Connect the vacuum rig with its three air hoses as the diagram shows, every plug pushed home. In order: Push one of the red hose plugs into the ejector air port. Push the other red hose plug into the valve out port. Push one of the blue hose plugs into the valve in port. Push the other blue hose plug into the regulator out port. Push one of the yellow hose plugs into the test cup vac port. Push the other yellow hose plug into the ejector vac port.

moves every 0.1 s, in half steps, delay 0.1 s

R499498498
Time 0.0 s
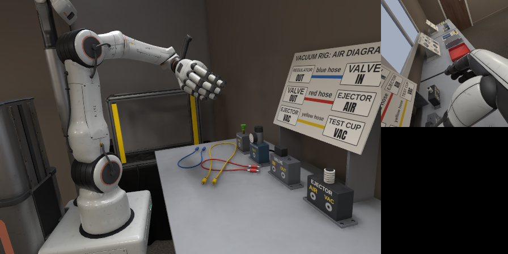C513 R525514467584551483479500402136t521485675i530648677m506649678r482650673l460647646e423478422

Ri499500500m500497500
Ri497500500m500473498r500485502l500497502
Ri494500500m501437479r501441491l502469509
R501500496i493500499m502422446r502416458l509424494
Rm503443438r503428424l511413455
Rm502476455r501466432l506444432
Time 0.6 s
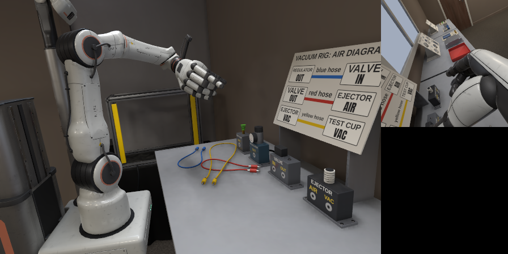C513 R525514467584551483479501402100t521484675i523644678m507567629r484564632l468572640e423478422

Rr501493463l502483450
Rm500498491r501500491l499502478
Rm500500494r501500498l501501495
R499504498m500500495l501501496
R499518498e500518500
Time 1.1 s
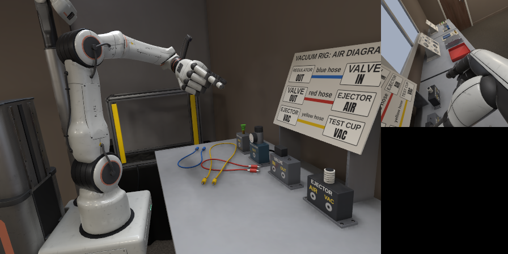C513 R525514467584551482479500402097t521484675i522643678m508562607r486557595l469555587e423478422

R501534498l501500498e500536500
R501542498e500544500
R501540498e500542500
R499530498e500536500
hold
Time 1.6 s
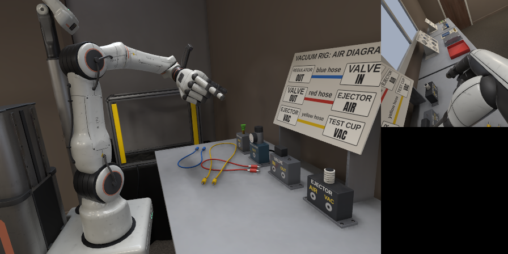C513 R525524467584551482479500402097t521484675i522643678m509562605r486557594l470555585e423486422

hold
hold
hold
hold
hold
B497506500
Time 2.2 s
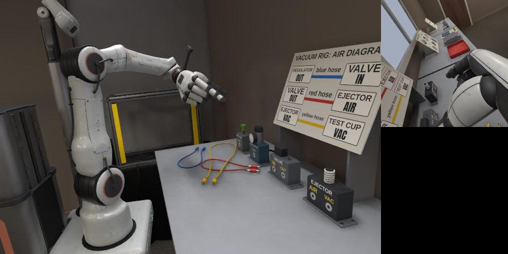C513 R525524467584551482479500402097t521484675i522643678m509562605r486557594l470555585e423488422

B492517500
B486530500
B482540500
B478548500
B475553500
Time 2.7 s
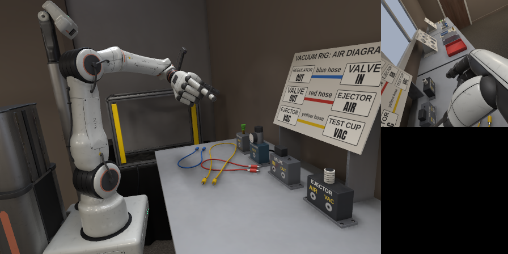C513 R517524480584551483480501402097t521484675i522643678m509562605r486557594l470555585e417488433

B474555500
B475555500
B476553499
B479546499
B482538500
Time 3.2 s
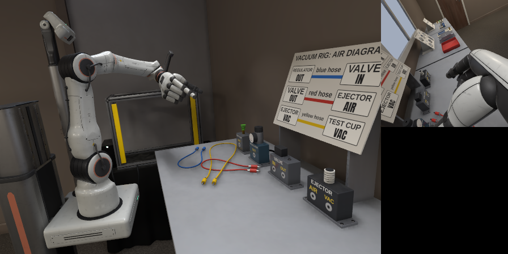C513 R500524509584551482479500402097t521484675i522643678m509562605r486557594l470555585e400488461

B487528500
B492517500
hold
hold
hold
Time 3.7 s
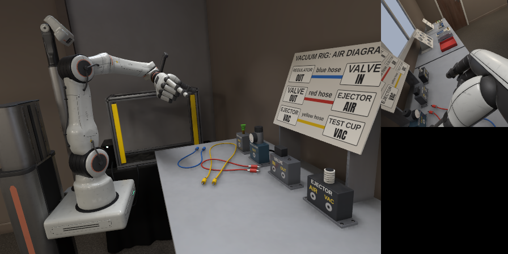C513 R494524518584551482479500402097t521484675i522643678m509562605r486557594l470555585e393488473

R500500500
hold
hold
hold
R507510490501500502500t500502501i499500500
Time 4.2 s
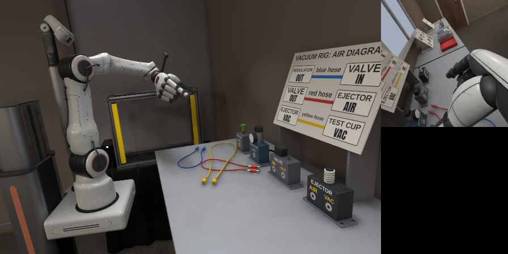C513 R495524518584551482479500402097t521484675i522643678m509562605r486557594l470555585e393488473

R518524481502502507500t500507501i499495500
R535544469503504511500t500511501i500490500
R549560456505504516500t500514501i500489500
R558574447506504521500i500490500
R562580441506504523500i500489500
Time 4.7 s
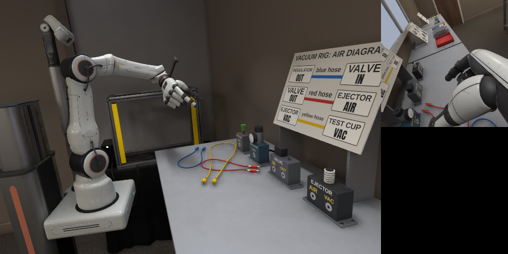C513 R505539509577561481476501403075t522500678i521631678m509562605r486557594l470555585e396488475

R564584442506504523500t500503498i500489500
R564584440508504523500t500508500i500490500
R564584440508506523500t500511500i500489498
R564582440508506523500t500511500i500489492
R563580444506504523500t500510500i501488485
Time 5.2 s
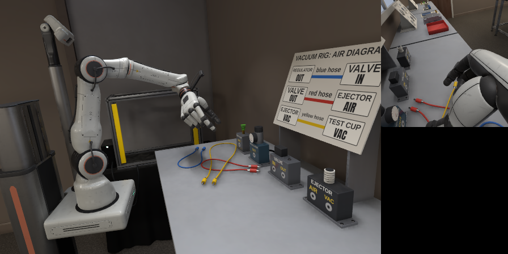C513 R520561495562576482470501405058t522509677i521614677m509562605r486557594l470555585e404490479

R561578445506504521500t500510499i502488481
R558574447507504519500t500510494i502490486
R558572449505502518500t500510488i502490493
R552564453505502516500t500509483i501491499
R544558457504504514500t501507485i501495500
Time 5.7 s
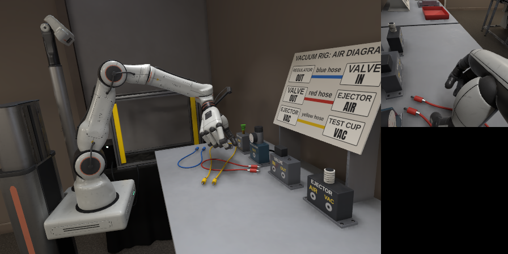C513 R536583481545588484466500406032t522526669i524596657m509562605r486557594l470555585e422495483

R533542468503502511500t501509489i500496500
R520526481502500507500t502511495
R507508490t502510498
Rt501507499
R498498499
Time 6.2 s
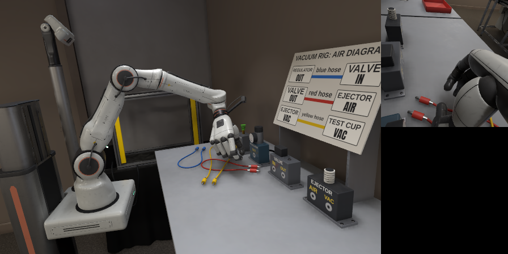C513 R542591475538591485464500407015t524540655i524591657m509562605r486557594l470555585e433500483

hold
Rt500498500i501497499r500500499
Rt500503498i501493497m500500497r500501497l500500497
Rt500498500i500499500m500500501r500501500l500500499
R497498497t500501501i499502501m500500501r500500501
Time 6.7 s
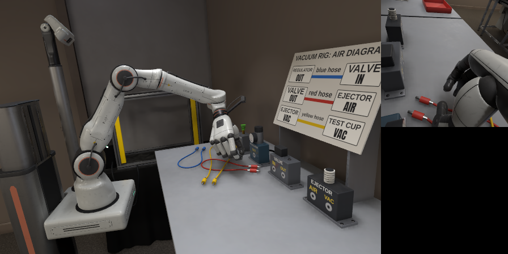C513 R542591475539591485464500407010t524543654i525587655m509562604r486557592l470556583e432500483

Rt500500501l500500502
hold
hold
hold
R501502496502496501500
R506510494502490499500
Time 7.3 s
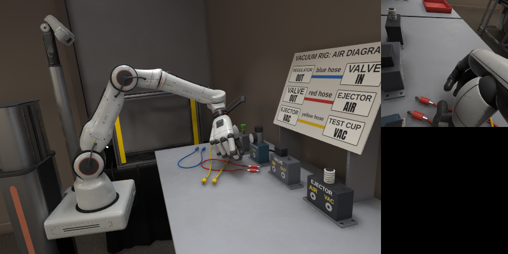C513 R542592475539591486465500406012t524543654i524591657m509562605r486557594l469556585e432500483

R512518489505482497500
R516526488505474497500
R519530487507472498500
R519534487507474498500
R514530490505480497500
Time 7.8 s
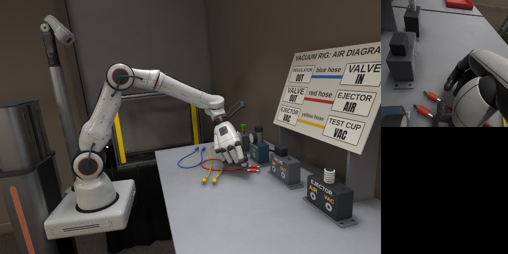C513 R547600472541591499486505401012t524543654i524591657m509562605r486557594l469556585e430498480

R506528494502486499500
R501524496502494499500
R499520498
R498514499
R498510499
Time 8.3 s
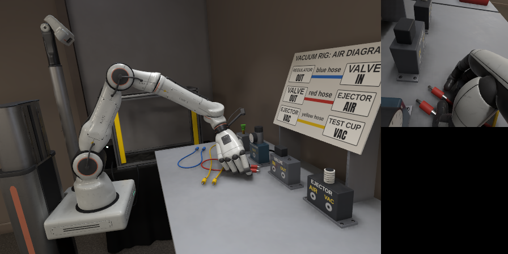C513 R548606472542591503492507401012t524543654i525590657m509562605r486557594l469556585e431499479

hold
hold
R498502501
R499502504
hold
hold
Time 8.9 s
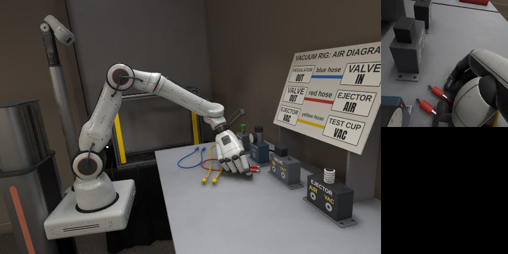C513 R548606472542591503492507401012t524543654i525590656m509562605r486557594l469556585e431499479

R498502499
hold
Rt500503500i500498500
Rt500506500i500495500
hold
Ri501496500
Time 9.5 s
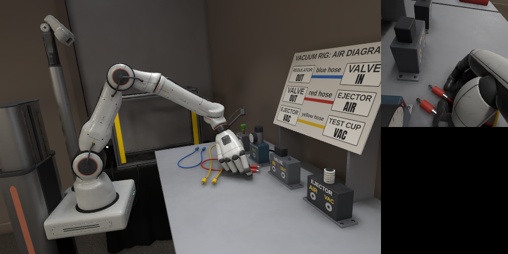C513 R548607472542591503492507401006t524547654i525588656m509562605r486557594l469556585e431499479

Ri501496500
Rt500501500i500496500
Rt500502500i500496500
Rt500503500i500496500
Rt500504500i500496501
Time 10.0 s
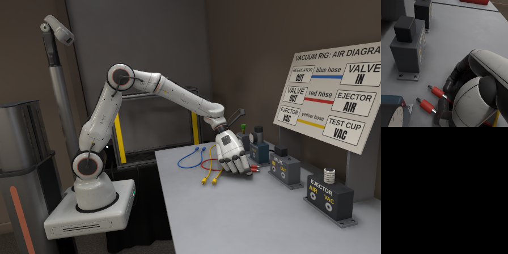C513 R548607472542591503492507401001t524550654i526583656m509561605r486557594l469556585e431499479

Rt500499500i500500501
Rt500503499i500497499m500500499r500500498l501500498
R498500499t501504498i501496498m500500496r500500496l501500496
Rt500504499i500497499m500500495r500500496
Ri500497499m500500495r500500496l501501496
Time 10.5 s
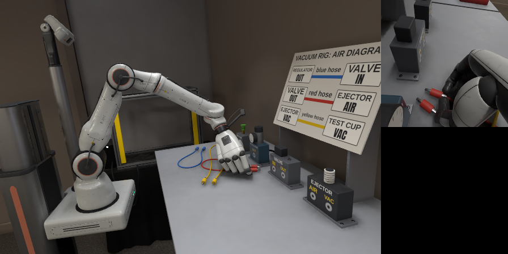C513 R548607472542591503492507401000t524552654i526580656m509561604r486557592l470556583e431499479

Rt500504498i500496498m500500495r500500496l501501496
Rm500500496r500500496
Ri501496499m500500496r500501496l500501497
Rm500500496r500501496l500501497
R498494499m500500496r500501496l500501497
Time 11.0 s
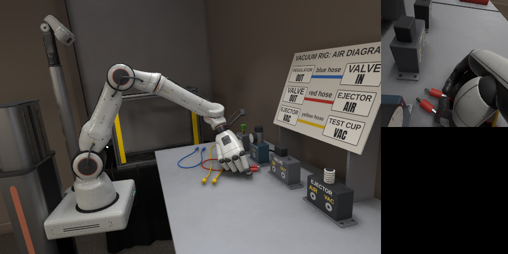C513 R548607472542591503492507401000t524552654i526580656m509562596r486557586l470557578e431499479

R499490498t501506498i501496498m500500496r500501496l500501497
R500478494500496500500t500505498m500501497l500501497
R499466489500494500500i500496498m500501497r499502498l500501498
R499452477500490500500m500502498l500501499
R499446462500486500500t501504498r499502499
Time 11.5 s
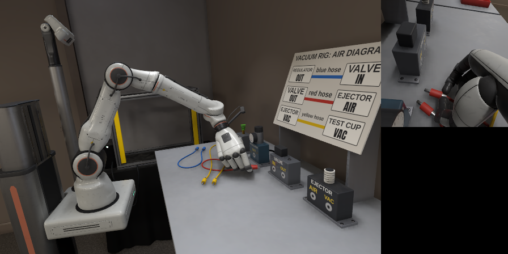C513 R548603471542591504495507400000t524552655i526580657m509563591r486558581l469559573e429498478

R500450444500484500500
R501460427499486498500t501505497i501495497r500502499
R503478409497490497500t500506497i501494497
R502496396496494499500t500507497
R503504388494496498500t501508496i502493496
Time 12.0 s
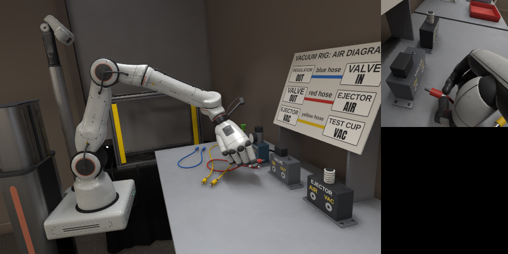C513 R549592455541591509507506400000t525552655i526580656m509564589r486561580l469559573e420493471

R503508386495496496500t501509496i502492496
R503508386495496496500i502491495
R503508388495498496500t501510496
R505508389495498496500
R509508396495498496500
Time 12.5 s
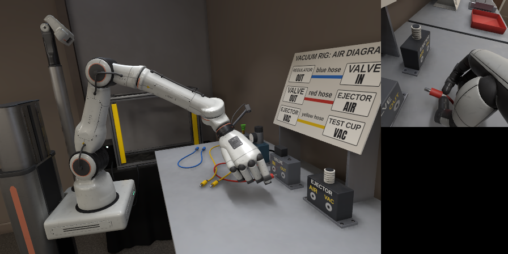C513 R550594425542591508513503401000t524552655i526580657m509564589r486561580l469559573e421494464

R520510414495498496500
R528514435
R534514456496500499500
R535514473497498497500
R530510484
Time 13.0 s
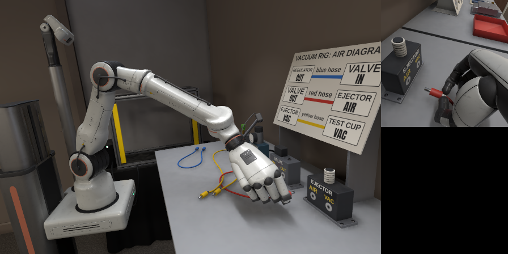C513 R556598403542590508515501401000t524553655i526580657m509564589r486561580l469559573e429498457

R517506491
R507500496
Rt501508496i501492496m500500499
Rt501505497i501495497l500500499
Ri500495498
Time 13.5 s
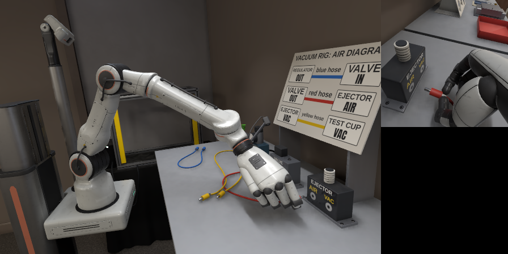C513 R561600401543590507516500401000t524553655i526580657m509564589r486561580l469559573e433500455

R499498502l501500500
Rt500505498
R499498504m500500501
hold
hold
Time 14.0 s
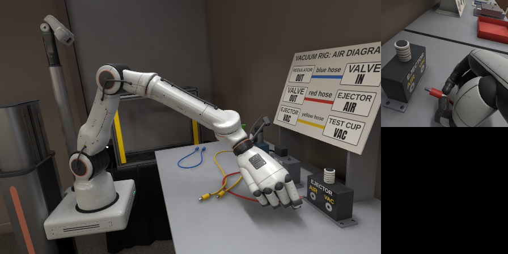C513 R561600401543590507516500401000t524552655i526579657m509564589r486561580l469559572e433500455

hold
R501498502
R508498502
R513500504
R515504505
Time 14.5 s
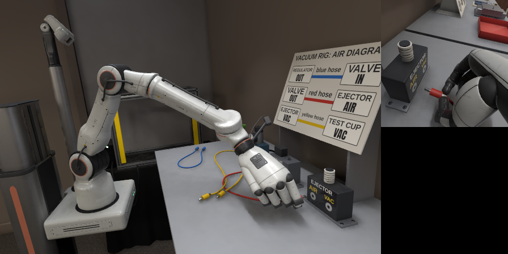C513 R562600401544590507516500401000t524552655i526579657m509564589r486561580l469559572e434500455

R515504507
R515500505
R515500505
R513498504500498500500
R512496502
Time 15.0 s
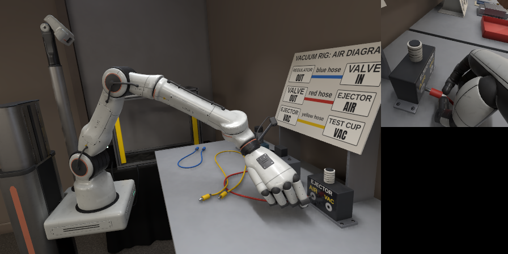C513 R567601403543590507516500401000t524552655i526579657m509564589r486561580l469559572e437503455

R512494502
R510492501
R510490501
R511490503t502506497i501494497
R511492505t502507497i501493497
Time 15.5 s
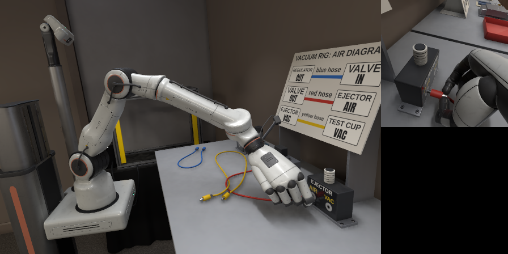C513 R570600403543590507516500401000t523553655i526580657m509564589r486561580l469559572e439504455

Rt503509496i502492496
hold
Rt503510495i502490495
hold
hold
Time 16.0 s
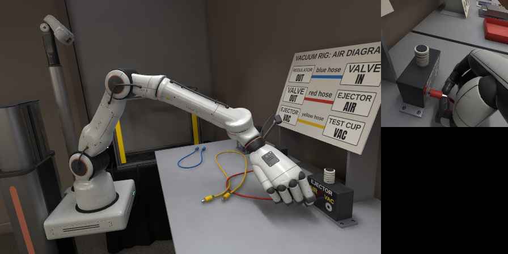C513 R570600403543590507516500401000t523553655i526580657m509564589r486561580l469559572e440504455

hold
hold
R505496506
R508496509t504515493i503486493
R512496510t504517491i503485491
R516496509i503484491
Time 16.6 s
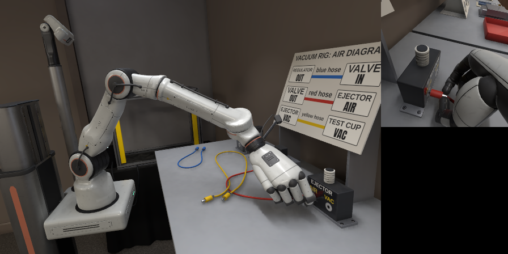C513 R570600403543590507516500401000t523553655i526580657m509564589r486561580l469559572e440504455

R518496510
R518496510
hold
hold
hold
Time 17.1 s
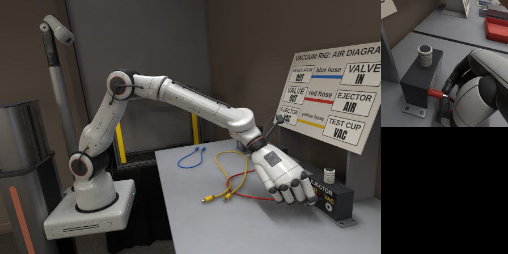C513 R572600403543590507516500401000t523553655i526580657m509564589r486561580l469559572e441505455

R503496503
R496496499
R494496498
R494496500
hold
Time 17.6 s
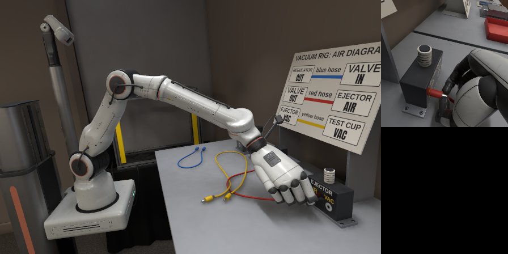C513 R572600403543590507517500401000t524553655i526580657m509564589r486561580l469559572e440505455

hold
hold
R494496500t502515492i503486492m500500501r500500501l500500501
R492496500t501505496i501496496m500498507r500498506l501499502
R492496498t500493500i499507499m500498513r500495508l501497506
R490496497t500489501i499511499m500499509r500498506l501497510
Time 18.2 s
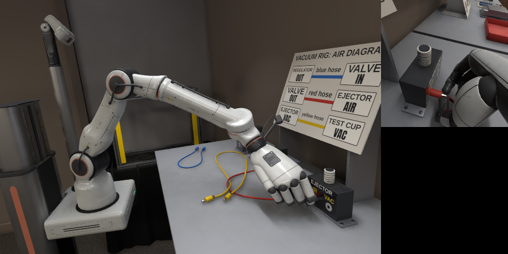C513 R571600403543590507517500401000t525553655i526580657m509562593r486560583l469559574e440505455

R492492498t500488502i499512501m500500504
R494488500t500494500i499506501m500500503r500500503l500499505
R489480503m500500503r500500503l500500502
R481470509t500501499m500500505l501500502
R469462520500498500500i500499500r500500503
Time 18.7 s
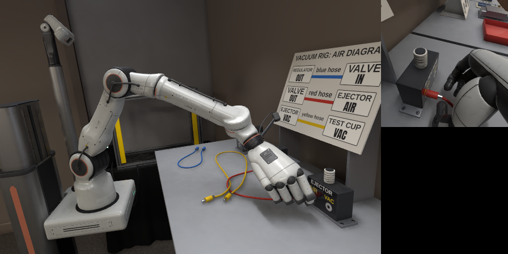C513 R569597403543590507517500401013t524542655i524591657m509562603r486558590l469556583e438503455

R460462534499496502500r500500503
R462470557499496502500
R466482577501496502500r500499502
R473492594
R478500606
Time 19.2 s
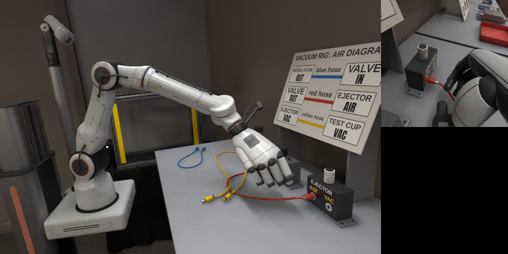C513 R560589418543590508519500402012t524543655i525591657m509562605r486557594l470556585e427496461

R482504614
R484506614
R485508612
R483510610
R482514605
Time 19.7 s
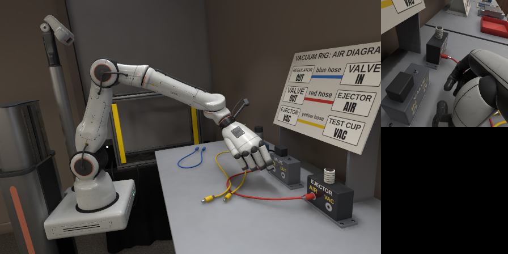C513 R556591448543590508519499402012t524543655i525591657m509562605r486557594l470556585e422494469

R484516600501500502500
R488518588
R489518576503498503500
R492514554
R494508534
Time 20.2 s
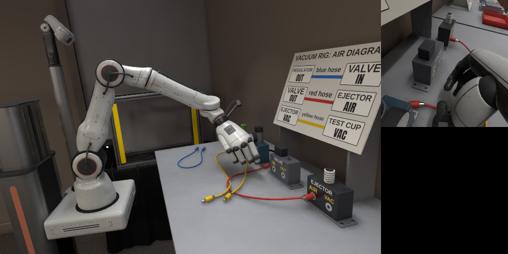C513 R552595472542591508519500402012t524543655i525591657m509562605r486557594l470556585e423495476

hold
R497500503
hold
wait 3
R499498498
R499498496
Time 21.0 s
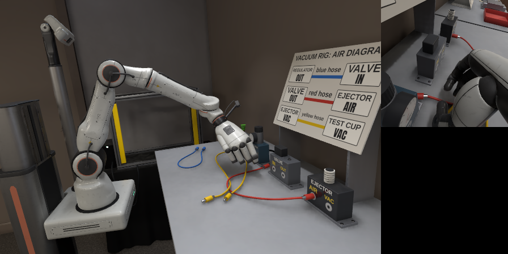C513 R552596475541591509520500402012t524543655i525591657m509562605r486557594l470556585e424495477

hold
hold
hold
R502502499
R511510497
R520520498
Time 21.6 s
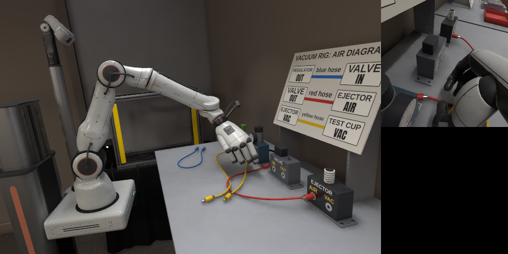C513 R552596475541591509520500402012t524543655i525591657m509562605r486557594l470556585e424495477

R526528497
R521528498
R513528498
R504524499499500498500
R501520498
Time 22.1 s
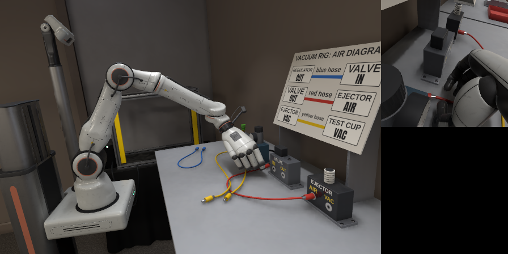C513 R558604474541591509520500402012t524543655i525591657m509562605r486557594l470556585e432499478

R498514499
R498508499
R498504499
hold
hold
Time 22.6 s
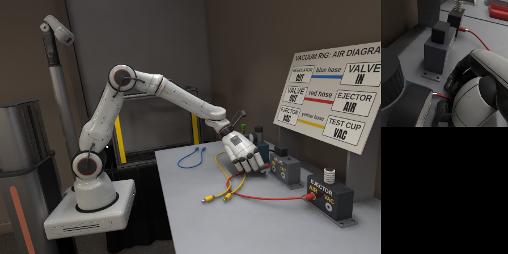C513 R559607474542590508520500402012t525543654i525590656m509562605r486557594l470556585e433500479

Rt500504500i501495500
hold
hold
Rt499503500i500496500
Ri500496500
Ri500496500
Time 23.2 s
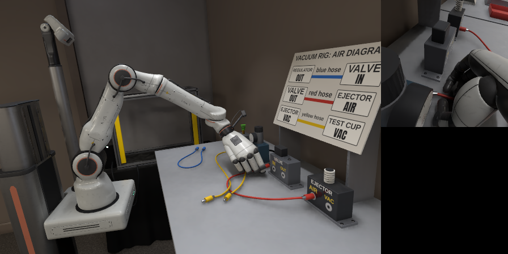C513 R559607474542590508520500402004t525548654i526584656m509562605r486557594l470556585e433500479

Rt499503501i500496501
Rt499503501i500496501
Rt499504500i500495500
Rt500504500i501495500
Rt500504500i501495500
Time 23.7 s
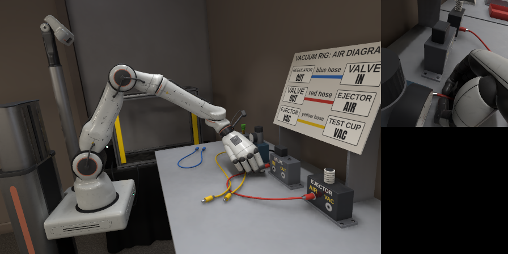C513 R559607474542590508520500402000t525552654i526577657m509562605r486557594l470556585e433500479

Ri501495500
Rt499504500i500495499
Ri500495499
Rt499502499i500497498
Rt500506497i501493496m500500496r500501497l500500497
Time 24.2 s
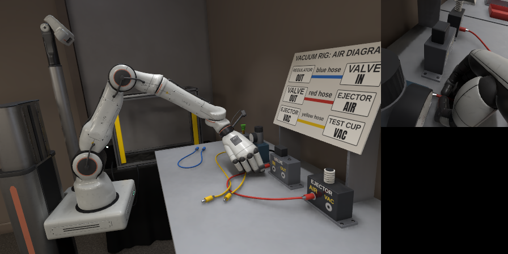C513 R558607474542590508520500402000t525553655i526575658m509562605r486557594l470556585e433500479

Rt501510495i502490494m500499495r500500496l501500496
Ri502489494r500500496
Rm500500495r500500496l501501496
Rm500500495r500500496
Ri502491495r500500496l501501497
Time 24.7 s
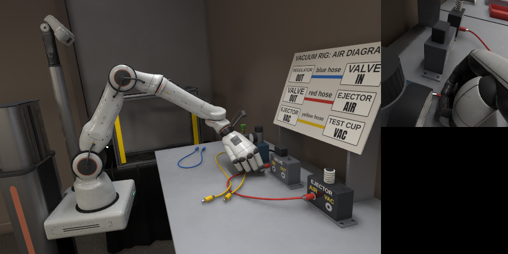C513 R558607474542590508520500402000t526554654i527573657m510561599r486557589l470557580e433500479

Rt500510496m500500496r500501496l500501497
Rm500500496r499501496l500501497
R495502496m500500496r499501496l500501497
R490500497m500501496r499501496l500501497
R479500494l500501497
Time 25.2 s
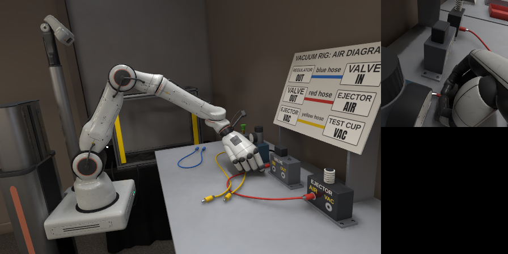C513 R558607474542590508520500402000t526554654i527574657m510561592r486558583l470558575e433500479

R467500490m500502498r500502498
R462500486m500502498
R460500486r500502499
R464500489r499502499
R469500491
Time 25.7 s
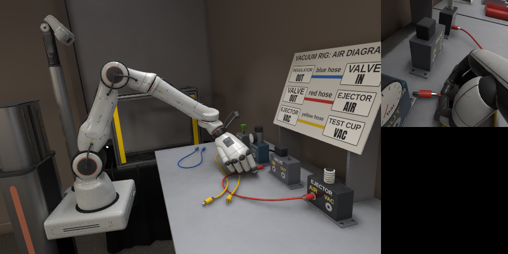C513 R549607471542590508520500402000t526554654i527574657m510564589r486560580l469559572e425496477

R479500494499502502500
hold
hold
hold
hold
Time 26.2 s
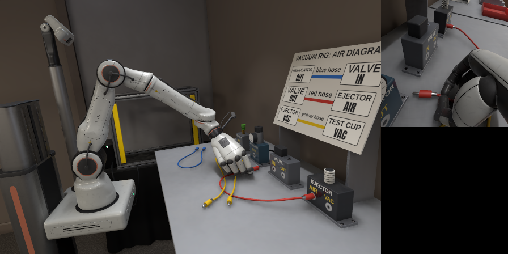C513 R546607471541591508519500402000t526554654i527574657m510564589r485561580l469559572e424495476

hold
R498498499t499504497i500498496m499499504r500499502l501499502
Rt499494500i499509499m499499508r500497509l501498508
Rt499488502i498516500m499498515r500499509
Rt499488501i498515500r500499506l500498505
Rt499489501r500500503l500499502
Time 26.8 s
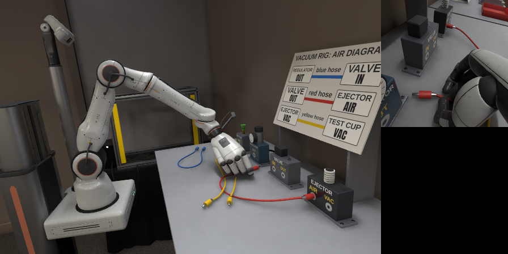C513 R546607471541591508519500402004t525548654i526585656m509562600r485559588l469557580e424495476

Rt499492501i499503500m500500503r500500503l500500502
Rt499495500r500500503l501500502
Rr500500503l501500502
R501498498i500499500l501500502
Rr500499502l500500502
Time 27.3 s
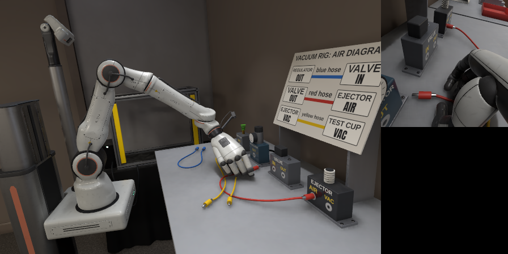C513 R546607471541591508519500402016t524539654i524591656m509562605r486558592l470556583e424495476

R498496499t500502500l501499502
Rt501507499i501496499m500500498r500499499l501499499
R498496499t501510498i501494497m500500495r500500496l501500496
Rt501511497i501491496
Rt500498501i499503501m500500503r500500502l500500502
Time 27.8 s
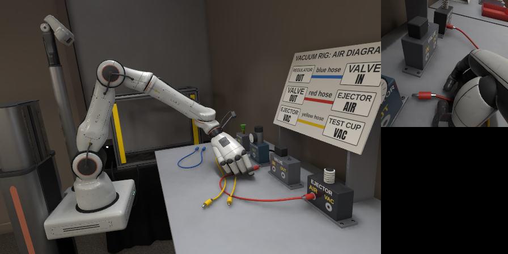C513 R546606471541591508519500402007t525546653i525587655m509561602r486557591l470556582e424495476

Rm500500503r500500503l500500503
R498498499500498500500i499506503m500500503
R502498501502492501500m500501501r500500501l500500501
R506496502502486501500
R510494501504478501500
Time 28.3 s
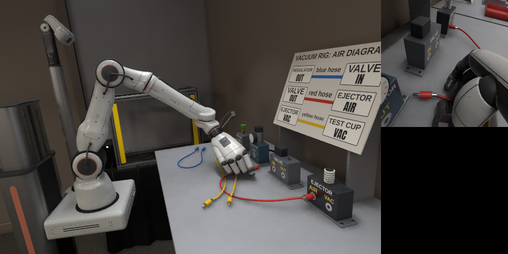C513 R547606471540591510523500403012t525542655i525591657m509562604r486557593l469556584e423495476

R512494502506472502500m500500501
R513494504506470502500
R513496504506470502500
R511496503504474501500
R508498500504480499500
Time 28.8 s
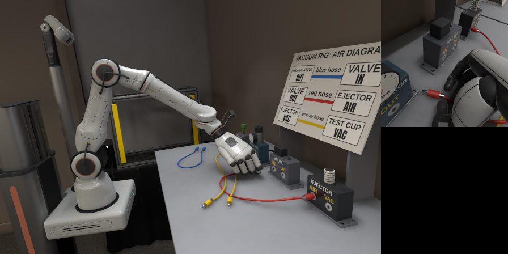C513 R550606473534591524547505412013t525542655i525591657m509562605r486557594l469556584e421494473

R504502501
R500504500
R498502499500500500500
hold
hold
Ri500499500
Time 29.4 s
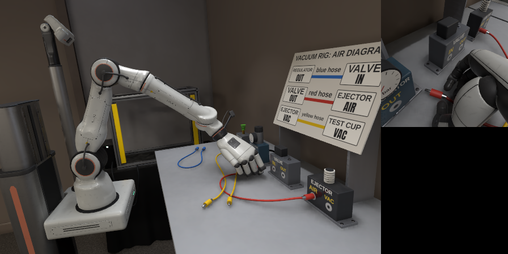C513 R551607474532591527553507415013t525542655i525591657m509562605r486557594l469556584e421494472

Rt500505500i501495500
hold
Ri501495500
Rt500503500i500495500
Ri500495500
Rt500502500i500495500
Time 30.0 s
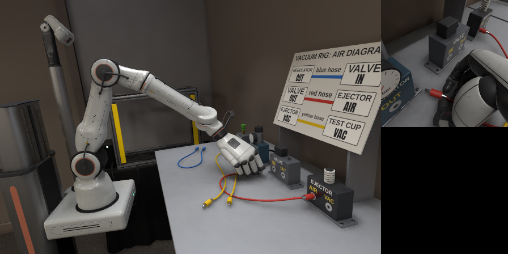C513 R551607474532591527553507415004t525548655i526584657m509562605r486557594l469556584e421494472

Rt500503500i501495500
Rt500504500i501495500
Rt500504500i501495500
Rt499500500i500498500
Rt500503498i500496497m500500499r500500499l501500499
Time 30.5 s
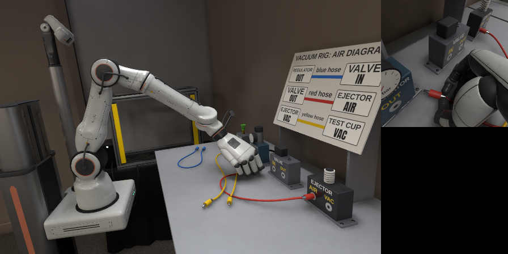C513 R551607474532591527553507415000t524551655i527578658m509562605r486557594l469556584e421494472

Rt501507496i501493495m500500495r500500496l501501496
Rt502510495i502491495
Rm500500495r500500496l501501496
Rt501510495i501490495m500500495r500500496l501501497
Rr500501496l501501497
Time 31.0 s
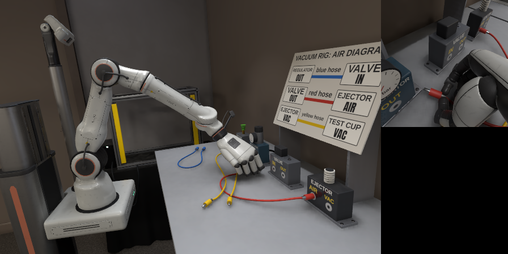C513 R551607474532591527553507415000t525551655i527577657m509562600r486557589l470557580e421494472

Rm500500496r500501496l500501497
Rt501511495m500500496r500501496l500501497
hold
Rt501508496i501493496
Rt501501498i500502498m500500503r500499503l501498503
Rt500494501i499511500m500500507r500500506l500499505
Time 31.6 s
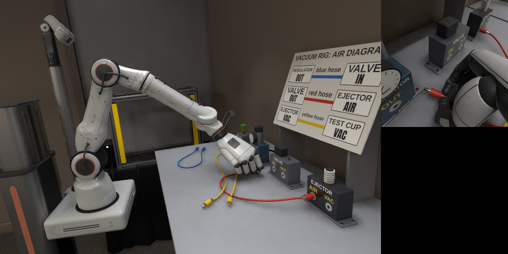C513 R551607474532591527553507415000t524551655i526577657m509562593r486558583l470558575e421494472

Rt500491501i498513500r500499505l500499505
Ri498512501r500500503l500500504
Rt500496500i499505501m499500503r500500503
Rm499500503r500500503l500500502
Rm500500503r500500503l500500502
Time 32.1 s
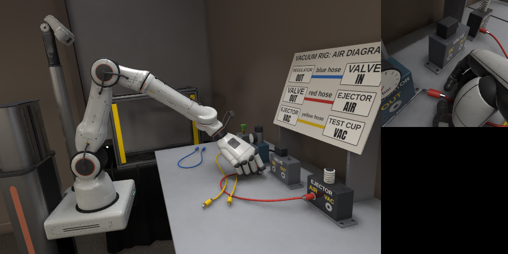C513 R551607474532591527553507415012t524543655i525591656m509562601r486557590l470557582e421494472

Rm500500503r500500503l500499502
Rm500500503
hold
hold
R498492499t500497500i500503500l501500501
R498482499t499491500i499510499
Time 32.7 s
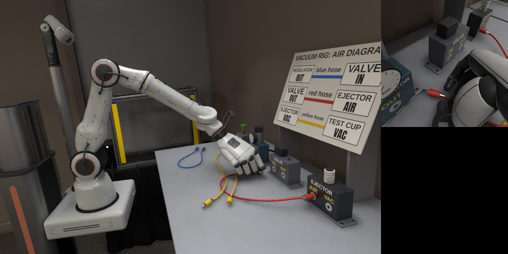C513 R551607474532591527553507415012t524543655i525591657m509561605r486557594l469556584e421494472

R498468499t499490500i499510499
R496460501500504500500i499506500
R495458503498512499500
R494462506496522499500
R491472510494532498500
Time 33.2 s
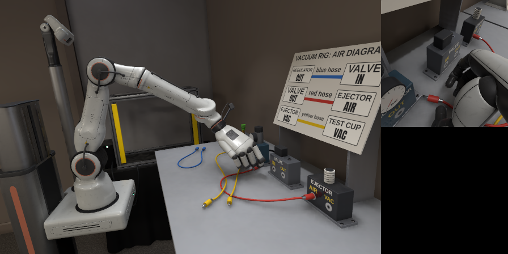C513 R551598474534591524547506412027t523533655i523600657m509561605r486557594l470556585e418492472

R488482513494540500500
R488490513494544500500
R490494514494544498500
R490498512496544499500
R490502512499544502500
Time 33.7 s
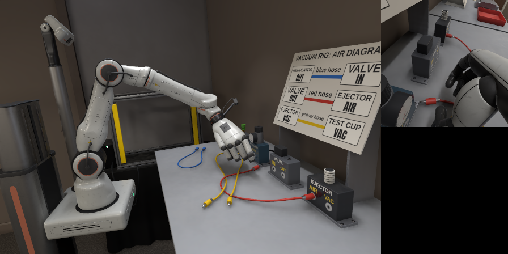C513 R549593476542591505511500401027t523532655i523600657m509561605r486557594l470556585e422494477

R491504510499542502500
R493504508499538502500
R494502505500528500500
R495502503500516500500
R496500501500508500500
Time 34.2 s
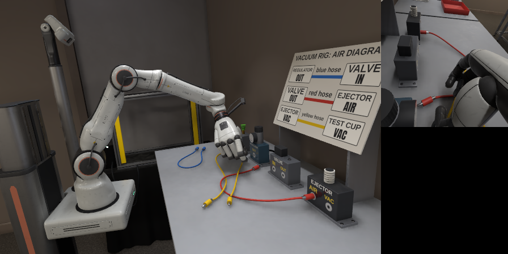C513 R547594478541591491478500402027t523532655i523600657m509561605r486557594l470556585e432500483

hold
hold
hold
R512506495
R523514494
R534526492
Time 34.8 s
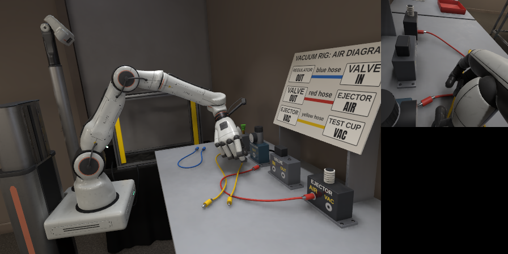C513 R547595478540591490476500403027t523532655i523600657m509561605r486557594l470556585e434501484

R538530491500502500500
R529532494
R513528498
R501522498501496498500
R494520500501492498500t501500500
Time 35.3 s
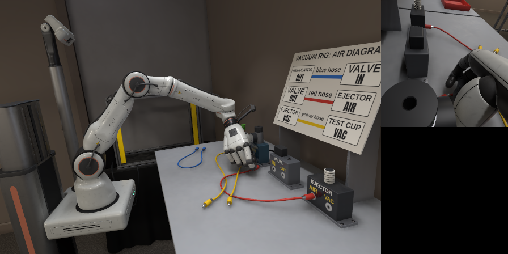C513 R555603476539591489475499403027t522533655i523600657m509561605r486557594l470556585e443507486

R484512505500482500500
R474504511500472500500
R470496510500468500500
R471496506500466500500
R472498504500466500500
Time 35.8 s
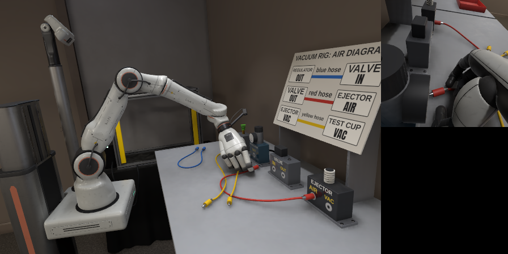C513 R551606479541591497495499400027t523533655i523600657m509561605r486557594l470556585e435502484

R472498502500466500500
R475496501502466501500
R477496501502468501500
R479498500500472500500
R485498500500480500500
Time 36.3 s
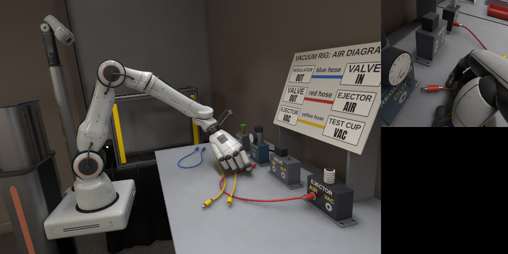C513 R544606481539591512529500404027t523533655i523600657m509561605r486557594l470556585e420494477

R492498500500490500500
hold
hold
hold
hold
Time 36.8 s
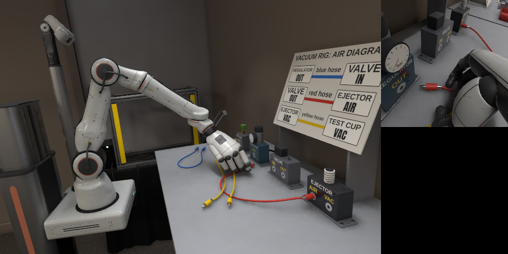C513 R543606481538591515536500407027t524533655i523600657m509561605r486557594l470556585e418493476

hold
R503498497500492500500t500504500i500498500
R509496492500484500500t501507500i501495500
R512496489501476498500i501495500
R516496488501470498500i501495500
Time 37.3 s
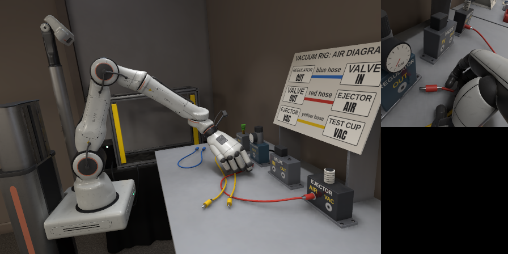C513 R544606481537591517541500409023t524536655i524598657m509561605r486557594l470556585e418493476

R519494487501468498500t500502500i500495500
R519494487501468498500
R513498491501476498500t500502500i500497500
R508502494501486498500t500502500
R503504497t500499499i501498499l500500499
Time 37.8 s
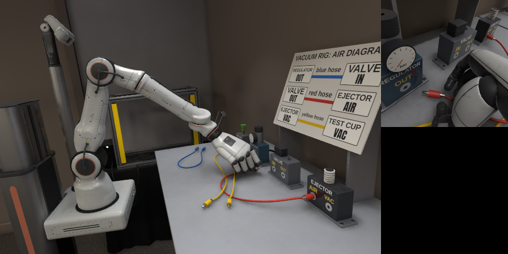C513 R548606479531591527565500424014t524541655i524592657m509561605r486557594l470556585e417492472

R499506498500498500500t500502498i501494498m500500497r499500497l500500497
Rt500499500i500499500m500501500r499500500l500499500
Rt500504499i500497499m500500499r500500498l500500499
Rt500501501i499502501m500500502r500500501l500500502
Rr500500501
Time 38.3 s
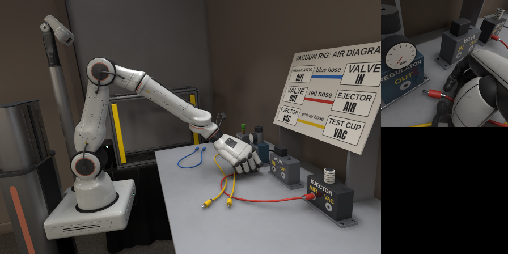C513 R549607478531591528567500426011t524543654i525589656m509562604r486557593l470556584e418493471

hold
Rt500500501i500502500
hold
R500500500500496500500
R502500501500488500500
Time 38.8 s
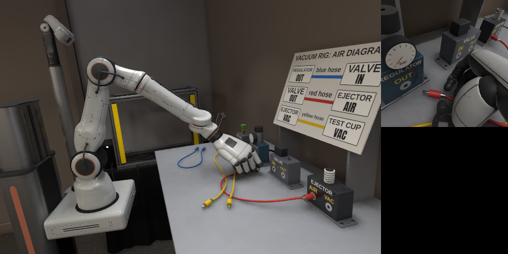C513 R549607478531591528567500426011t525543654i525591656m509561605r486557594l469556585e418493471

R502500499500482500500
R502500499500478500500
R502500499501480498500t499499501
Ri500499500
Rt499498501
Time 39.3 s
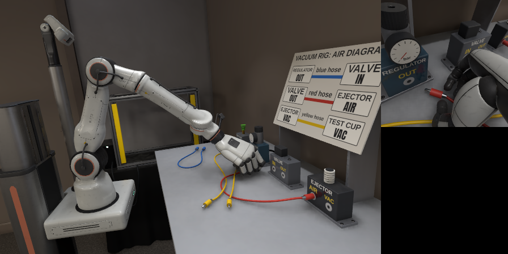C513 R549607479526591532578500437011t525544655i525591656m509561605r486557594l469556585e418493470

hold
Rt498498501
Rt499504500i500496500
R498500499
Rt499505500i500496500
Ri500495500
Rt500502500
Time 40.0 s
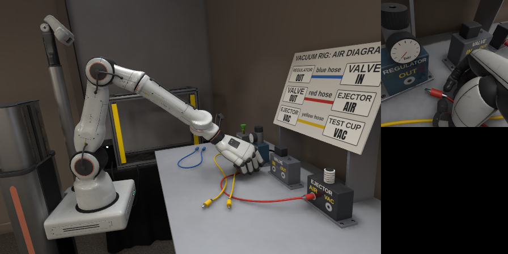C513 R549607479526591533578500438006t525547655i525587656m509561605r486557594l469556585e418492470

Rt500502500i501495500
Rt500503500i501495500
Rt499503500i500495500
Rt499504500i500495500
Rt499504500i500495500
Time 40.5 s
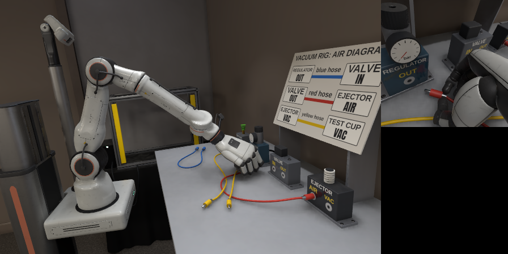C513 R549607479526591533578500438000t525550655i526581657m509561605r486557594l469556585e418492470

Rt499499500i500498500
Rt500503499i501496498m500501499r500500499l501500499
Rt500507497i501492496m500500496r500500496l501500496
Rt501511495i502490494m500500495
Ri502490495m500500495r500500496l501501496
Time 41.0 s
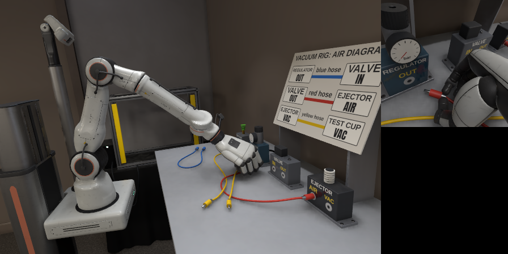C513 R549607479526591533578500438000t525551655i526578657m509562603r486557593l470556584e418492470

Rm500500495r500500496l501501496
Rm500500496r500500496
Rm500500496r500501496l500501497
Rm500500496r500501496l500501497
R498498499
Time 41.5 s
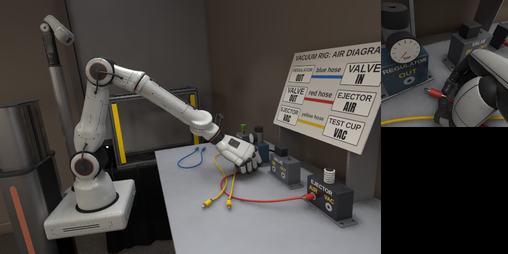C513 R549607479526591533578500438000t525551654i526577657m509562596r486557586l470557578e418492470

R498494499m500500496r500501496l500501497
R499486498t500509496m500501496l500501497
R499476496500502500500t500507497i501494497r500501497l500501497
R499466489500506500500t500505498i501495498m500502498r499502498l500501498
R498452480500510500500
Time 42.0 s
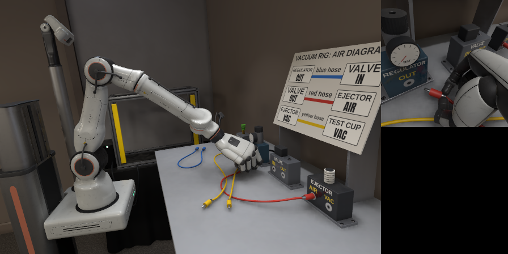C513 R549605479526591532578500437000t525551655i526577657m509563590r486558581l469559573e417492470

R495446467500516500500r499502499
R496454453500522500500t501506497i501494497r500502499
R496470436499528502500t501508497i501493497
R495488419499534502500t501509496i501492496
R495502413500538500500
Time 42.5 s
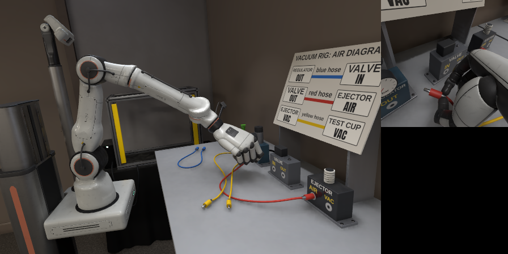C513 R549594468531591527566500425000t525551655i527577657m509564589r486561579l469560572e411490469

R496512417501542498500t501511495i502490495
R496516425499542498500
R498518437498542499500
R504516447498538499500
R515518457498530499500
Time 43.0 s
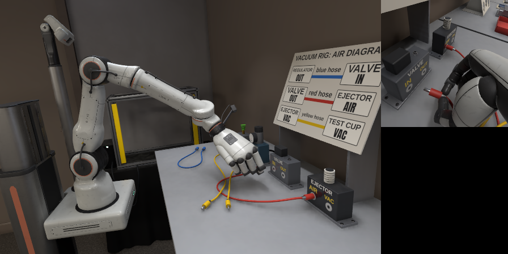C513 R548596446540591515534501406000t525551655i527577657m509564589r486561579l469560572e415492468

R526518464498520499500
R533518473498512499500
R533514481500508500500
R522508488
R512502493
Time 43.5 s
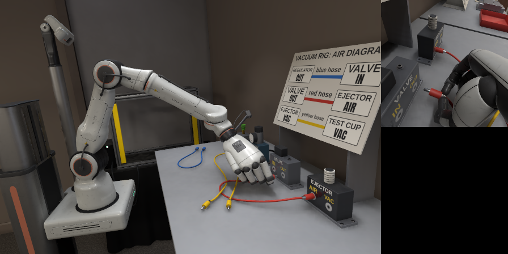C513 R555601437542591508517501401000t525551655i527577657m509564589r486561579l469560572e427496467

R505500497499500498500
R500498500t501508497i501493497m500500499
Rt500506497i500495497
hold
Ri501494497m500500501
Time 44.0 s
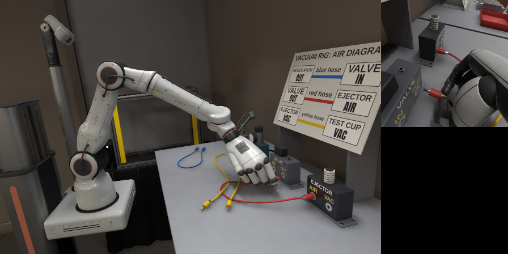C513 R557602436542590507516500401000t525551655i526577657m509564588r486561579l469560572e428497467

hold
hold
R498498501
R497498503
R494498506
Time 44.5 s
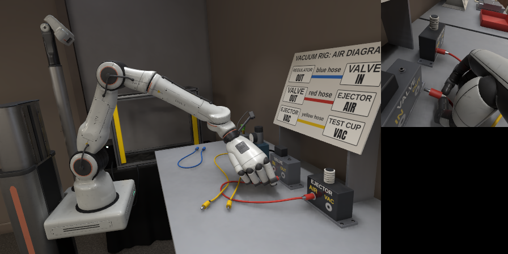C513 R557602436542590507516500401000t525551655i526577657m509564589r486561579l469560572e429497467

R494496506
R494496506
R496498505
hold
hold
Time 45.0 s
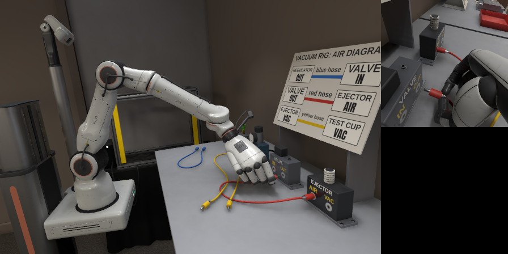C513 R557601438542590507516500401000t525551655i526577657m509564589r486561579l469560572e428496467

R500498500
R504498501
R508498502
R510498501
R512498502
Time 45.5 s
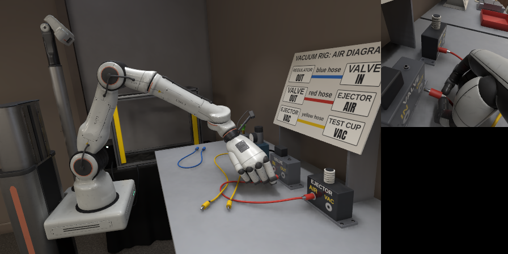C513 R558601438542590507516500401000t525551655i526577657m509564589r486561579l469560572e429497467

R511498503
R510494503
R508492500
R510490501t501507497
R512490502t501508497i501493497
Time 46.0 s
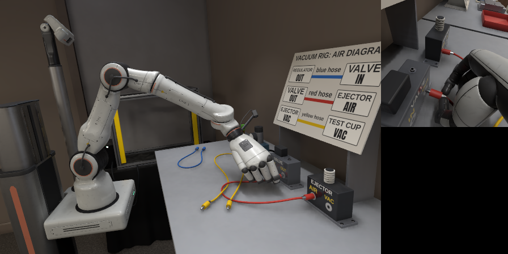C513 R561601439542591507516500401000t524551655i526577657m509564589r486561579l469560572e431498467

R511490503t502509496i502492496
R507494504t502510495i502491495
R505494504t503511495i502490495
Rt503512494i502489494
hold
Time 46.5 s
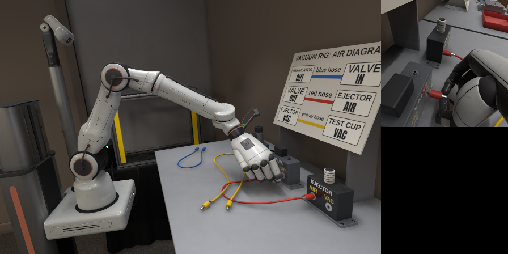C513 R562600439542590507516500401000t523552655i526577657m509564589r486561579l469560572e432499467

hold
R506496506t503516492i502485491
R508496509t504518491i503483490
R512496508t504518491
R517496507
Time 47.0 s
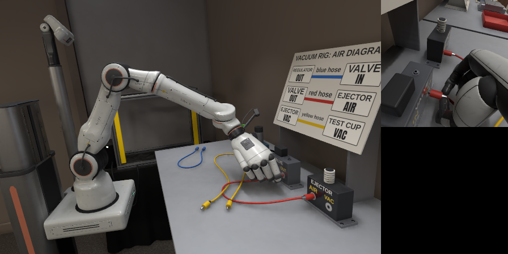C513 R562600439542590507515500401000t523552655i526577657m509564589r486561579l469560572e432499468

R517494507
R518494510
hold
hold
hold
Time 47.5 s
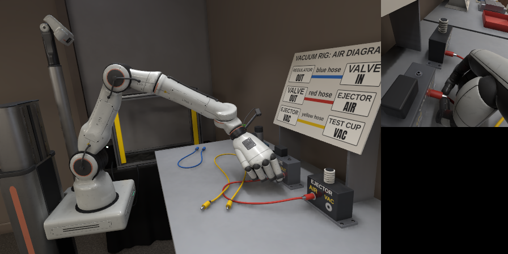C513 R564600439542590507515500401000t522552655i526577657m509564589r486561579l469560572e434499468

R503496503
R496498499
R492498498
R492498498
hold
hold
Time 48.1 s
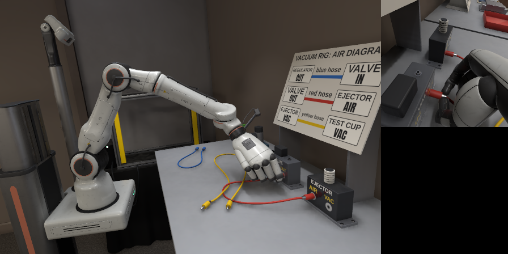C513 R563600439542590507516500401000t523552656i526577657m509564589r486561579l469560572e433499468

Rt503516491i503486491m500500501r500500501l501499501
R490498497t502506495i501496495m500501505r500497504l502497503
Rt501494500i499509499m500498507r500499507l501497510
R490496497t500490501i498513500m499498513r500498508l501498507
R490490497t499489501i498514501r500499506l500499505
R492486500t500494500i499507501m500500507r500500503l500500502
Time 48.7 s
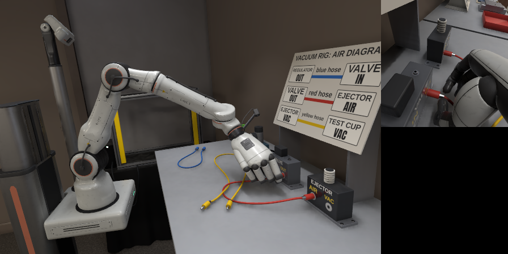C513 R562600439542590507516500401007t524545656i525587656m509562600r486559587l470556580e432498468

R489476503500494500500t500499499i500502500m500500503r500500503l500500502
R479468508500488500500m500500502r500500503l500500503
R463462518500478500500
R452462534499470502500r500499502l501500502
R446470555499468502500r500499502l501500501
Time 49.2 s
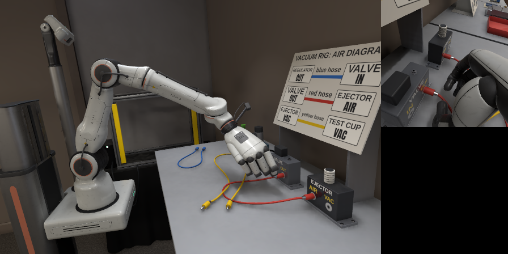C513 R556593442541590512528500404013t524542655i525591657m509562605r486558592l469556584e423494467

R441484576499468502500
R443498591499470502500
R444504600501470502500
R443506606501470502500
R443506606501472502500
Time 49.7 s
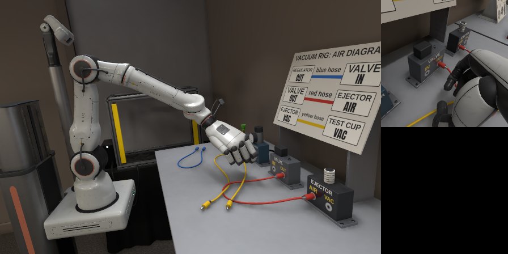C513 R541590466535591521554499416013t524543655i525591657m509562605r486557593l470556584e405489469

R443504606501472504500
R443504606501470504500
R443502606501470502500
R443502606503470503500
R445502605503472503500
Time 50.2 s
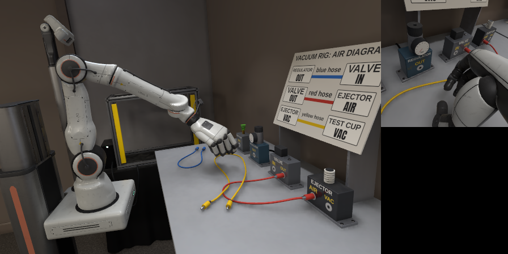C513 R524591497527592529575499434013t524543655i525591657m509562605r486557593l470556584e391488468

R445504605501472502500
R447508599501472502500
R449510597504472501500
R451514594504474501500
R451514592503474503500
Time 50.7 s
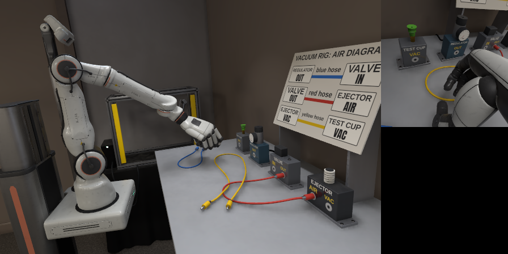C513 R511593522520592534588499452013t524543655i525591657m509562605r486557593l470556584e387488466

R452514588503476503500
R460514576502478501500
R470510556502484501500
R481506536503490503500
R491502516503494503500
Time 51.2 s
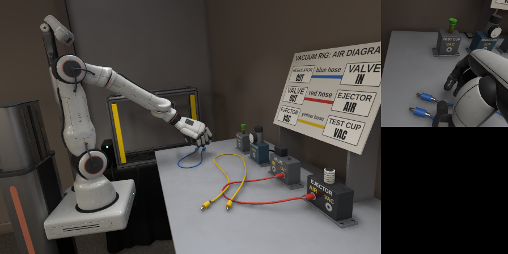C513 R501596542513592537595499468013t524543655i525591657m509562605r486557593l470556584e389488467

hold
hold
hold
hold
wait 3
R502500501500494500500
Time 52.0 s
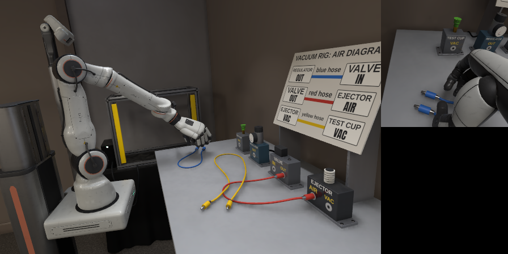C513 R500596543511592538596501470013t524543655i525591657m509562605r486557593l470556584e389488467

R504504501500488500500
R508508502500480500500
R508508502500474500500
R508506500501476498500
R506504500501480498500
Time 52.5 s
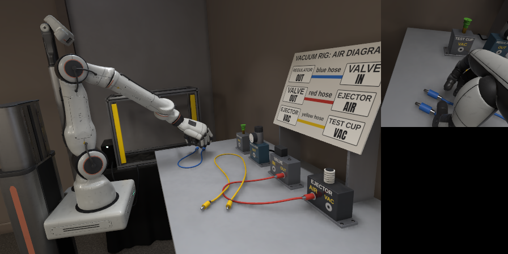C513 R501598544505592539599501484013t524543655i525591657m509562605r486557593l470556584e391488469

R506504502500482500500
R506502500501484498500
R506504500501484498500
R504504499500486500500
R506504502500486500500
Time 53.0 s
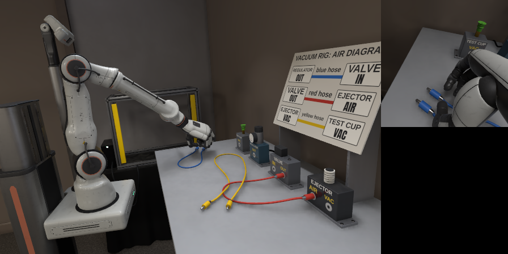C513 R503600545499592540600500502013t524543655i525591657m509562605r486557593l470556584e394488470

R504504499500486500500
R504508501500486500500
R504512501502486499500
R504518501502488499500
R502522501
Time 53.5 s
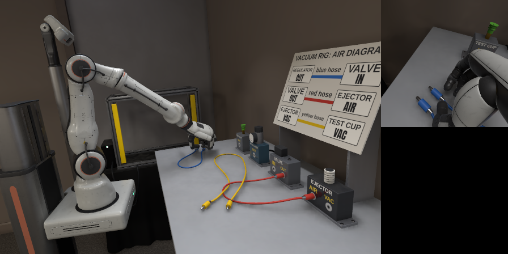C513 R504602546494592539599500515013t524543655i525591657m509562605r486557593l470556584e398488472

R500520500500498500500
R499514498
R499508498
hold
Ri500499500
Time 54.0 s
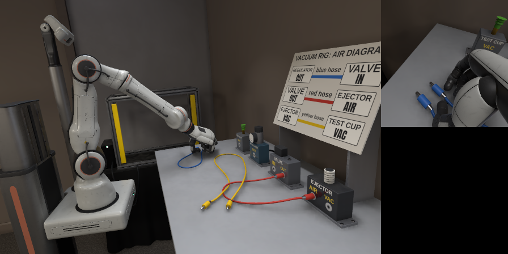C513 R504607546492592539598500518012t524543655i525591657m509562605r486557593l470556584e402489474

hold
hold
Rt500504500i500495500
hold
Rt500504500i501495500
Rt500503500i501495500
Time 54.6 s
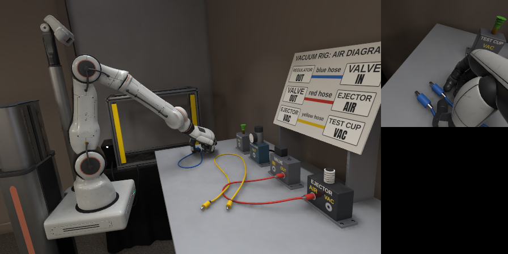C513 R504607546492592539598500518008t525545655i525587657m509562605r486557593l470556584e402489474

Ri500495500
Rt499503500i500495500
Rt499503500i500495500
Rt499504500i500495500
Rt500504500i501495500
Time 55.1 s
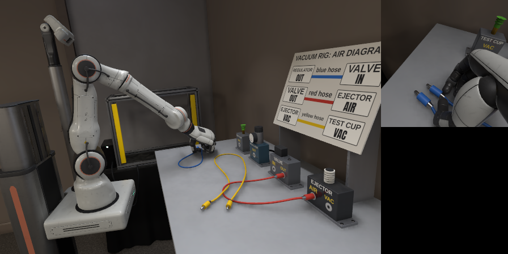C513 R504607546492592539598500518001t525549655i526581657m509562605r486557593l470556584e402489474

Rt500504500i501494500
Rt499504500i500499500
Rt499500500
Rt500503498i501496497r500500499l500500499
Rt501507497i502491496m500500496r500500496l500500496
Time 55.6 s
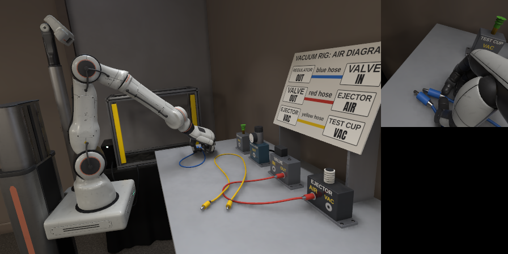C513 R504607546492592539598500518000t525551655i526578657m509562605r486557593l470556584e402489473

Rt501510495i502489494l501500496
Rt501510496m500500495r500500496l501501496
Ri501491495m500500495r500500496l501501496
Rr500500496
Rm500500496r499501496l500501497
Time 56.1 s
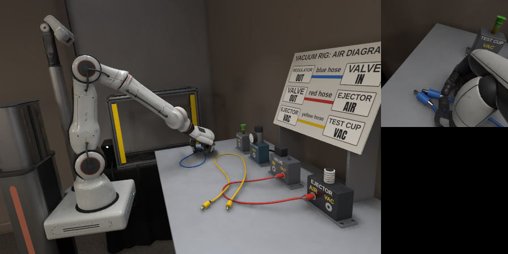C513 R504607546492592539598501518000t524552654i526576656m509562599r486557587l470557579e402489474

Ri502491495m500500496r499501496l500501497
hold
Rm500500496r500501496l500501497
R500494500m500500496l500501497
R501486498
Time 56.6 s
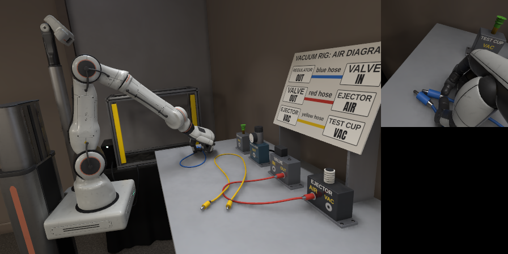C513 R504607546492592539598501518000t524552654i527576656m509562593r486558582l469558574e402489474

R502472494501502498500i501491496m500501497r500502498
R504460487501508498500t501506498i501494497m500502498l500501499
R507450477500512500500t501504499i501495498r499502499
R514446467500518500500t501506498i501494497r499502499
R526456456500524500500t501507497i501493496
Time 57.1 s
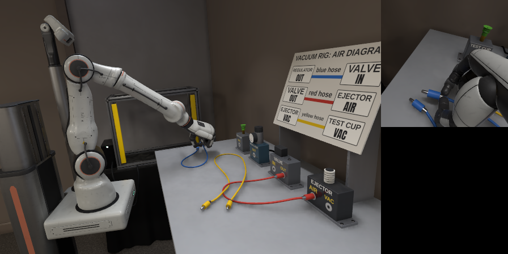C513 R506598542496592540599500511000t524552655i527576657m509564589r486560579l469560572e396488471

R537468447500530500500t501509496i501491495r500501500
R549482442499534502500t501510496
R557496438498536501500i502490494
R560504435498538499500t502510495
R558506426498540499500
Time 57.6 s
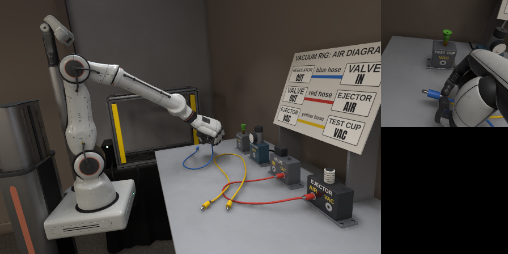C513 R520593526509591540597501477000t524552655i526576657m509564589r486561579l468560572e395488470

R554504420498542499500
R546506405498546499500
R536506396499548498500
R527506389499548498500
R524508388498550499500
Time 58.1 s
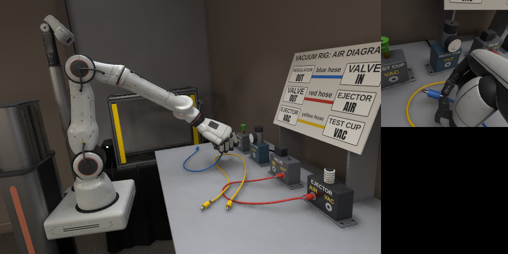C513 R531594503522591534583501444000t524552654i526576657m509564589r486561579l469560572e399488471

R521508391498550499500
R522506394498550499500
R523506398498550499500
R524508401498550499500
R523508405496548499500
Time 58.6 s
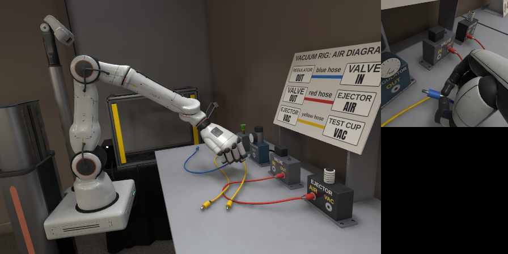C513 R538596474535591522550501413000t524552654i526575657m509564589r486561579l468560572e404489471

R527510412497544497500
R532512428499534498500
R536516442498526499500
R539516460498516499500
R537516474498510499500
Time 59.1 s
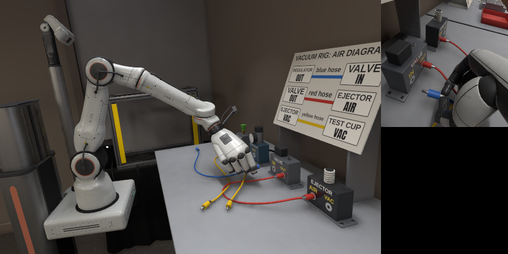C513 R547599454541591509520501402000t524552654i526575657m509564589r486561579l468560572e417492471

R528510483
R516506490t501510496i502490495
Rt502509496i502491495
R501498498t501506498i501494497
Rt501505498i501495498
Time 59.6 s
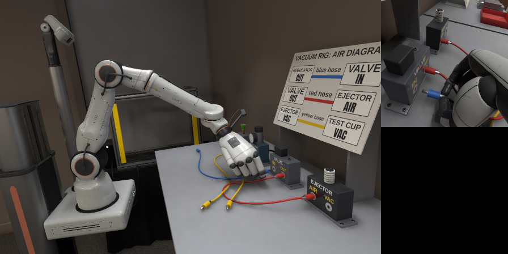C513 R553601451542591507517500402000t524552655i527576657m509564589r486561579l468560572e425495471

hold
hold
Ri501494497
R496498501
hold
hold
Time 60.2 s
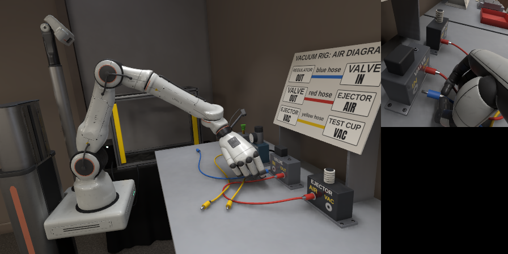C513 R553601451542591507517500402000t524552655i527576657m509564589r486561579l468560572e425495471

hold
R502496499
R506496500
R510496501
R511498503
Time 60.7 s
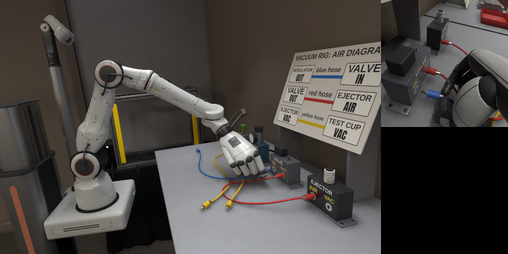C513 R553601451542591507518500402000t524552655i527576657m509564589r486561579l468560572e425495471

R511498503
R512496502
R511496503
R511496505
R512494508501500498500
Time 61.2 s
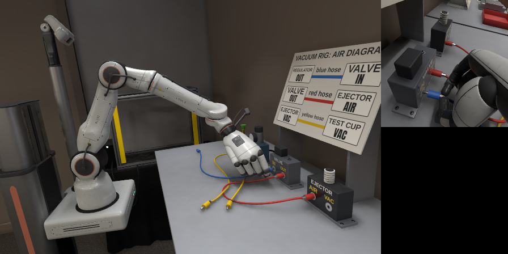C513 R557601452541591507517500402000t524552655i527576657m509564589r486561579l468560572e428497471

R514492508t502507497i501493496
R514492508t503508497i502492496
R512494508t503509496i502491495
Rt503510496i502490495
Rt503510495i502488494
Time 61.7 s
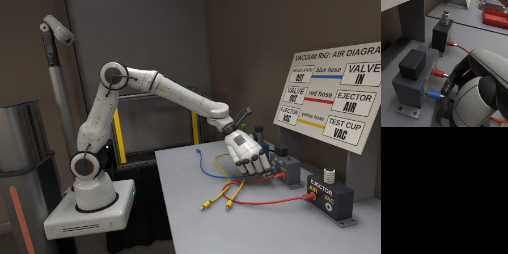C513 R558600452542591507516500401000t523552655i527576657m509564589r486561579l468560572e429497472

hold
hold
R513492512t503515493i502484491l501499501
R514492517t504516492i503483490
R514494517t504516492i501482489l501500500
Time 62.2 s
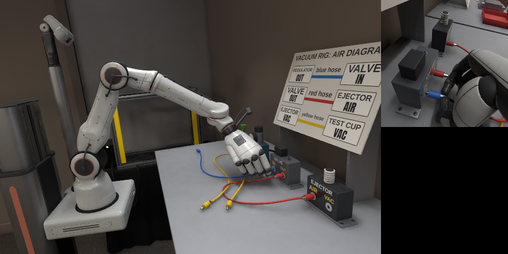C513 R558600453542590507516500401000t522553654i529577658m509564589r486561579l469560572e429497472

R516494515i499481488
R514496510
R516496509
hold
hold
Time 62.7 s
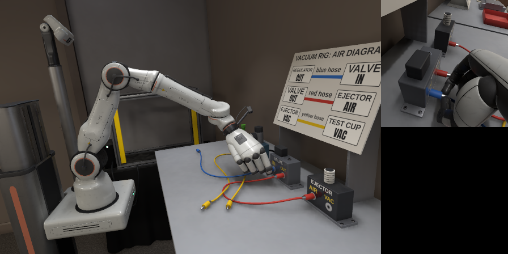C513 R560600454542590507516500401000t521554653i526578658m509564589r486561580l469560572e431498472

hold
R504498499
R500498494
R498500493
R495500496
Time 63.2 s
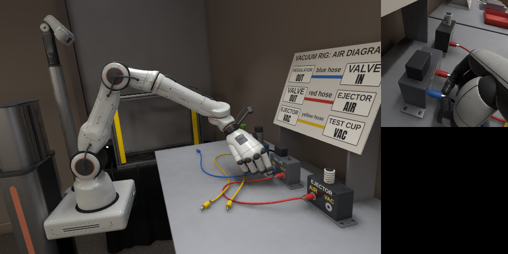C513 R560600454542590507517500401000t521554654i526577658m509564589r486561580l469560572e430498472

hold
Rt505514494i504483490
R497498497t505515493i504483489
Rt505516493i504482489
hold
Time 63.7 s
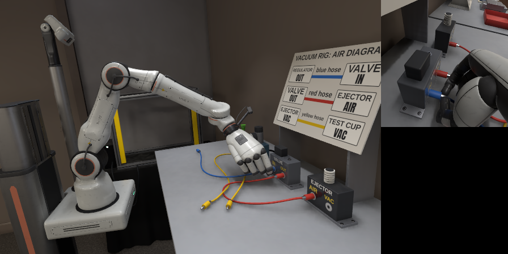C513 R560600453542590507517500402000t522553654i526576658m509564589r486561580l469560572e430498472

R494498498t504510495i503490492m500500503r500499502l501499502
Rt503498499i500503496m500499506r500496505l502497507
R493498496t502490501i498513498m500498513r500497511l501497510
R493496496t501489502i498514499m500501510r500498507l501498509
R494492498t500489501i498512501m500501506l500499505
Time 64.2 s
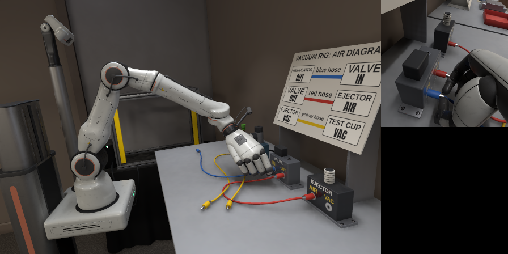C513 R559600453542590507517500401003t524548654i526584655m509562598r486558588l470556580e430497472

R496486501t500496500i499504501m500500503r500500503l500500503
R489476503500494500500t500500499m500500502l500499502
R479468506500488500500m500500502r500500503
R464462514500478500500i500499500m499499502r500500503
R454462526500470500500
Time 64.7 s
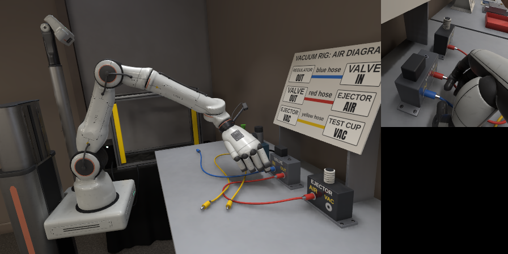C513 R555594455541590511526500404013t524543654i524591657m509563604r486558593l470555585e421494471

R448472541499462502500m500499502
R446484555499456502500m500500501
R445494565499454502500
R446500574499454502500
R447504578501454502500
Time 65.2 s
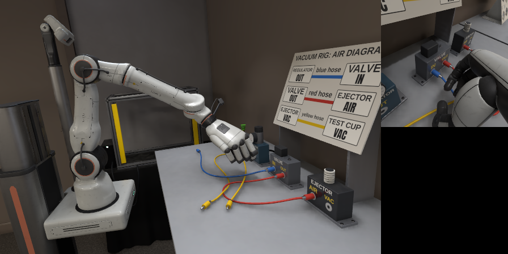C513 R540590471533591524561499421012t524543654i524591657m509562605r486558594l470555585e402489469

R448504576501454502500
R448502574499454502500
R450502575500454500500
R454500570502458501500
R458500562501462502500
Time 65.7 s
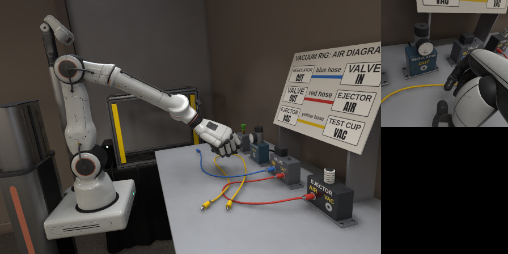C513 R527591490521592533586498450012t524543654i524591657m509562605r486558594l470555585e392488468

R460500561501464502500
R460502563502464501500
R462500564502464501500
R459502565501462502500
R456502570501460502500
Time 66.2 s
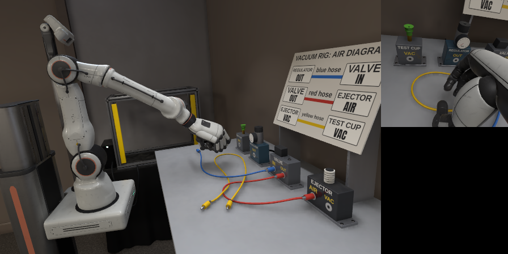C513 R516591507508592538598499481012t524543654i524591657m509562605r486558594l470555585e386488467

R454504574504458501500
R451510579504456501500
R453514578504456501500
R456514570504460501500
R465512554504468501500
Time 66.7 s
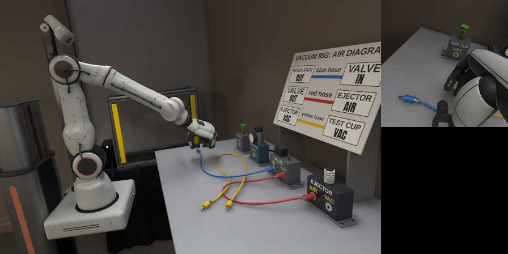C513 R502595529492592537597499523012t524543654i524591657m509562605r486558594l470555585e388488467

R476508537502478501500
R488502519504488501500
R496500507
hold
hold
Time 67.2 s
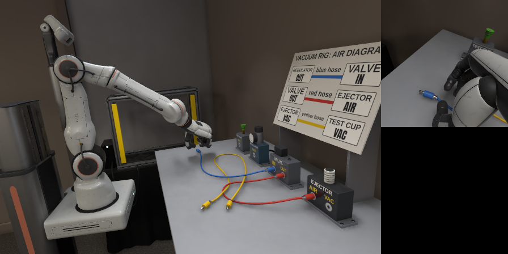C513 R498596534487592537594499533012t524543654i524591657m509562605r486558594l470555585e390488468

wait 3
R501498498
hold
hold
R501504504
R501510511
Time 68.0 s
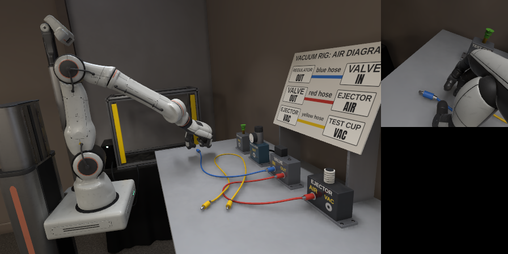C513 R499596534487592538594499533012t524543654i524591657m509562605r486558594l470555585e391488468

R500520519
R499526523498500499500
R500528519
R500526513
R498526506
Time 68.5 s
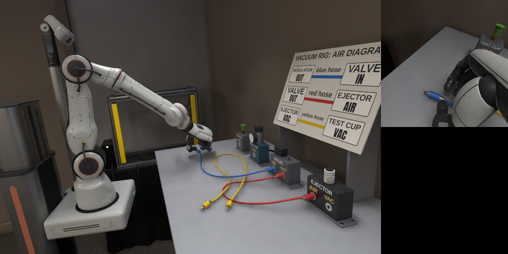C513 R499603539487592537594500533012t524543654i524591657m509562605r486558594l470555585e396488470

R498520499
R499514498
R499508498
R499504498
R499502498
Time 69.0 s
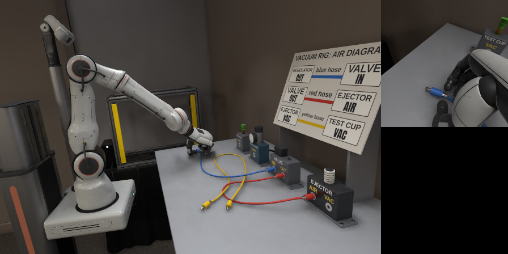C513 R499607540487592537594500533012t524543654i525591657m509562605r486558594l470555585e399489471

Rt500500501
hold
Rt500502501i500497500
Rt500504500i501495500
hold
Rt499503500i500495500
Rt499502500i500495500
Ri500495500
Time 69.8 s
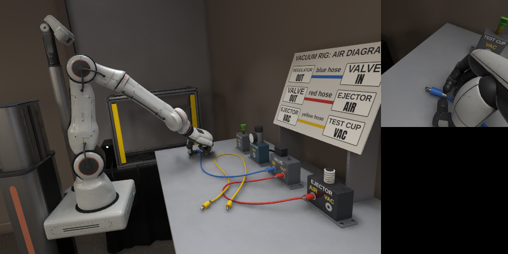C513 R499607540487592537594500533006t525547654i525586657m509562605r486558594l470555585e399489471

Rt499503500i500495500
Rt500503500i501495500
Rt500504501i501495500
Ri501495500
Rt499499501i499500500
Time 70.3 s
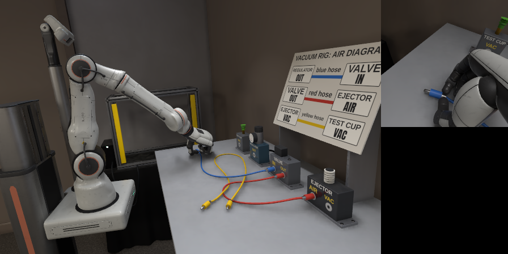C513 R499607540487592537594500533000t525550654i526579657m509562605r486558594l470555585e399489471

Rt499502499i500497498m500500499r500500498l501500499
Rt500506497i501494496m500500495r500500496l501500496
Rt501509496i502491495r500500496
Rm500500495r500500496l501501496
Rt500510496i501491496m500500496r500500496l501501496
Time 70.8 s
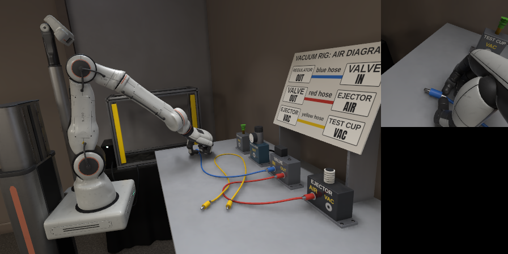C513 R499607540487592537594500533000t525551654i526577656m509562601r486557591l470555582e399489471

Rm500500496r500500496
Rm500500496r500501496l500501497
Ri502491495m500500496r500501496l500501497
Rm500500496r500501496l500501497
R500496500m500500496r499501496l500501497
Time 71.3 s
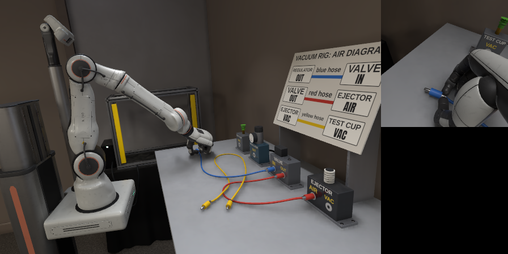C513 R499607540487592537594500533000t525551654i526577656m509562594r486558584l470557576e399489471

R500490500m500501496r499501497l500501497
R501478496502502501500t500509496i501492496r499501497l500501498
R505464491502506501500t500506498i500495498m500502498r500502498l500501498
R512450483500512500500t500505498l500501499
R517444478500518500500i501495498r500502499
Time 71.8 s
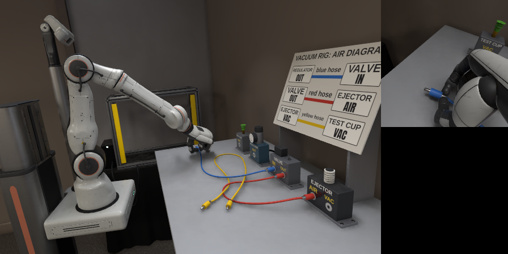C513 R500603539488592538595500531000t525551655i526577656m509563590r486559580l469559573e396488470

R525450480499524502500t500506497i501494497
R531464487499528502500t501508497i502492497
R533478495498526499500t501509496i502492496
R530488503498524499500t501510495i502491495
R527498506500524500500t501511495i501490495
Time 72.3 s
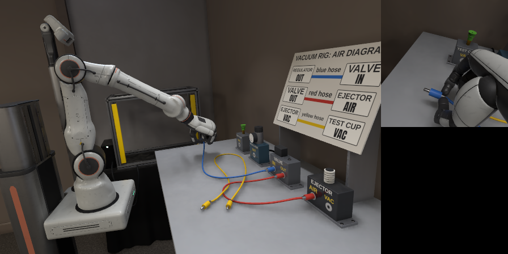C513 R507592535496592539600500510000t525551655i527577657m509564589r486561579l469559572e391488468

R525500508500524500500
R523502507501524498500
R524502503501524498500
R523500501500524500500
R524502497498526499500
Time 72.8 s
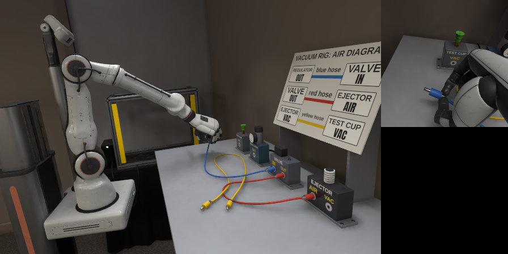C513 R515592537505592540599500487000t525551655i526576657m509564589r486561579l469559572e395488470

R526504491498532499500
R527504487500538500500
R524506476500542500500
R523506465501546498500
R518508453501548498500
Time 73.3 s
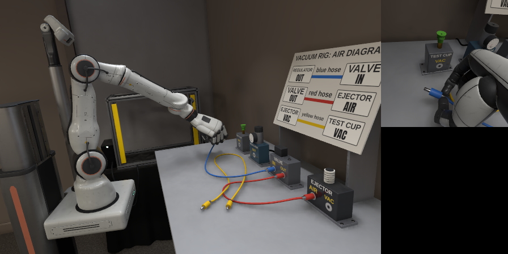C513 R523593534517592536590501456000t525551655i526576657m509564589r486561579l469559572e400489474

R515510444498548499500
R514510435498548499500
R515512429500550500500
R516512426500548500500
R519512422500548500500
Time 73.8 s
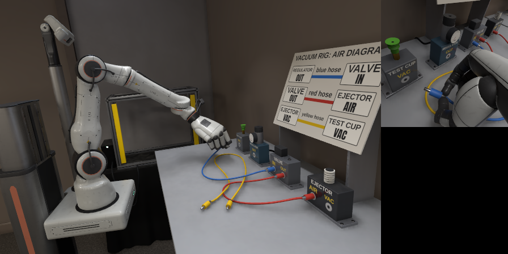C513 R528595518532591526562500422000t525551655i526576657m509564589r486561579l469559572e405490477

R521512423500548500500
R525514426498546499500
R530514436498536499500
R535516448500526500500
R538518459500516500500t501510496i502491496
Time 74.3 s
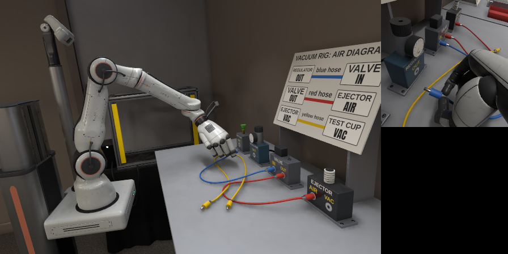C513 R536598498541591511526500403000t525551655i526576657m509564589r486561579l469559572e415492480

R536516471498510499500t501509496i502492496
R529510482t501510495i502491495
R516506488t501511495i502490495
R506502494t501508496i501493496m500500499
Rt500506497i500494497
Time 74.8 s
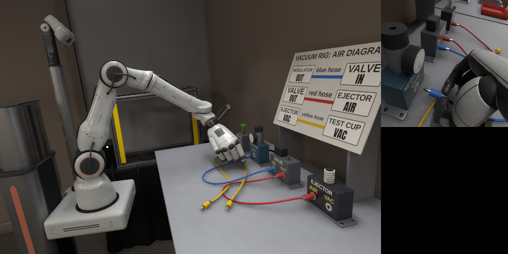C513 R544602490541591508518500402000t525551655i527576657m509564589r486561579l469559572e424496482

hold
hold
Rm500500501
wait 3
R500496500
R505496504
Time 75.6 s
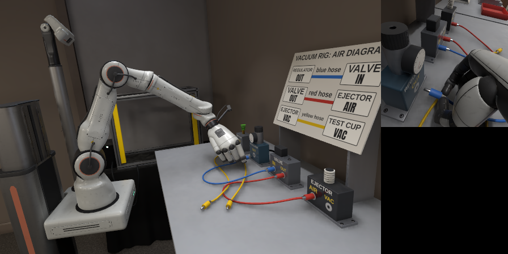C513 R545602490542591507518500402000t524551655i526576657m509564589r486561579l469559572e424496482

R509496505
R513496504
R513498504
R512498502
R510494501
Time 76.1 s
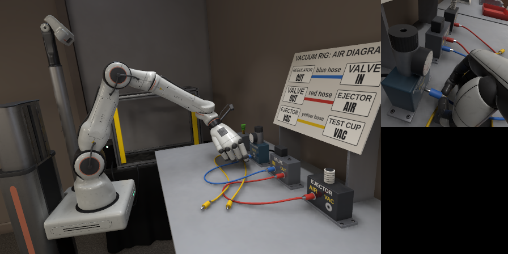C513 R548602492541591507518500402000t524551655i526576657m509564589r486561579l469559572e427497483

R508490500
R508488500
R510486501t501507497
R511490503t502508496i502492496
R510494503t502509496
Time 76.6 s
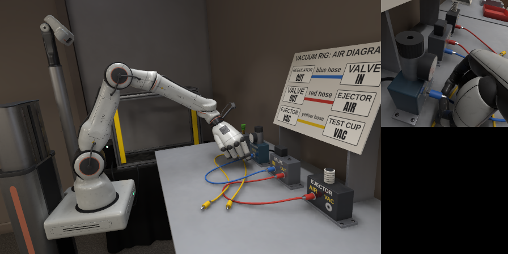C513 R550600492541591507518500402000t523551655i526577657m509564589r486561579l469559572e427498484

R508496502t503510495i502490495
Rt503511495i502489494
Rt503512495
hold
R505496504t503514494i502487493
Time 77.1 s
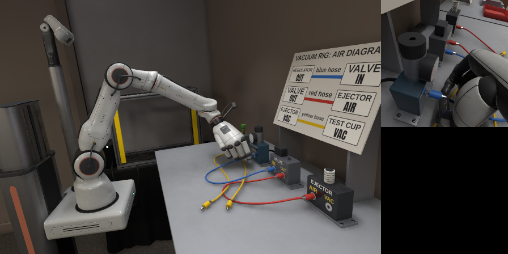C513 R551600492541591507518500402000t523551655i527577657m509564589r486561579l469559572e428498484

R506496506t504518491i503483490
R508496509
R512496508
R517496507
R519494508
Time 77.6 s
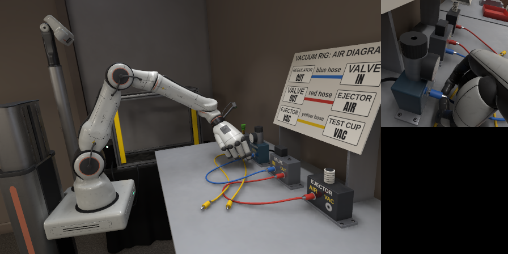C513 R551600493541591507517500401000t523552655i526577657m509564589r486561579l469559572e428498484

R517496507
R513496506
hold
hold
R504498501
R497498495
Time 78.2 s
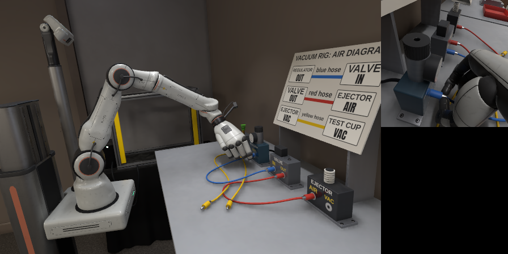C513 R552600493541591507517500401000t522552655i526577657m509564589r486561579l469559572e429499484

R494498494
R493498496
Rt503517492i503484491
Rt503518491i504483490
Rt503518490
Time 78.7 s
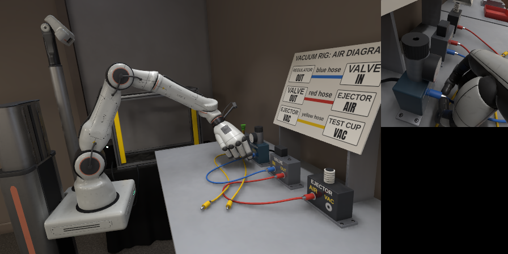C513 R552600492541591507518500402000t524552656i527577658m509564589r486561579l469559572e428498484

Rt502519490i503482489
hold
R493498496t502512493i502490493m500500503r500499502l501499502
R491498495t501500498i500504497m500499505r500498505l501497507
Rt500492501i498513499m500498513r500497511l501498508
R491496495t499490501i498515500m500499508r500498507l501498510
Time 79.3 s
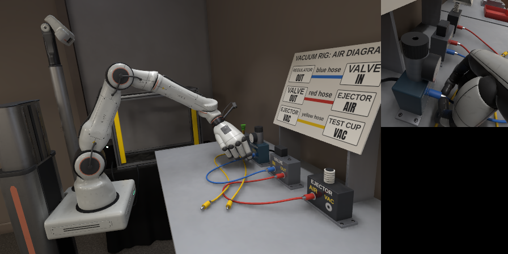C513 R551600492541591507518500402000t525551656i526577657m509564592r486560582l469558574e428498484

R493492496t499490499l501499506
R494488498t500496498i499504500m499500503r500500503
R489476497t500500499m499500503l500499502
R477464493i500499500m500500503r500500503
R459454490500496500500m500500503r500500503
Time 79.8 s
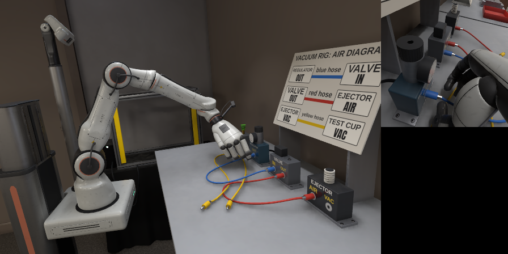C513 R549597492542591507518500402014t524542654i524592657m509562602r486558591l470556584e425497483

R445448488499494502500
R438448485
R440456486501498504500m500500501
R452470487
R469480491
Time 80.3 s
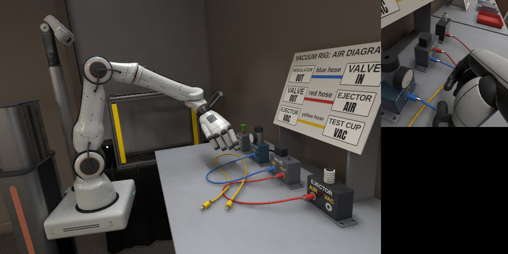C513 R534584489540591509521500402013t524543655i524591657m509562605r486557594l469555585e407490475

R485492495
hold
hold
hold
hold
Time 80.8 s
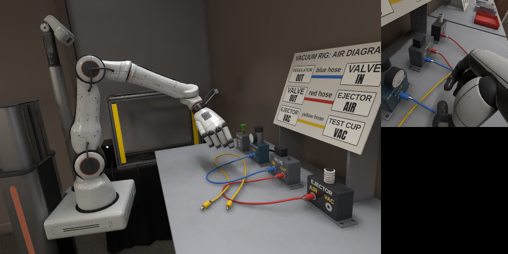C513 R531582488540591509521500402012t524543655i524591657m509562605r486557594l469555585e405490475

hold
R498494499
R498482499e502484501
R501464498e502466501
R501452498e500456500
R498446499e498456499
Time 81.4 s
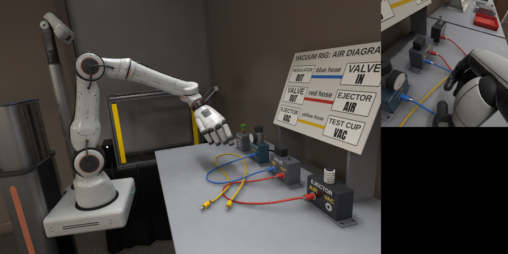C513 R531578488540591509521500402012t524543655i524591657m509562605r486557594l469555585e405486475

R498448499e498458499
R499458498e500460500
R499466498e502460501
R499476498e506464502
hold
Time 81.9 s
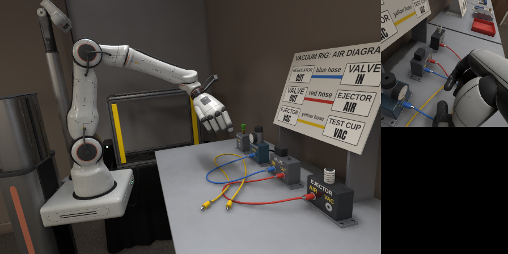C513 R531566488539591509521500402012t524543655i524591657m509562605r486557594l469555585e405474474

hold
hold
R498496499
hold
R499498498500502500500
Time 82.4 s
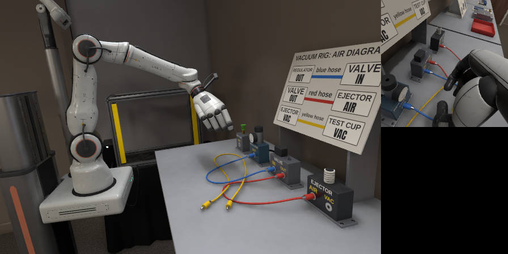C513 R531565488539591509521500402012t524543655i524591657m509562605r486557594l469555585e405472475

R497500495500508500500
R497502495500518500500
R497504491500528500500
R498506487500538500500
R497508482500544500500
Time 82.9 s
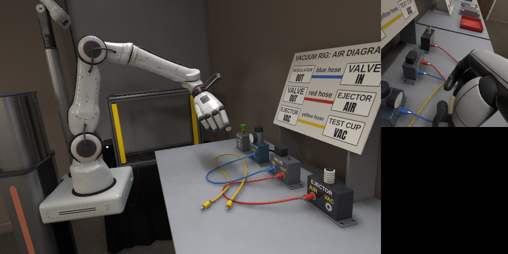C513 R531566486541591502505500400012t524543655i524591657m509562605r486557594l469555585e409473477

R498512479499546502500
R497514474499548502500
R497516470500548500500
R498516466500548500500
R497518461499548502500
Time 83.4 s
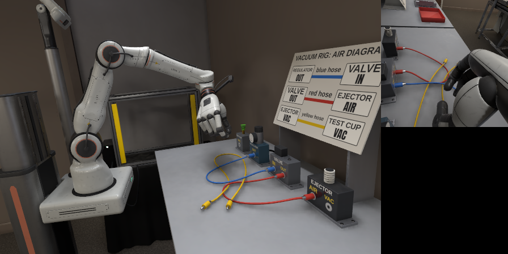C513 R530569479538591484461500408012t524543655i524591657m509562605r486557594l469555585e423478482

R498520458499548502500
R497522455500548500500
R496522453502548501500
R496522451502546501500
R497524447500546500500
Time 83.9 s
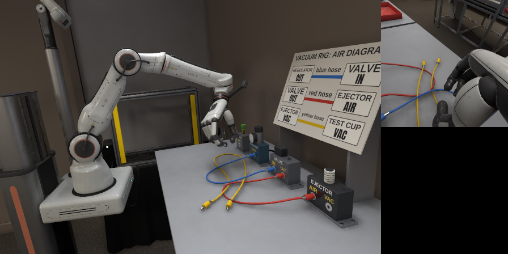C513 R529575467526592470425500434012t524543655i524591657m509562605r486557594l469555585e438486483

R497526443500548500500
R497526443500546500500
R495526440500546500500
R496528436500548500500
R497528434500548500500
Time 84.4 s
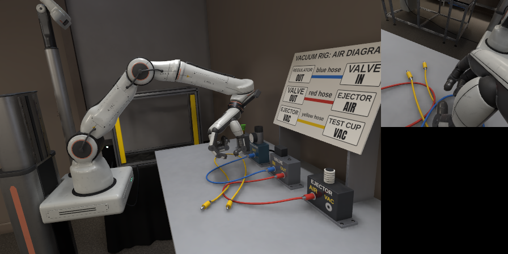C513 R527582451510592461403500474012t524543655i524591657m509562605r486557594l469555585e451496477

R495528434500546500500
R494530431500546500500
R497530428501546498500
R497530428501544498500
R496530432500542500500
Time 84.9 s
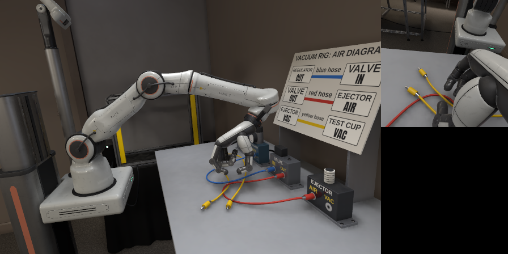C513 R525591432492591460402500519012t524543655i524591657m509562605r486557594l469555585e463508465

R495526440500536500500
R496518457501524498500
R497508476501512498500
hold
R499498498
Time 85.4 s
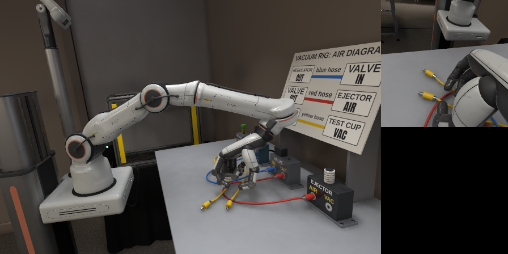C513 R524596421482592464410500543012t524543655i524591657m509562605r486557594l469555585e467518453

hold
hold
R490506491
R482514478500496500500
R478520470500494500500
R477526472501492498500
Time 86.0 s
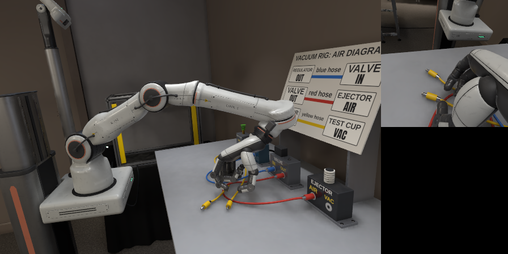C513 R522598418483592464409500541012t524543655i524591657m509562605r486557594l469555585e467517452

R483530480
R494526494
R500520506
R503514511
R503508511
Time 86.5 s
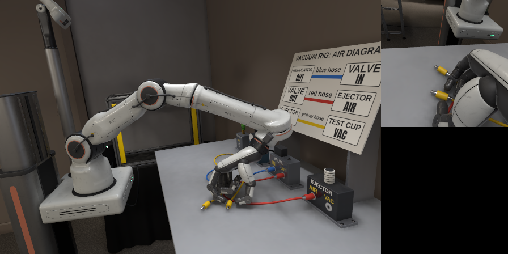C513 R520605415485592463408500538012t524543655i524591657m509562605r486557594l469555585e466516451

R501506509
R500504506500500500500
hold
R498502501
hold
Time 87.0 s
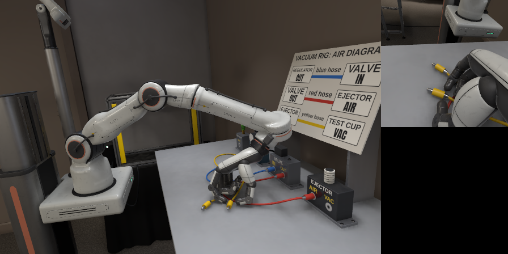C513 R520607416485592463408500538012t525543655i525590656m509562605r486557594l469555585e466517452

hold
hold
Rt500504500i501496501
hold
Ri501495500
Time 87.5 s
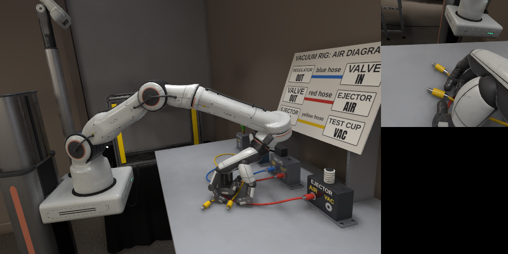C513 R520607417485592463408500538011t525543655i525590656m509562605r486557594l469555585e466517452

Rt499503500i500495500
Rt499503500i500495500
Ri500495500
Rt499504500i500495500
Ri500495500
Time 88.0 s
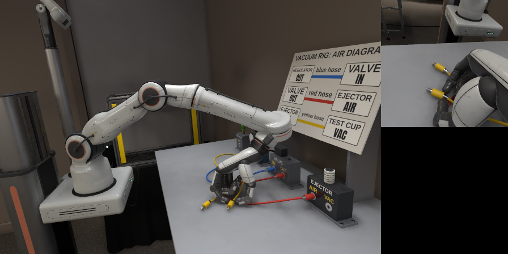C513 R521607417485592463408501538003t525547655i526582657m509562605r486557594l469555585e466517452

Rt500504500i500498500
Rt500502499i501497499r500500499l501501499
Rt500506497i501493496m500500496r500500496l501501497
Rt501510496i502490495l501501496
Rt501510496i502490495m500500495r500500496
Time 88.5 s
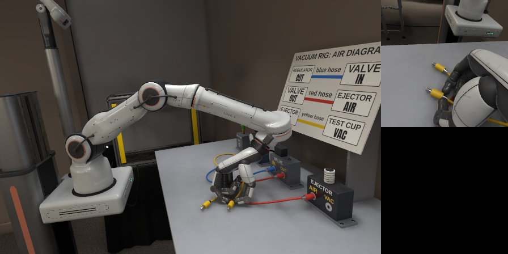C513 R520607417485592463408500538000t525549654i526579657m509562604r486558592l470556584e466517452

Rm500500495r500500496l501501496
Rr500500496
Ri501491496m500500496r500501496l501501497
Rt500510496m500500496r499501496l500501497
hold
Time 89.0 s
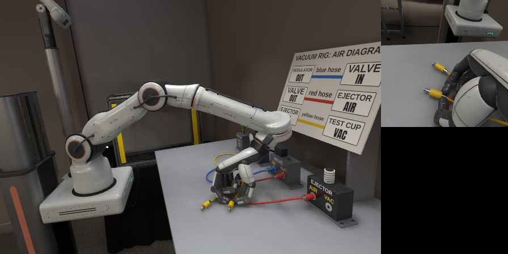C513 R520607417485592463408500538000t525550654i526577656m509562596r486558586l470557578e466517452

R498496499m500500496r499501496l500501497
R498488501500498500500m500501496r500501496l500501497
R496474505500496500500t500508497i501493497l500501497
R497458516500492500500t500505498i501495498m500501497r500502498l500501498
R500446527500486500500m500501498
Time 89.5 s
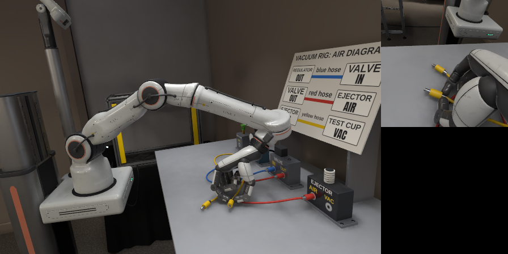C513 R520604417486592463407500537000t524551655i526577656m509563591r486559581l469559573e466515453

R509446540498480499500t501507497i501494497r499502499
R524454551498474499500t501508497i501493497m500501500
R541468563498466499500t501509496i502492496
R559486572499460498500t501510495i502491495
R565498576499456496500t501511495i502490495
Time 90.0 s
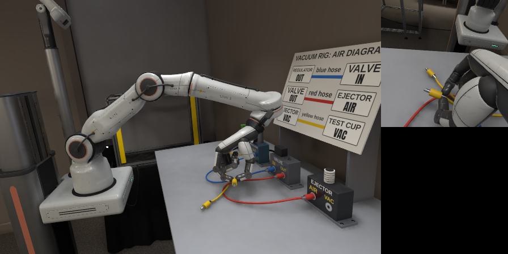C513 R527592428495592461401501515000t525551655i526577657m509564589r485561579l469560572e463509462

R556504578499454496500
R539504577500452494500
R516504578500452494500
R499502579502452494500
R488502582504450493500
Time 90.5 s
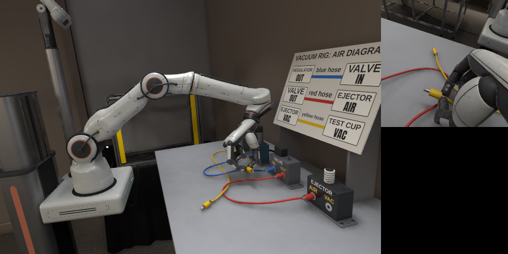C513 R541593449515591462404504473000t525551655i526577657m509564589r485561579l469560572e462508476

R481502582504450495500
R477502581504454495500
R477504583504454495500
R475504582505452497500
R472504584505452497500
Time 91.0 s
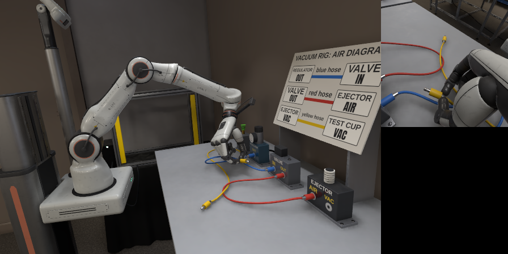C513 R538595472534591476426510433000t525551655i526576657m509564589r485561579l469560572e447493486

R474502584505454497500
R476502585505452497500
R477502581504452499500
R479504577504452499500
R484502573505454497500
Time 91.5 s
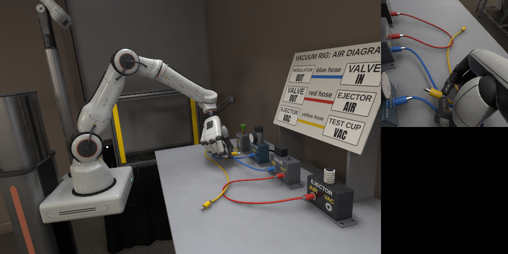C513 R532596497542591497464513408000t525551655i526576657m509564589r485561579l469560572e433485490

R487502569505454497500
R488502565504454499500
R494504561504460499500
R506508556504468499500
R516510551504478499500
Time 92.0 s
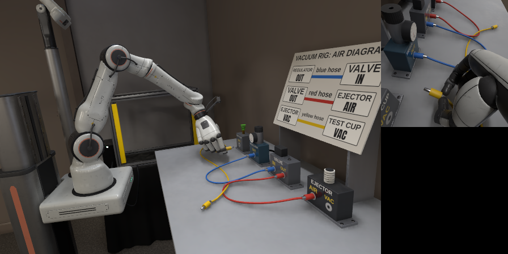C513 R530598517541590517505516401000t525551655i526576657m509564589r485561579l469560572e424481491

R523512542502488499500
R523512534501494498500
R519508520
R511504512502498499500
hold
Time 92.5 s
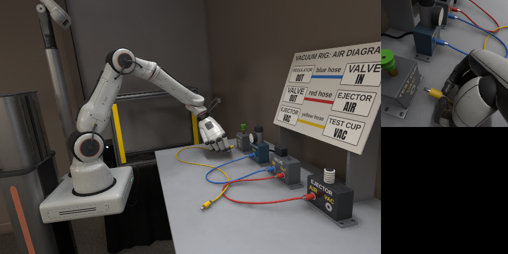C513 R535602529539589522516517403000t525551655i526576657m509564589r485561579l469560572e429484496

Rt501509496i502491496
Rt500506497i501494497m500500499r500501499
hold
Rm499500500
Rm500500501
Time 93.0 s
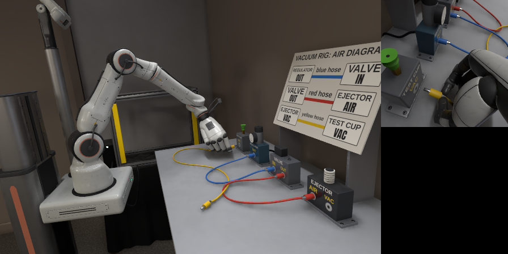C513 R536602530539589523517518403000t525551655i527576657m509564588r486561579l469560572e429485496

R502498501
R506498502
R509498505
R511498505
R513496504
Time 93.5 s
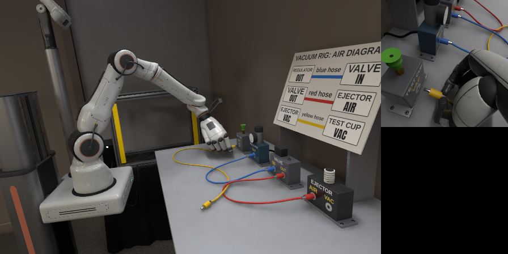C513 R537602530539589523517518403000t524551655i526576657m509564589r486561579l469560572e430485496

R514498502
R513496500
R511490499
R509486499t501507497
R511484499t501508497i501493497
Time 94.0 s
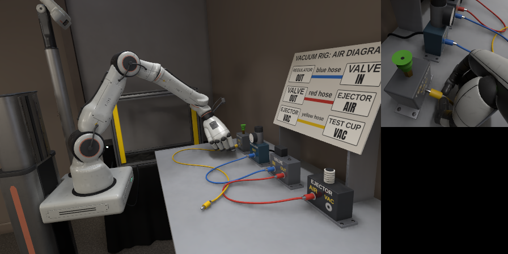C513 R541601531539589523517518403000t523551655i526576657m509564589r486561579l469560572e432487497

R513486500t502509496i501492496
R514490502i502491495
Rt503511495i502490495
Rt503512494i502489494
hold
hold
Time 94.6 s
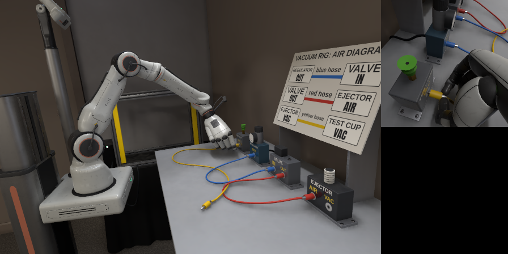C513 R542600532539589523517518403000t523551655i526577657m509564589r486561579l469560572e433487497

R507494504t503514494i502487493
R511494505t504518491i504483490r500500501
R515494507
R519494506
R521494506r500500499
R521492506
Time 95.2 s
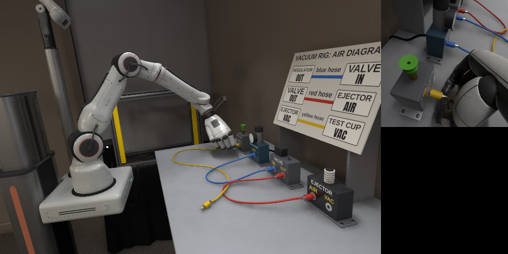C513 R542600532539589523516518403000t522552655i526577657m509564589r486561580l469560572e433488498

R521492506
hold
hold
R506498500
R497498495
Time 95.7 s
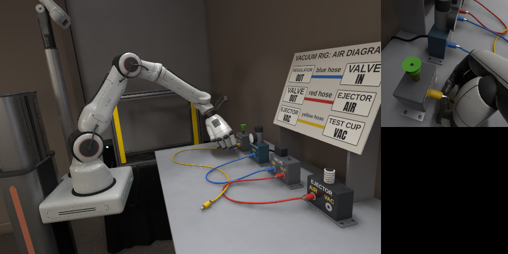C513 R543600532539589523516518403000t522552655i526577657m509564589r486561579l469560572e434488498

R495498494
R495498496
R495498496
Rt503514493i503486492m500500499
Rt503515492
Rt503517492i503484491
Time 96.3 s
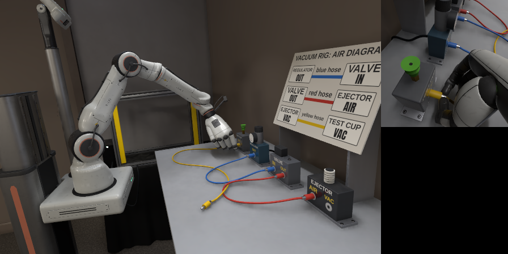C513 R543600532539589523517518403000t523551656i526577657m509564589r486561579l469560572e433487497

Rt503517491i503484490m500500501
R497496497t502512493i501490493m500499504r500499502l501499502
R497494497t500500498i497502496m500497510r500499506l501498505
R493496496t500491501i497512499m499500511r500495510l502495509
Rt500490501i497514500m499500509r500497511l501497509
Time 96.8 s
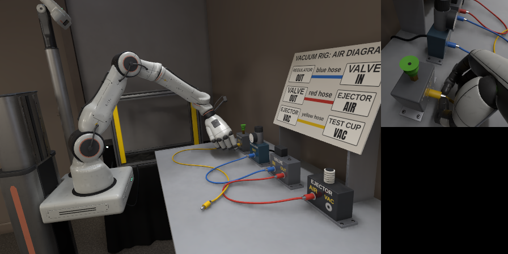C513 R543600532539589523517518403000t525551655i527578656m509562595r486560583l469558576e433487497

R493492496t500491499i498512501m500500504
R495488496t500497499i499504500m500500503r500501504l500501504
R491478495496504499500m500500503r500500502l500500502
R485470489492510500500t500501500m500500503
R479464481487518500500
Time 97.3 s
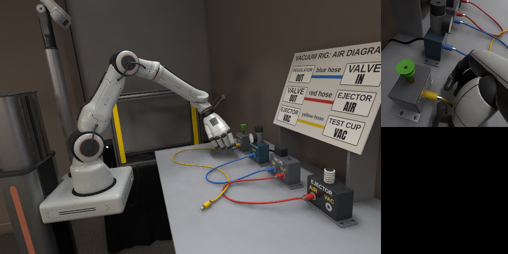C513 R541597531540589521515516402013t524542655i525591656m509562603r486557593l470555584e431486497

R473464471481524500500m500500502
R470472460481532500500
R473482450483540501500
R477494439489544503500
R479500431495546503500
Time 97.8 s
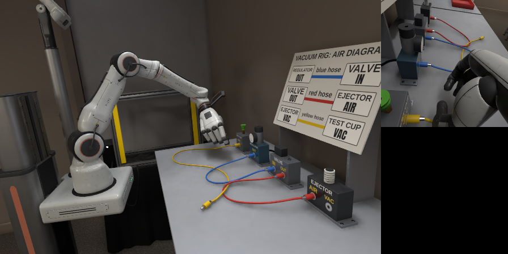C513 R534589519541591496487502401013t524543655i525591656m509562605r486557594l469555585e431487499

R481504425499548502500
R483504426499548502500
R483506426499548502500
R483506426499548502500
R483504426499548502500
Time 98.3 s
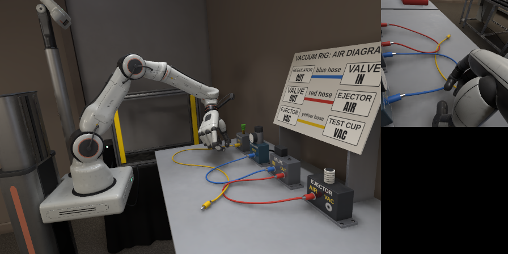C513 R529591499535591479446501416013t524543655i525591656m509562605r486557594l469555585e438490497

R483504426499548502500
R483502424499548502500
R483500426501546502500
R483500426501546502500
R485500426500546500500
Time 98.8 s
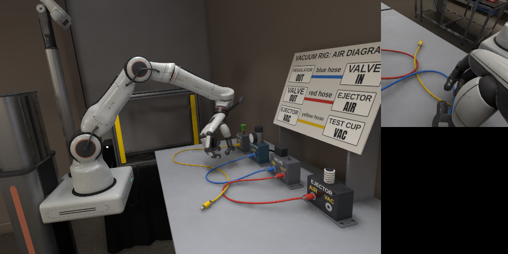C513 R523591477519592466413500451013t524543655i525591656m509562605r486557594l469555585e447494488

R483498424500548500500
R483498424499546502500
R485500424499546502500
R485500424500546500500
R483500424500544500500
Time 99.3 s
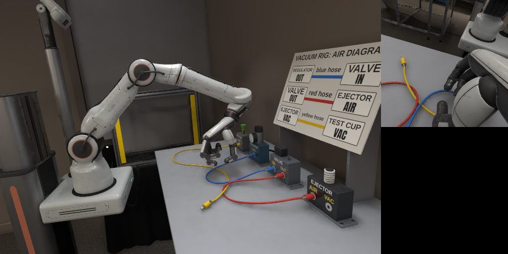C513 R518591459504592461401500490013t524543655i525591656m509562605r486557594l469555585e452497479

R483498424500546500500
R483500424500546500500
R484504422500546500500
R483510424500546500500
R483512424500544500500
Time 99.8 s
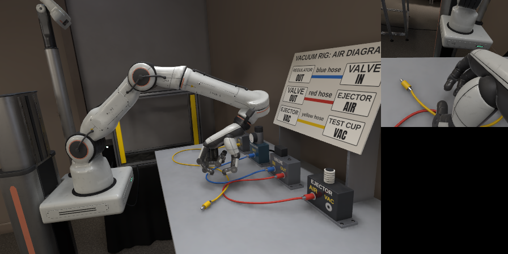C513 R513592436485592464407500538013t524543655i525591656m509562605r486557594l469555585e457502461

R484516428500542500500
R486516437501538498500
R489512453501526498500
R492506470501516498500
R495502488
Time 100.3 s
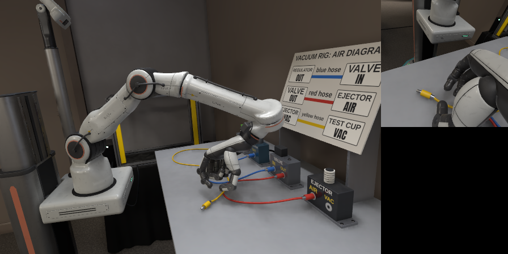C513 R509596422475592470422500563013t524543655i525591656m509562605r486557594l469555585e459506450

R497498497498500499500
hold
hold
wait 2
R499498502
hold
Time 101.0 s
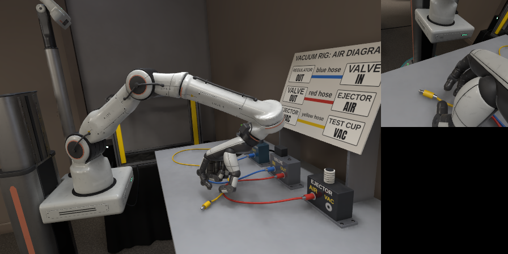C513 R509596421475592470423500564013t524543655i525591656m509562605r486557594l469555585e459506449

hold
R498500501
hold
hold
R492502498
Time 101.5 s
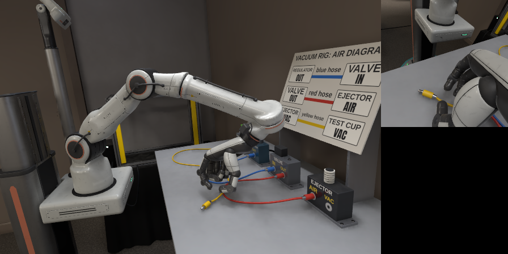C513 R509596421475592470423500564013t524543655i525591656m509562605r486557594l469555585e459506449

R487508494
R481516488500502500500
R476524484
R477528487
R485526493
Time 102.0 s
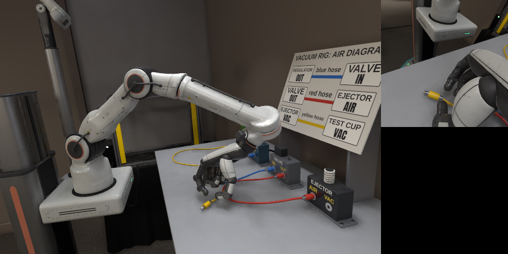C513 R504602418475592470423500564013t524543655i525591656m509562605r486557594l469555585e457505448

R492524498
R496520499
R498514499
R500508500
hold
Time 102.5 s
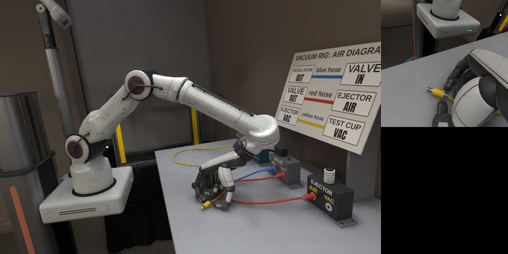C513 R503607418475592470424500564012t525543654i525591656m509562605r486557594l469555585e458506447

hold
Rt499502501i500498501
Rt499504501i500496501
Rt499504500
Ri500495500
Rt500502500i501495500
Rt500502500
Rt500502501i501496501
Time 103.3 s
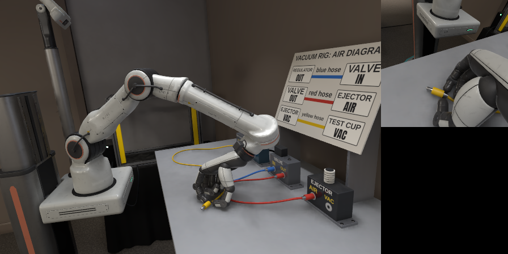C513 R504607418475592470423500564005t525547654i525585656m509562605r486557594l469555585e458506447

Rt499503501i500496501
Rt499503501i500496501
Rt499499500i499500500
Rt500502498i500497498m500500499r500500499l501500499
Rt500503498i501496498m500500496r500501497l501501497
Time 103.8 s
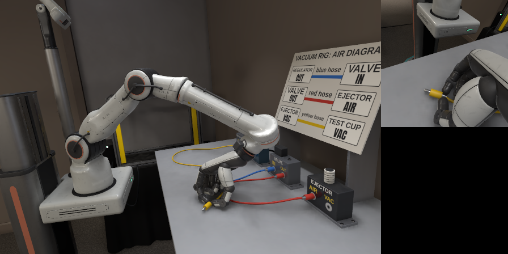C513 R504607418475592470423500564000t525550654i526580657m509562605r486557594l469555585e458506447

Rt500504499i501495498m500499495r500500496l501501496
Rt500504499m500500495r500500496
Rt500505499i500496499m500500495r500500496l500500496
Rt500506498i500495498m500500496r500500496
Ri501495498m500500496r500501496l500501497
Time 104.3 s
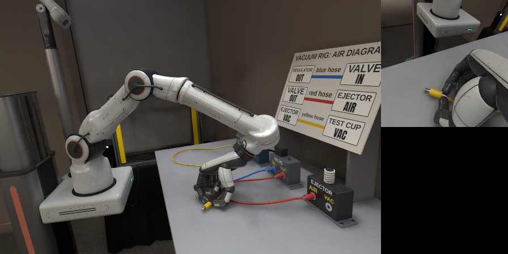C513 R504607418475592470423500564000t525551653i526578656m509562599r486557589l470556580e458506447

Rt500507498i501494497m500500496r500501497l500501497
R498498501
R498492501t500508497i501492496m500501497r499501497l500501497
R500478500500498500500t501509496m500501497r499501497
R506464495500494500500t500506498i501494498m500501497r499501497l500501497
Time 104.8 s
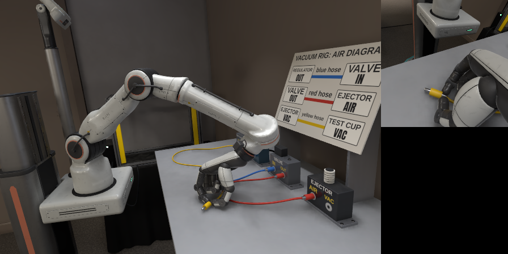C513 R504606418475592470423500564000t525552654i526578656m509562593r486558584l469557576e458506447

R515452492500488500500t500504499i500496499m500501497r500502497l500501498
R524446489500482500500i501495498
R528450483498476499500t501506497i501494497
R527462479496468499500t501508497i501493497r500501499
R525480474495462496500t501509496i502492496
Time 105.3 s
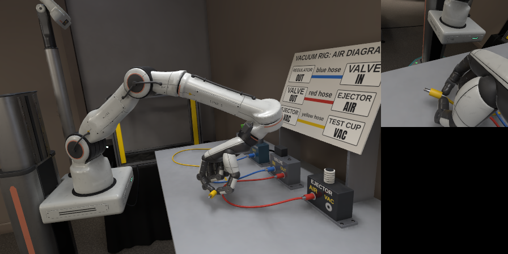C513 R509594415480593468415501553000t524551655i526577656m509564590r486560580l469559573e457505449

R523492472494458494500t501510496i502491496
R523500472494454494500t501511495i502490495
R521502473495454494500
R523502473496452493500
R524500476497454491500
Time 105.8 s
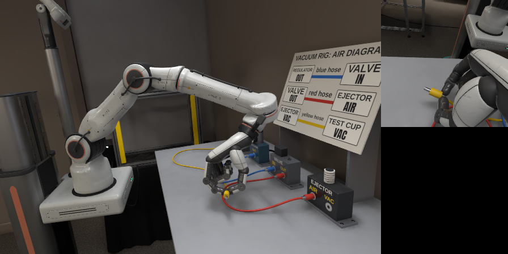C513 R517593407499592460401506516000t525552655i526577657m509564589r486561580l469559573e455501453

R527500479499454491500
R527502481500454492500
R526502483500454492500
R528500483501452490500
R530500484501452490500
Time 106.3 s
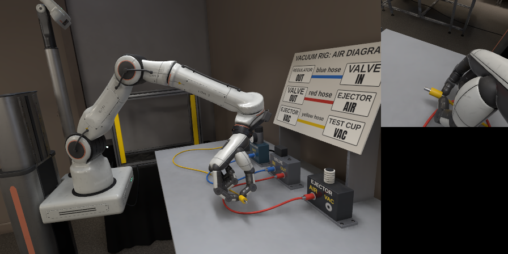C513 R527594401524591466406514469000t524552655i526577657m509564589r486561580l469559573e446492456

R530500484500454492500
R530502484502454492500
R531500482504454493500
R532500483505454491500
R534500485505454491500
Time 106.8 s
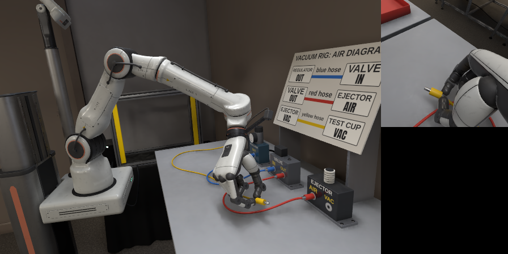C513 R536595397540590482426520435000t525552655i526577657m509564589r486561580l469559573e441487456

R534502485504454493500
R534500485504454493500
R532500485506454494500
R532500485506452495500
R533500487506452495500
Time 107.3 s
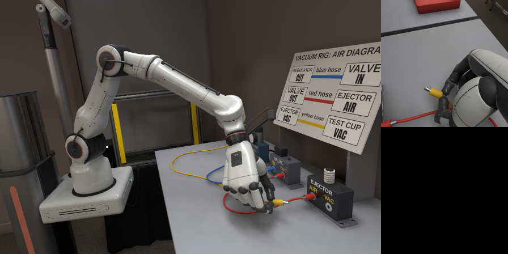C513 R546596395548588506461527412000t525552655i526577657m509564589r486561580l469559573e437485452

R533500487506454495500
R532500485506454495500
R534502483506458495500
R539504483504464495500
R541508481504474495500
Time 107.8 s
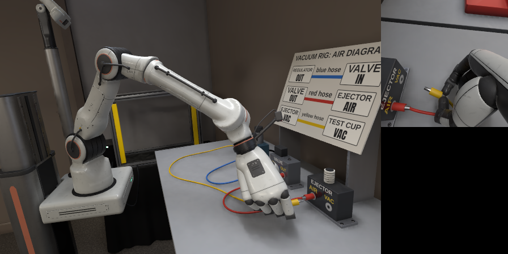C513 R555597392541586531502533406000t525552655i526577657m509564589r486561580l469559573e439489445

R541510481501484496500
R539512481501492496500
R529510486
R517506491501500498500
R507500498499500498500t501509496i502492496m500500499r499501499l501501500
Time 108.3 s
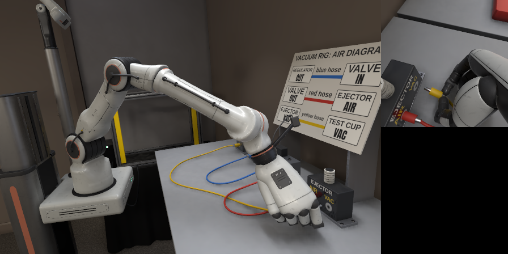C513 R566601388537584539517535408000t525552655i526577657m509564589r486561580l469559573e446497438

Rt501506497i501494497
Rt500505498i500495498
Ri500495498
hold
R501500502m500500501
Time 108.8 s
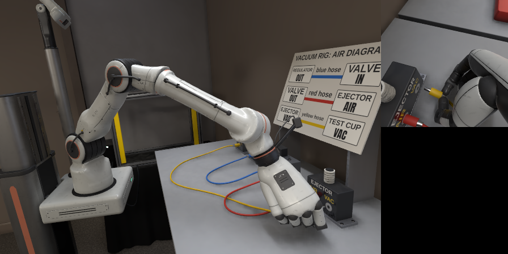C513 R567601388538584538517534408000t524552655i526577657m509564589r485561579l469560572e447498438

R505504506
R508506507
R510506507
R512502508
R513498506
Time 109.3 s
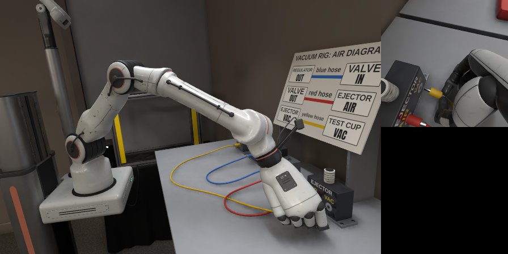C513 R569603389538584538517534408000t524552655i526577657m509564589r485561579l469560572e449499438

R510496503
R506498502
hold
Rt501507497i501494497
Rt501508496i501493496
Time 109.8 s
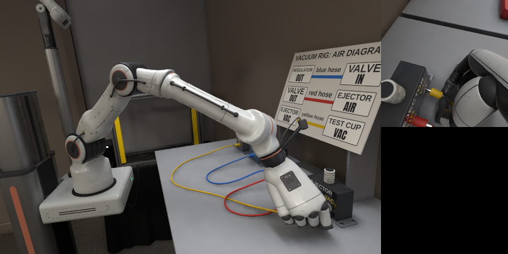C513 R571603389538584538517534408000t524552655i526577657m509564589r485561579l469560572e450501438

Rt502509496i502492496
R501496502t502510495i502491495
R502494501t502511495i502490495
R504490501
R504486499
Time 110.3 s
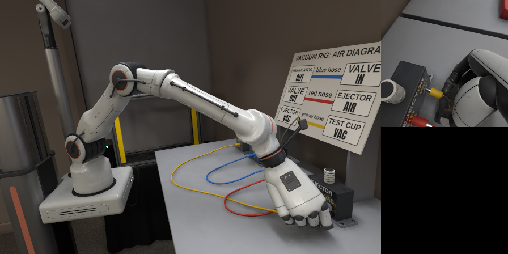C513 R571603389538584538517534408000t524552655i526577657m509564589r485561579l469560572e450501438

R506484500
R509484499
R512484502
R511486503
R509490505
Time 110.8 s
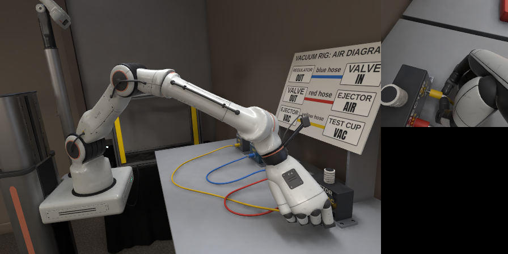C513 R573601389538584538517534408000t523552655i526577657m509564589r485561579l469560572e451502438

hold
hold
R508490507t503513493i502487493
R510490507t504517491i503484491
R514490508t504518491i503483490
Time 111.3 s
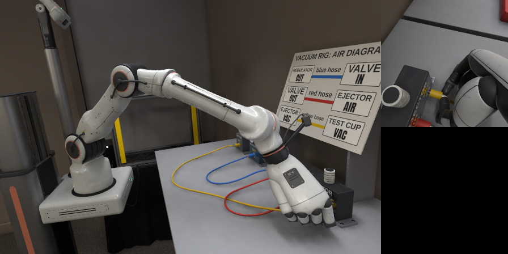C513 R573601389538584538516534408000t522552655i526577657m509564589r485561579l469560572e451502438

R519490508i503483490
R521488513
R523488513
hold
hold
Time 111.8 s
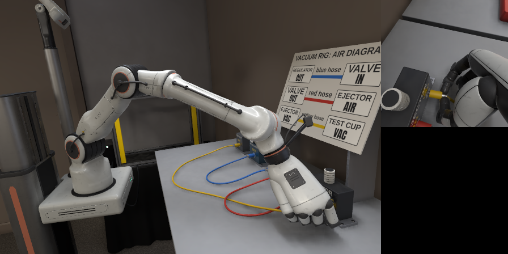C513 R574601388538584538515535408000t522553655i529578657m509564589r485561579l469560572e452503438

hold
R516488517
R513488521
R513490521
R515490519
R519490518
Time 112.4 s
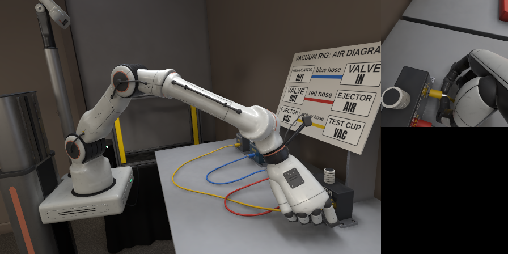C513 R573601389539584538515535407000t522554655i529579657m509564589r485561579l469560572e451502438

R521490519
hold
hold
R506492506
R499494498
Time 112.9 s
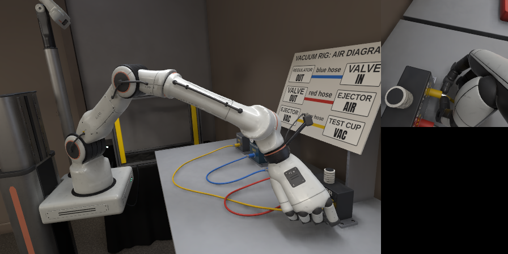C513 R574601389538584538515535407000t523554655i529579657m509564589r485561579l469560572e452502438

R497494497
R496494499
hold
hold
R496494501
Rt502508501i498490498m500499503r500499502l501499502
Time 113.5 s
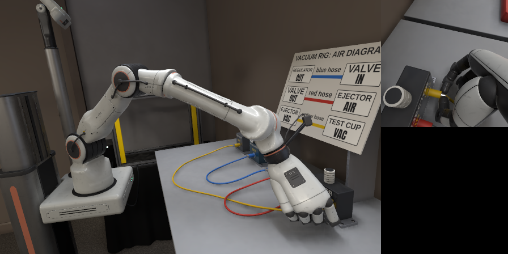C513 R574601389538584538516534407000t524554655i530578658m509564589r485561579l469560572e451502438

R494494500t499487515i494513513m500499508r500498506l502497507
R492494500t498471519i495526516m499498514r501495510l501498508
R492496500t498468515i494535514m499499513r500497511l501498505
R496490501t499479506i497524507l500499502
R491480501496500499500t500493501r500501504l500500502
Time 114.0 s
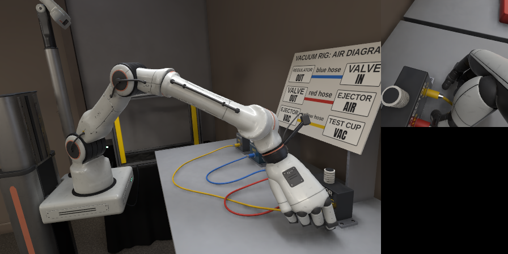C513 R573599388538584538517534407041t522523675i522608676m508562605r486557592l470557580e450501438

R485478500492498500500i499506501r500500502l500500502
R481470500482498497500i500501500l500500502
R475466501472498496500t500498500r500500501l500500502
R466464502466498494500i500498500l500500502
R460462502466498494500l501499502
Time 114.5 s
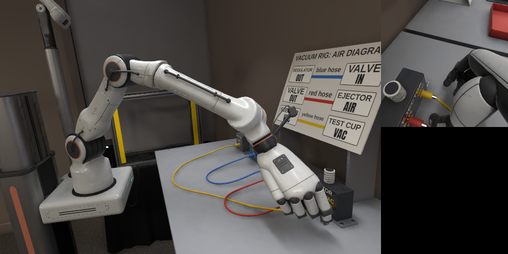C513 R567592387541589522520515403045t522521675i521613677m508562606r486557594l469557583e442492444

R450456499474498496500
R441450495482498497500
R431444487492500500500
R425440486497500503500
R422436482
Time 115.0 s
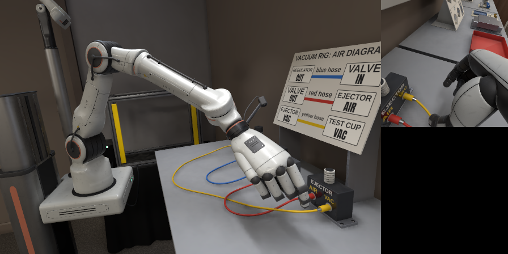C513 R553580385543590509521500402045t522521675i521612677m508562606r486557594l470556584e430482450

R422436482
R429442485
R439450488
R454466492501500504500
R470478495
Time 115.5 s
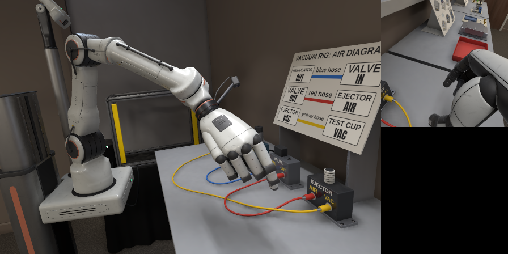C513 R533564380542590509521499402045t522521675i521612677m508562606r486557594l470556584e411474456

R488490498
R496494499
hold
hold
R499500502
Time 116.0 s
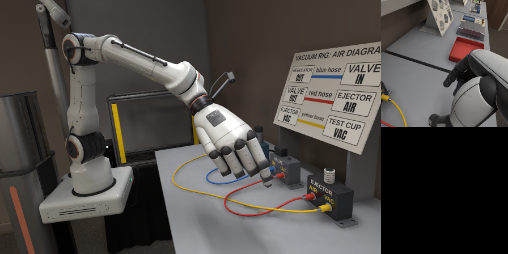C513 R532563380541591509521500402045t522521675i521612677m508562606r486557594l470556584e409474456

hold
hold
hold
hold
hold
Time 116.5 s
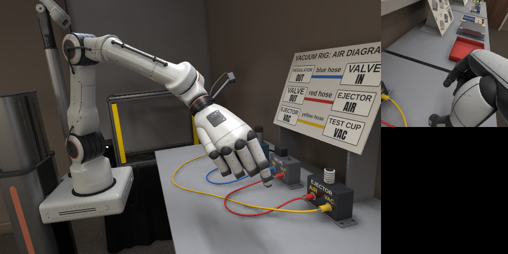C513 R532563380541591509521500402045t522521675i521612677m508562606r486557594l470556584e410474456

hold
hold
hold
hold
hold
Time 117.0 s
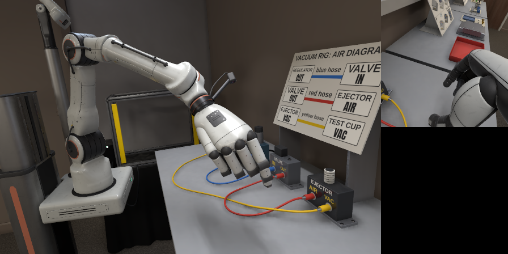C513 R532563380541591509521500402045t522521675i521612677m508562606r486557594l470556584e410474456

done
